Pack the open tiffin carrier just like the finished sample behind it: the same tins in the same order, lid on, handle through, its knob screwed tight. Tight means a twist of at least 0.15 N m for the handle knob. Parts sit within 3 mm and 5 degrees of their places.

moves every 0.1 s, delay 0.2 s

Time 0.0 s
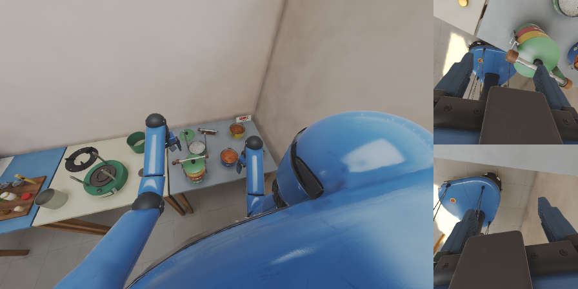C554 R542689346500600500586500551094e540653270 L438664355500600500586500551094e443627278

hold
B502497500
B506488500
B511476500
B516465500
B520456500
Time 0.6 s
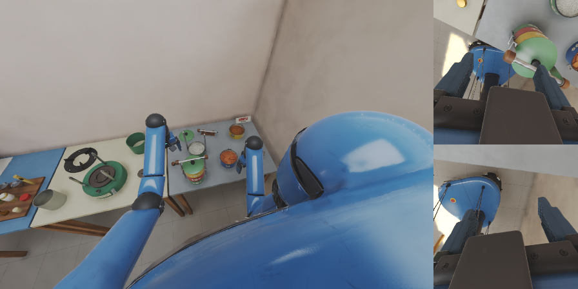C553 R543688347501600501586499551094e541653271 L439663356500600501586499551094e444627279

B523449501
B525445501
B526445500
B525447500
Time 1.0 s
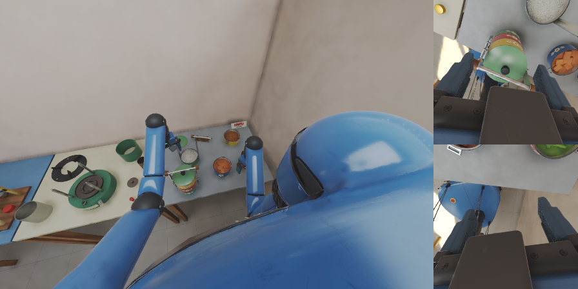C554 R542689346500600500586500551094e540653269 L438664355500600500586500551094e443627278

B522452501
B519459501
B515468500
B510478500
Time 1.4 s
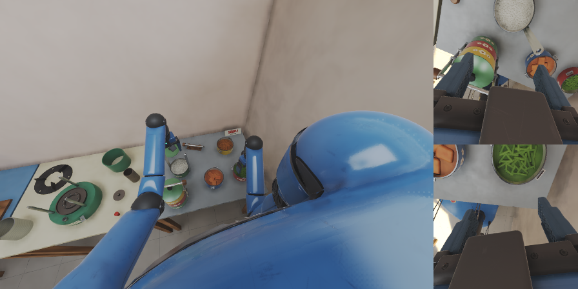C554 R542689346500600500586500551094e538653267 L438664355500600500586500551094e441627275

B505490500
hold
hold
hold
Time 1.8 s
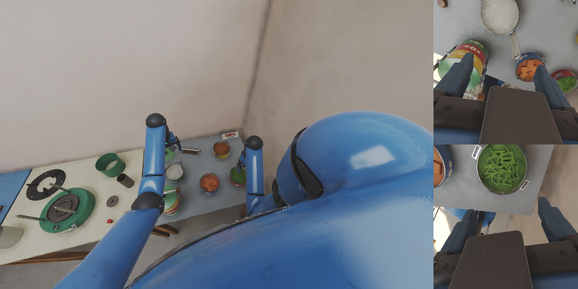C554 R541689346500600500586500551094e539653269 L438664354500600500586501551094e442627277

hold
hold
R501504501500498500500 L497500501501503500500
R499505499500496500493 L489498497503506500500
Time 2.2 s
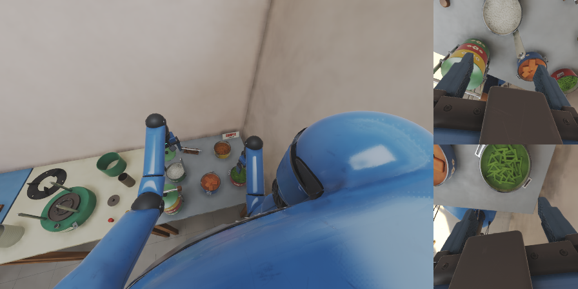C554 R542688347500600500586500551094e540653270 L438664355500600500586500552094e443627278

R498506496500495500500 L482497493505508500500
R497507495500493500487 L477498490507510499500
R497509495500492500500 L475498491508512499500
R498512496500491500495 L475498492508513499500
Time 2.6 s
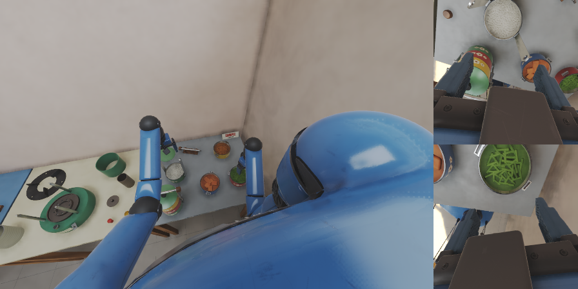C554 R541692345500600500581500558081e540653268 L431663353501600507591496540094e440631273

R499513498500491500500 L477499493507513499500
R499512498500491500494 L478499493507513500500
R498512497500491500500 L478499493508513500500
R497512496500492500495 L478499491508513499500
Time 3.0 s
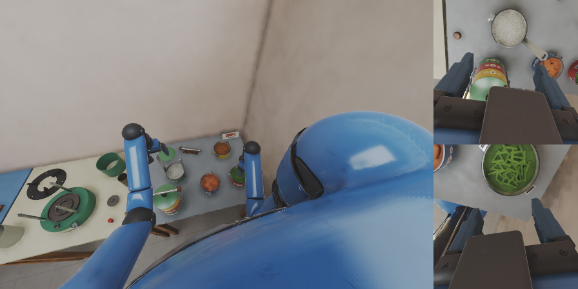C554 R540697344500600500572500569070e540653265 L420662349505598519598491520094e435636266

R497511495500492500500 L478498490508513499500
R497511495500491500494 L479499491508513500500
R497511497501491500500 L481499491508513500500
R498511498500491500495 L482499491508513499500
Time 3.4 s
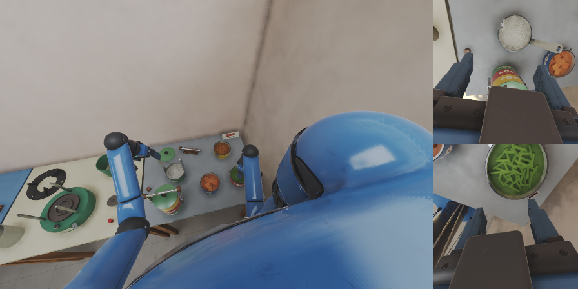C554 R539702343500600500564500577060e540653264 L412662346510595528599489501094e431638262

R498511498500491500500 L482500492508513499500
R498511497500491500494 L482501492508514500500
R498511496500491500500 L482502491508514500500
R498511497500491500495 L483503491508513499500
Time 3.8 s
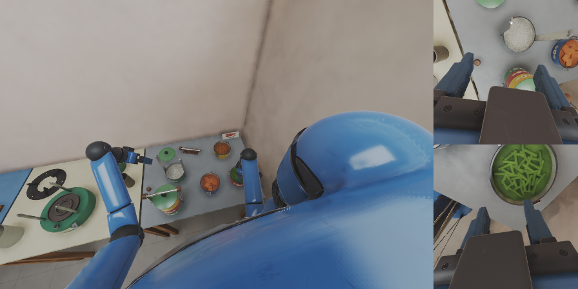C554 R538708341500600500551500586048e540653261 L402662341519591538597490476094e426641254

R498511497500491500500 L483504491508513499500
R498511497500491500494 L484505491508513499500
R498512497500491500500 L486505492507513499500
R497512497500492500496 L487505493507513500500
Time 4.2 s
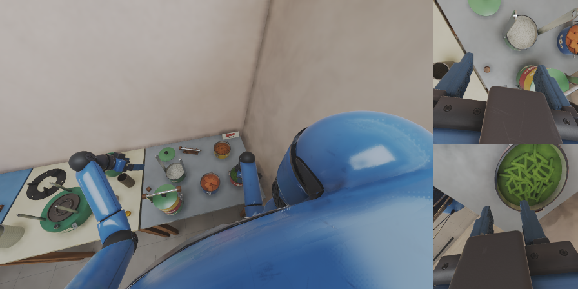C554 R537713340500600500538500593037e541653260 L395664337529585544589493456094e422641251

R497512497500492500500 L487505493508512500500
R498511497500492500497 L489504493507511499500
R498509497500494500500 L491503494505509499500
R499506499501496501500 L494502496504506500500
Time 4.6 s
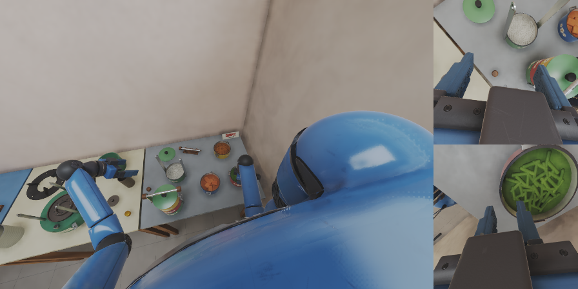C554 R536718339500600499526500597030e541653259 L389666334538579547579498439094e417641249

L497501498502503500500
R500500499500499500500
R500500500
hold
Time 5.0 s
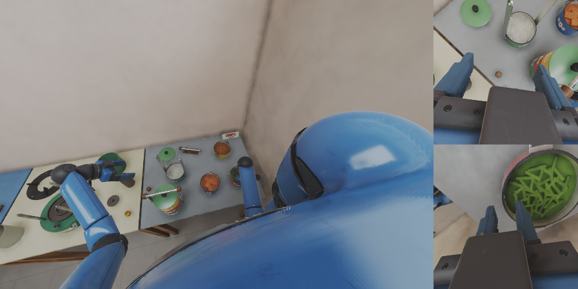C554 R536720338500600500522500598030e541653259 L387667333541578548575500434094e416640248

hold
hold
R500499499
L500499499
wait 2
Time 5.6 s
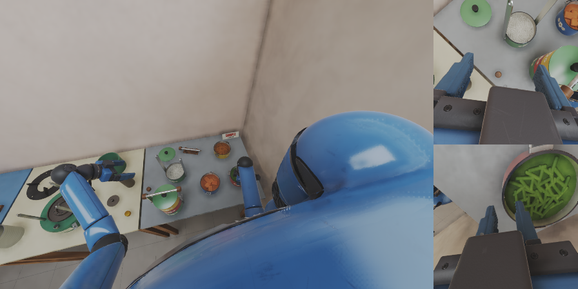C554 R536720338500600500522500598030e541653259 L387667333541578548575500434094e416640248

hold
R499506500500500500496
R499512499500501500493 L500500500
R499513499
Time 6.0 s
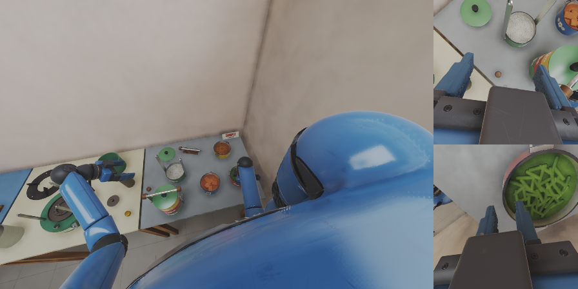C554 R536721338500600500522500598030e541653259 L387666333541578548575500434094e416640248

R499513499500500500496
R499512500
R500511500
R500507499
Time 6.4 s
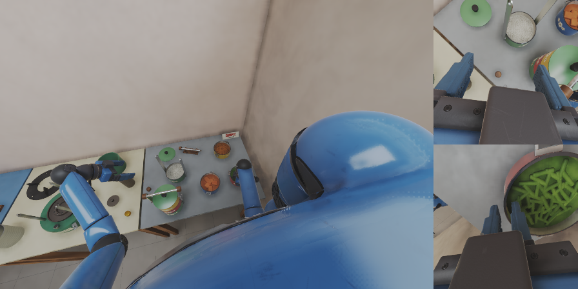C554 R535727338500600500522500597019e541653260 L387666333541578548575500434094e416640248

hold
hold
R500499500500500500481
hold
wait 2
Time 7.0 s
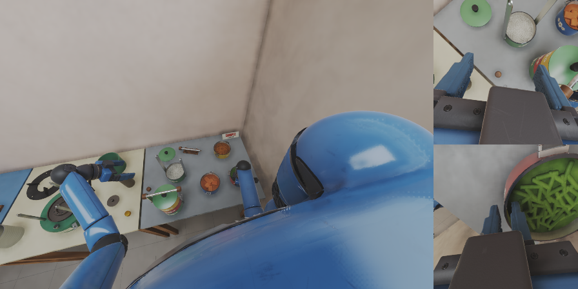C554 R535729338500600500522500597019e541653260 L387666333541578548575500434094e416640248

hold
hold
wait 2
R500493500
R499485501
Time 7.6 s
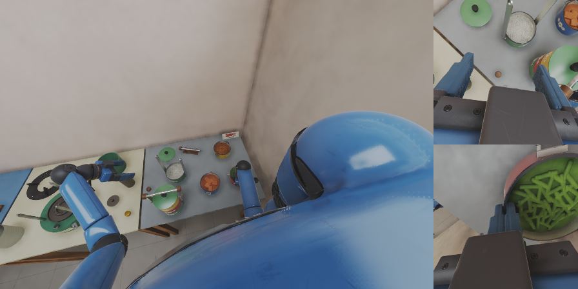C554 R535729338500600500523500597005e541653260 L387666333541578548575500434094e416640248

R498476502
R497468501
R497464501
R497466501
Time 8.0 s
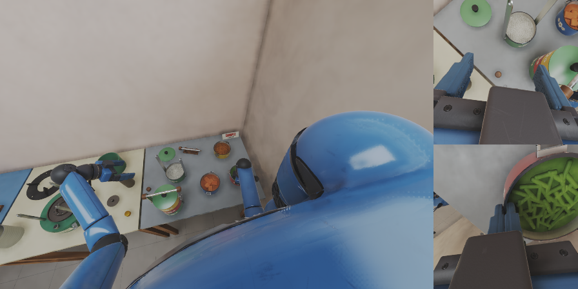C554 R534721338500600499522501597005e541653259 L387666333541578547575500434094e416640248

R498474501
R499483501
R500491501
hold
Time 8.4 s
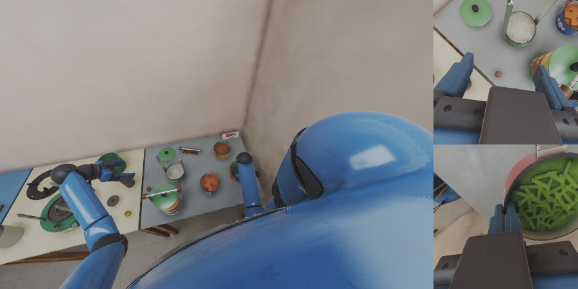C554 R533708338500600499522501597005e541653259 L387666333541578548575500434094e416640248

hold
hold
R493495503
R486491507502500499500
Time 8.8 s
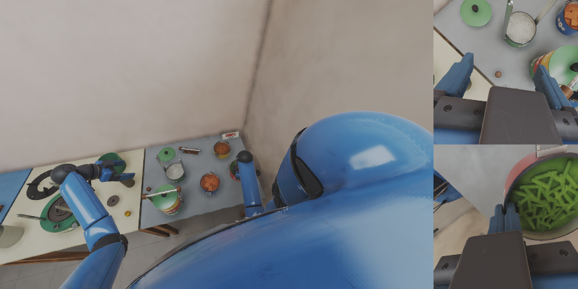C554 R533707338500600499522501597005e541653259 L387666333541578547575500434094e416640248

R480488512
R475486515502499500500
R470484516
R467483516
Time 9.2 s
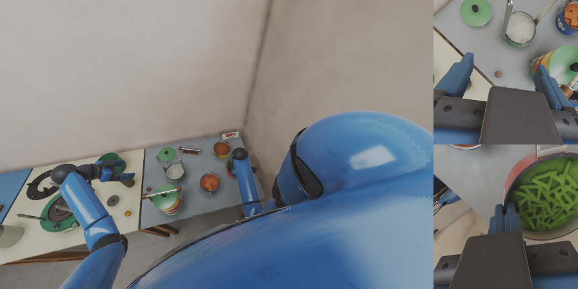C554 R525703343501600500522499598005e541653265 L387666333541578547575500434094e416640248

R467483515501499500500
R467483514502499500500
R467482515
R467482515502499500500
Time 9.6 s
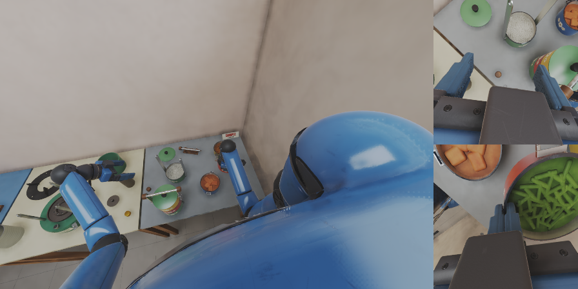C554 R512697349501600501521499598005e539653273 L387666333541578547575500434094e416640248

R466482515
R466482514501499500500
R464482516
R462481517501499501500
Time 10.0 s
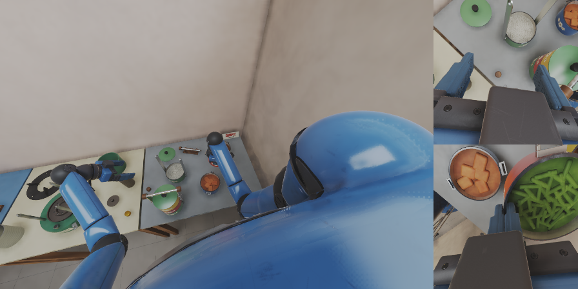C554 R495689356501600502519498598005e530651287 L387666333541578547575500434094e416640248

R462479518
R462478517501499500500
R461479517
R461480516502499500500
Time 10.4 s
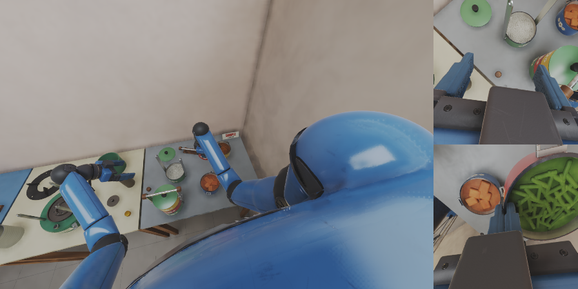C554 R477681364501600501518498598005e520646300 L387666333541578547575500434094e416640248

R463482513
R464483508501499501500
R466485502501498501500
R468486497
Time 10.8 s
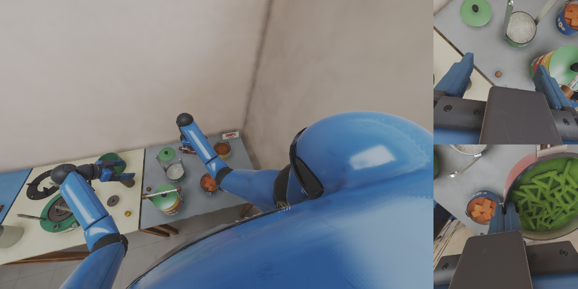C554 R461673370501600502517498599005e508638309 L387667333541578547575500434094e416640248

R469489489
R469490482
R467491477
R465492474
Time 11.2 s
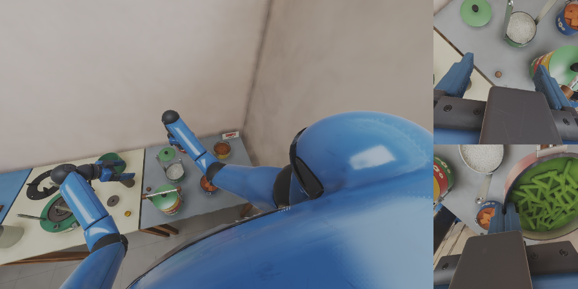C554 R446669366500600502516498599005e500633310 L387667333541578547575500434094e416640248

R467493473
R470494473
R477496474
R485499475
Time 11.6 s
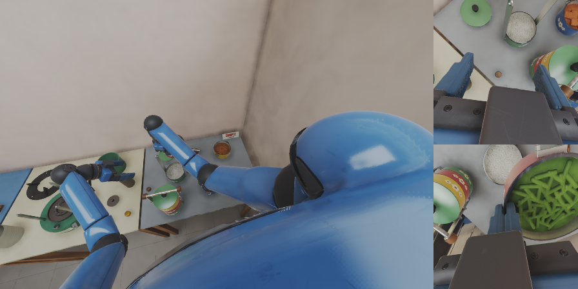C554 R431667354501600502516498599005e492630306 L387667333541578547575500434094e416640248

R493501478
R498502482
R501506489
R501511496
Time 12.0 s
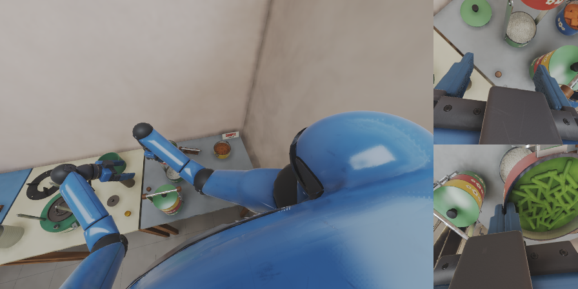C554 R427667344500600502516498599005e491632301 L387666333541578547575500434094e416640248

R500513500
R500513500
R501513500
R502511499
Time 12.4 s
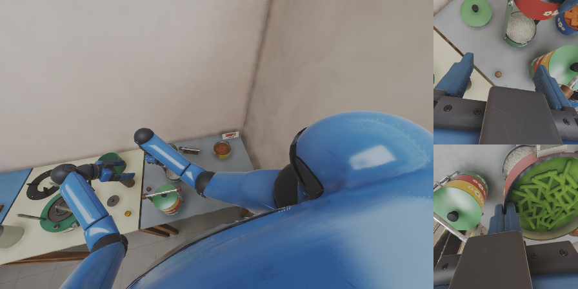C554 R427674343500600502516498599005e492633300 L387667333541578547575500434094e416640248

R502506499
hold
hold
hold
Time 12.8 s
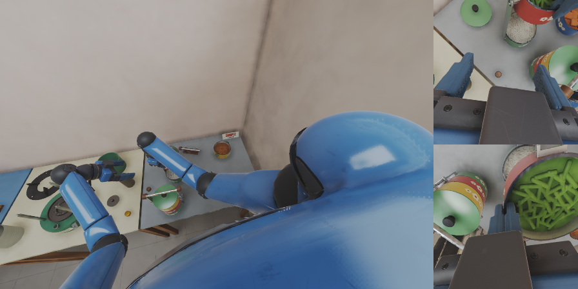C554 R427677343500600502516498599005e493634300 L387666333541578547575500434094e416640248

hold
R500499500
R499500500
R498500500
R498500500
hold
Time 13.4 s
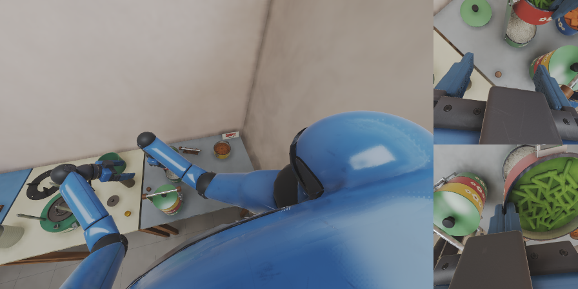C554 R427678343500600502516498599005e493634300 L387667333541578547575500434094e416640248

hold
hold
R500499500
R500501500
R500503500
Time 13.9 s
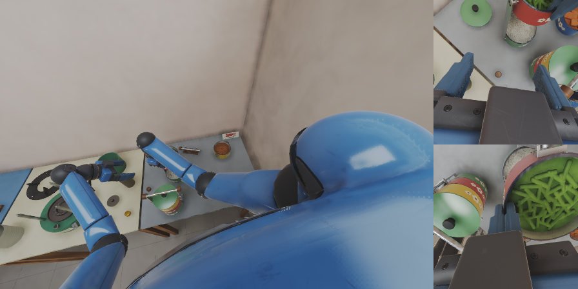C554 R426678343500600502516498599005e493634300 L387666333541578547575500434094e416640248

R501504500
R501506499
R501508499
R501508499
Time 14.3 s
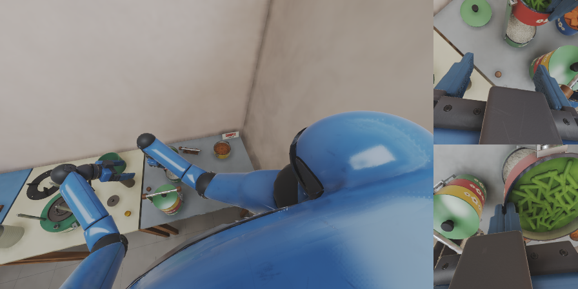C554 R426680344500600504516496599005e493634300 L387666333541578548575500434094e416640249

R501507499498500499500
hold
hold
R501504499
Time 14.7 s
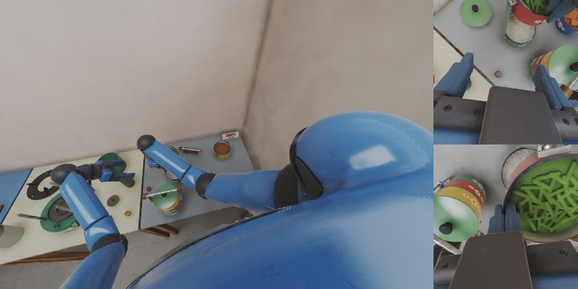C554 R426681344501600505516495599006e493634299 L387666333541578548575500434094e416640249

hold
R501503499
R501500499
R501496500
R501494500
R501494499
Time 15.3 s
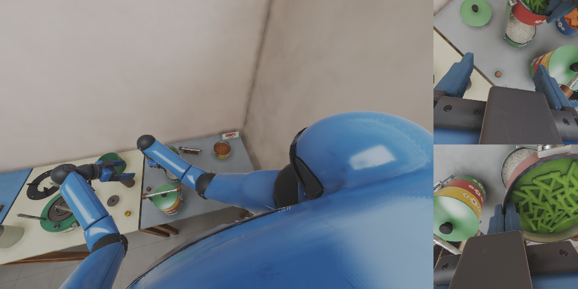C554 R426681344501600504516496599006e492634299 L387666333541578548575500434094e416640248

hold
R500496500
hold
hold
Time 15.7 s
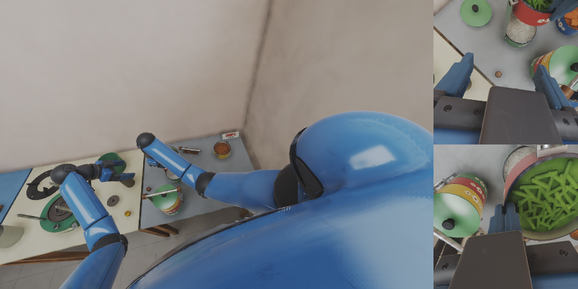C554 R426679343501600502516498599005e492633300 L387666333541578547575500434094e416640248

hold
hold
R501498500501501500500
hold
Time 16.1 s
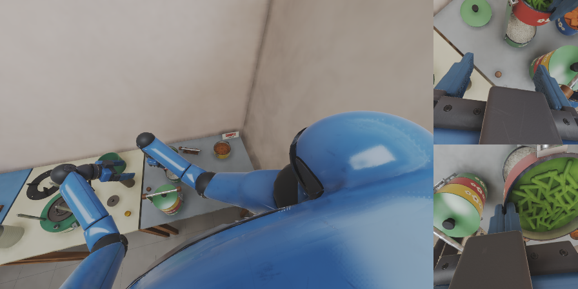C554 R426679343501600502516498599005e492633300 L387666333541578547575500434094e416640248

hold
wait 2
R500500499
hold
R501501500
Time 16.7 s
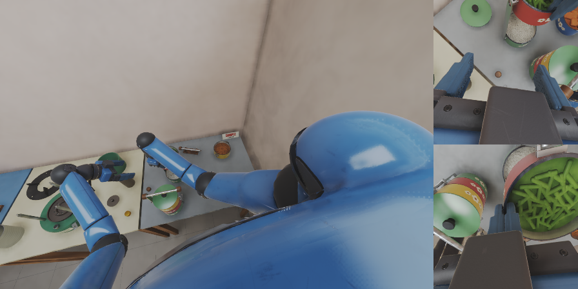C554 R426679343501600502517498599005e492634300 L387666333541578547575500434094e416640248

R501501500
R501501500
hold
hold
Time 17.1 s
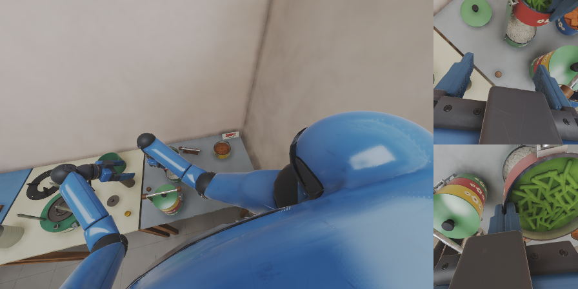C554 R427680343501600502517498599005e493634300 L387666333541578547575500434094e416640248

R500499499
hold
hold
R500501500
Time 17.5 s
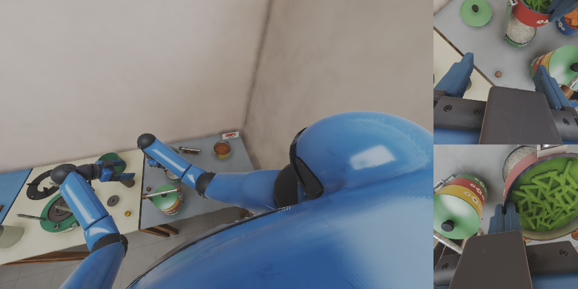C554 R426680343501600502517498599005e493634300 L387666333541578547575500434094e416640248

R500504500
R500507499
R501509499
R501510499
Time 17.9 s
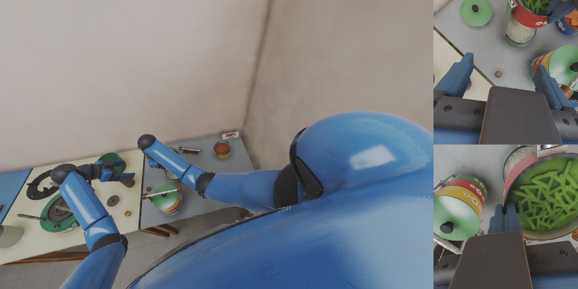C554 R426683343501600502517498599005e493634299 L387666333541578547575500434094e416640248

R501511500
R500511500
R500512500
R500511500
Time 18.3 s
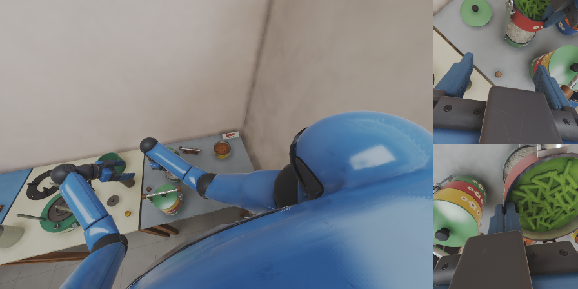C554 R427689343501600502516498599005e493634299 L387666333541578547575500434094e416640248

R501511500
R501511500
R500511500
R500508500
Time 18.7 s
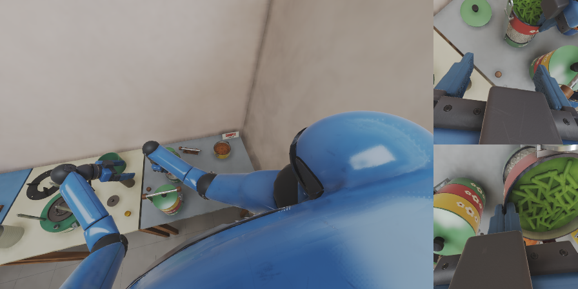C554 R427695343501600502516498599005e494635299 L387667333541578547575500434094e416640248

R500504500
R500501500
hold
hold
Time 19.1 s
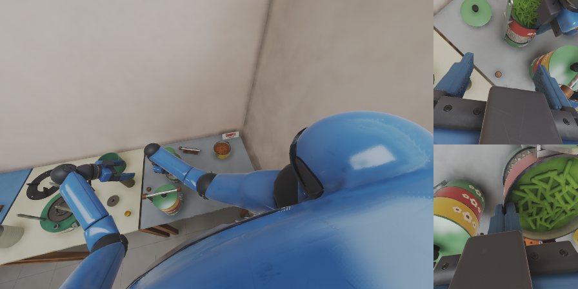C554 R427698343501600502517498599005e494634299 L387667333541578547575500434094e416640248

R500501500
R500505500
R500510500
R500513500
R501514500
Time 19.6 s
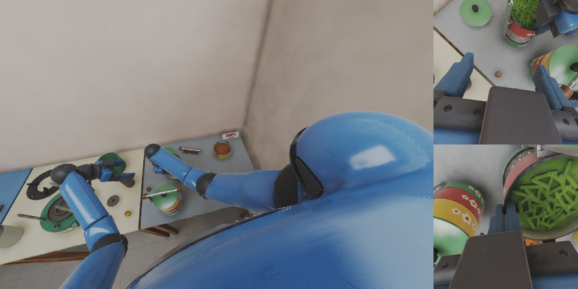C554 R426700343501600502517498599005e493634299 L387666333541578547575500434094e416640248

R501515500
R501516500
R501515500
R500511500
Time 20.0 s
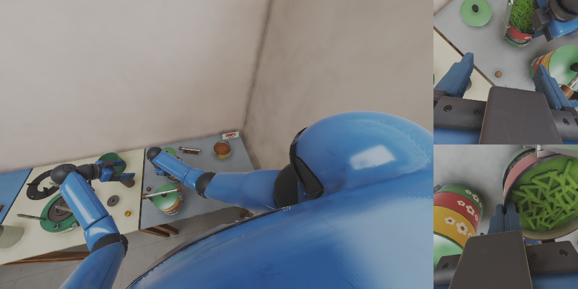C554 R427708343501600502517498599005e492633300 L387666333541578547575500434094e416640248

R499506500
R500503499
R500502499
R501502500
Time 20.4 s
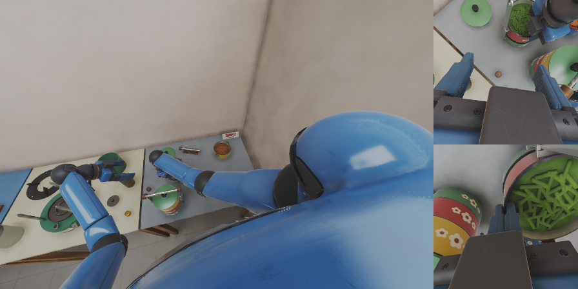C554 R426713343501600502517498599005e491632301 L387667333541578547575500434094e416640248

R500501500
R500501500
R500501500
hold
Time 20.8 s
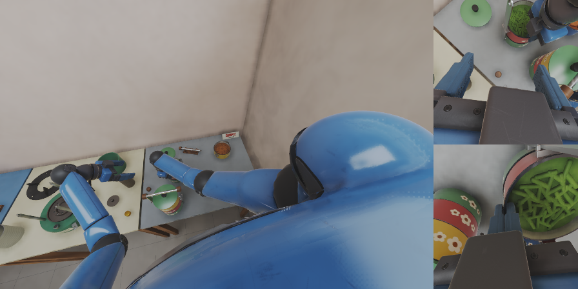C554 R426714343501600502517498599005e490632301 L387666333541578547575500434094e416640248

R500499500
hold
hold
R500499500
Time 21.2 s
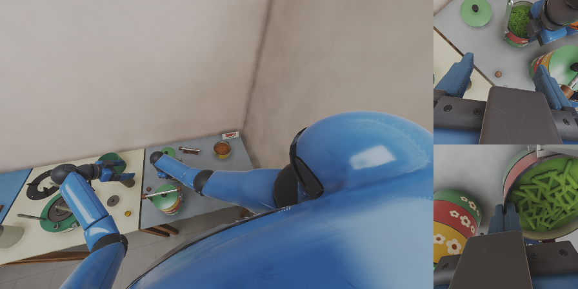C554 R426715343501600502517498599005e490631301 L387666333541578547575500434094e416640248

hold
R500500500
hold
hold
R500501500500500500516
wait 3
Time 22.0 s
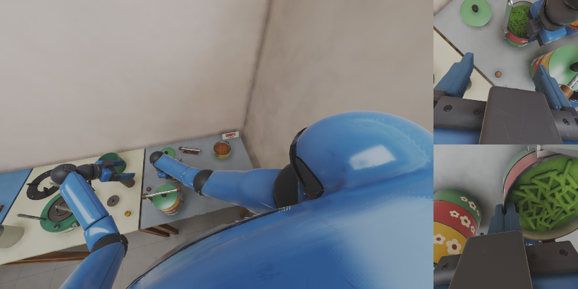C554 R426715344501600502517498599005e490631302 L387666333541578548575500434094e416640248

hold
hold
hold
hold
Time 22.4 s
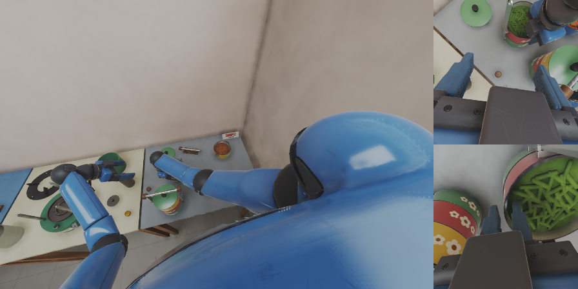C554 R426715344501600502517498599021e490631302 L387667333541578547575500434094e416640248

R500491499
R500482499
R500472499499499501504
R501464499498499501503
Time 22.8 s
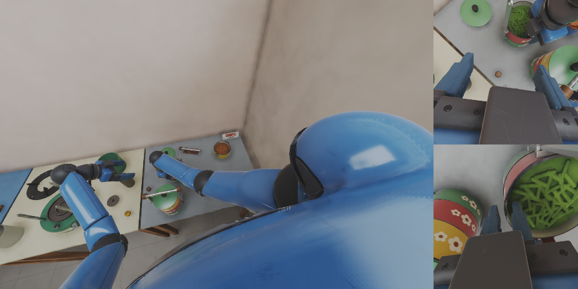C554 R426711343501600502517498599021e491632301 L387666333541578547575500434094e416640248

R502457500
R502453501499499500500
R503450503
R506452505499500499503
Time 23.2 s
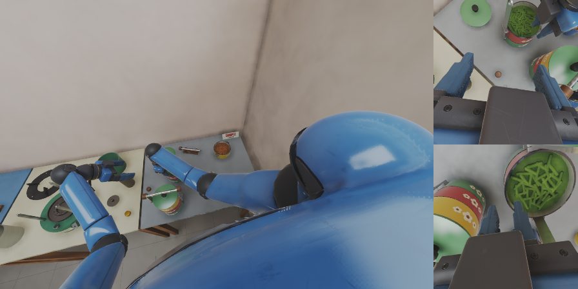C554 R427695343499600501515499599024e494635299 L387666333541578548575500434094e416640248

R511465507499498499500
R516479511500494500505
R527488520500491500500
R537493529500490499506
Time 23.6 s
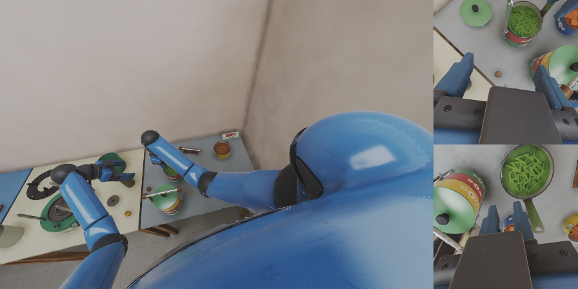C554 R431677347499600500511500599024e496635301 L387666333541578548575500434094e416640248

R542497530500489499500
R542500527500488500500
R540503524500487500500
R538506521500486499500
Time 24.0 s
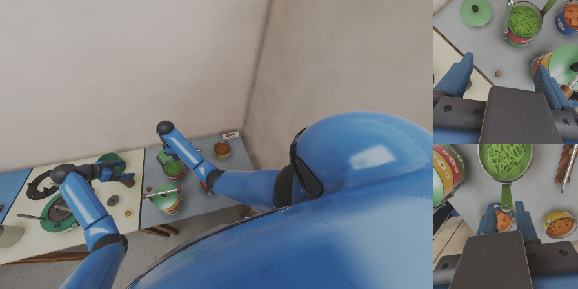C554 R449675359499600500493500600030e504638305 L387666333541578548575500434094e416640248

R537509520500486499500
R538513519500486500500
R538515519500486500500
R538518518500486500500
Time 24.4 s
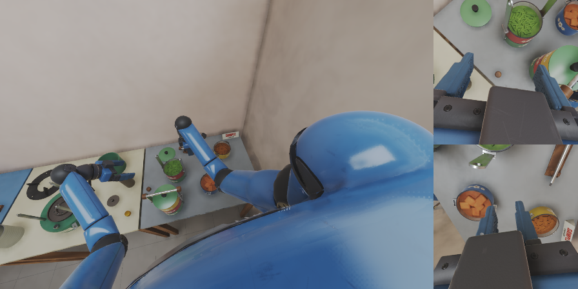C554 R464678368500600500475500597030e510640307 L387666333541578548575500434094e416640248

R537520518501485500500
R537521518501485499500
R537520519501486499500
R536519519500486500500
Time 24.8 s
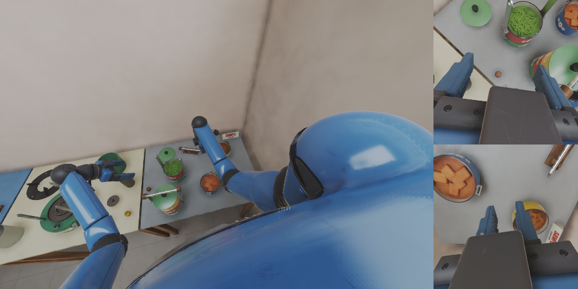C554 R482688377500600500451500587030e520642308 L387666333541578548575500434094e416640248

R535520519500488500500
R534522520501490500500
R534523519501490500500
R534524517500490500500
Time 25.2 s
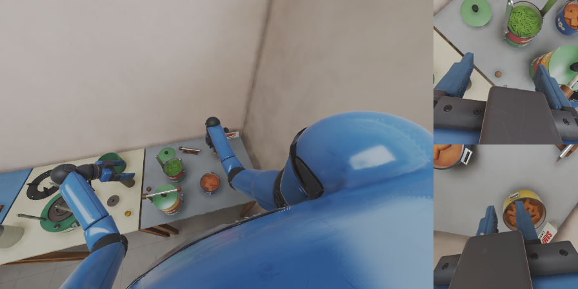C554 R496696385500600499437500577030e524642310 L387666333541578548575500434094e416640248

R533525516500490500500
R532526515501491500500
R529526514501491499500
R525525512501492499500
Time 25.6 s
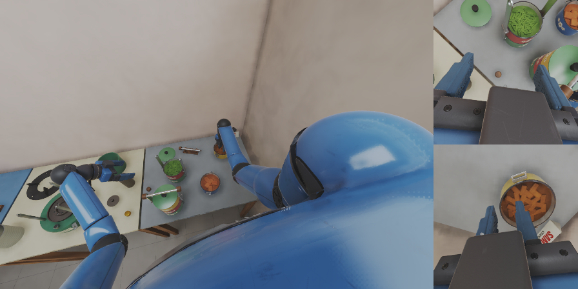C554 R513709393499600499424500565030e530640316 L387666333541578548575500434094e416640248

R519520510501494500500
R514515506500495500500
R507507503
R502501501
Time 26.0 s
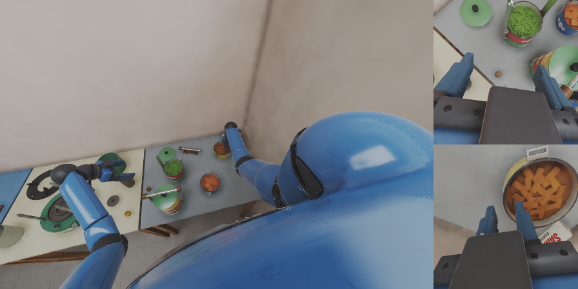C554 R522719397500600499418500557030e533636322 L387666333541578548575500434094e416640248

R500500500501500500500
hold
R500500500500500500496
R500505501
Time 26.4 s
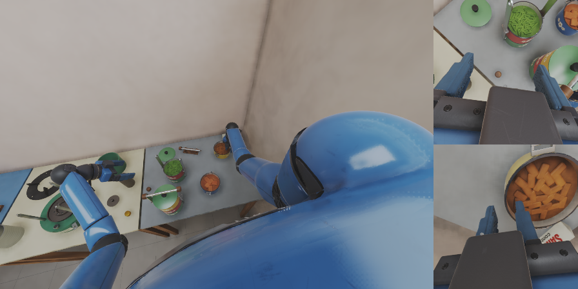C554 R523720398500600500418500557030e533636323 L387666333541578548575500434094e416640248

R501511502500500500492
R501513502
R501513502501500500497
R500514501
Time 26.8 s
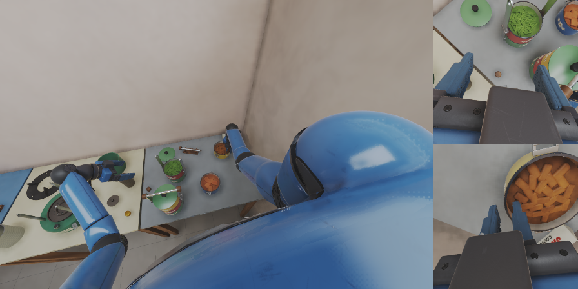C554 R523724399500600500418500557022e533634326 L387666333541578548575500434094e416640248

R500513501
R500507501
R500502500
hold
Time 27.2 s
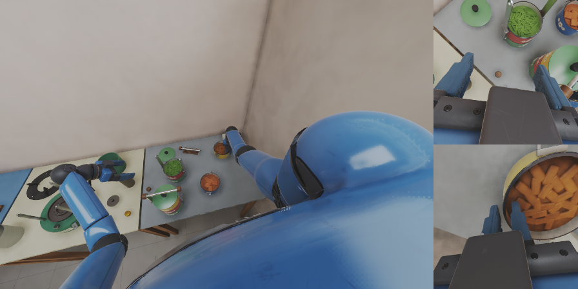C554 R523729399500600500418500557019e532630330 L387666333541578548575500434094e416640248

R500499500500500500481
R500499500
hold
hold
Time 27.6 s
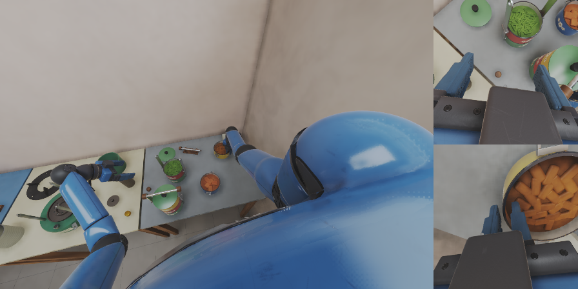C554 R523729399500600500418500557019e532629331 L387666333541578548575500434094e416640248

hold
hold
hold
hold
R500492500
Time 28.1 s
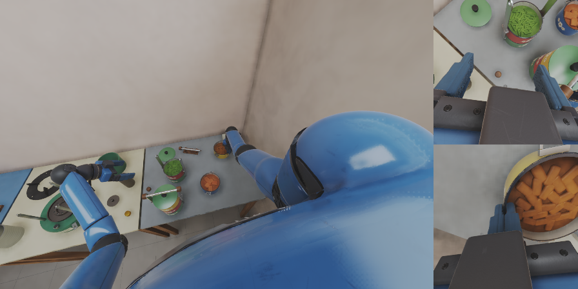C554 R523729399500600500417500556005e532629331 L387666333541578548575500434094e416640248

R499482500
R497473500
R496468498501502501500
R491467496501507501500
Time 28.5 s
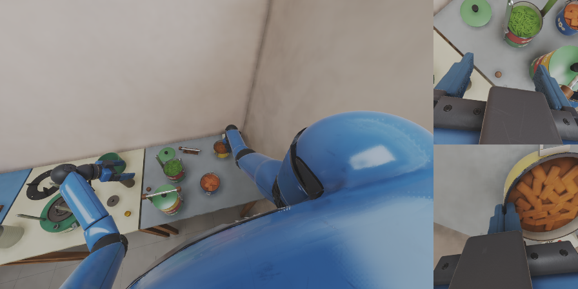C554 R523722399501600500417501556005e532634324 L387667333541578547575500434094e416640248

R485468495501511500500
R478470493501511500500
R472471491501511501500
R468473488500512501500
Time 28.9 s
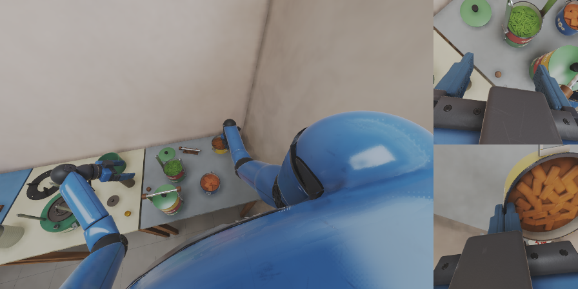C554 R516709397501600501426500567005e531639318 L387666333541578547575500434094e416640248

R466474486500512501500
R464475487501511501500
R462476488501511501500
R463476489501512500500
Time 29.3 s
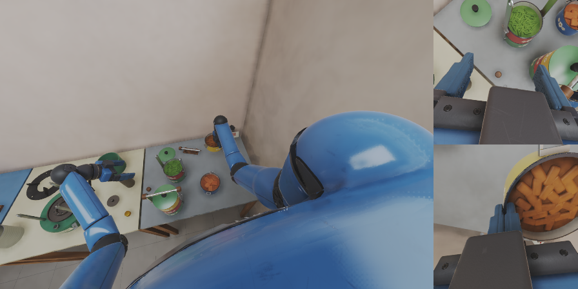C554 R501697391501600501439499579005e526640314 L387666333541578547575500434094e416640248

R466476489501512500500
R466477489501511501500
R466478489501512501500
R466477489501513501500
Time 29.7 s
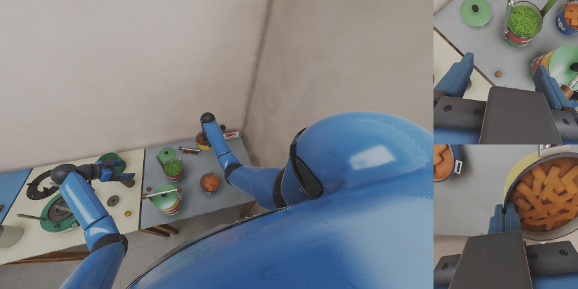C554 R486687386502600502455499589005e519639313 L387667333541578547575500434094e416640248

R465477490501512501500
R464477490501512501500
R464478489500512501500
R466481489501512501500
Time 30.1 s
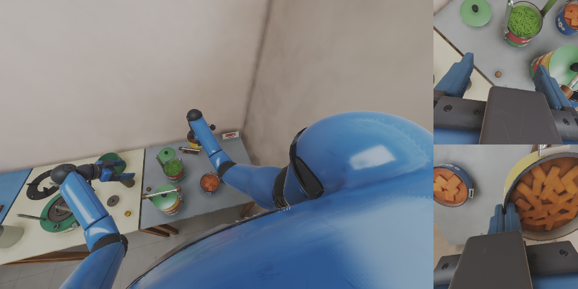C554 R470678381502600502474499596005e511636314 L387666333541578547575500434094e416640248

R467483487501512500500
R467485485501512500500
R468488483501512501500
R468491479501510501500
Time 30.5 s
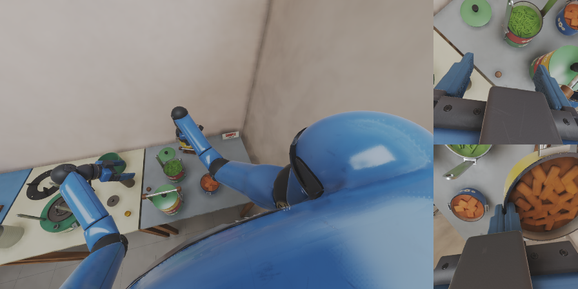C554 R455671375502600502493499600005e503632315 L387667333541578547575500434094e416640248

R467492476501507500500
R467492473501506500500
R468493471501506501500
R470494470501505501500
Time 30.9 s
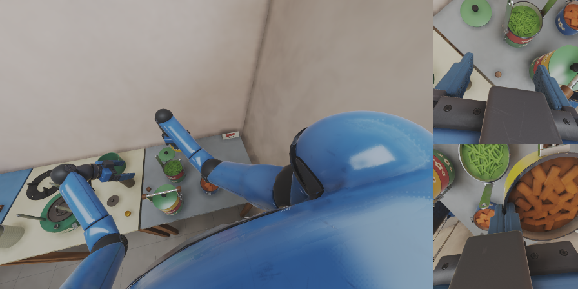C554 R440668365502600502506498600005e495629311 L387667333541578547575500434094e416640248

R474495469501505500500
R481497470501504500500
R488499471501503500500
R494501475
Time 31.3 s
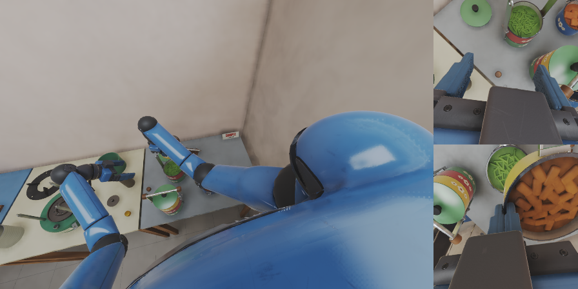C554 R428666352502600502514498599005e490629306 L387667333541578547575500434094e416640248

R498502481
R500507490
R500512497
R501514500
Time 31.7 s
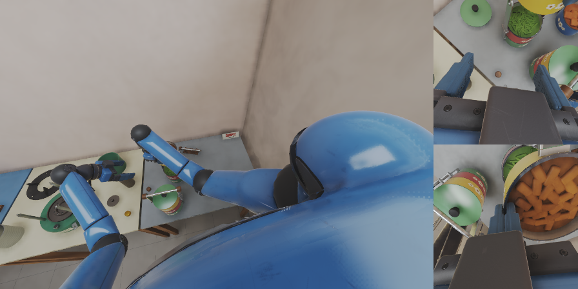C554 R426669343502600502515498599005e490632301 L387666333541578547575500434094e416640248

R502513500
R502513499
R500513499
R500507500
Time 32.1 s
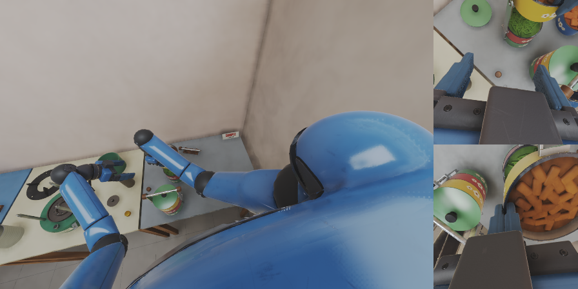C554 R427676343502600502515498599005e492633300 L387667333541578547575500434094e416640248

hold
hold
hold
R501499500501499500500
hold
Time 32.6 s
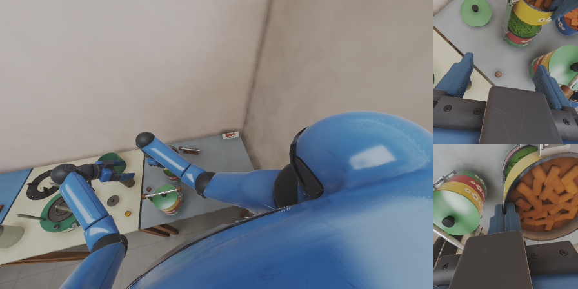C554 R427678343502600502515498599005e492633300 L387666333541578547575500434094e416640248

R501499500501499500500
R501499500
hold
hold
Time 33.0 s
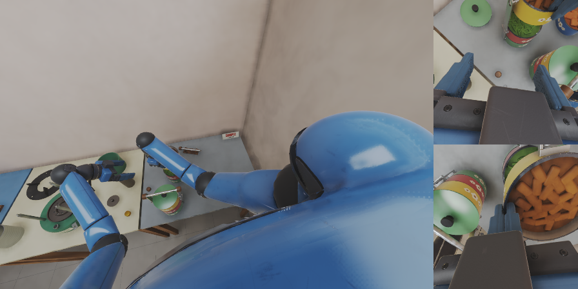C554 R427678343502600502513498599005e492633300 L387666333541578547575500434094e416640248

R500499500
R500500500
R500501500
hold
R501500499
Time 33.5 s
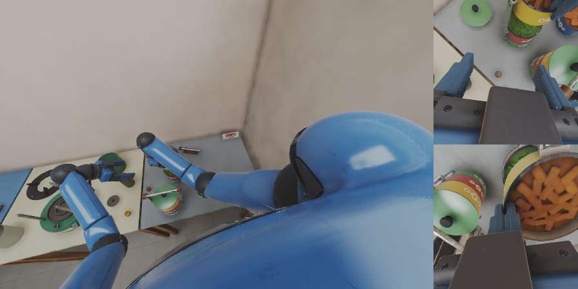C554 R427679343502600502513498599005e492633300 L387666333541578547575500434094e416640248

R501501499
R500501500
R500500500
hold
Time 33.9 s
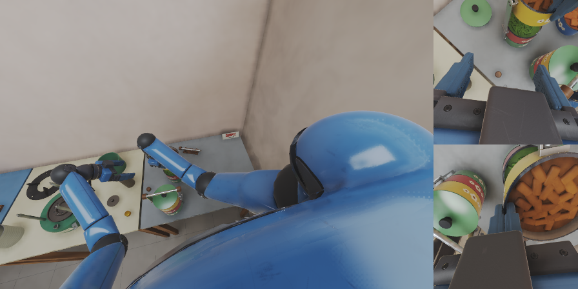C554 R427680343502600502513498599005e493634300 L387666333541578547575500434094e416640248

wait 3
R501498499
hold
hold
R501501500
R501504500
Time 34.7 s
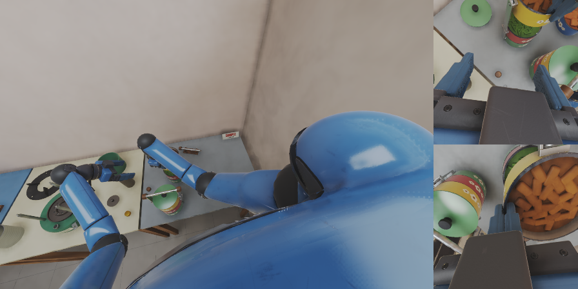C554 R427680343502600502513498599005e493634300 L387667333541578547575500434094e416640248

R500506499
R500508499
R500510500
R500511500
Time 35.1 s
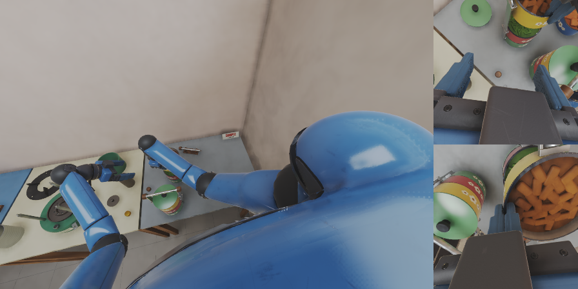C554 R427684343502600502513498599005e493634299 L387667333541578547575500434094e416640248

R500512500
R501513500
R501513500
R500513500
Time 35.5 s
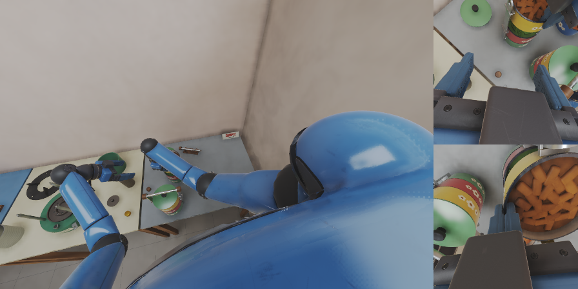C554 R427689343502600502513498599005e493634299 L387666333541578547575500434094e416640248

R500512499
R500511499
R500509500
R500506500
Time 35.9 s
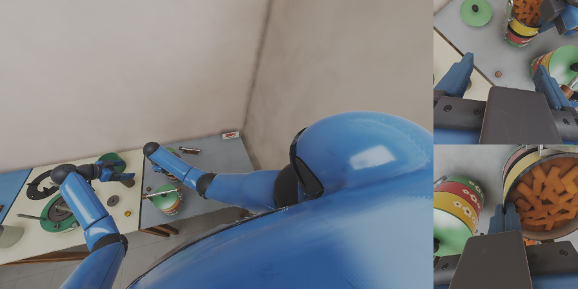C554 R427697343502600502513498599005e493634299 L387666333541578547575500434094e416640248

R500503500
R500502500
R500502499
R501502499
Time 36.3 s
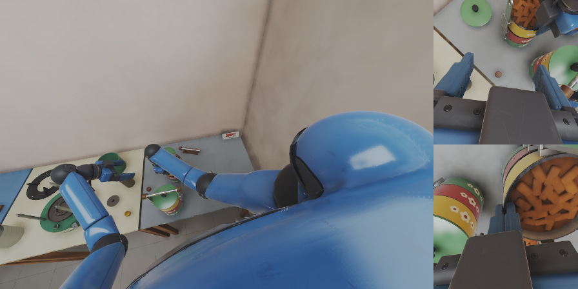C554 R427700343502600502513498599005e493634299 L387667333541578547575500434094e416640248

R501502500
R501502500
hold
hold
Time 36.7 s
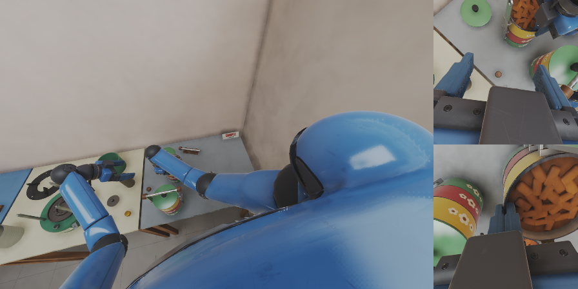C554 R427701343502600502513498599005e493634299 L387666333541578547575500434094e416640248

hold
R501501500500500499516
hold
hold
hold
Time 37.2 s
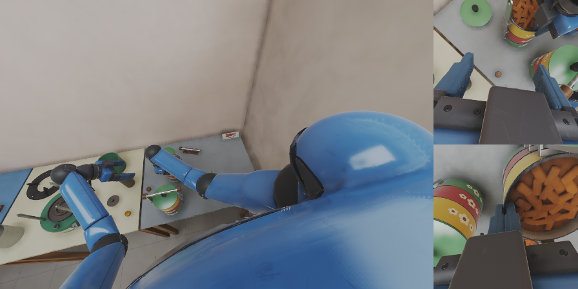C554 R427701343502600502513498599005e493634300 L387666333541578548575500434094e416640248

hold
hold
hold
hold
R500492499499500501500
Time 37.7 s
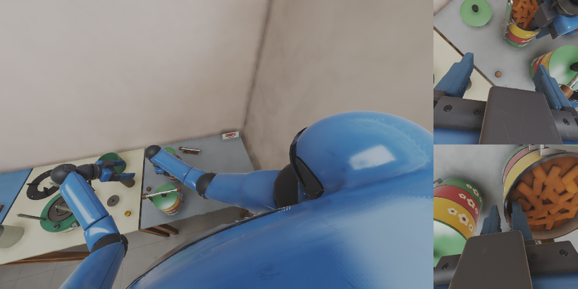C554 R427701343502600502513498599021e493634300 L387666333541578548575500434094e416640248

R499482499499500501505
R499472500499500502500
R499464500
R501457501499501501500
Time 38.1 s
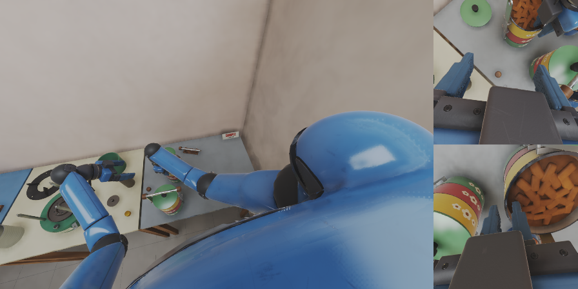C554 R427694343500600501513499599021e494635299 L387666333541578547575500434094e416640248

R502455503499501500508
R508468509
R514484517500502500505
R523494527500504500500
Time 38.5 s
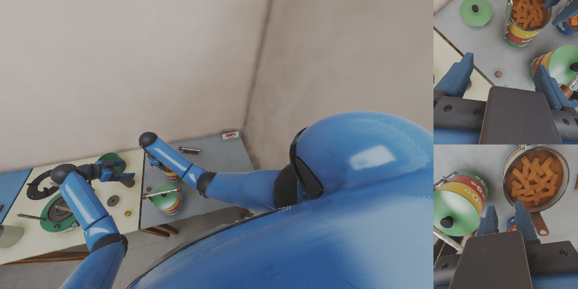C554 R428677345499600500514500599029e494634301 L387666333541578548575500434094e416640249

R529497536499504499504
R530499539499504499500
R529501537500504500503
R528505535501504500500
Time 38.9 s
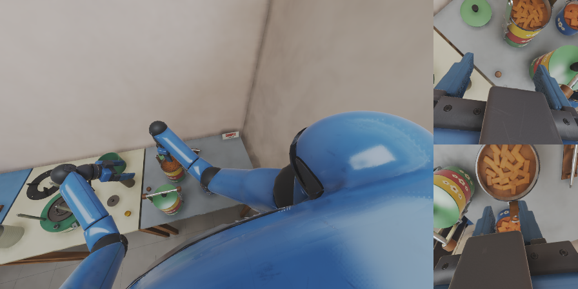C554 R440675359500600499520501598038e498633308 L387666333541578548575500434094e416640248

R527509534501505500503
R526513532500505500500
R526516531500505500503
R526519529501505500500
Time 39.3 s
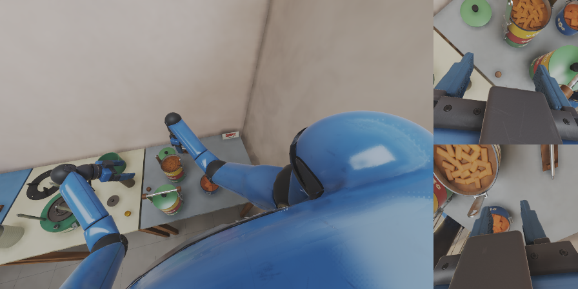C554 R451678373500600499526501596044e502633313 L387666333541578548575500434094e416640248

R526520527501505500500
R526522525500504500500
R526524522500503500504
R525526518501503500500
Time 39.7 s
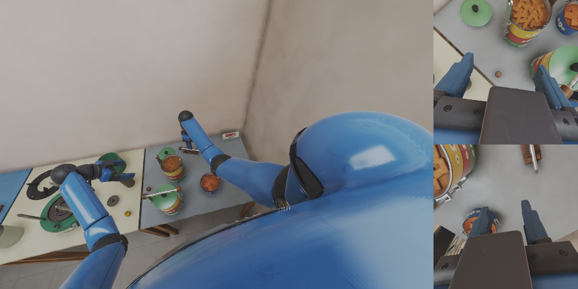C554 R463688387499600499534501594047e507630321 L387666333541578548575500434094e416640248

R522526516501504500500
R517522512
R512516508501502500500
R506508504
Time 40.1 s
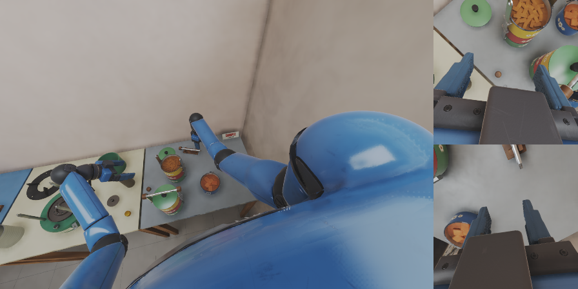C554 R473700395499600499538501592051e510628325 L387666333541578548575500434094e416640248

hold
hold
R500500499
hold
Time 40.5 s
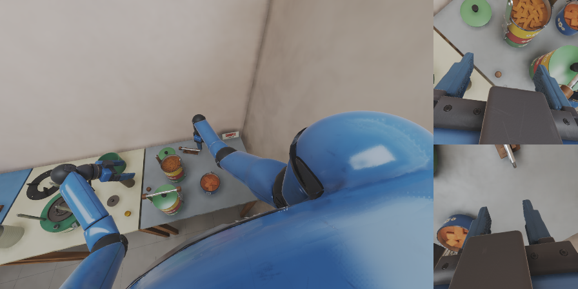C554 R475702396499600500539500592051e511628326 L387666333541578548575500434094e416640248

L502500500 B501501501
L505500500500501500500 B502501503
L507500501 B504501505
L508500502500501500500 B505502506
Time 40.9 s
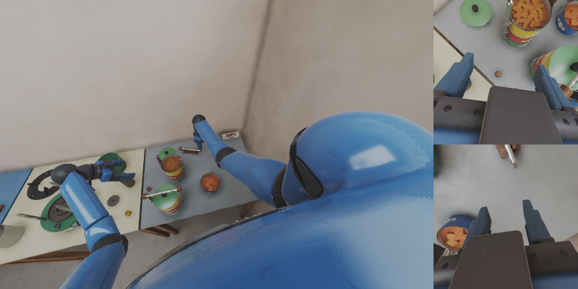C554 R475702396499600500539500592051e511628326 L388666333542578547575500434094e416641248

L511500502500502500500 B507503508
L513500502500502500500 B508503510
L515500502500502500500 B509503511
L518500502500503500500 B510503512
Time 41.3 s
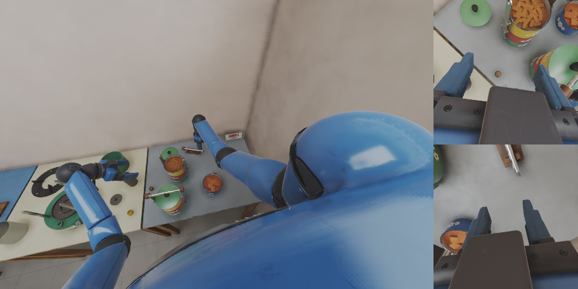C554 R475702396499600500539500592051e512628325 L392666334542578546574500432094e418641248

L520499501500503500500 B512504514
L521499501500503500500 B513504515
L522500502500503500500 B514504515
L523501502500503500500 B514505516
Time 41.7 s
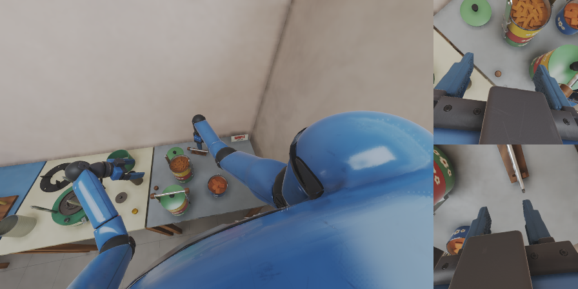C554 R474702396499600500539500592051e512628325 L400666334544578545571500429094e422643248

L524500501500503500500 B514505518
L525500500500504499500 B515505518
L525499500500504499500 B515505518
L525499500500504500500 B515505518
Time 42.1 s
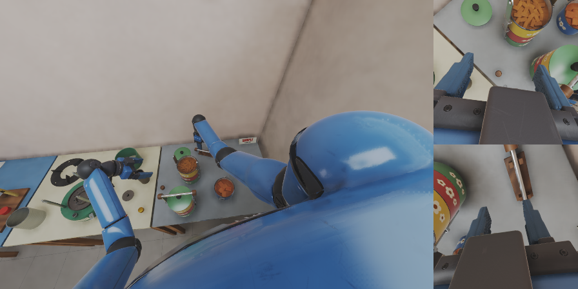C554 R475702396499600500539500592051e511628326 L413667335546578542567500426094e427645246

L525500499500503500500 B515505518
L525500499500503500500 B515505517
L524500499500504500500 B514505516
L522500499500503500500 B514505516
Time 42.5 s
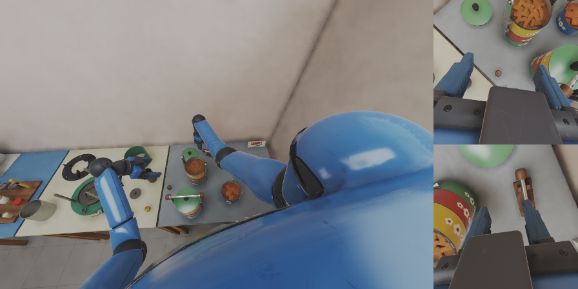C554 R475702396499600500539500592051e511628326 L424666335548578539563500422094e431646245

L521499498500503499500 B513505515
L520499498500503499500 B512504514
L518500498500502500500 B511503513
L517499498501502500500 B510503512
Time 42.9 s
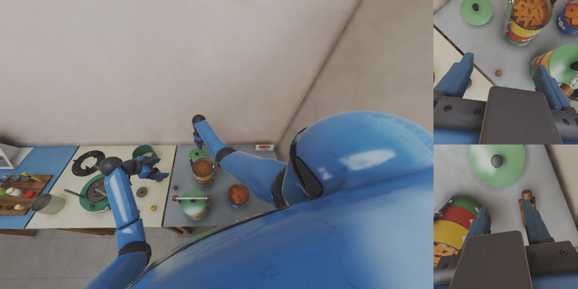C554 R475702396500600500539500592051e511628326 L434667335551578537559500419094e435647244

L514499499500502500500 B508503510
L512500499500502500500 B507502508
L510499498 B506502507
L507499498500501500500 B504502505
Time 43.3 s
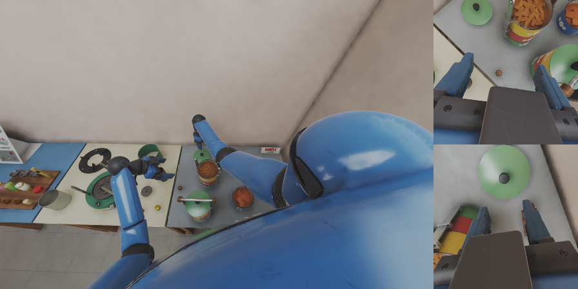C554 R475702396500600500539500592051e511628326 L440667334552578536557500418094e437648243

L504499499 B502501503
hold
hold
L501500500
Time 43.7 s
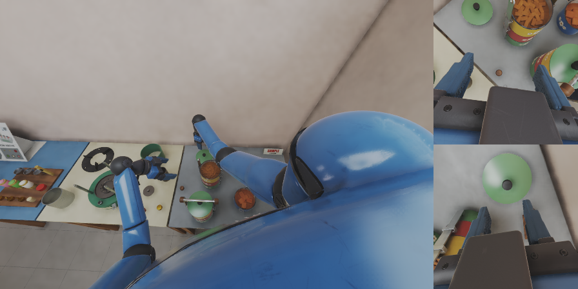C554 R475702396500600500539500592051e512628326 L442666334552578535556500417094e438648243

hold
hold
hold
R500501500 L500501500
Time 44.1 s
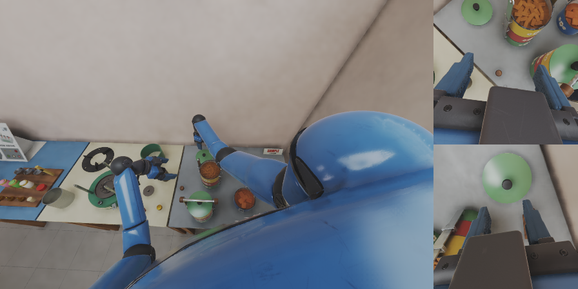C554 R475702396499600500539500592051e511628326 L442667334552578535556500417094e437648243

R500507500e500507500 L500507500e500507500
R500514500e500516500 L500515499e500516500
R500521500e500521500 L500521499e500521500
R500525500e500520501 L500525500e501521499
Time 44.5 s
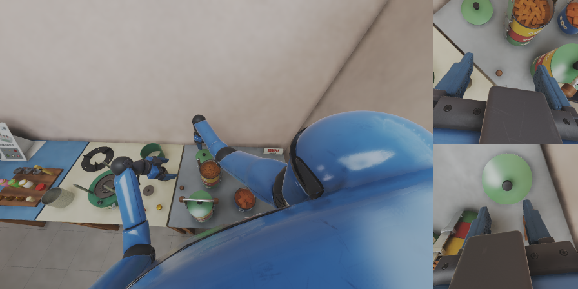C554 R475702396499600500539500592051e511628326 L442667334552578535556500417094e437648243

R500524500e500519501 L500524501e501520499
R500521500e500519501 L500521500e500520500
R500518500e500520500 L500519499e500520500
R500518500e500520500 L501518499e500520500
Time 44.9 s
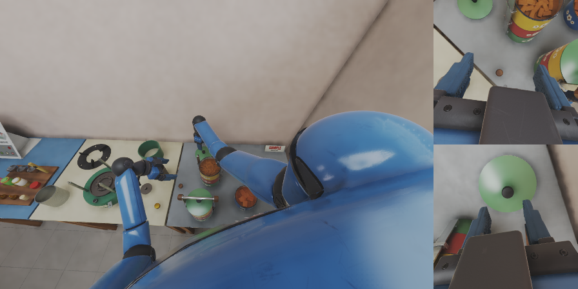C554 R475704395499600500539500592051e511627326 L442668334552578535556500417094e438648242

R500518500e500520500 L501518500e500520500
R500515500e501522499 L500515500e499519502
R500508500 L500508500
hold
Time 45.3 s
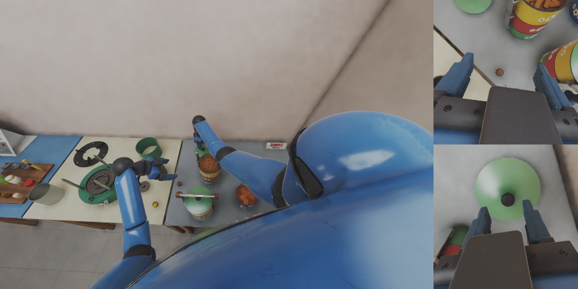C554 R475702396499600500539500592051e511628326 L442667334552578535556500417094e437648242

hold
L500500499
hold
R500500500500500500503
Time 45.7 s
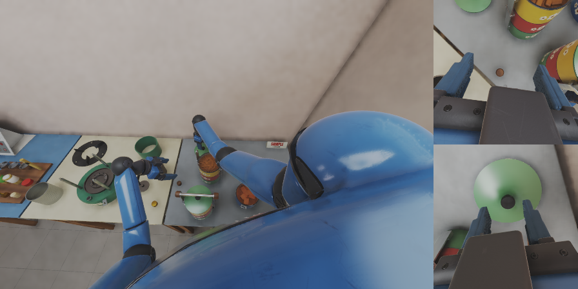C554 R475702396499600500539500592051e511627326 L442667334552578535556500417094e437648243

R500503500
R501506500500500500495
R501511500
R502515500500501500487
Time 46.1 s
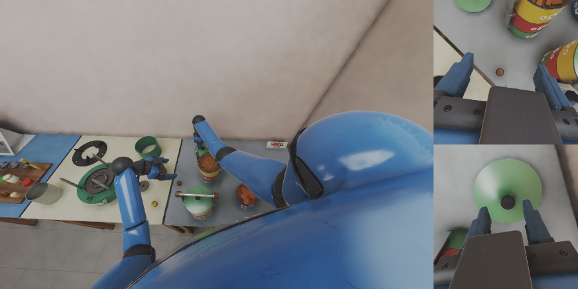C554 R475704396499600500539500592054e511627326 L442667334552578535556500417094e437648242

R502517500e498497505
R503517500500500499485
R502514501
R501510501
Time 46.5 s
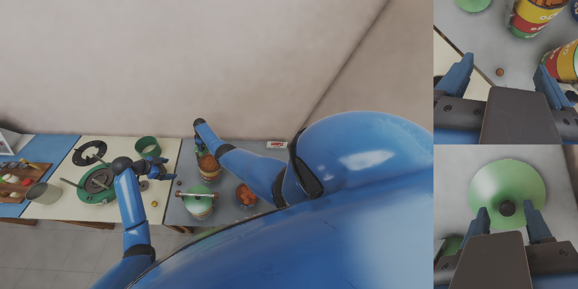C554 R476711396500600500540500592053e510624329 L442667334552578535556500417094e437648243

R501506500
hold
R500500500
R500500499500501500461
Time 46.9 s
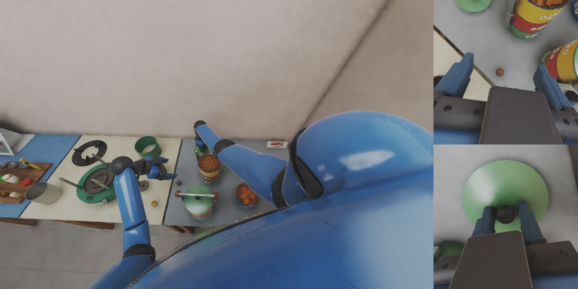C554 R476714396500600500540500592039e509621331 L442667334552578535556500417094e437648243

hold
R500500500
hold
hold
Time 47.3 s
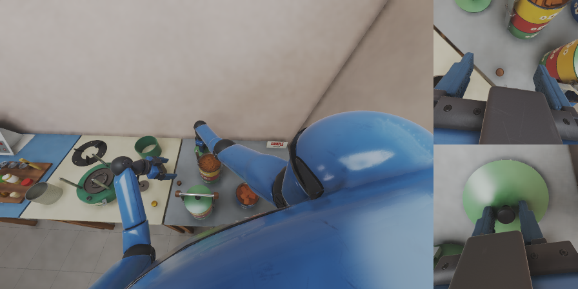C554 R476714396500600500541500591037e509622331 L442667334552578535556500417094e437648243

hold
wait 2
R500499499 L500499500
R500495499e501497499 L500494500e500495500
R500487500e500486500 L500486500e500487500
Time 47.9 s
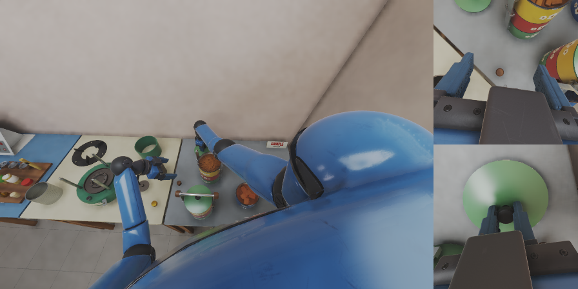C554 R476714396500600500541500591025e509622331 L442667334552578535556500417094e437648243

R500479501e501482499 L500480499e500481500
R500473500e503487495 L500475499e500480501
R500476499e502487495 L500477499e500480501
R500480499e501482499 L501481500e500481500
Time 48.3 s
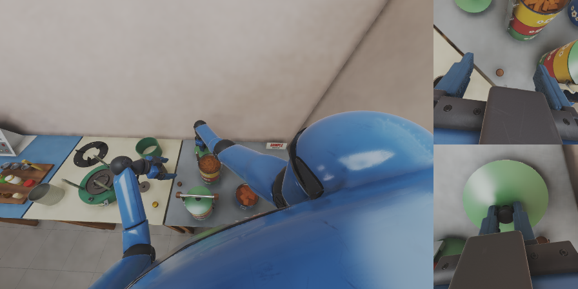C554 R476713396500600500541500591025e509622330 L442665334552578535556500417094e437647243

R500482500e500480500 L501483500e500481499
R500481500e500481500 L500481500e500481500
R500480500e500481499 L500481499e500481500
R500480500e500481500 L500481499e500481500
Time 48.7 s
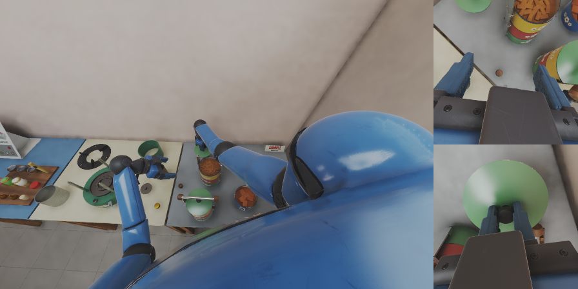C554 R476712396500600500541500591025e509622330 L442665334552578535556500417094e437647243

R500482500e500481500 L500482499e500481500
R500486500e499478503 L500486500e500482499
R500493500e498481504 L500494500e501487498
hold
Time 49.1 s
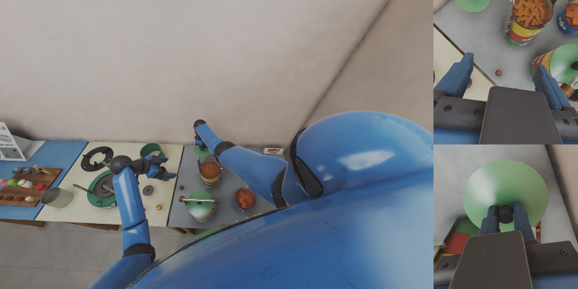C554 R476712396500600500541500591025e509621331 L442665334552578535556500417094e437647243

hold
hold
hold
R507493500
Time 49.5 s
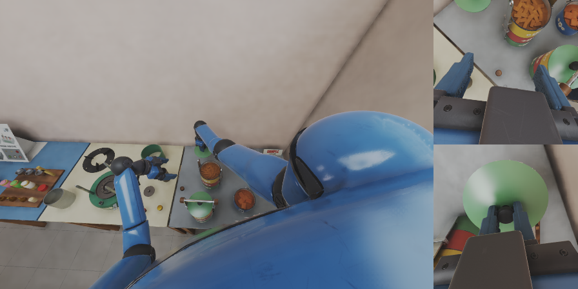C554 R476714396500600500541500591025e509622331 L442667334552578535556500417094e437648243

R515485500
R521479497
R525476494
R527475489
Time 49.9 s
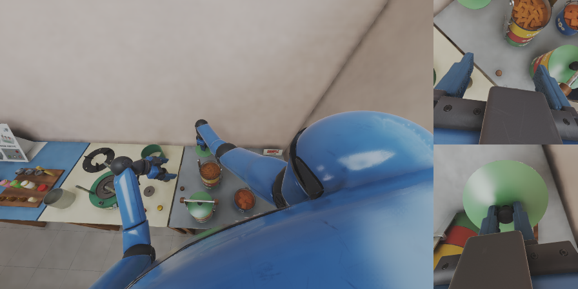C554 R480709396500600500541500591025e514629325 L442667334552578535556500417094e437648243

R527475485500500500500
R525478481
R523481477
R520485470
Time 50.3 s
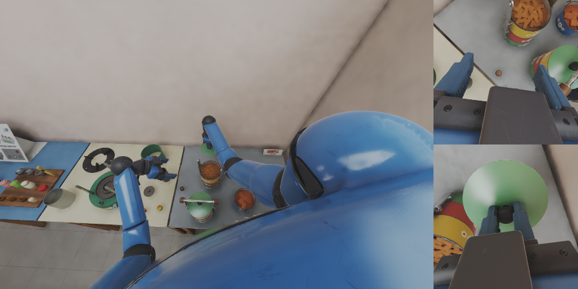C554 R492699391500600501541499591025e522639315 L442667334552578535556500417094e437648243

R518489465
R513493464
R506496465
R495498466
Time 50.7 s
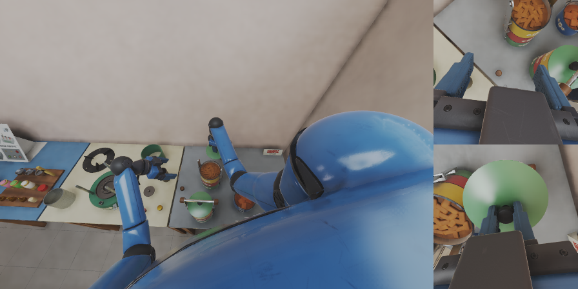C554 R501692377500600501541499591025e529647301 L442667334552578535556500417094e437648243

R486500467
R484500473
R486500481
R492500490
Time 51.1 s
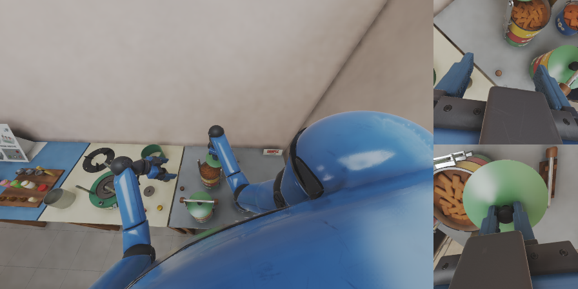C554 R497692362500600501540499591025e530650291 L442666334552578535556500417094e437648243

hold
hold
hold
hold
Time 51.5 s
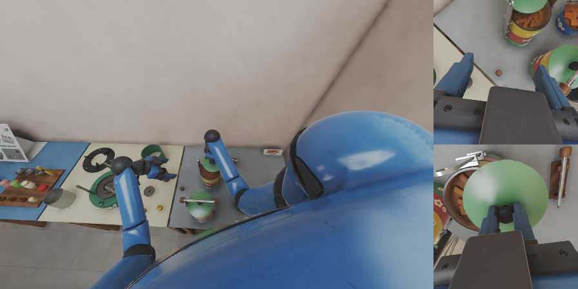C554 R495692359500600500541500591025e530651289 L442666334552578535556500417094e437648243

hold
hold
R500499501
R500499501
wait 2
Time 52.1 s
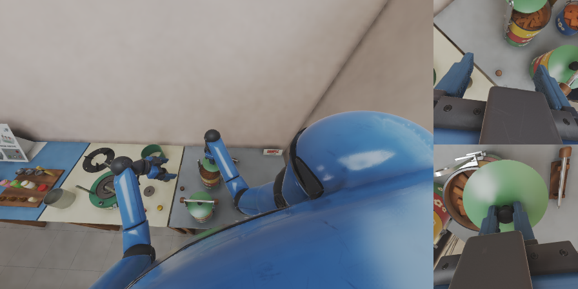C554 R495692359500600500541500591025e530650289 L442666334552578535556500417094e437648243

R499499496
R497499492
R496499489
R495500487
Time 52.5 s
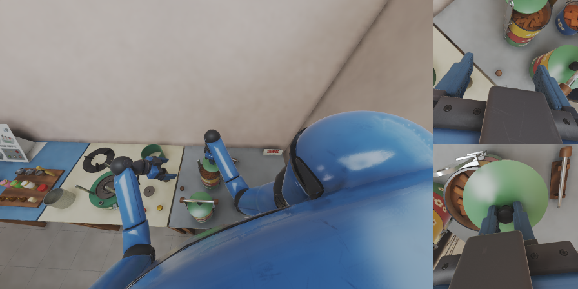C554 R494692358500600500540500591025e530651288 L442667334552578535556500417094e437648243

R495501486
R496501488
R497502490
R497503491
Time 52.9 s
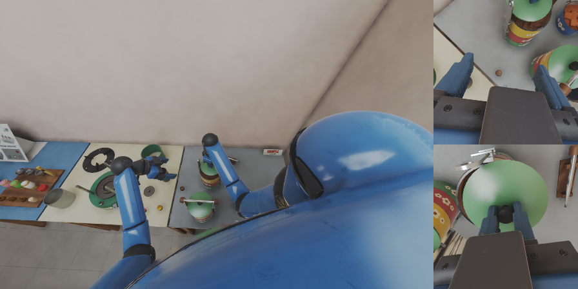C554 R492692352500600500541499591025e531652285 L442666334552578535556500417094e437648243

R497503494
R498503496
hold
hold
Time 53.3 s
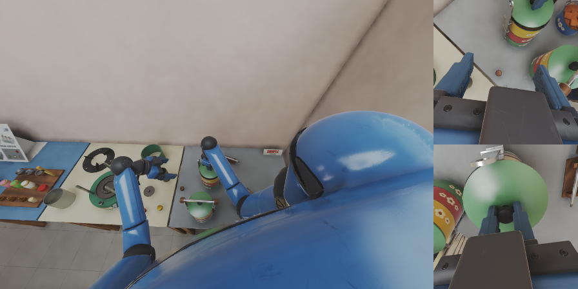C554 R491694349500600500541500591025e532652283 L442666334552578535556500417094e437648243

hold
R500500499
hold
R500501498
R500501497
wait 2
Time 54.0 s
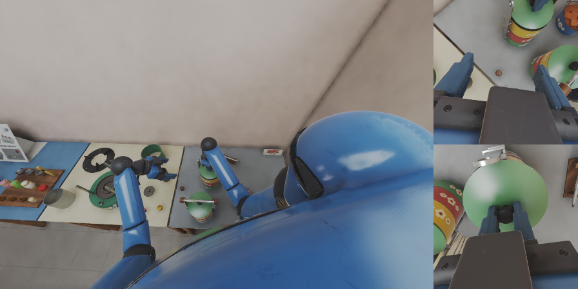C554 R491695348500600500541500591025e532652282 L442666334552578535556500417094e437648243

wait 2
R499500500
R499501499
R499502499
R500502499
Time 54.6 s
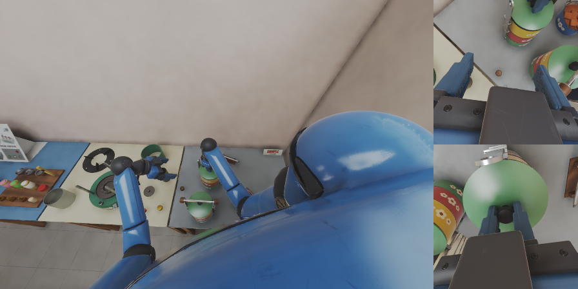C554 R491695348500600500541500591025e532652282 L442666334552578535556500417094e437648243

R500502499
R500502500
R500503500
R500503500
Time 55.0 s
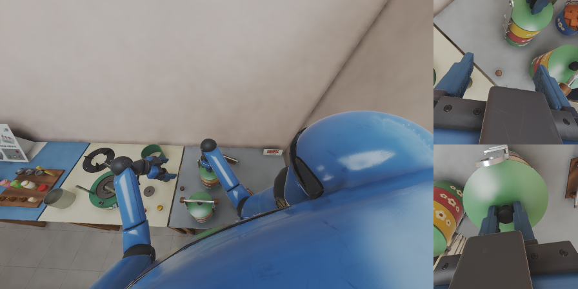C554 R490696348500600500541500591025e532652282 L442666334552578535556500417094e437648243

R500502499
hold
hold
R501504500
hold
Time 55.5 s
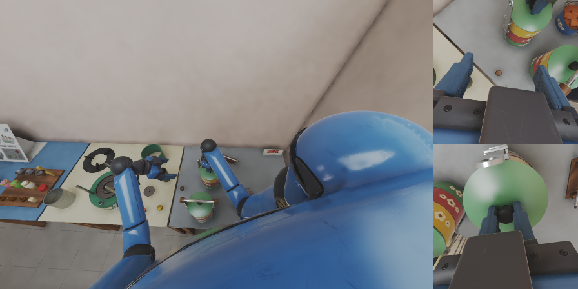C554 R490696348500600500541500591025e532652282 L442666334552578535556500417094e437648243

R501505500
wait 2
R501503500
R501501500500500500522
hold
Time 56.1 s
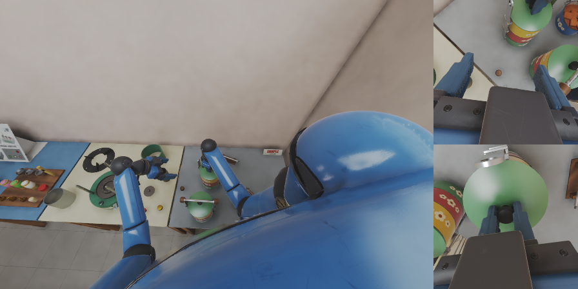C554 R490697349500600500541500591025e533652282 L442666334552578535556500417094e437648243

hold
hold
R500501499
hold
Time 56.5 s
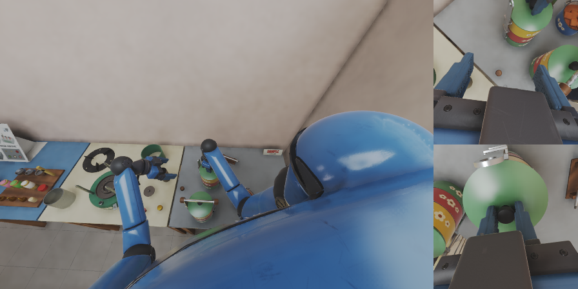C554 R491697348500600500541500591043e533652281 L442666334552578535556500417094e437648243

hold
hold
R500490500
R501480502500500500503
R502479506
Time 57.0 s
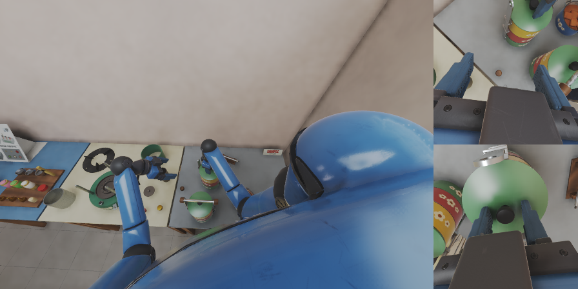C554 R491696348500600500541500591047e533652282 L442666334552578535556500417094e437648243

R505485511500499499504
R512491523
R517496535500500500503
R518498540
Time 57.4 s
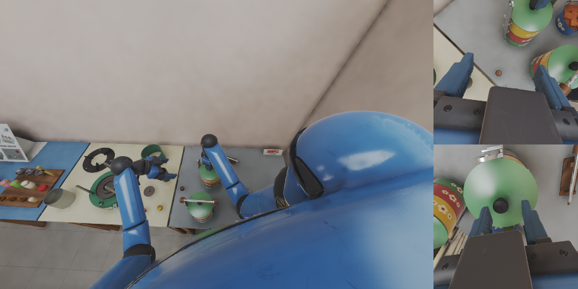C554 R492689351500600501540499592049e531652285 L442666334552578535556500417094e437648243

R515500540500499500500
R511503538
R508507535
R506513533
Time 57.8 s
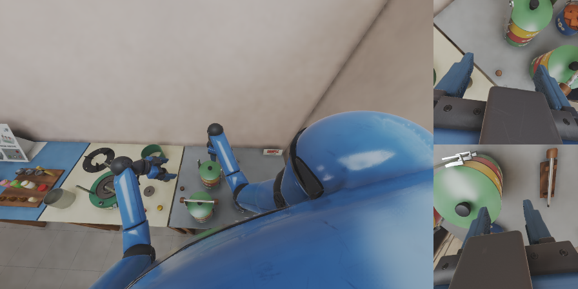C554 R499688367500600500539500592052e529649296 L442666334552578535556500417094e437648243

R506520532
R504526531
R502531530
R501533528
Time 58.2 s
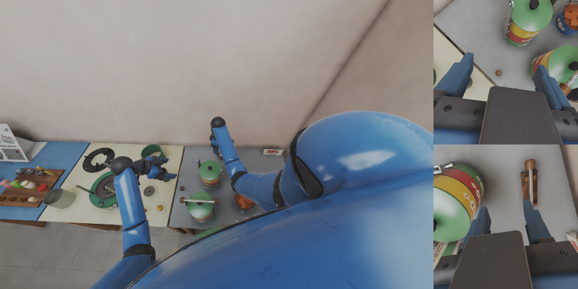C554 R502696384500600500539500592052e527643311 L442666334552578535556500417094e437648243

R500531524
R499527519
R498521513
R498511506
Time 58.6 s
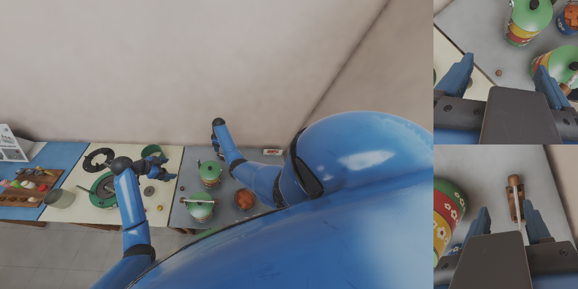C554 R503708395500600499539500592052e525637319 L442666334552578535556500417094e437648243

hold
hold
R500500499500500500500
hold
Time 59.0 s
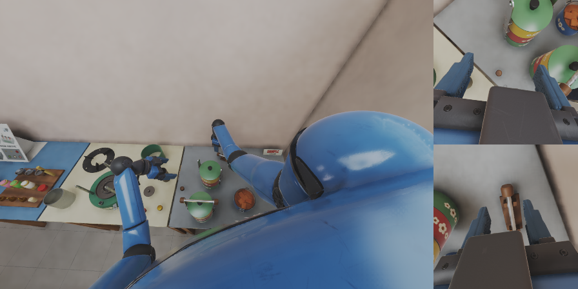C554 R502714399500600500539500592052e524633325 L442667334552578535556500417094e437648243

hold
hold
R500504500e500504500 L500504500e500504500
R500512500e500512500 L500513500e500513500
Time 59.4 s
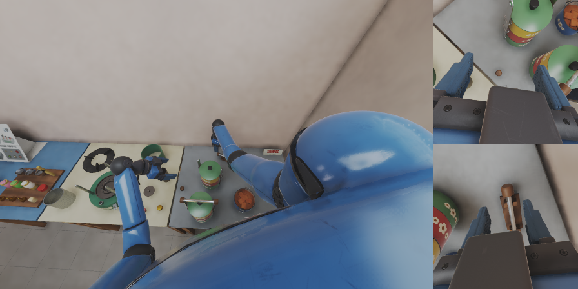C554 R502714399500600500539500592052e524633325 L442666334552578535556500417094e437648243

R500520500e500519501 L500520499e500519499
R500524500e499520501 L500524500e500521499
R500525500e499519502 L500524500e500521499
R500522500e500520501 L500522500e500520499
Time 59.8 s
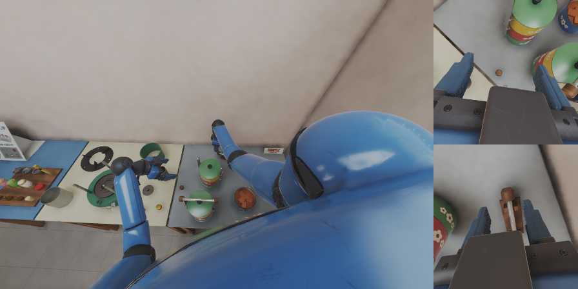C554 R502715399500600500539500592052e524631326 L442667334552578535556500417094e437647243

R500515499e500522498 L500515500e500520501
R500506499 L500506499
hold
hold
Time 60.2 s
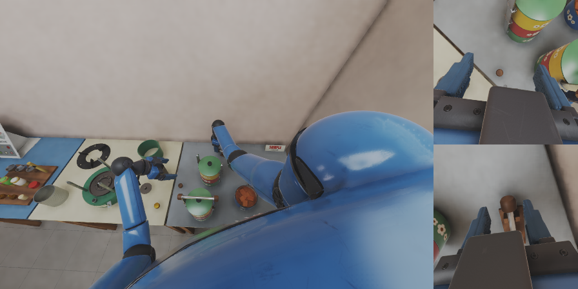C554 R502714398500600500539500592052e524633325 L442667334552578535556500417094e437648242

hold
hold
R500506501500500500496
R500511501500500500492e499498506
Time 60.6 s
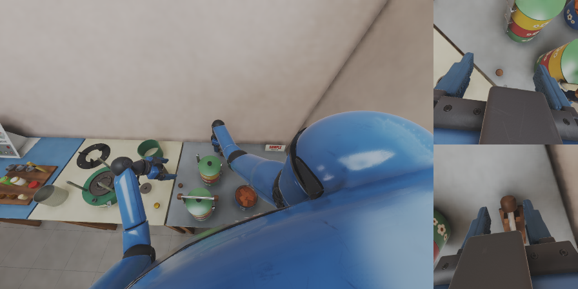C554 R502715399500600500539500592052e524632325 L442667334552578535556500417094e437648243

R501512501
R500512502500501500487
R499512502
R499511500
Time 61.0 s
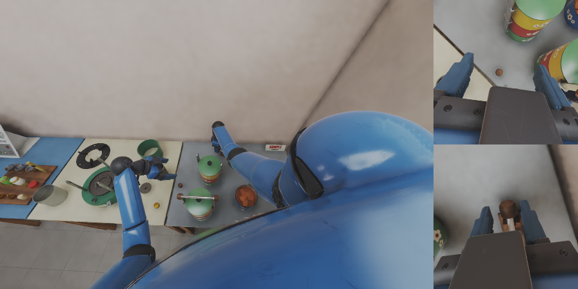C554 R502719399500600500539500592039e523631327 L442667334552578535556500417094e437648243

R500506500
hold
hold
R500500500500500500461
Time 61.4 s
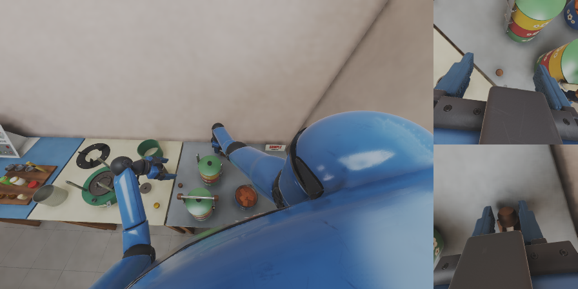C554 R502722399500600500540500592039e522626332 L442667334552578535556500417094e437648243

hold
R500500500
hold
hold
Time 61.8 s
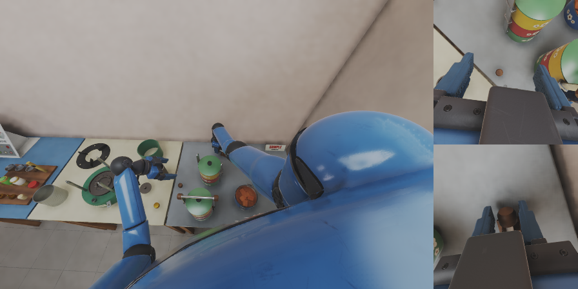C554 R502723400500600500540500592034e522626332 L442667334552578535556500417094e437648243

hold
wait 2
R500497500e501499498 L500497500
R500491500e501493498 L501491500e500491500
R500483499e501486498 L501483500e500484500
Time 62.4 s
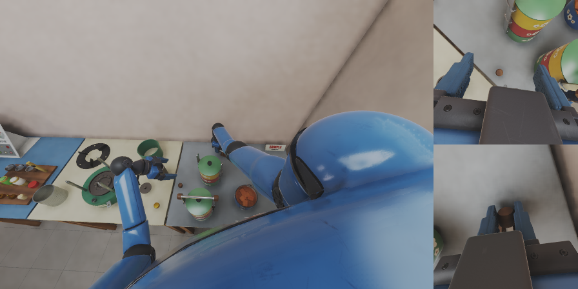C554 R502722400500600500540500592027e522626332 L442666334552578535556500417094e437648243

R500478499e501482498 L500479499e500480500
R500479499e500480499 L500480499e500480500
R500484500e500480502 L500485499e500483499
R500492500 L500493500
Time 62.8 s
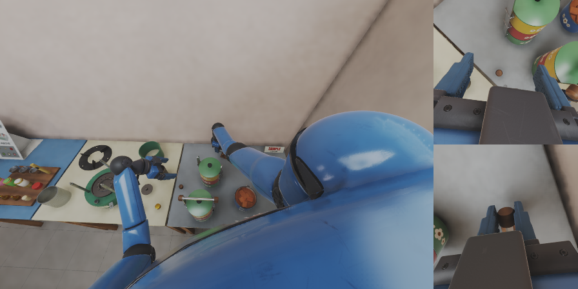C554 R502722399500600500540500592027e522627331 L442666334552578535556500417094e437648243

hold
hold
hold
hold
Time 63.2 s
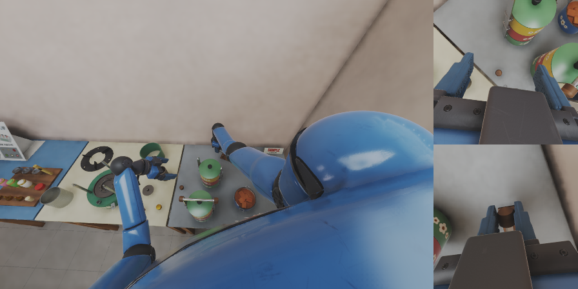C554 R502722399500600500540500592027e522627331 L442666334552578535556500417094e437648243

R495494499
R489488498 L500500499
R484482498 L500500498500501500500
R480479497
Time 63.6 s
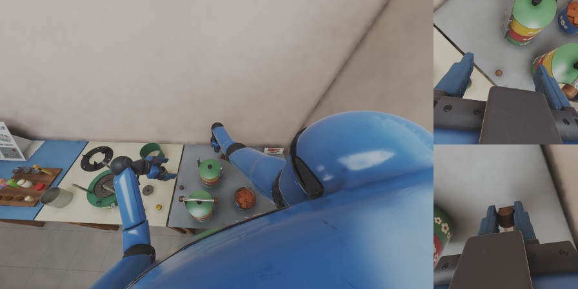C554 R499720399500600500540500592027e521628330 L442666334552578535556500417094e437648243

R475476496 L499499498500501500500
R472474495 L500499498500502500500
R471475494 L500500498
R471477494499501500500 L500500498500501500500
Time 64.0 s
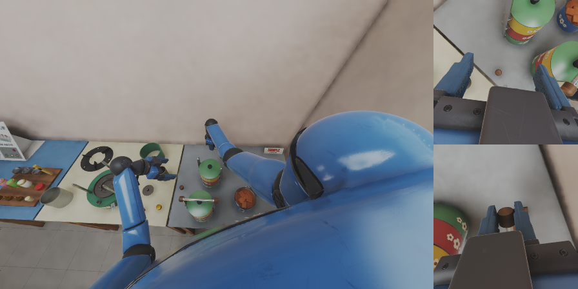C554 R489709398500600500540500592027e518630326 L442666333553578534554500416094e437648243

R470478495 L500499497500501500500
R469479495 L501499498500501500500
R468481494 L501500498500502500500
R467482493 L500499498
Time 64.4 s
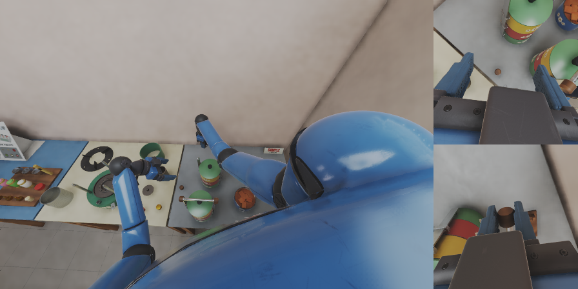C554 R475700395500600499541500591027e511628325 L442666332553578533553500415094e437648243

R467482493 L499499498500501500500
R466482492 L500499498500501500500
R466483491 L500500497500501500500
R466484491 L500500497500501500500
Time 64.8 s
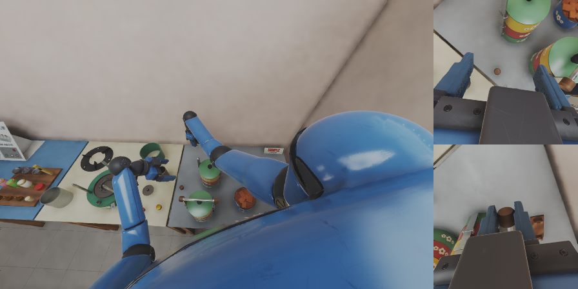C554 R460692392500600499541500591027e504624326 L442666331554578532551500414094e437648243

R466486491 L500500497500502500500
R467488491
R467489488 L500499498500501500500
R468490483 L500499498500501500500
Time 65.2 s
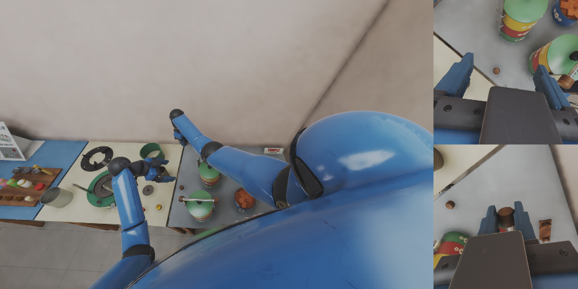C554 R447686388501600499541500591027e497619326 L442666331555578531549500413094e437648242

R473492480 L499500498500501500500
R479494479 L499500498500501500500
R487496480 L500499499500501500500
R495499484 L501499499
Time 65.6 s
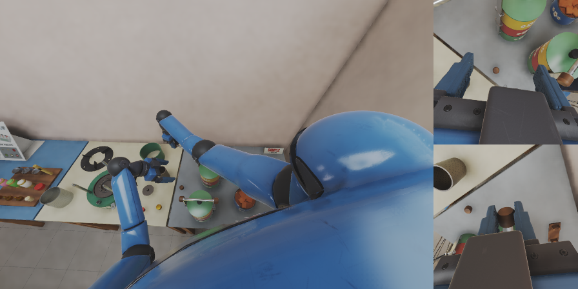C554 R433682380500600499541500591027e488614323 L442666330555578530547500412094e437648242

R500500491
hold
hold
R501500500500500499500
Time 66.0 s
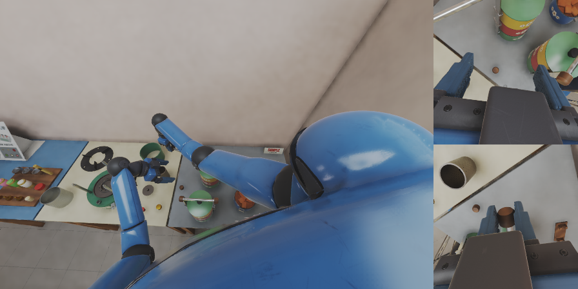C554 R431682375500600499541500591027e488618320 L442666330555578530547500412094e437648243

hold
R500499499
R500499498
R501499497
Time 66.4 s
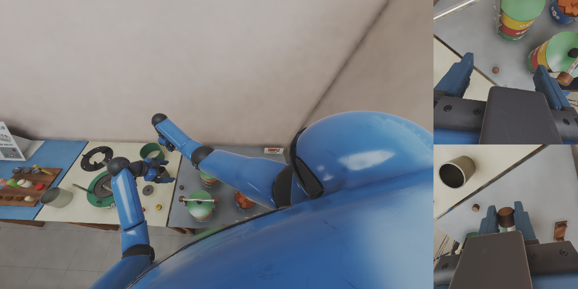C554 R432682375501600499541500591027e488618320 L442666330555578530547500412094e437648242

R502498496
R502498496
hold
hold
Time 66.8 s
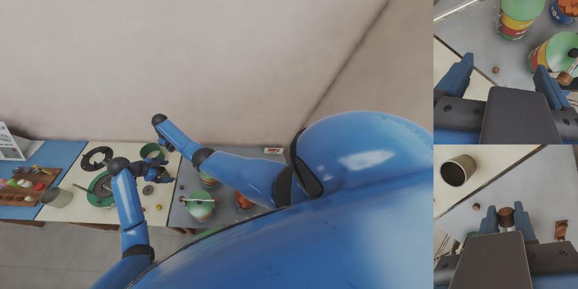C554 R432682374501600499541500591027e489620319 L442666330555578530547500412094e437648242

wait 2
R501499499
R502499499
R503500498
R504500498
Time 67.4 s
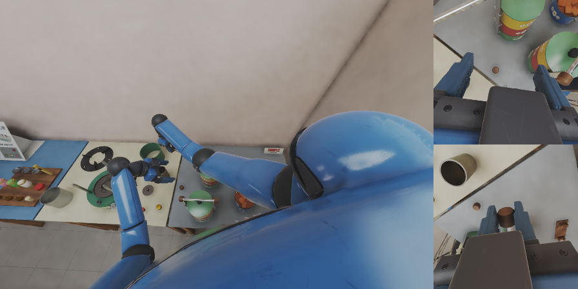C554 R432682374501600499541500591027e489620318 L442666330555578530547500412094e437648242

R504499498
R504499498
R505499497
R506499497
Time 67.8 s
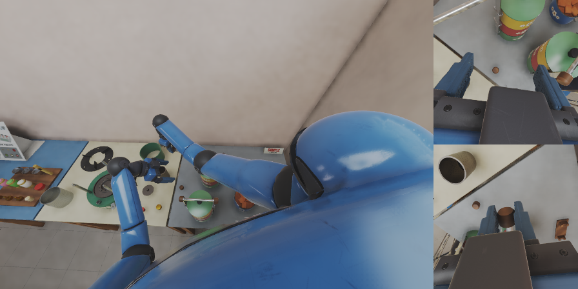C554 R434682373501600499541500591027e491622318 L442666330555578530547500412094e437648242

R506499497
R506499497
R506500497
R504499498
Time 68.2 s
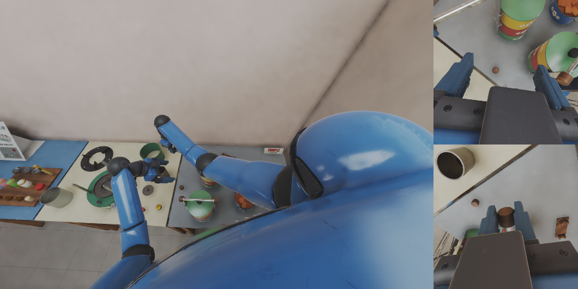C554 R436682372501600500540500591027e493625316 L442666330555578530547500412094e437648242

R503499498
hold
hold
hold
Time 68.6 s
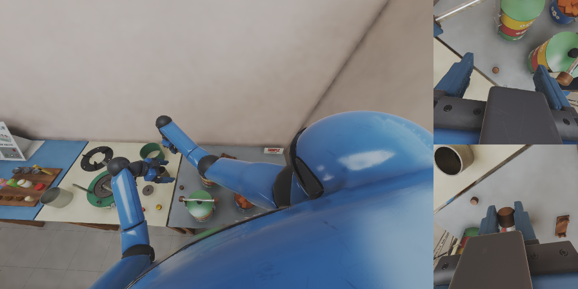C554 R438682371501600499541500591027e494627315 L442666330555578530547500412094e437648242

R501499499
R503499498500501500500
R506500497
R508501496
R509500496
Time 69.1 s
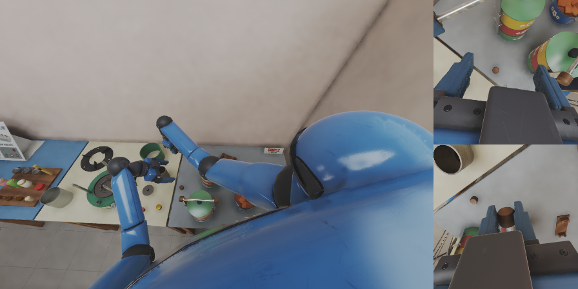C554 R440682370501600500541500591027e496628314 L442666329555578530547500412094e437648242

R510499496
R510500495
R511501495
R511500495
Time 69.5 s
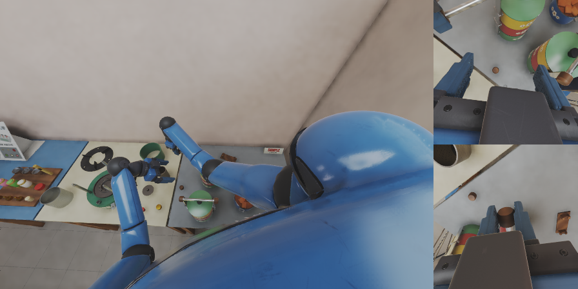C554 R444682369501600500541500591027e499631312 L442666330555578530547500412094e437648242

R512500494
R512500495
R511500495
R509500496
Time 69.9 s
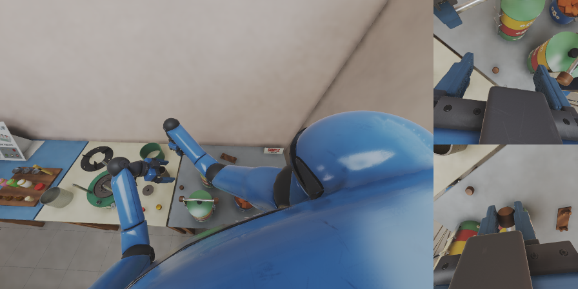C554 R449682366501600499541500591027e503635309 L442666330555578530547500412094e437648242

R506500497
R503500498
hold
hold
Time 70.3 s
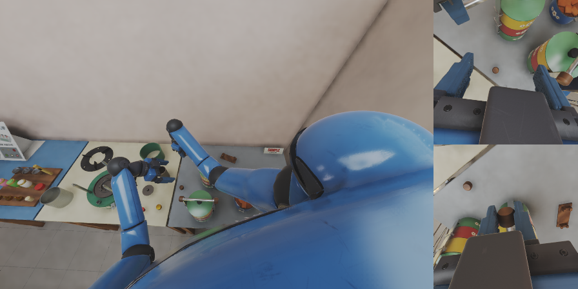C554 R452682365501600499541500591027e505637308 L442666330555578530547500412094e437648242

hold
R502499499
R505499498
R507499496
R509499496
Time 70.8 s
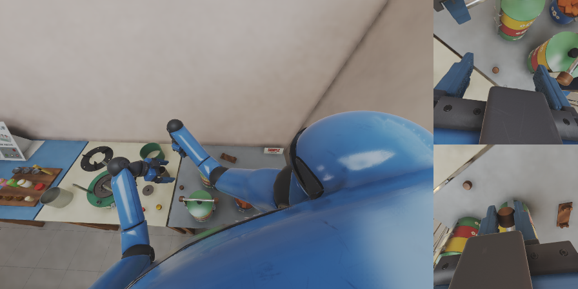C554 R453682365501600500541500591027e506638307 L442666330555578530547500412094e437648242

R510499495
R511500495500500500500
R511500494
R510500494
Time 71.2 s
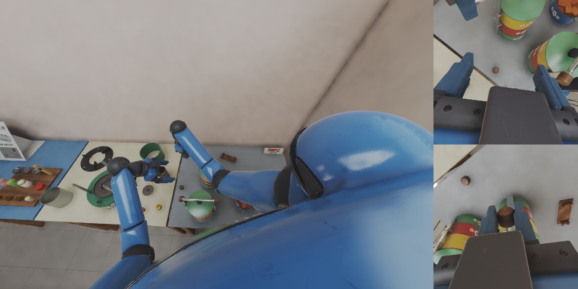C554 R457682363501600500541500591027e509640305 L442666330555578530547500412094e437648242

R510500494
R511500495
R510499495
R509499495
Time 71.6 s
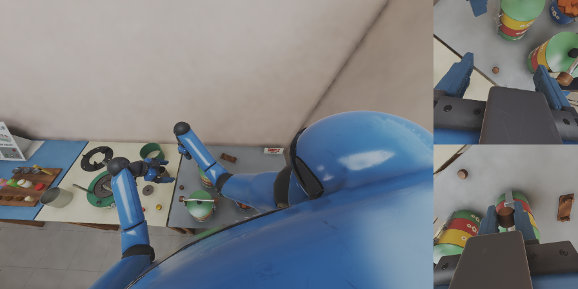C554 R462682361501600500541500591027e512643302 L442666329555578530547500412094e437648242

R508500496
R505499497
R502499498
hold
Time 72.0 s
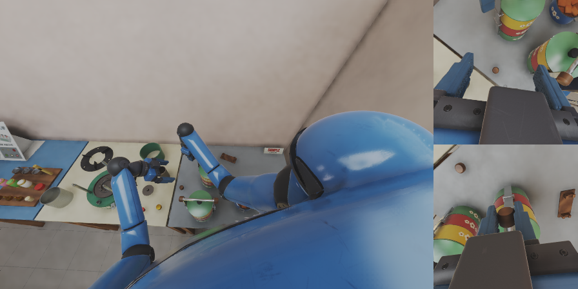C554 R465682359501600500541500591027e514644300 L442666330555578530547500412094e436648242

hold
R501499499
hold
R502500499
R503500498
R504499498
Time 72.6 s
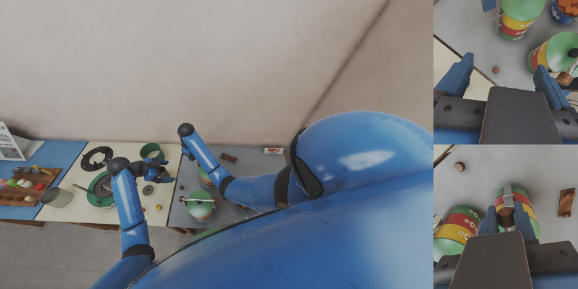C554 R466682359501600500541500591027e515644300 L442666330555578530547500412094e437648242

R504499498
R503500498
R503500498
R503499498
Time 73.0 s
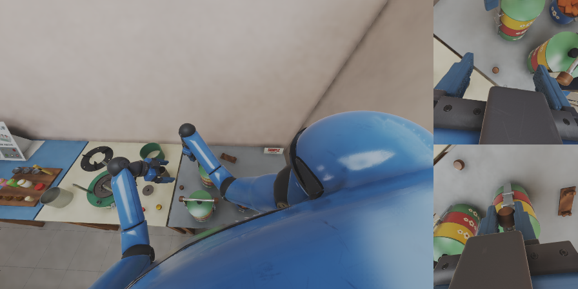C554 R467682358501600500541500591027e516645299 L442666330555578530547500412094e437648242

R503499498
R503500498
hold
hold
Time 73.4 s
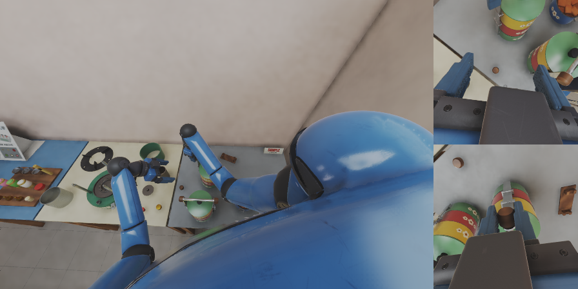C554 R468682358501600500541500591027e517645298 L442666330555578530547500412094e437648242

hold
R501499499
R502499499
R502500499
hold
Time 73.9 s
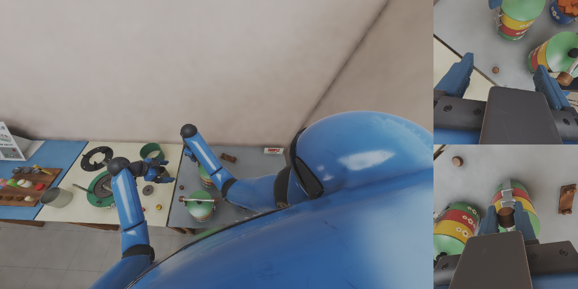C554 R469682357501600500541500591027e517646298 L442666330555578530547500412094e437648242

R501500499
R501500499
hold
hold
R501500499500500500525
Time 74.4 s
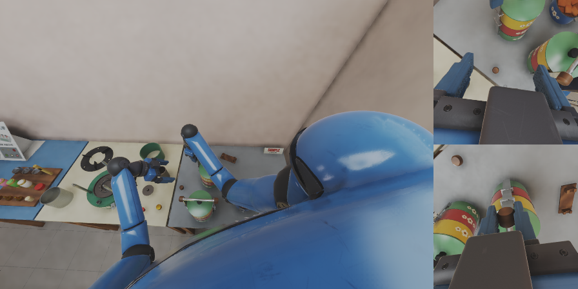C554 R470682357501600500541500591027e517646298 L442666330555578530547500412094e437648242

hold
hold
hold
hold
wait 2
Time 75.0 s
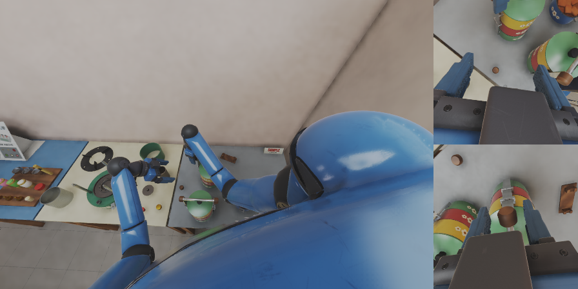C554 R470682357501600500541500591052e518646298 L442666330555578530547500412094e436648243

hold
R494499503 L488503501500502501500
R488499506 L475506503500504503495
R487500506 L463509505500506505500
R487500505 L454512507500508506491
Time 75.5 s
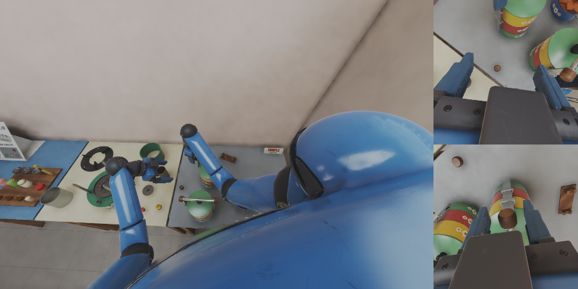C554 R467682359501600500541500591052e515645300 L436667330554579528544501410094e434647245

R484499505500497500500 L450512506500509507500
R481499504500494501500 L451511505500509508496
R483499500500490501500 L458508503499509509500
R487499497500485500500 L467506502499510509496
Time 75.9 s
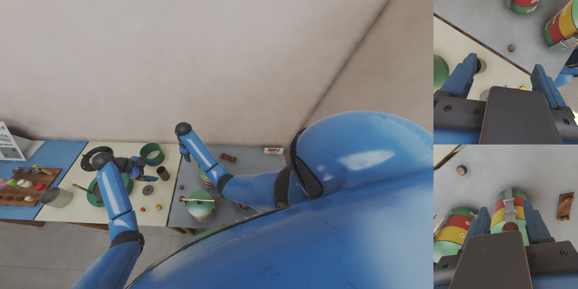C554 R461682360501600500538500592052e513643302 L418672332551583522533505406081e428643251

R491499495500483500500 L476503502500511510500
R493499495500483501500 L483501502500511510496
R494500495500483501500 L486500501500512510500
R495500495500483500500 L487501501500512511496
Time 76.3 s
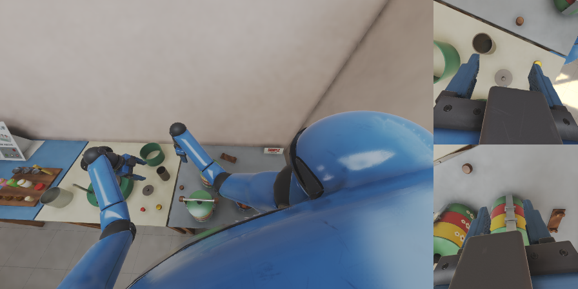C554 R455682359500600499513501599052e509641303 L403675334540591513514507401073e420636259

R495499494500483500500 L487501501500512511500
R495499493500484500500 L487501501499513511496
R494500493500484500500 L488500501499513511500
R494500493500483501500 L490499501500512510496
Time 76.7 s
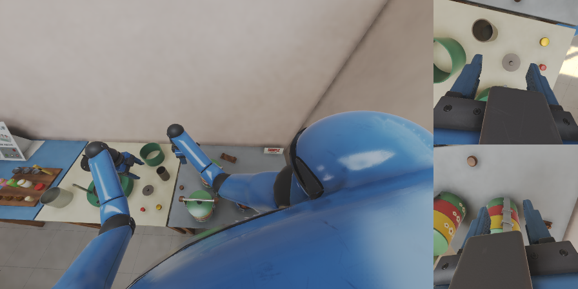C554 R453681357500600499490501599052e508641302 L398675334529596506496508400065e420635262

R494500493500483501500 L491500500500512510500
R494500493500483500500 L492500500500512510497
R494501492500483500500 L494500500500512510500
R494502491500484500500 L496500500500511509500
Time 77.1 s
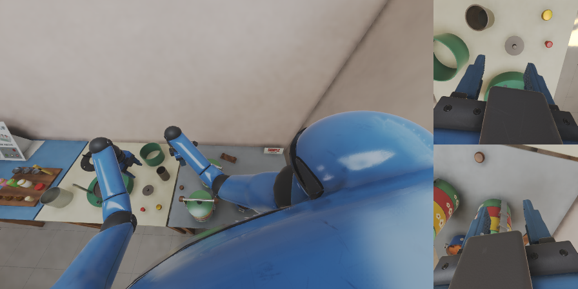C554 R450682354500600499464500593052e507641301 L393675334514599502476505403058e421633264

R494502491500484500500 L497500500500508507500
R494503490500483500500 L498499500500506505500
R494504490500483500500 L499499500500503503500
R495504490500484500500 L500499499500501501503
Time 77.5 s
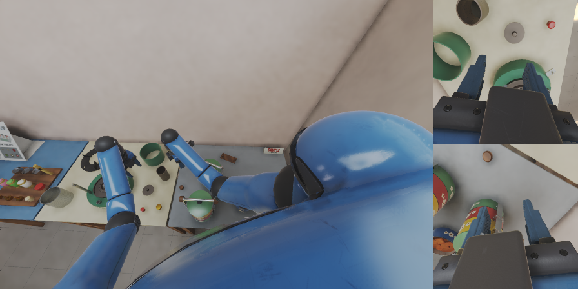C554 R447683349500600499439500579052e506642299 L391675335501600500460501408058e424635264

R495504489500484500500
R495505488500483500500 L500500500
R496506489500483500500
R496507490500483500500 L500500500500500500495
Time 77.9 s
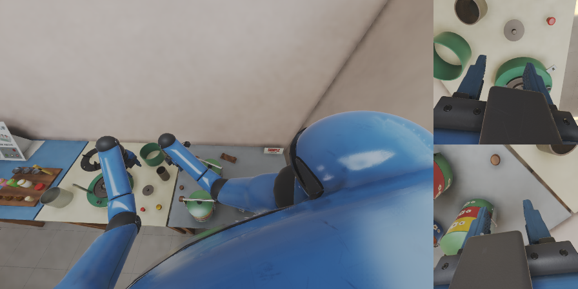C554 R445685344500600500420501560052e506642296 L391675334500600500459500409061e424635264

R496507490500483501500
R497508490500484501500
R497511490500484500500 L500499500500500500505
R497514490500483500500
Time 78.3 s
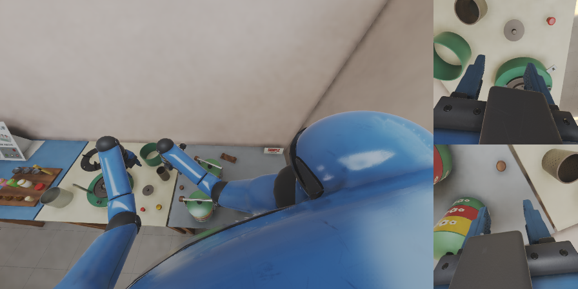C554 R443688340500600500407500538052e507644294 L391675335500600500459500409056e424635264

R497519490500483500500
R498524490500483500500
R499529491500483500500
R500532492500484500500
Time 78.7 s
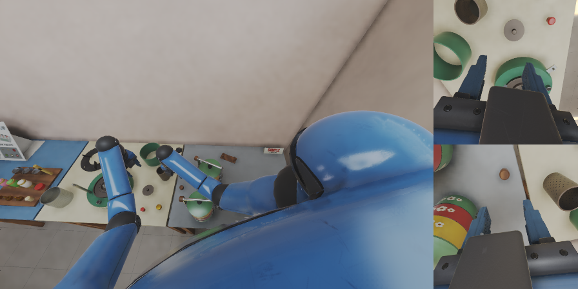C554 R442696336500600500401500515052e508644292 L391675335500600500459500409056e424635264

R500534496500487500500
R500535499500491501500
R499536500
R499535500
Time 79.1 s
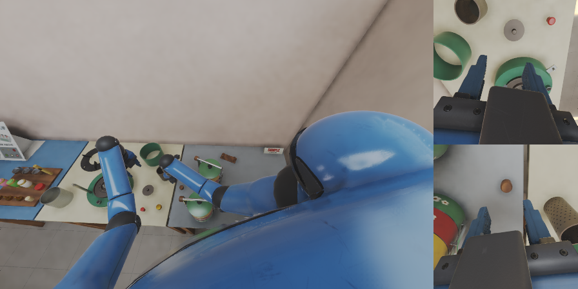C554 R442713334501600499400500492052e508645291 L391675335500600500459500409056e424635264

R500529500501500500500
R501521500
R501511500
hold
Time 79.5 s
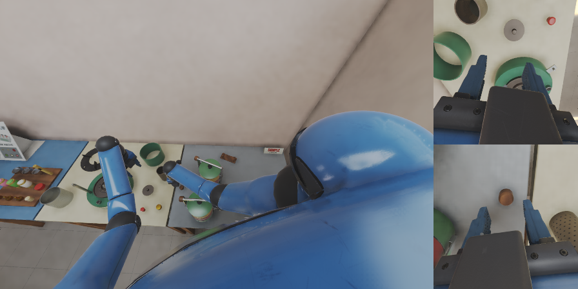C554 R442725333501600500400501491052e506644292 L391675335500600500459500409056e424635264

hold
R500499500
hold
hold
hold
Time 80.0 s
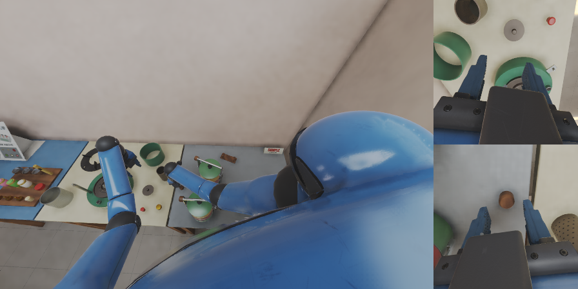C554 R442727334500600500400500491052e505643292 L391675335500600500459500409056e424635264

L501500500
hold
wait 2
R500503500500500500503
R500507499500500500495
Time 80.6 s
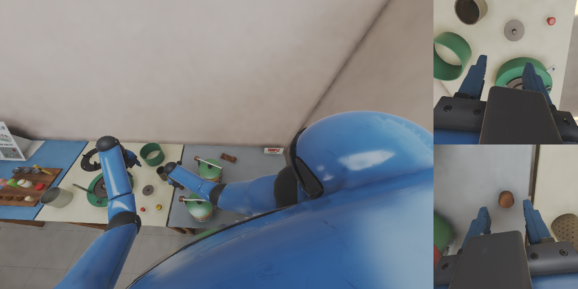C554 R442727334500600500400500491052e505643292 L391675335500600500459500409056e424635264

R501510499
R500513499500500501492
R500515499
R500514499
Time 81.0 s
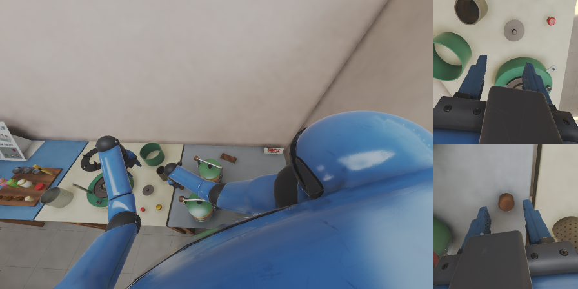C554 R442730333500600500400500491044e504643293 L391675335500600500459500409056e424635264

R500510500
R500507500
R500503500
R500501500500499500503 L500499500
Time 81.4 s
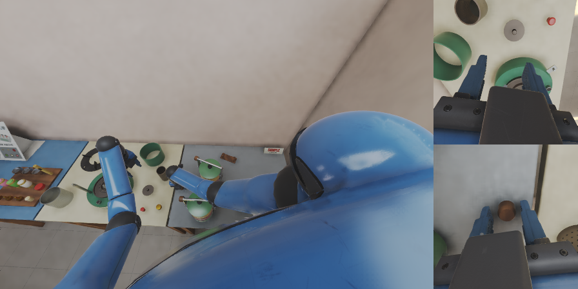C554 R442736333500600500400500491044e502641295 L391675335500600500459500409056e424635264

hold
R500499500
hold
R500500499500501500495
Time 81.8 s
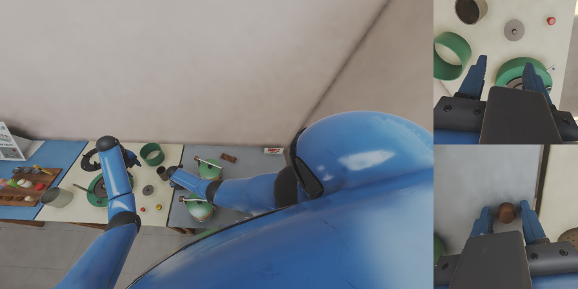C554 R442737333500600500400500490045e501641295 L391675335500600500459500409056e424635264

hold
hold
R500499500500499500505
hold
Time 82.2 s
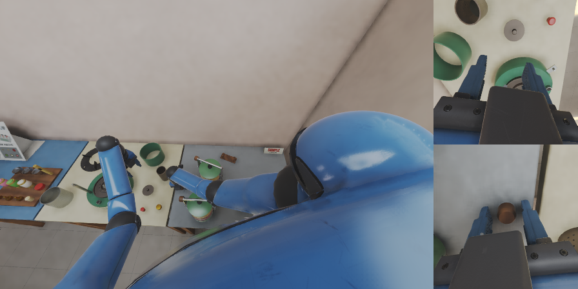C554 R442737333500600500400500491047e501641295 L391675335500600500459500409056e424635264

hold
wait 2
R500500501500501500500
R499500502
hold
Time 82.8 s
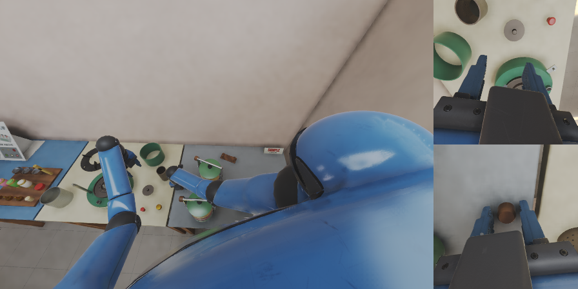C554 R442737333500600500400500491042e501641295 L391675335500600500459500409056e424635264

hold
R501499500
hold
hold
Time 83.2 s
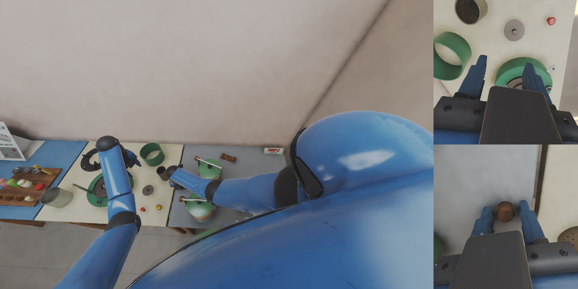C554 R441736334500600500400500491042e501640295 L391675335500600500459500409056e424635264

R500500500
hold
R500500500500500500460 L500500500
R500500500500500500460
R500499500500500500460
hold
R500500499500500500460
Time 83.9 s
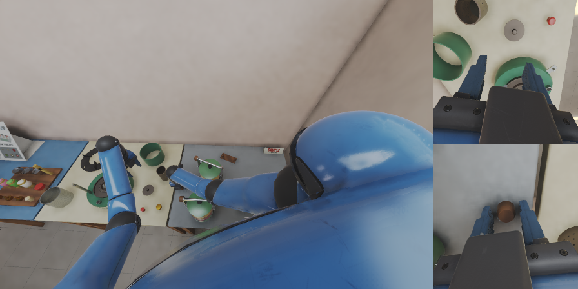C554 R442737334500600500400500491042e501640295 L391675335500600500459500409056e424635264

hold
hold
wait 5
R501492500
R501482500
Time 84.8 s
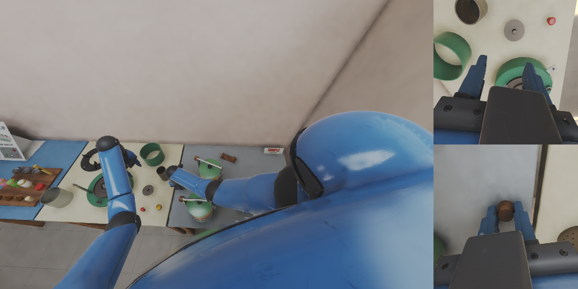C554 R441736334500600500400500491027e501640295 L391675335500600500459500409056e424635264

R501472500
R502465499499500501500
R501460499498502505500
R499458498497504509500
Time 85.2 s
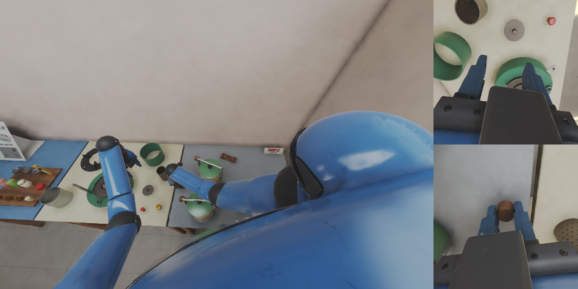C554 R442727334499600500400499491027e507644291 L391675335500600500459500409056e424635264

R498457498497505512500
R497457498496505513500
R497457498496505513500
R497458498496505513500
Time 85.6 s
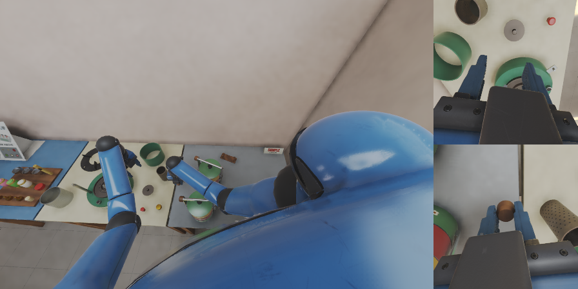C554 R442711333487599497401487496027e514648288 L391675335500600500459500409056e424635264

R497458498496505514500
R497458498496505514500
R498460496496505513500
R499463496496505512500
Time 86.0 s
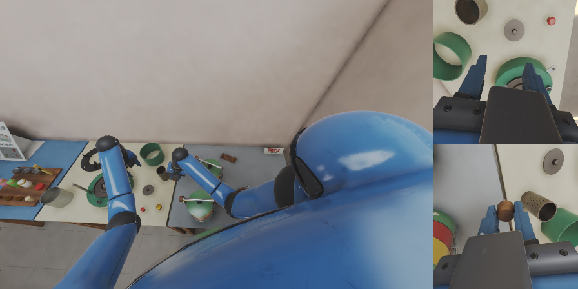C554 R440689332464593493407464506027e522650285 L391675335500600500459500409056e424635264

R500471497497504509500
R499479498498502506500
R499489498499501504500
hold
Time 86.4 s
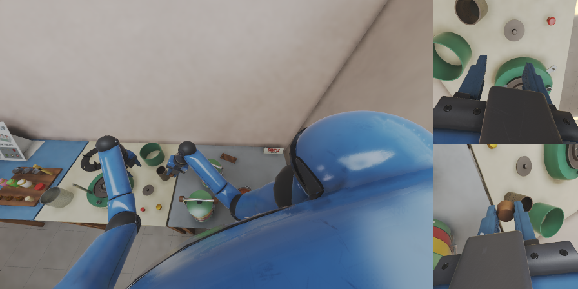C554 R440675331449586492414451514027e525651284 L391675335500600500459500409056e424635264

hold
hold
B499500499
B496500490
B489500474
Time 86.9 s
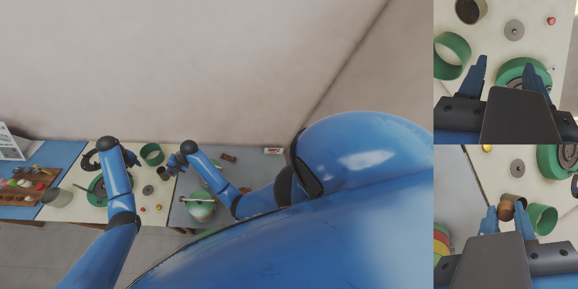C554 R440673330447584491416449515027e526651283 L391675335500600500459500409056e424635264

B481501458
B475501447
B472501440
B472501440
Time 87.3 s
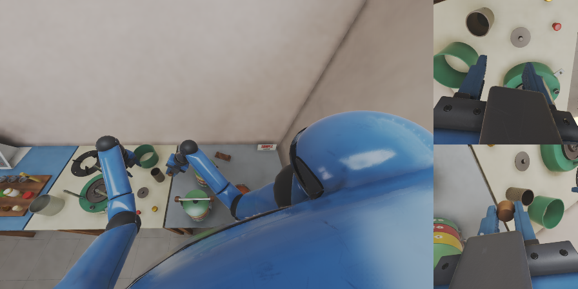C554 R440674330447585491415449515027e529651281 L392676334501600500459500409056e427634264

B475502446
B481501457
B489501473
hold
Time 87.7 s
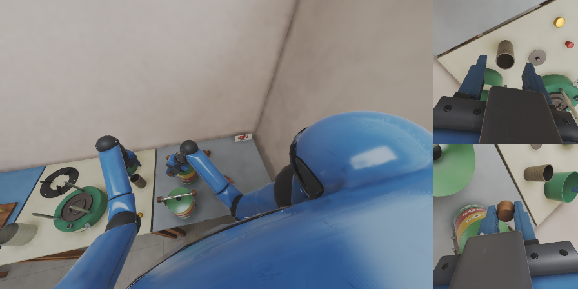C554 R439673330447584492416448515027e524651284 L390674335500600500459500409056e422635265

hold
R498501502
hold
hold
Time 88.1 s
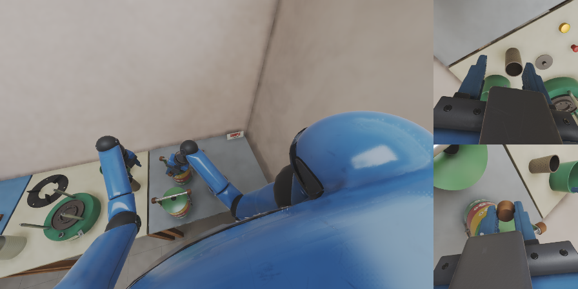C554 R440673330447584491415449515027e526651283 L391675335500600500459500409056e425635264

R502498498500500500500
R501499499
hold
hold
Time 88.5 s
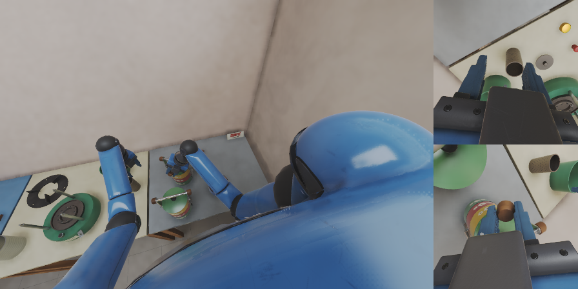C554 R440673330447584491415449515027e525651284 L391675335500600500459500409056e424635264

R502500501499501502500
R506499500499502505500
R510498499498503508500
R511498499497504510500
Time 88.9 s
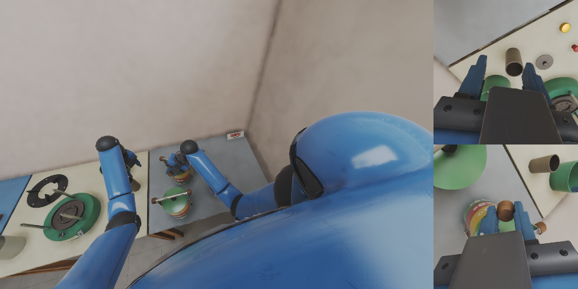C554 R441673330445583491417447516027e528651282 L391675335500600500459500409056e425634264

R512498501497504511500
R513498502497504512500
R513498503497505512500 L503500503500499500500
R512498504497505512500 L507500505500498500500
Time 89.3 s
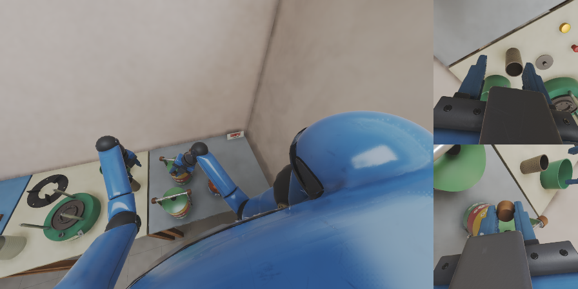C554 R445672331434575491425437522027e533653278 L391675335500600500459500409056e424635264

R512499505497505512500 L511499507500497500500
R512499506497505513500 L513499509500496500500
R512498506497505513500 L515499510500495500500
R512497506496505512500 L517500511500495500500
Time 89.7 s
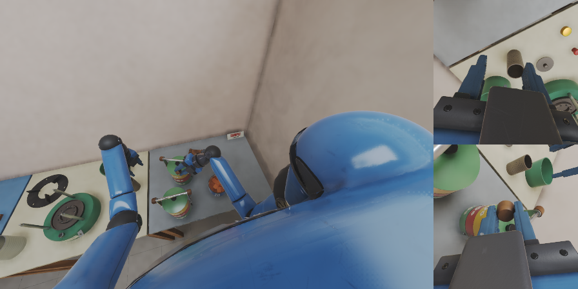C554 R451672332421561493440426531027e540653271 L394675337500600500462500407056e425634265

R512498507496505512500 L517500512500495500500
R512499508497504512500 L516500512500495500500
R513498509497504512500 L517500512500495500500
R513499509497505512500 L517500512500495500500
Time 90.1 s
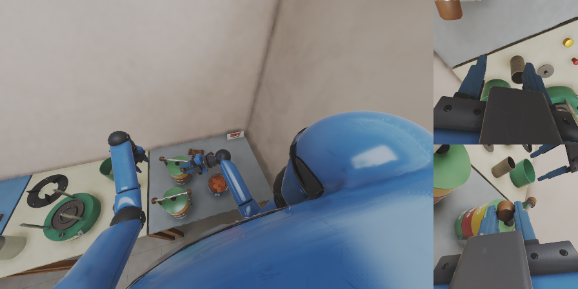C554 R456671336409542497461417540027e542653264 L402675342500600500470500405056e428632269

R513500510497505512500 L517499512500495500500
R512502511497505512500 L517498512500495500500
R512508512497504512500 L517499512500495500500
R512513514496504512500 L516499511500495500500
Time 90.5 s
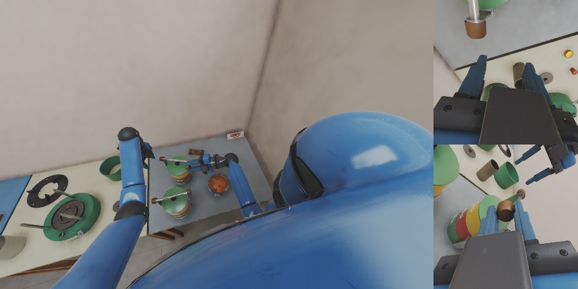C554 R462670340403524502480414546027e542653262 L409675348500600500478500402056e431630273

R511516515497505511500 L515499511500495500500
R510517515498505510500 L513499511500496500500
R508514512498503508500 L511500508500497500500
R505510508498502505500 L509500505501497500500
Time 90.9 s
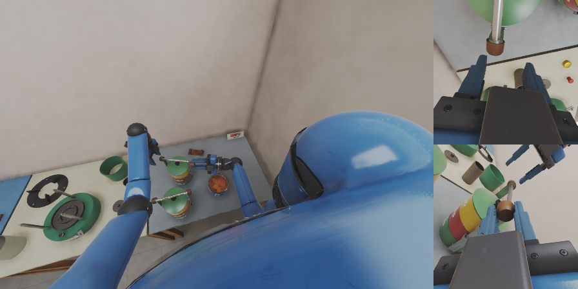C554 R468677347401507509499414551027e541653266 L416675353500600500486500401056e434627277

R502505504 L505500503
R500501500500501501500
L500499499
R500500499
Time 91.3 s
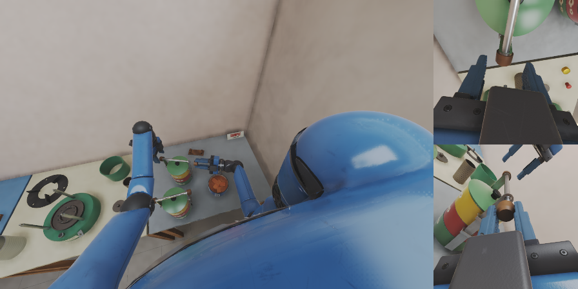C554 R469680350401500511506415553027e540653269 L419675355500600500489500401056e435626277

L500500500500500500503
R499499501 L500502501
R497499501 L501505500500500500493
R495499500 L501510500
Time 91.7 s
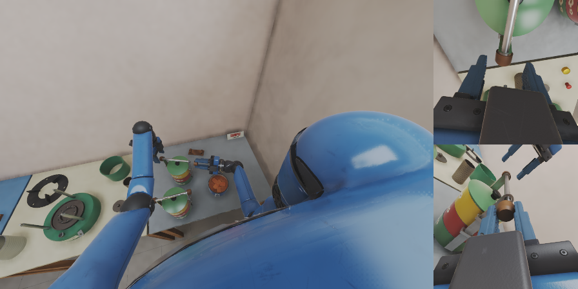C554 R469680350401500512507415553027e540653269 L420675355500600500489500401058e435626278

R494499500 L501513500500500500485
R494499501 L500512500
R493500501 L501512499500500500492
R495500502 L501510500
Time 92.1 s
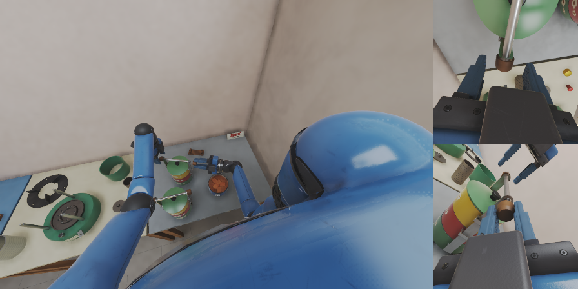C554 R467680350401500512507415553027e540653269 L420679355500600500489500401051e435627277

R497499501 L501507500
R498499500 L501503500
hold
hold
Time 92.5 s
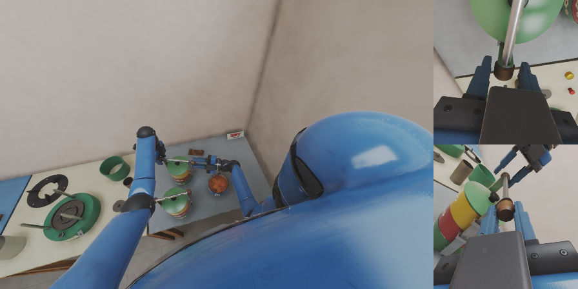C554 R465680351401500512507415553027e540653270 L420684355500600500489500401043e436627277

hold
hold
hold
R501500500
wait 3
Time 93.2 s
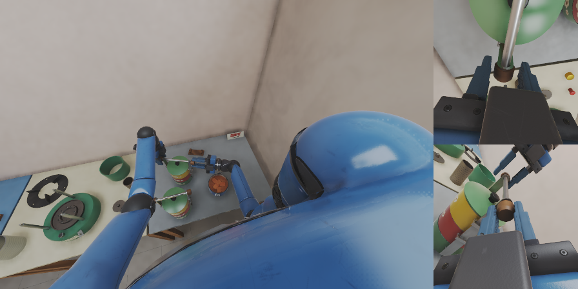C554 R465680351401500512507415553027e540653270 L420684355500600500489500401043e436627277

L500500501
hold
hold
hold
L500500501
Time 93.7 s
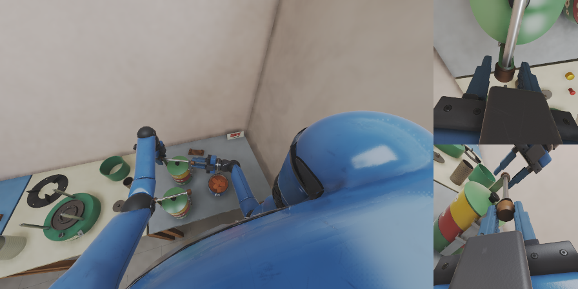C554 R465680351401500512507415553027e540653270 L420684356500600500489500401043e436627277

L500500502500500500460
L500499502500500500460
L500499501500500500460
L500500500500500500466
hold
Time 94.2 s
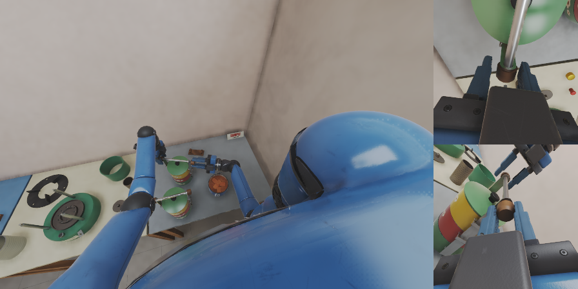C554 R465680351401500512507415553027e540653270 L420684356500600500489500401035e435626278

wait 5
R499500500
R497500501
R497500501
R497500501
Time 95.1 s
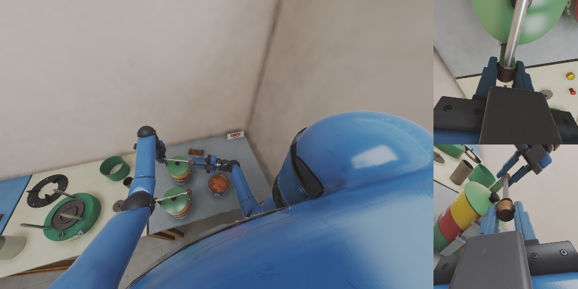C554 R465680351401500512507415553027e540653271 L420684356500600500489500401027e435626278

R498500501
R498500501
hold
hold
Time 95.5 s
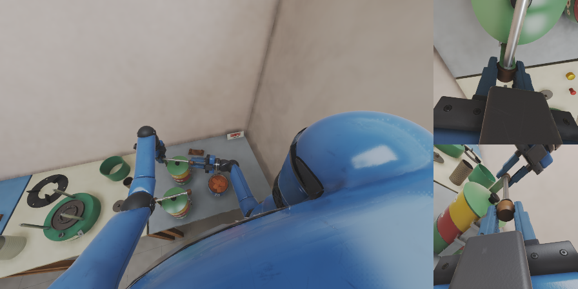C554 R464680351401500512507415553027e540653271 L420684356500600500489500401027e435626278

hold
R500499500494501500500
R499499500486500501500
R499499499473500504500
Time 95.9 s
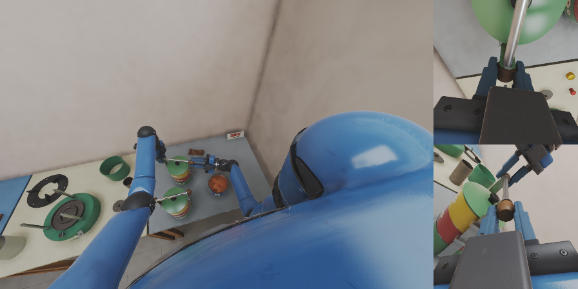C554 R463680352401500512507417556027e540653271 L420684356500600500489500401027e435626278

R499500499460500505500
R500500500454500506500
R500499500453500506500
R500499500452500506500
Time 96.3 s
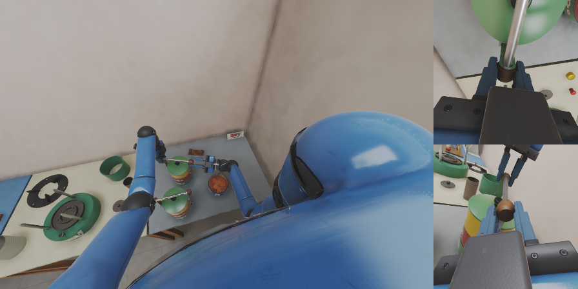C554 R463680351401500512511460591027e540653271 L420684356500600500489500401027e435626278

R500500500452500506500
R500500500453499506500
R500500500456499505500
R500500501473500503500
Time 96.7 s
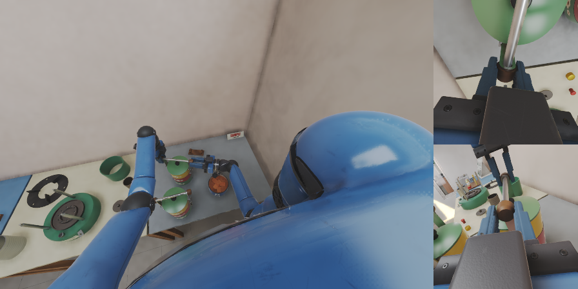C554 R463680351401500512511532594027e540653271 L420684356500600500489500401027e436626278

hold
R501500501499500500500
hold
hold
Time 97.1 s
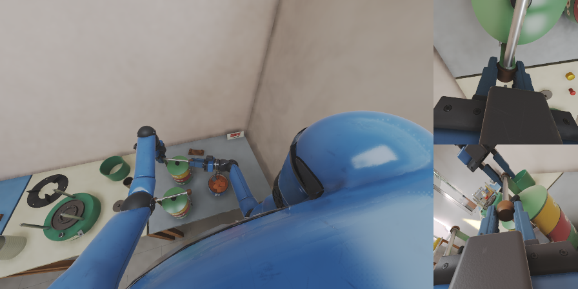C554 R463680351401500512510554583027e540653272 L420684357500600500489500401027e436626278

R500500501481500503500
R500500501463500505500
R500500501467500504500
R500500501475500503500
R500500501470500503500
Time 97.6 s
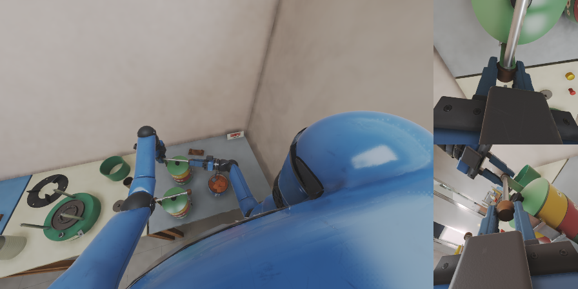C554 R462680351401500511507580560027e540653272 L420684357500600500489500401027e435626278

R500500501460500505500
R500500501455500505500
R500500501456500505500
R500500501466500504500
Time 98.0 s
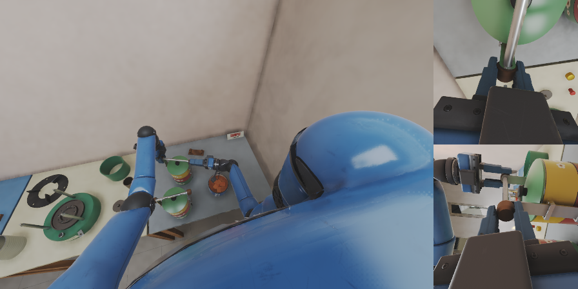C554 R462680351401500511501599512027e540653272 L420684357500600500489500401027e435626278

R500500501475500503500
R500500501470500503500
R500500501463500504500
R500501501475500503500
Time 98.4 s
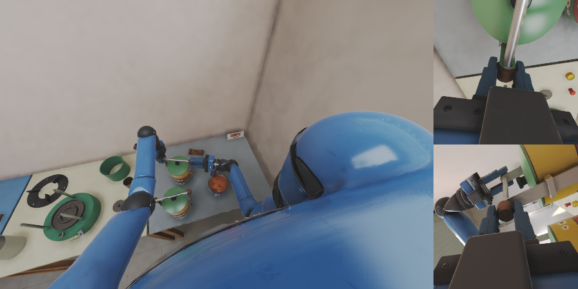C554 R462680351401500511495592462027e540653272 L420684357500600500489500401027e435626278

R500501501491500501500
hold
hold
R500501501482500502500
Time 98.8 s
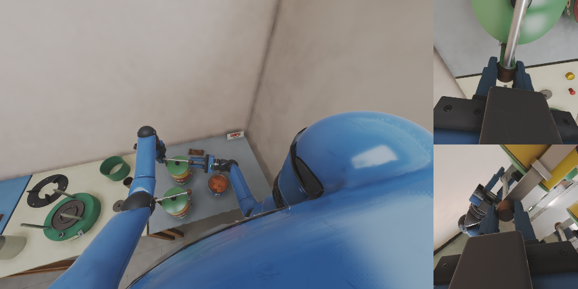C554 R462680351401499511492576436027e540653272 L420684357500600500489500401027e435626278

R500501501465500504500
R500501501468500503500
R500501501476500502500
R499501500471500503500
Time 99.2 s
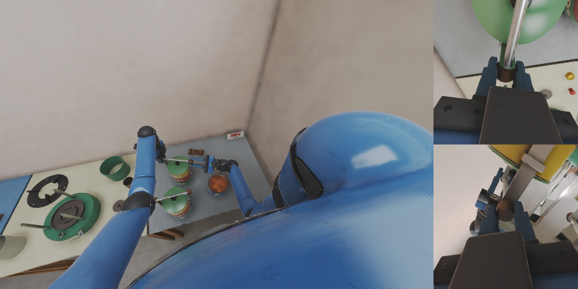C554 R462680351401499511490551415027e540653272 L420684357500600500489500401027e435626278

R499501500461500504500
R499501500457500505500
R500501500459500505500
R500501500468499504500
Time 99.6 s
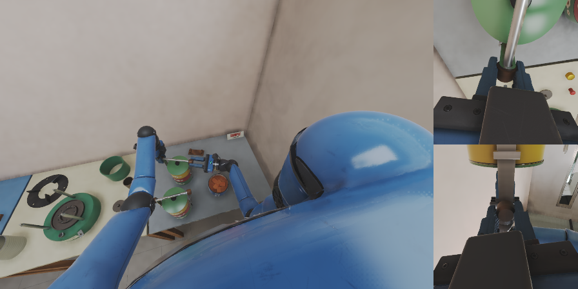C554 R462679351401499512488510401027e540653272 L420684356500600500489500401027e435626278

R500501500475499503500
R500501500470500503500
R500501499461499504500
R500501499458499505500
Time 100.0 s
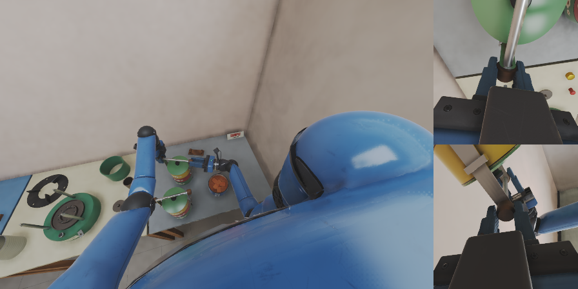C554 R462679352401499512489460409027e540653272 L420684356500600500489500401027e436626278

R500501499459500505500
R500501499467500504500
R500501499475499503500
R499501499470499504500
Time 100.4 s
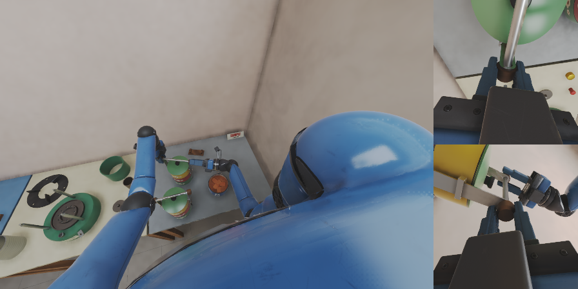C554 R462680352401500512494414449027e540653271 L420684356500600500489500401027e435626278

R500501499465500504500
R500501499476500503500
hold
hold
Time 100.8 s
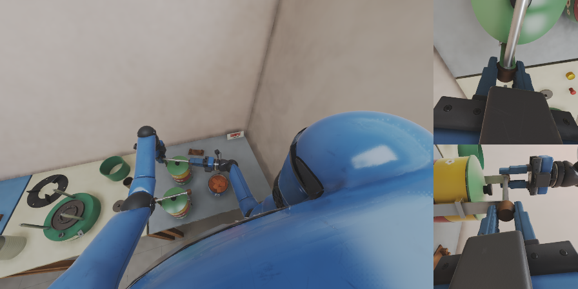C554 R462680352401500512500400498027e540653271 L420684356500600500488500401027e435626278

hold
R500501499500499500515
R500501499500499500512
hold
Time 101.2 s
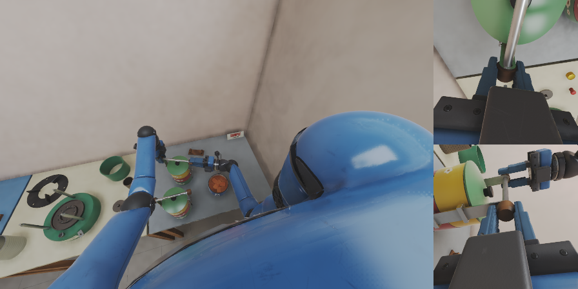C554 R462680352401499512501400501027e540653272 L420684356500600500488500401027e435626278

hold
R499499500
hold
R500499501505500499500
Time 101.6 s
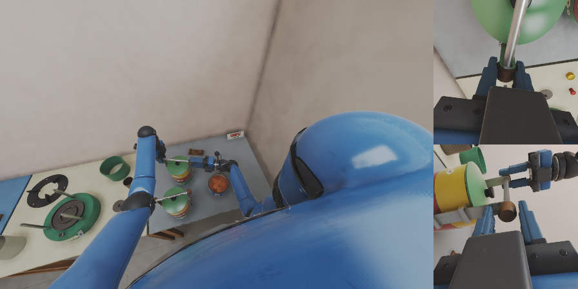C554 R462680351401500512501400501039e540653272 L420684356500600500489500401027e435626278

R500499500512501498500
R500499500524501497500
R500500500539500496500
R501500500549500494500
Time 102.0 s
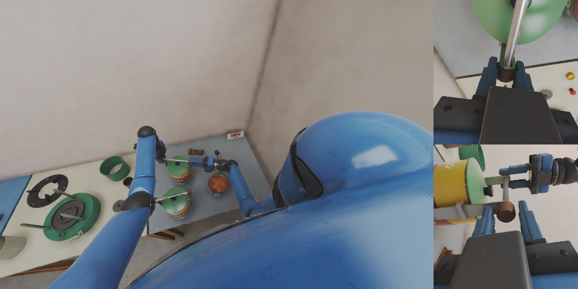C554 R462680351401500512498402481039e540653271 L420684356500600500489500401027e435626278

R501500500552500494500
R500500500552500494500
R499499500551500494500
R500499500552500493500
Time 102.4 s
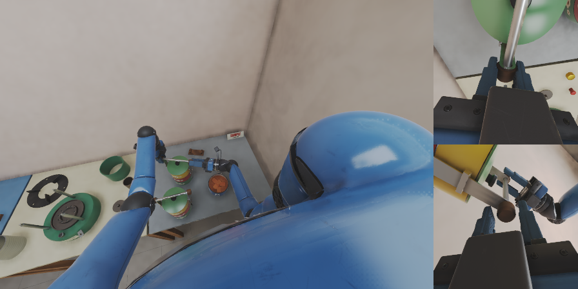C554 R462680351401499512491444418039e540653272 L420684356500600500489500401027e435626278

R500500500552500493500
R500500500552500494500
R500500500552500494500
R500500500551500494500
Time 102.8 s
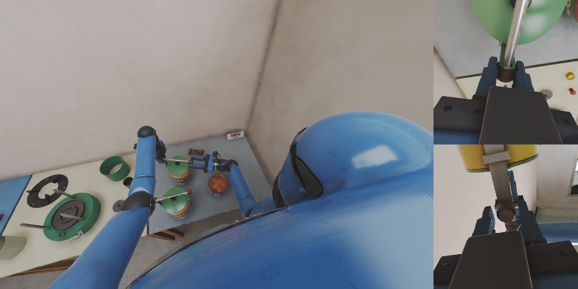C554 R462680351401500512489521403039e540653272 L420684356500600500489500401027e435626278

R500500500551500494500
R500500500552500494500
R500500500552500493500
R500500500552500493500
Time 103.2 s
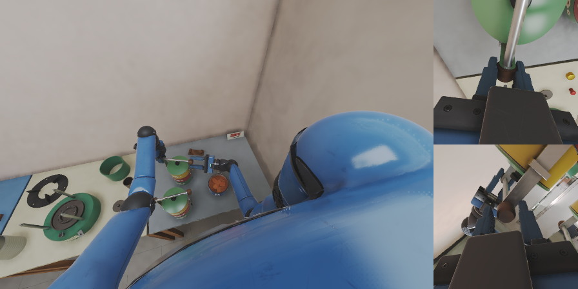C554 R462680351401500512494585448039e540653272 L420684356500600500489500401027e435626278

R500499499552500494500
R500499500552500494500
R500500500552500494500
R500500500552500494500
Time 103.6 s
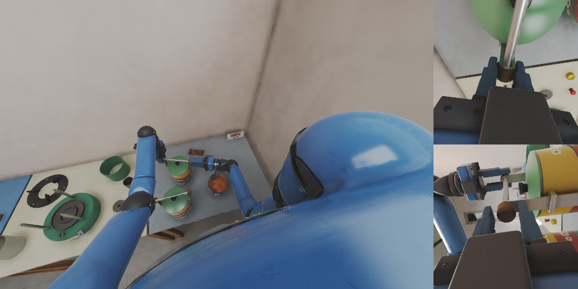C554 R462680351401500512503597526039e540653272 L420684356500600500489500401027e435626278

R500500500552500493500
R500500500551501493500
R500500500551500494500
R500500500552500494500
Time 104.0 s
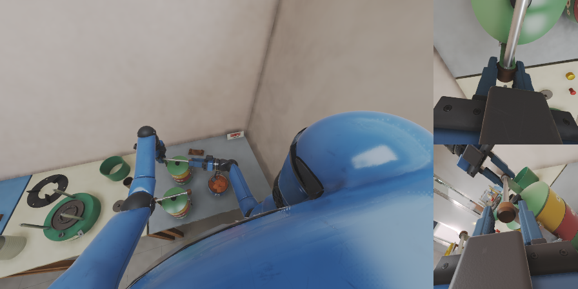C554 R462680351401500512511548587039e540653271 L420684356500600500489500401027e435626278

R500500501552500494500
R500500500552500494500
R500500500552500494500
R500500500552501493500
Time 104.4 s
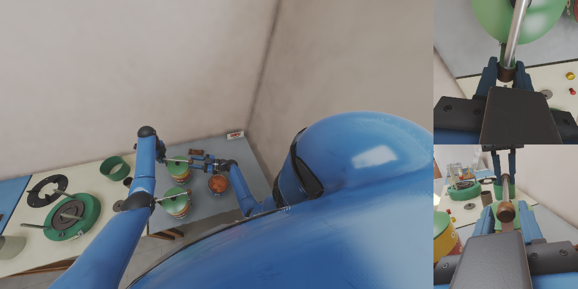C554 R462680352401500512511470595039e540653272 L420684356500600500489500401027e435626278

R501500500552501493500
R501500500540500495500
R500500500518500498500
R500500500504500500500
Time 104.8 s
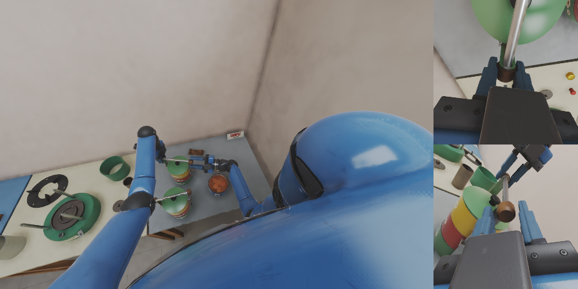C554 R462680352401500512506414550039e540653272 L420684356500600500489500401027e435626278

hold
hold
R500499500499500500461
hold
R500500500500500500500
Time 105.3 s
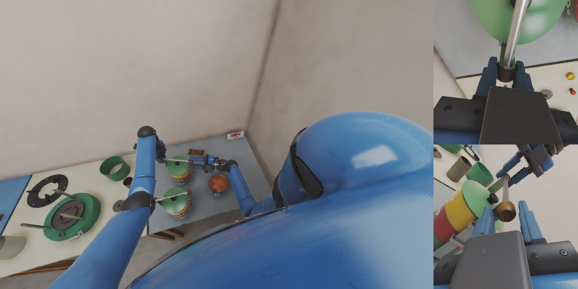C554 R462680351401500512506412547039e540653272 L420684356500600500489500401027e435626278

hold
hold
hold
hold
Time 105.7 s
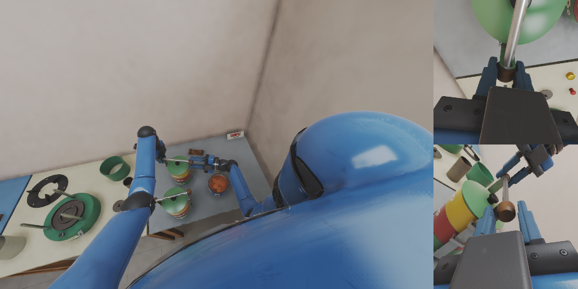C554 R462680352401500512506412547028e540653272 L420684356500600500489500401027e435626278

hold
R500500500488500501500
R500500500466500504500
R500500500460500505500
R500500500470500504500
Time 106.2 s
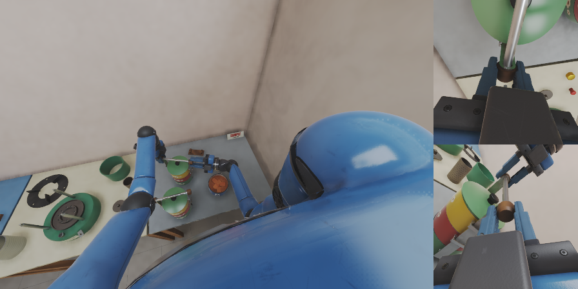C554 R462680352401500512507420560027e540653272 L420684356500600500489500401027e435626278

R500500500471500503500
R500499500459500505500
R500499499450500506500
R500499499448500506500
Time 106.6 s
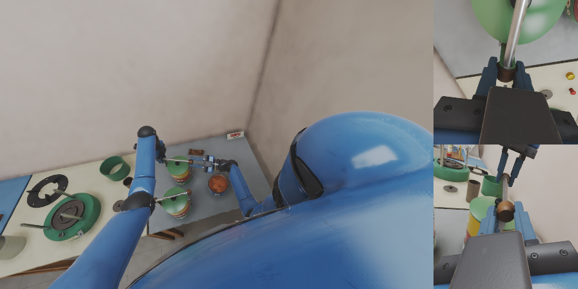C554 R462680351401500512511464593027e540653271 L420684356500600500489500401027e435626278

R500500499456500506500 L500500500500500500500
R500500499469499504500
R500500500471499504500
R500500500460500505500
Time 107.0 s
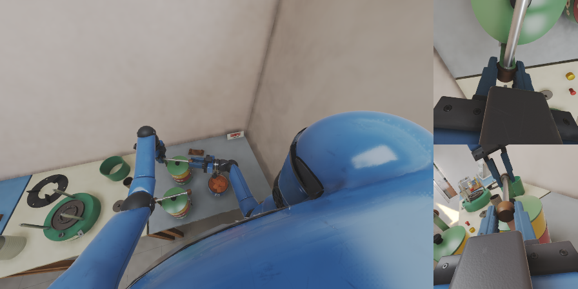C554 R462680351401500512512534593027e540653271 L420684356500600500488500401027e435626278

R499500500450500506500
R499500500447500507500
R500500500455500506500
R500500500470500504500
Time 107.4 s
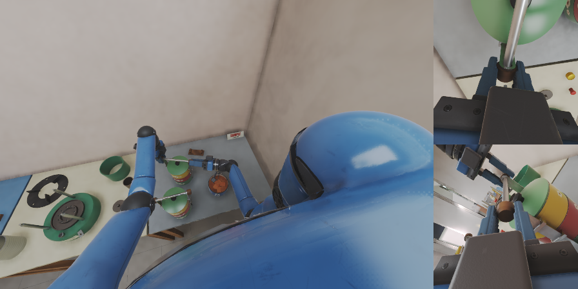C554 R462680351401500512507584554027e540653271 L420684356500600500489500401027e435626278

R500500500471500503500
R500500500459499505500
R500500500462500505500
R500500500481500502500
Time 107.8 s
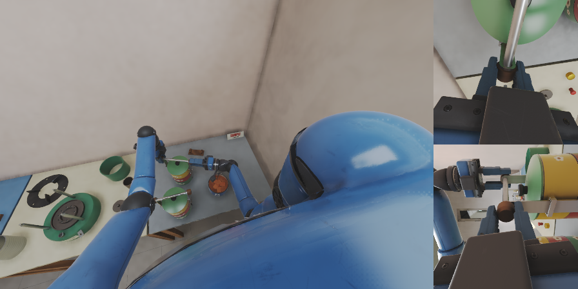C554 R462680351401500512500600501027e540653272 L420684356500600500489500401027e435626278

hold
hold
R500500500478500503500
R500500500457500505500
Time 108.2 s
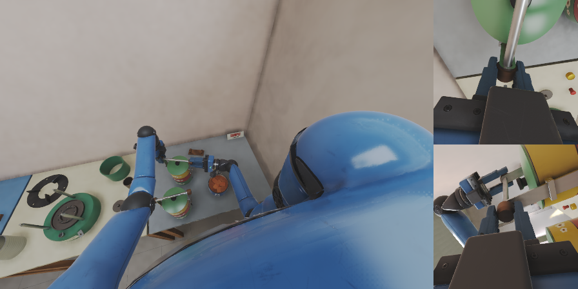C554 R462680351401500512497597475027e540653272 L420684356500600500489500401027e435626278

R500500500463500504500
R500500500473500503500
R500500500466500504500
R500500500454500506500
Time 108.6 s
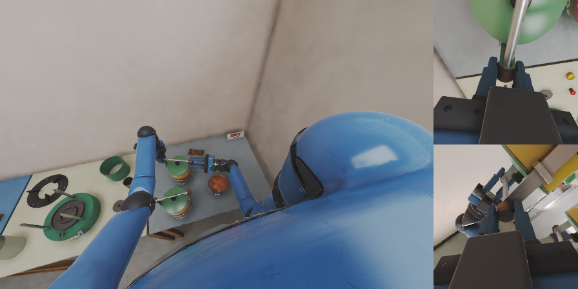C554 R462680351401500512492573432027e540653271 L420684356500600500489500401027e435626278

R501500500448499506500
R501500500450499506500
R500500500462500505500
R500500500473500503500
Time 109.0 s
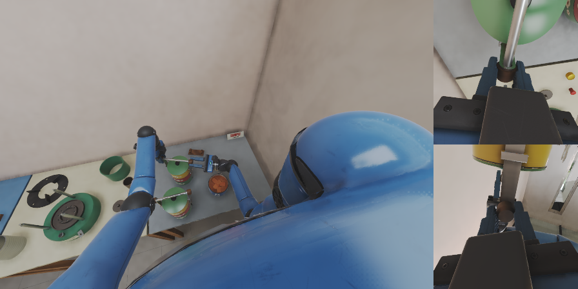C554 R462680351401500512488511401027e540653272 L420684356500600500489500401027e435626278

R500500500466500504500
R500500500454500505500
R500500500448499506500
R500500500449500506500
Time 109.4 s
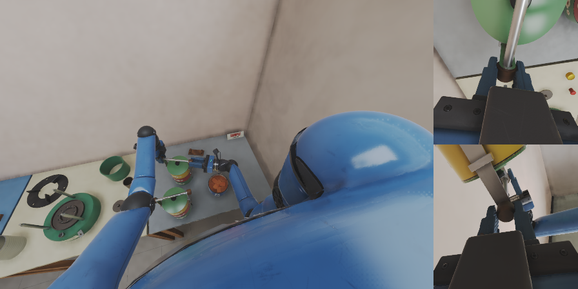C554 R462680351401499512489457411027e540653271 L420684356500600500489500401027e435626278

R500500500462500505500
R500500500473500504500
R500500500466500504500
R500500500458500505500
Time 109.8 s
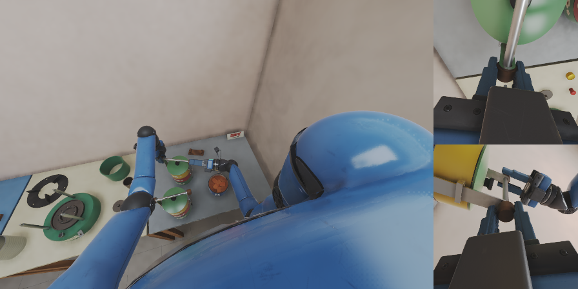C554 R462680351401499512495412452027e540653271 L420684356500600500489500401027e435626278

R500500500471500504500
hold
hold
R500500500500499500500
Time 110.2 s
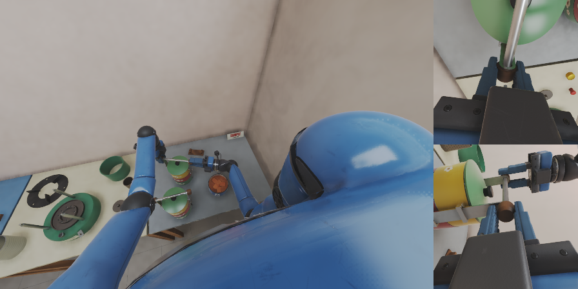C554 R462680352401499512501400501027e540653271 L420684356500600500489500401027e435626278

hold
R500500500500500500500
hold
R500499499500500500515
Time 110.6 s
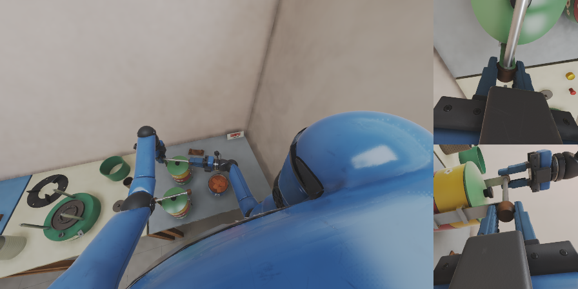C554 R462680351401500512501400501027e540653272 L420684356500600500488500401027e435626278

R500500500500500500512
R500500500
hold
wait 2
R500499500504500499500
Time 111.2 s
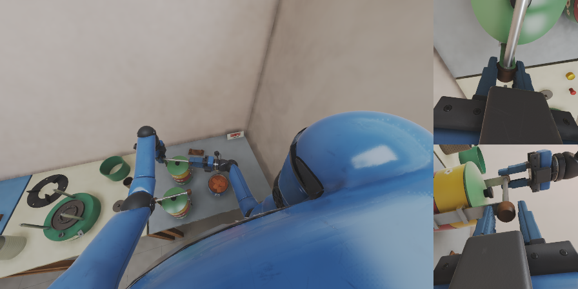C554 R462680351401500512501400501039e540653272 L420684356500600500489500401027e435626278

R500499500523500497500
R500500500543500495500
R500500500551500494500
R500500500553500494500
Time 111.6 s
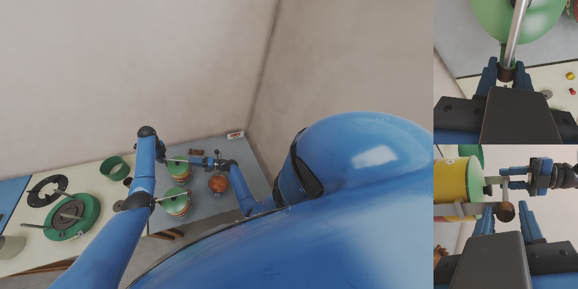C554 R462680351401500512496406467039e540653272 L420684356500600500489500401027e435626278

R500500500553500494500
R500499500553500494500
R500499500553500493500
R500500500553500493500
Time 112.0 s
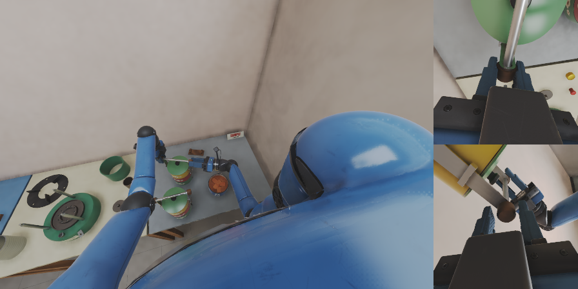C554 R462680351401499511490460409039e540653272 L420684356500600500489500401027e435626278

R500500500553500494500
R500500501553500494500
R500499500554500494500
R500499500553500494500
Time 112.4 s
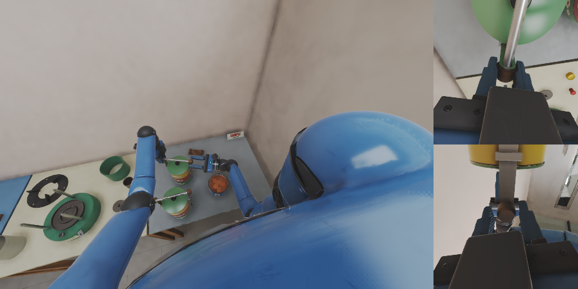C554 R462680351401500511489531406039e540653272 L420684356500600500489500401027e435626278

R500500500553500493500
R500500500553500493500
R500500500553500494500
R500500500553500494500
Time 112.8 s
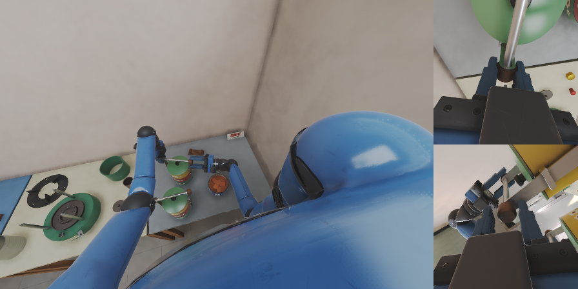C554 R462680352401500511497595469039e540653272 L420684356500600500489500401027e435626278

R500500500553500494500
R500500499553500493500
R500500500553500493500
R500500500553500494500
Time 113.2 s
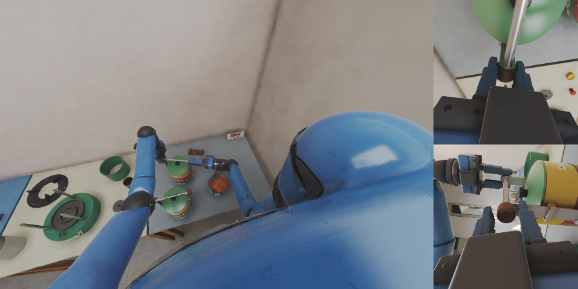C554 R462680352401500511504592539039e540653272 L420684356500600500489500401027e435626278

R500500500553500494500
R500500500553501493500
R500500500553501493500
R500500500553500494500
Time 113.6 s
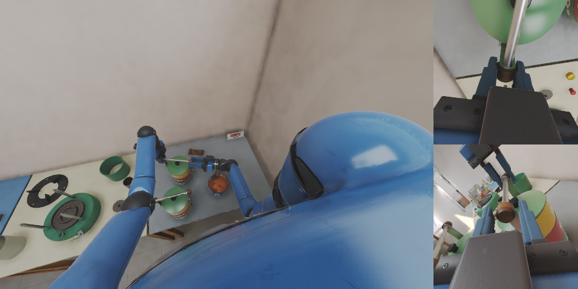C554 R462680352401500512512523597039e540653272 L420684356500600500489500401027e435626278

R500500500553500494500
R500500500553500493500
R500499500553500493500
R500499500550500494500
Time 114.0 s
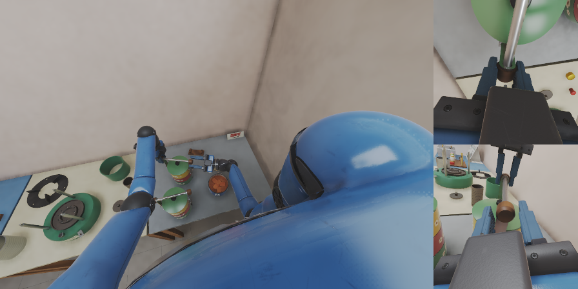C554 R462680352401500512510444582039e540653272 L420684356500600500489500401027e435626278

R500500500531500497500
R500500500510500499500
hold
R500500500500500500461
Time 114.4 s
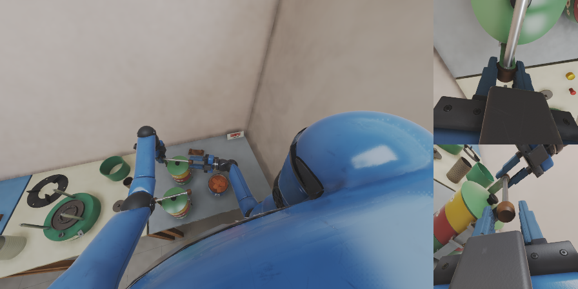C554 R462680352401500512506412547039e540653272 L420684356500600500489500401027e435626278

hold
hold
hold
hold
hold
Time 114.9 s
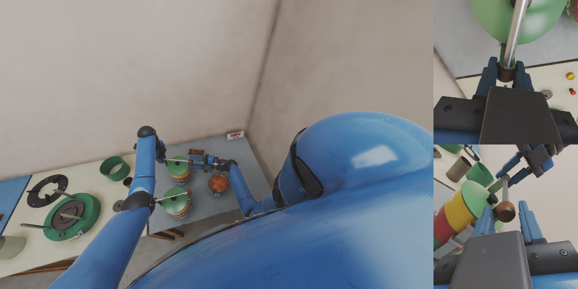C554 R462680352401500512506412547028e540653272 L420684356500600500489500401027e435626278

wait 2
R500500500477500503500
R500500500456500505500
R501500500462500504500
R501500500473500503500
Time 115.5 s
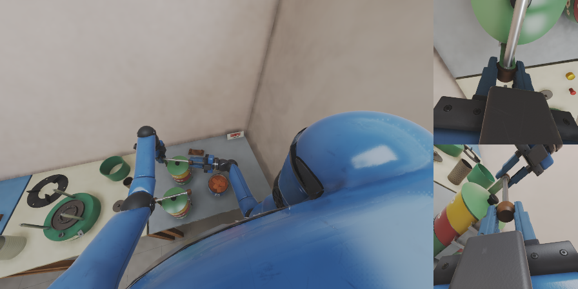C554 R462680352401500512508426567027e540653272 L420684356500600500489500401027e435626278

R500500500466500504500
R500500500454500506500
R500500500449500506500
R500500500450500506500
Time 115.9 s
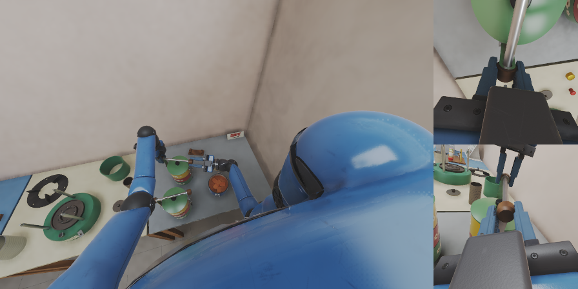C554 R462680352401500512512473596027e540653272 L420684356500600500489500401027e435626278

R500500500462500505500
R500500500472500503500
R500500500466499504500
R500500500454499506500
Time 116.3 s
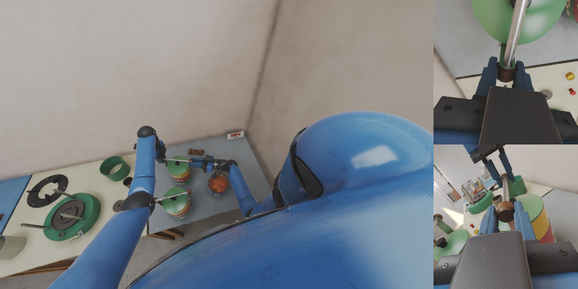C554 R462680351401500512511538592027e540653271 L420684356500600500489500401027e435626278

R500500500448500507500
R500500500450500506500
R500500500462500505500
R500500500473500503500
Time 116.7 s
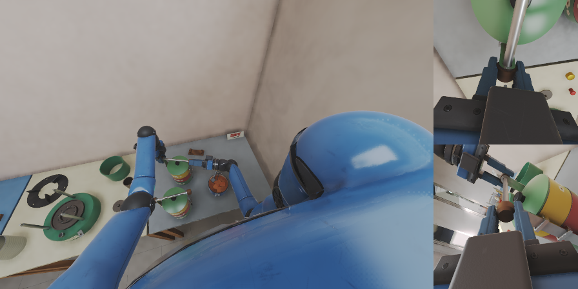C554 R462680351401500512505589545027e540653272 L420684356500600500489500401027e435626278

R500500500466500504500
R500500501457500505500
R500500501471500504500
R500500501490500501500
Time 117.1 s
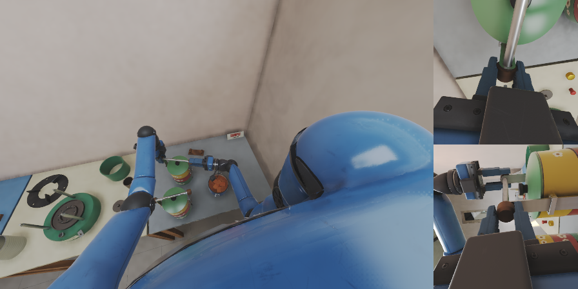C554 R462680351401500512499600492027e540653272 L420684356500600500489500401027e435626278

hold
hold
R500500500478500503500
R500500500457500505500
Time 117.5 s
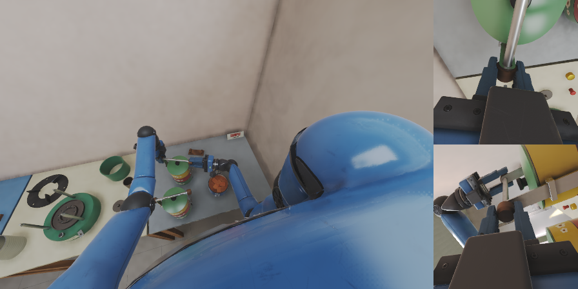C554 R462680351401500511497597475027e540653272 L420684356500600500489500401027e435626278

R500500500463500504500
R500500500473500503500
R500500500466500504500
R500500500454500505500
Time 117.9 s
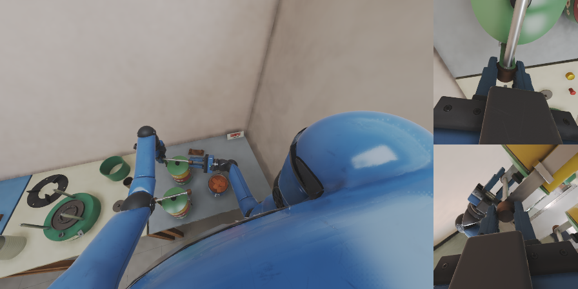C554 R462680351401500512492573432027e540653272 L420684356500600500489500401027e435626278

R500500500448500506500
R500501500449499506500
R500501500462499505500
R500501500473500503500
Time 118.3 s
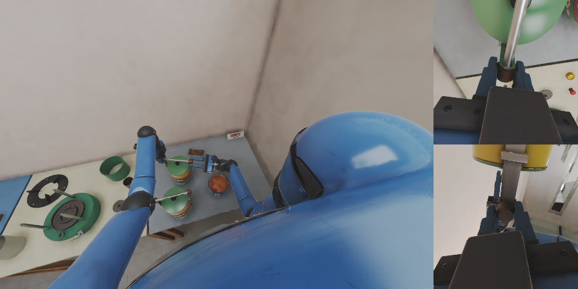C554 R462680351401500512488511401027e540653272 L420684356500600500489500401027e435626278

R500501500466500504500
R500501500454500505500
R500501500448500506500
R500501500449500506500
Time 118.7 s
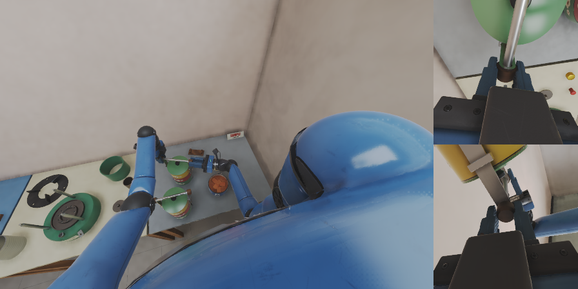C554 R462680352401499512490456411027e540653272 L420684356500600500489500401027e435626278

R500500500462500504500
R500500499473500503500
R500500499466500504500
R500500499458499505500
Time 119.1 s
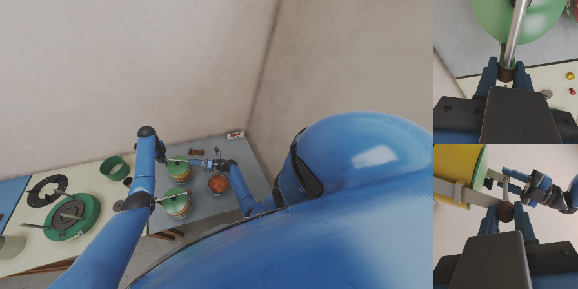C554 R462680352401500512495410456027e540653272 L420684356500600500488500401027e435626278

R500500500471499504500
R500500500490500501500
hold
R500500500500500500500
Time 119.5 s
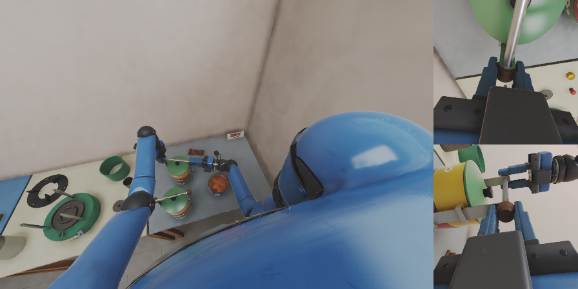C554 R462680352401500512500400500027e540653272 L420684356500600500488500401027e435626278

hold
R500500500500500500515
R500500500500500500512
hold
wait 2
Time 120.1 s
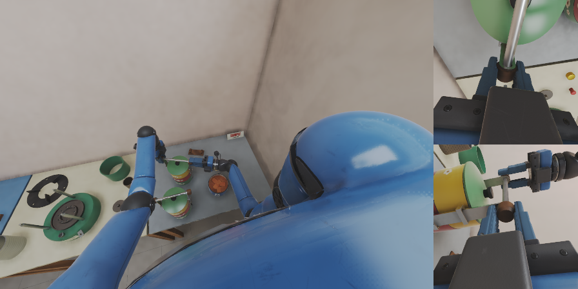C554 R462680352401500512501400501029e540653272 L420684356500600500488500401027e435626278

hold
R500499500504500500500
R500499500523500497500
R500500500543500495500
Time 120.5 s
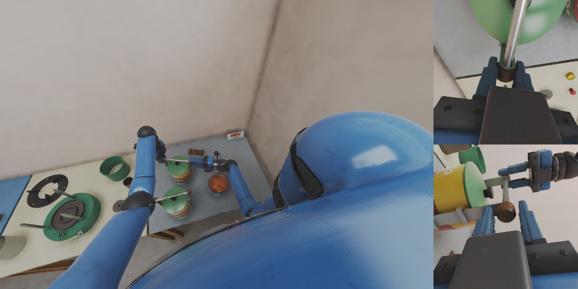C554 R462680352401499512500400499039e540653272 L420684356500600500489500401027e435626278

R500500500551500494500
R501500500553500493500
R500500500553500493500
R500500500553500494500
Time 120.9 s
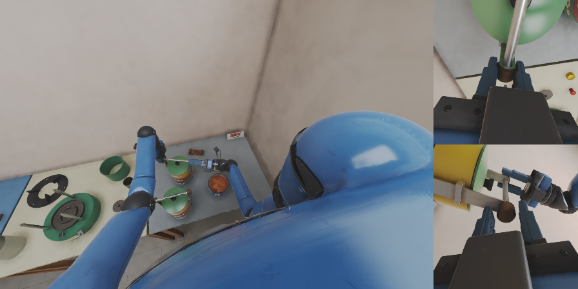C554 R462680352401500512492427432039e540653272 L420684356500600500489500401027e435626278

R500500500553500494500
R500499500553500494500
R500499500554500494500
R500500500554500494500
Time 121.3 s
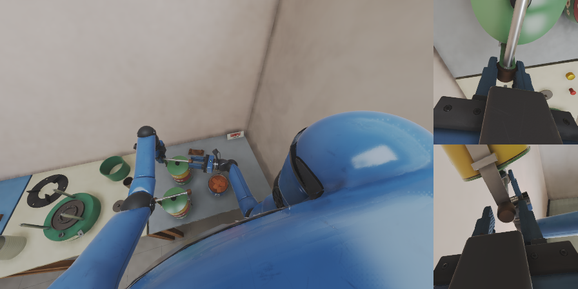C554 R462680352401500512489490401039e540653272 L420684356500600500489500401027e435626278

R500500500553500493500
R500500500553500493500
R500500499553500494500
R500500500553500494500
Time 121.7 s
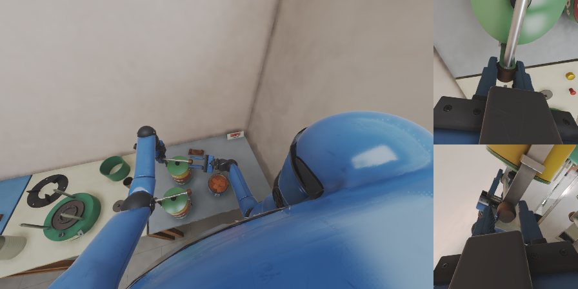C554 R462680352401500511492567426039e539653272 L420684356500600500489500401027e435626278

R500500500553500494500
R500500500553500493500
R501499500553501493500
R501499500553500494500
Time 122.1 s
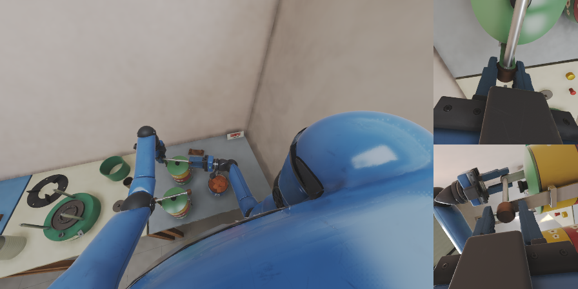C554 R462680351401500511501600510039e540653272 L420684356500600500489500401027e435626278

R500500500553500494500
R499500500553500493500
R500500499553500493500
R500500500553500494500
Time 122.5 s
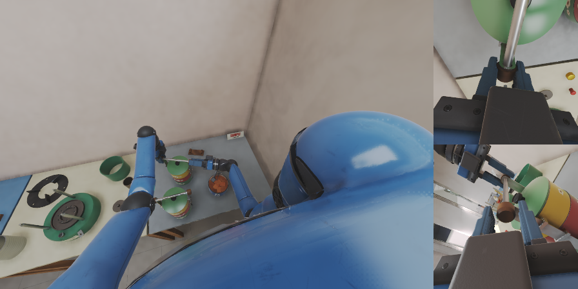C554 R462680351401500512509560579039e540653272 L420684356500600500489500401027e435626278

R500500500553500494500
R500500500553500493500
R500500500553501493500
R500500500553501494500
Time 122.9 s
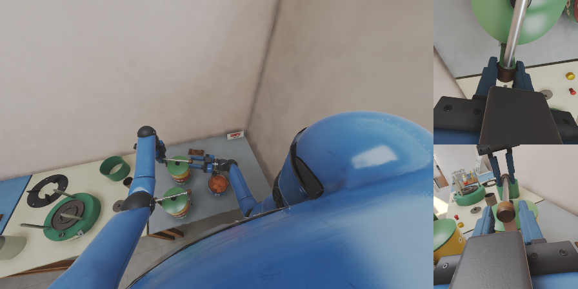C554 R462680351401500512511482598039e540653272 L420684356500600500489500401027e435626278

R500500500553500494500
R500500500549500494500
R500499500531500496500
R500499500
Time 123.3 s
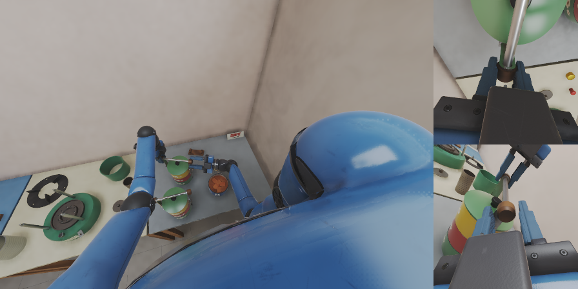C554 R462680352401500512507417555039e540653272 L420684356500600500489500401027e435626278

hold
R500500500500500500461
hold
hold
hold
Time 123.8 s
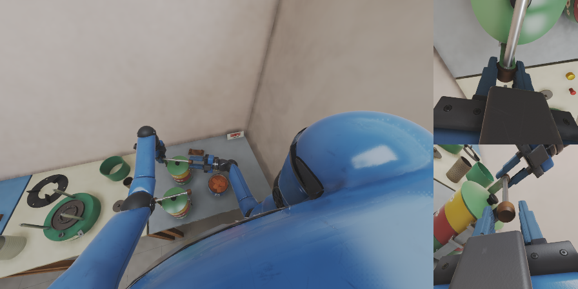C554 R462680352401500512506412547039e540653272 L420684356500600500489500401027e435626278

hold
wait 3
R500500500480500502500
R500500500463500505500
R500500500467500504500
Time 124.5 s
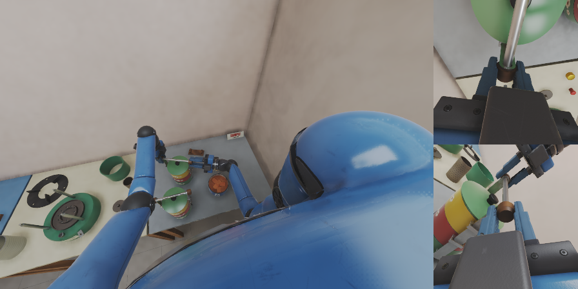C554 R462680352401500512506414551027e540653272 L420684356500600500489500401027e435626278

R500499500475500503500
R500500500470500504500
R500500500460500505500
R500500500455500505500
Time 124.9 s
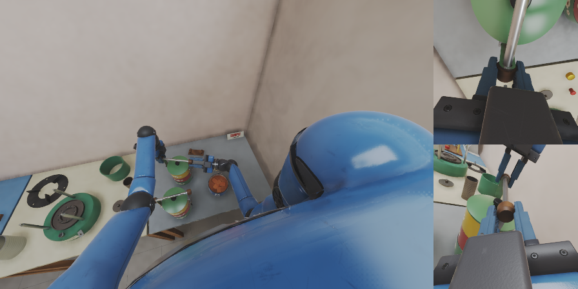C554 R462680352401500512511450586027e540653272 L420684356500600500489500401027e435626278

R500500500456500505500
R500500500466500504500
R500500500475500503500
R500500500470500504500
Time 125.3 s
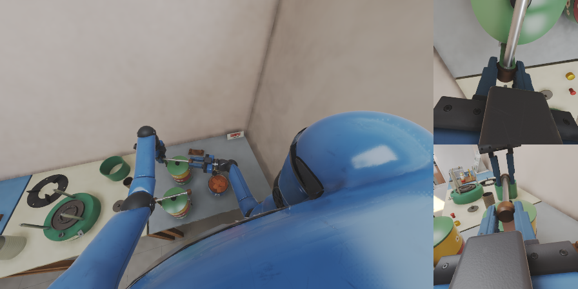C554 R462680352401500512512506599027e540653272 L420684356500600500489500401027e435626278

R500500500463500505500
R500500500475499503500
hold
R500500500499500500500
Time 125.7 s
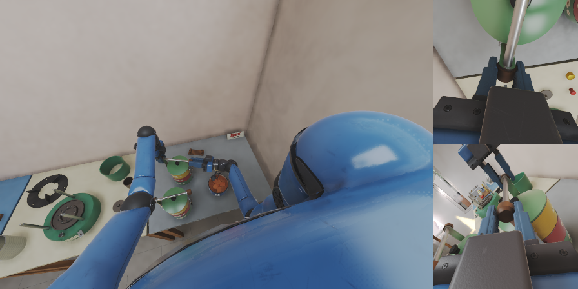C554 R462680351401500512510556582027e540653272 L420684356500600500489500401027e435626278

hold
hold
R500499500482500502500
R500499500465500504500
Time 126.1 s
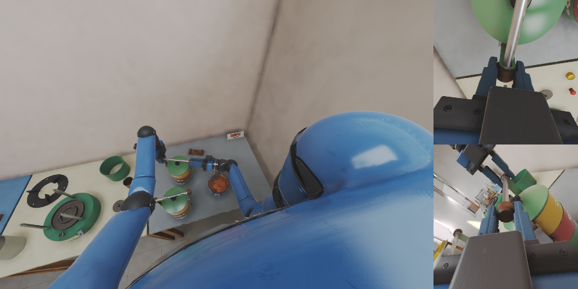C554 R462680351401500512510558581027e540653272 L420684356500600500489500401027e435626278

R499500500468500504500
R499500500476500504500
R500500500471500504500
R500500500463500505500
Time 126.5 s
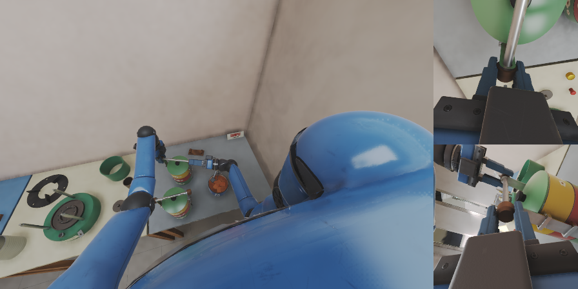C554 R461680351401500512506588546027e540653272 L420684356500600500489500401027e435626278

R500500500459500505500
R500500500460500505500
R500500500468500504500
R500500500476500503500
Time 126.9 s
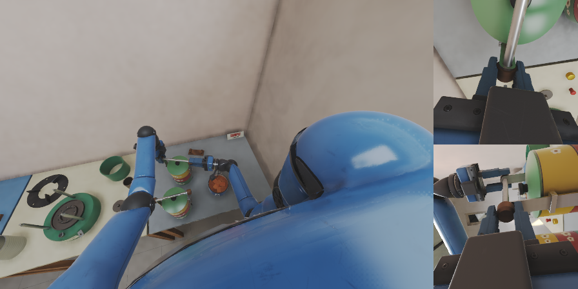C554 R462680351401500512499599488027e540653272 L420684356500600500489500401027e435626278

R500500500471499504500
R500500500465499504500
R500500500477500503500
hold
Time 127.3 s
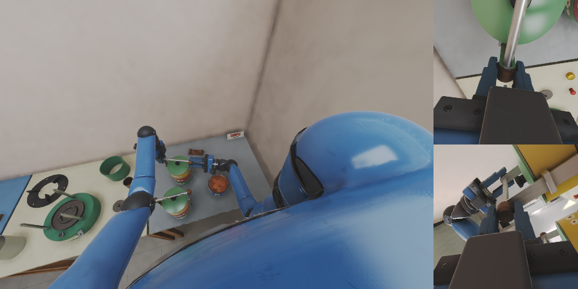C554 R462680351401500511494583445027e539653272 L420684356500600500489500401027e435626278

R500500500499500500500
hold
hold
R500500500483500502500
R500500501466500504500
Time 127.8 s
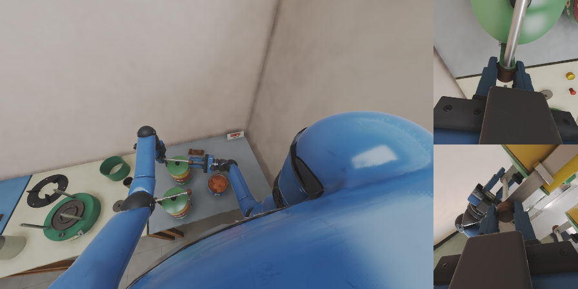C554 R461680351401500511493579440027e539653272 L420684356500600500489500401027e435626278

R500500500461500504500
R500500500460500504500
R500500500460500505500
R500500500460500505500
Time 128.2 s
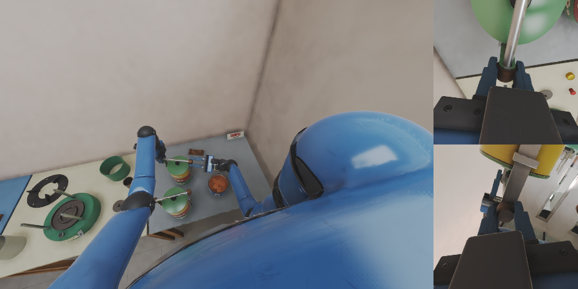C554 R461680351401500512489534407027e540653272 L420684356500600500489500401027e435626278

R500500500461500505500
R500500500463500504500
R500500500477500503500
hold
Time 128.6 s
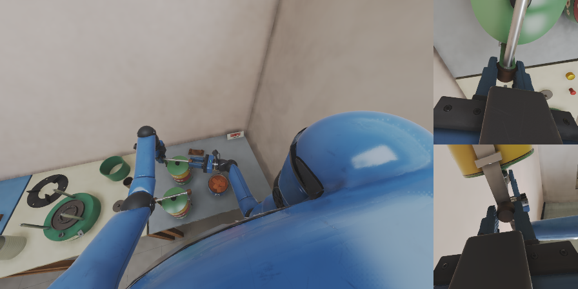C554 R461680351401500512489474404027e540653272 L420684356500600500489500401027e435626278

hold
R500499500482499502500
R500499500465499504500
R500500500460500505500
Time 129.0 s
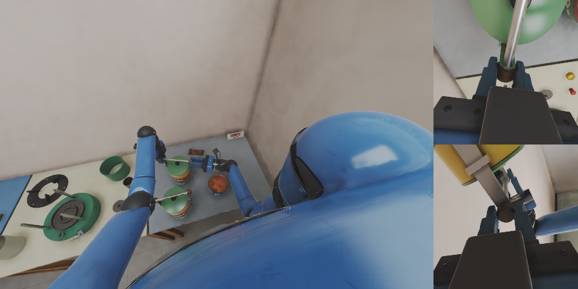C554 R461680352401499512489457410027e540653272 L420684356500600500489500401027e435626278

R500500500459500505500
R500500500459500505500
R500500500459500505500
R501500499459500505500
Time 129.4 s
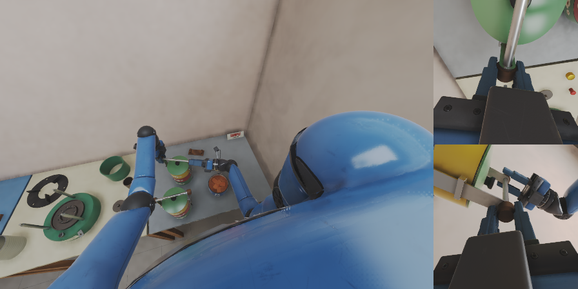C554 R461680352401500512495412452027e540653272 L420684356500600500489500401027e435626278

R501500499462500505500
R501500499477499503500
R501500499492499501500
hold
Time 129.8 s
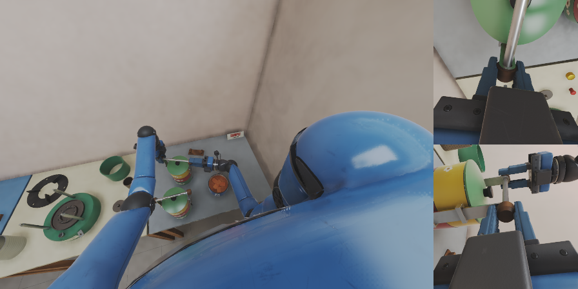C554 R462680351401500512501400502027e540653272 L420684356500600500488500401027e435626278

hold
R501500499501500500514
R501500500501500500512
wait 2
R500500500504500500500
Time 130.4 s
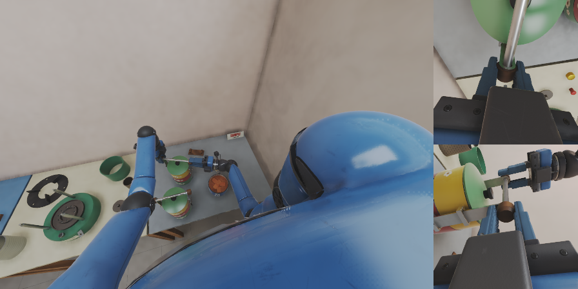C554 R462680351401500512501400503034e540653272 L420684356500600500488500401027e435626278

R499500500523500497500
R499499500543500495500
R500499500551500494500
R500499500553500494500
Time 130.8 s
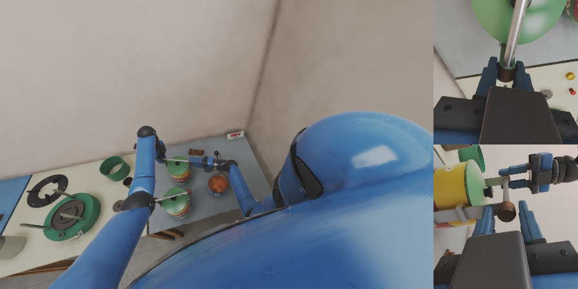C554 R462680351401500512499401488039e540653272 L420684356500600500489500401027e435626278

R500500500553500494500
R500500500553500493500
R500500500553501493500
R500500500553500494500
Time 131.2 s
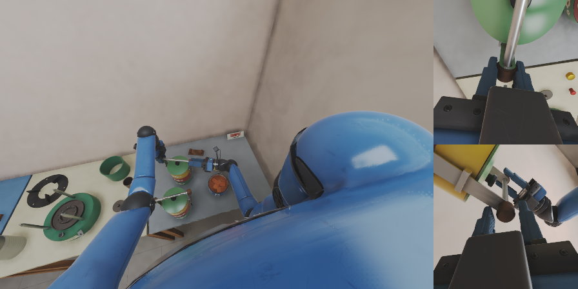C554 R461680351401499511491440420039e539653272 L420684356500600500489500401027e435626278

R500499499554500494500
R500499500554500494500
R500500500553500493500
R500500500553500493500
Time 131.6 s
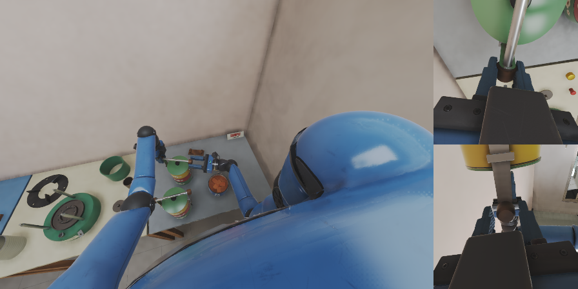C554 R461680351401499512489530405039e540653272 L420684356500600500489500401027e435626278

R500500500553500494500
R500500500553500494500
R500500500553500493500
R500500500553500493500
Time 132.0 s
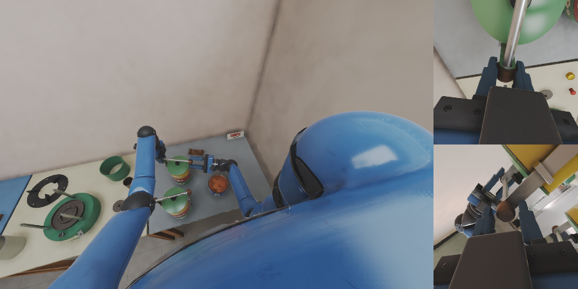C554 R461680351401500511494585448039e540653272 L420684356500600500489500401027e435626278

R500500500553500494500
R500500500553500494500
R500500500553500493500
R500499500549500494500
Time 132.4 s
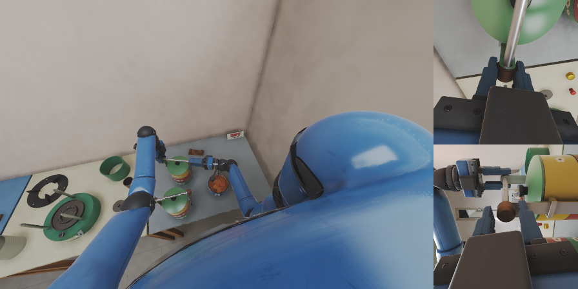C554 R461680351401500512504593537039e540653272 L420684356500600500489500401027e435626278

R500500500530500497500
R500500500510500499500
hold
R500500500500500500461
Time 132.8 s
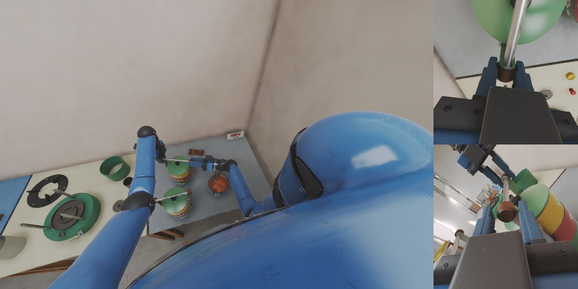C554 R461680351401500512509557582039e540653272 L420684356500600500489500401027e435626278

R500500500
hold
hold
hold
hold
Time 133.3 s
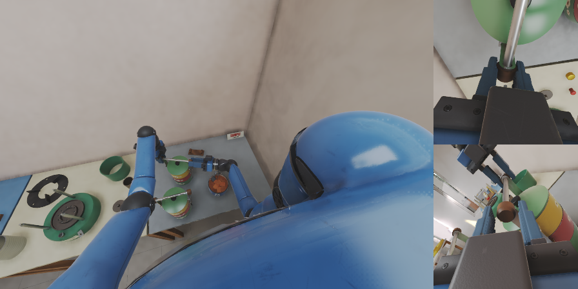C554 R461680351401500512509557582028e540653272 L420684356500600500489500401027e435626278

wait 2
R500500500486500501500
R500500500472500503500
R500500500468500504500
R500500500468500504500
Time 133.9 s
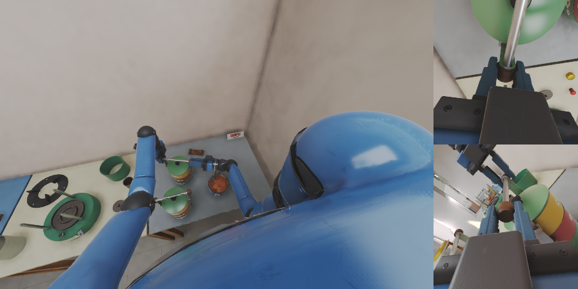C554 R461680351401500511509564577027e540653272 L420684356500600500489500401027e435626278

R500500500468500503500
R500500500468500503500
R500500500468500504500
R500500500471500504500
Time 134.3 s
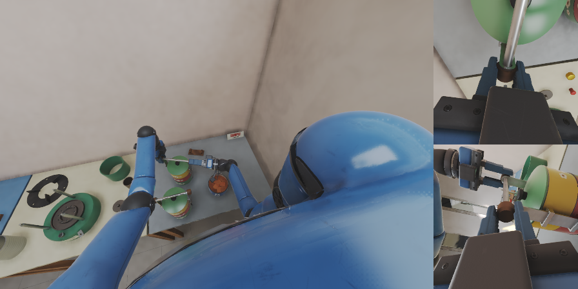C554 R461680351401500511504595531027e539653272 L420684356500600500489500401027e435626278

R500500500482500502500
hold
hold
hold
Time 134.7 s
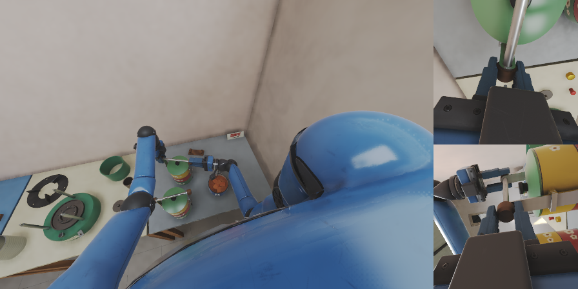C554 R461680351401500511499600497027e539653272 L420684356500600500489500401027e435626278

R500500500486500501500
R500500500472500503500
R500500500468500504500
R500500500469500503500
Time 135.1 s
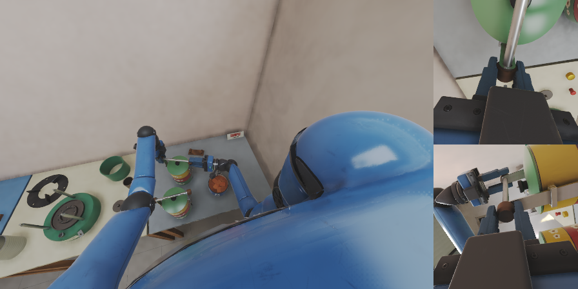C554 R461680351401500511497597476027e539653272 L420684356500600500489500401027e435626278

R500500500469500503500
R500500500468500504500
R500500500468500504500
R500500500470500503500
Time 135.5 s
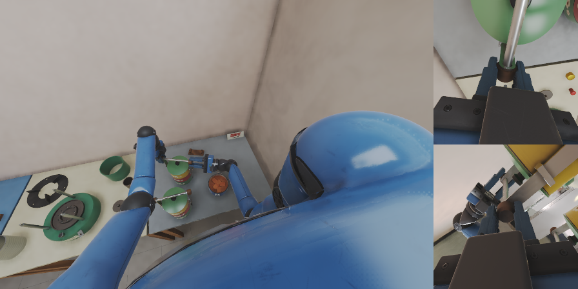C554 R461680351401500512492578438027e540653272 L420684356500600500489500401027e435626278

R500500500482500502500
R500500500494500501500
hold
hold
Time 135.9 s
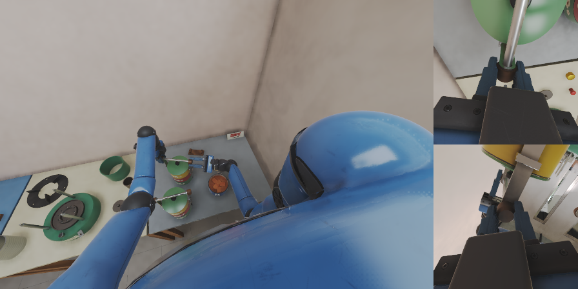C554 R461680351401500512490552415027e540653272 L420684356500600500489500401027e435626278

R501500500487500501500
R501500500473500503500
R501500500468500504500
R501500500468500504500
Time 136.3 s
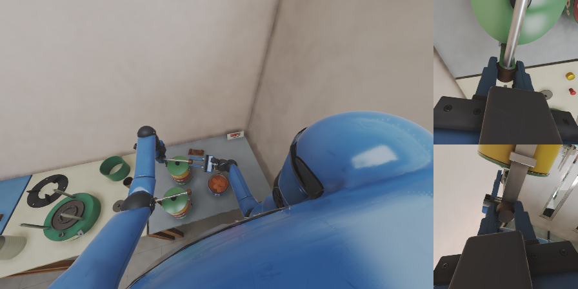C554 R461680351401500512489538408027e540653272 L420684356500600500489500401027e435626278

R501500500468499504500
R501500500468499504500
R501500500468500504500
R501500500470500504500
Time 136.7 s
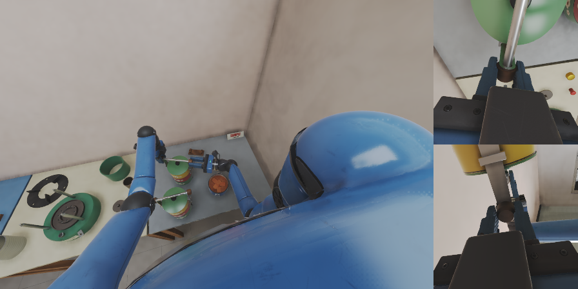C554 R461680352401500512489489401027e540653272 L420684356500600500489500401027e435626278

R501500500482500502500
hold
hold
R501500500488500501500
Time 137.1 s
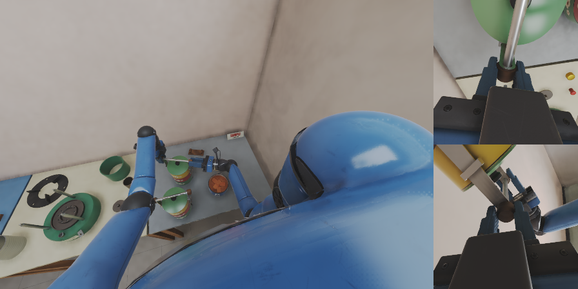C554 R461680352401499512490455411027e540653272 L420684356500600500489500401027e435626278

R501500500475500503500
R501500500471500504500
R501500500470500504500
R501500500470500503500
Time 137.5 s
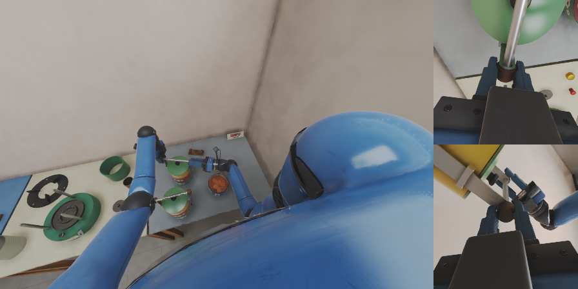C554 R461680352401499512492431428027e540653272 L420684356500600500489500401027e435626278

R501500500471500503500
R501499500470500504500
R500499500470500504500
R500500500470500504500
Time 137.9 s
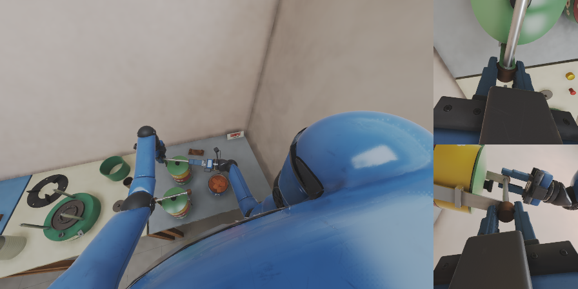C554 R462680352401500512496406466027e540653272 L420684356500600500489500401027e435626278

R500500500472500503500
R500500500482500502500
hold
hold
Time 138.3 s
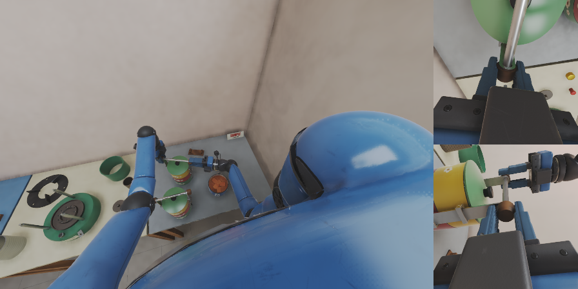C554 R461680352401500512501400503027e540653272 L420684356500600500488500401027e435626278

R500499500499500500525
hold
hold
hold
hold
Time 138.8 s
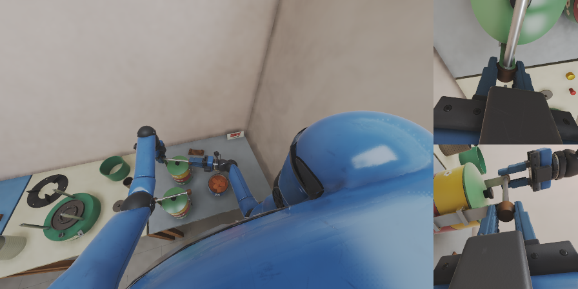C554 R461680352401500512501400504035e540653272 L420684356500600500488500401027e435626278

hold
hold
hold
L500500500500500500530
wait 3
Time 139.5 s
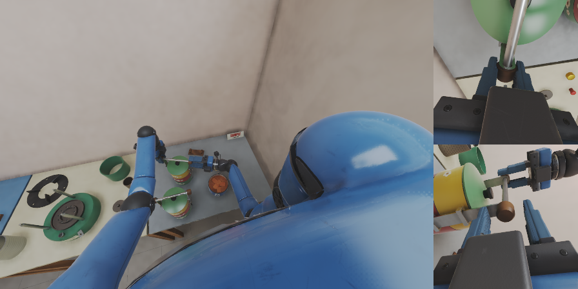C554 R461680352401500512501400504052e540653272 L420684356500600500488500401028e435626278

hold
hold
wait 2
R503500499501500500504 L500492500
R507500499500500500505 L500483499500500500503
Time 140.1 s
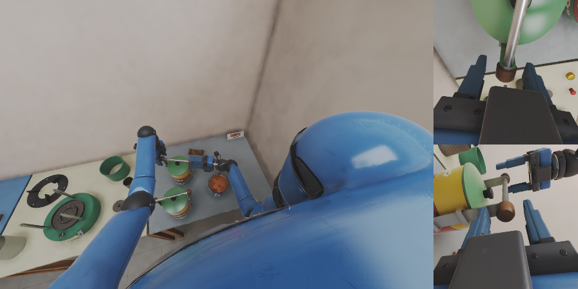C554 R461680352401500512501400504052e540653272 L420684356500600500488500401057e435626278

R510500498 L500478499
R513500497500500500506 L499477498500500500507
R515500498 L497483497
R515500498500500500504 L495492496500500500503
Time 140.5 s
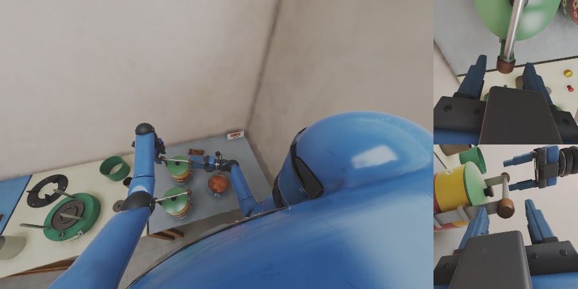C554 R465680351401500512501400504062e540653270 L420676356500600500488500401064e435626278

R514500498 L490497493
R515499498500499500504 L484497489500500500504
R515499498 L479498483
R515499498500500500503 L474499479500500500503
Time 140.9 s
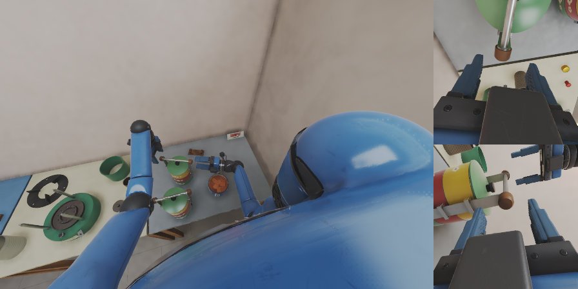C554 R472680350401500512501400504070e540653268 L417673353500600500488500401071e433628276

R515500498 L471499478
R514501498 L471498479
R510500499 L475499482
R507500500 L482500487
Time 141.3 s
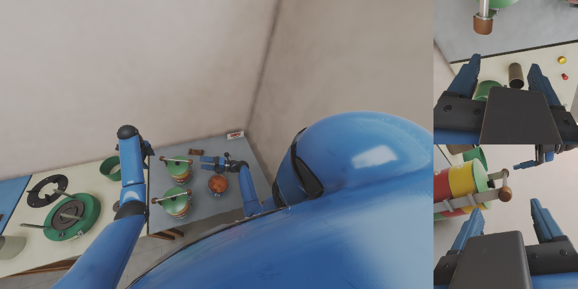C554 R479680350401500512501400504073e540653267 L405672345500600501489501401074e429632270

L490500493
R501500500500500500505 L497500498499500500504
hold
hold
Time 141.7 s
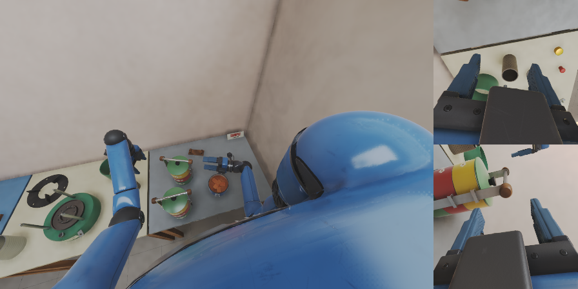C554 R481680349401500512501400504073e540653267 L398672340500600500488500401074e427633268

L501499500500500500497
R500499500501500500497
hold
L500500500500500500507
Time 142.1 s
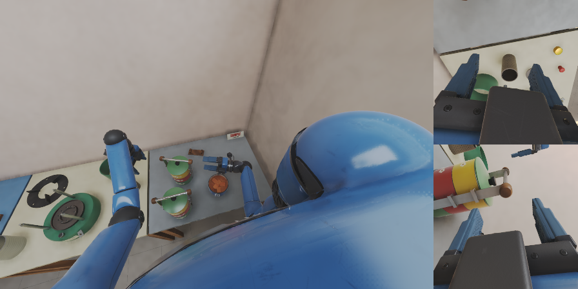C554 R481680349401500512501400504078e540653267 L398672340500600500488500401078e427633268

hold
R500500500
hold
hold
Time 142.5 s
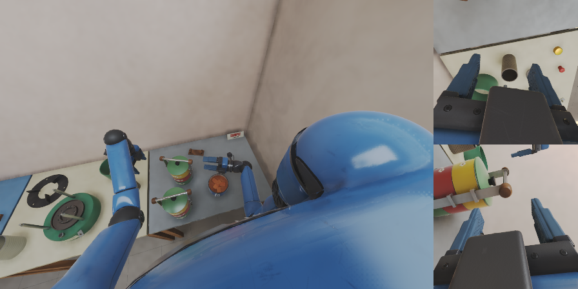C554 R481680349401500512501400504075e540653267 L398672340500600500488500401075e427633268

hold
hold
hold
hold
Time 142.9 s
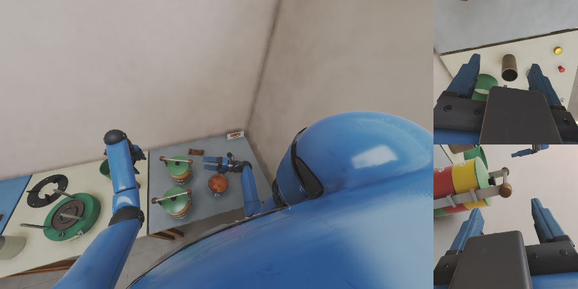C554 R481680349401500512501400504075e540653267 L398672340500600500488500401075e427633268

hold
hold
hold
hold
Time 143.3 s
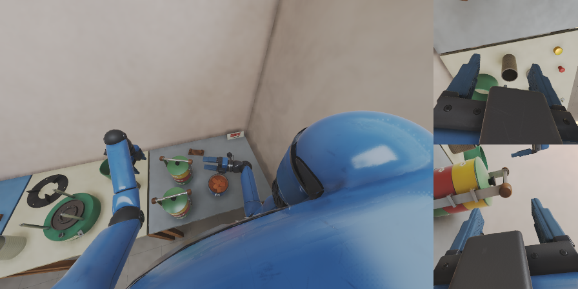C554 R481680349401500512501400504075e540653267 L398672340500600500488500401075e427633268

done
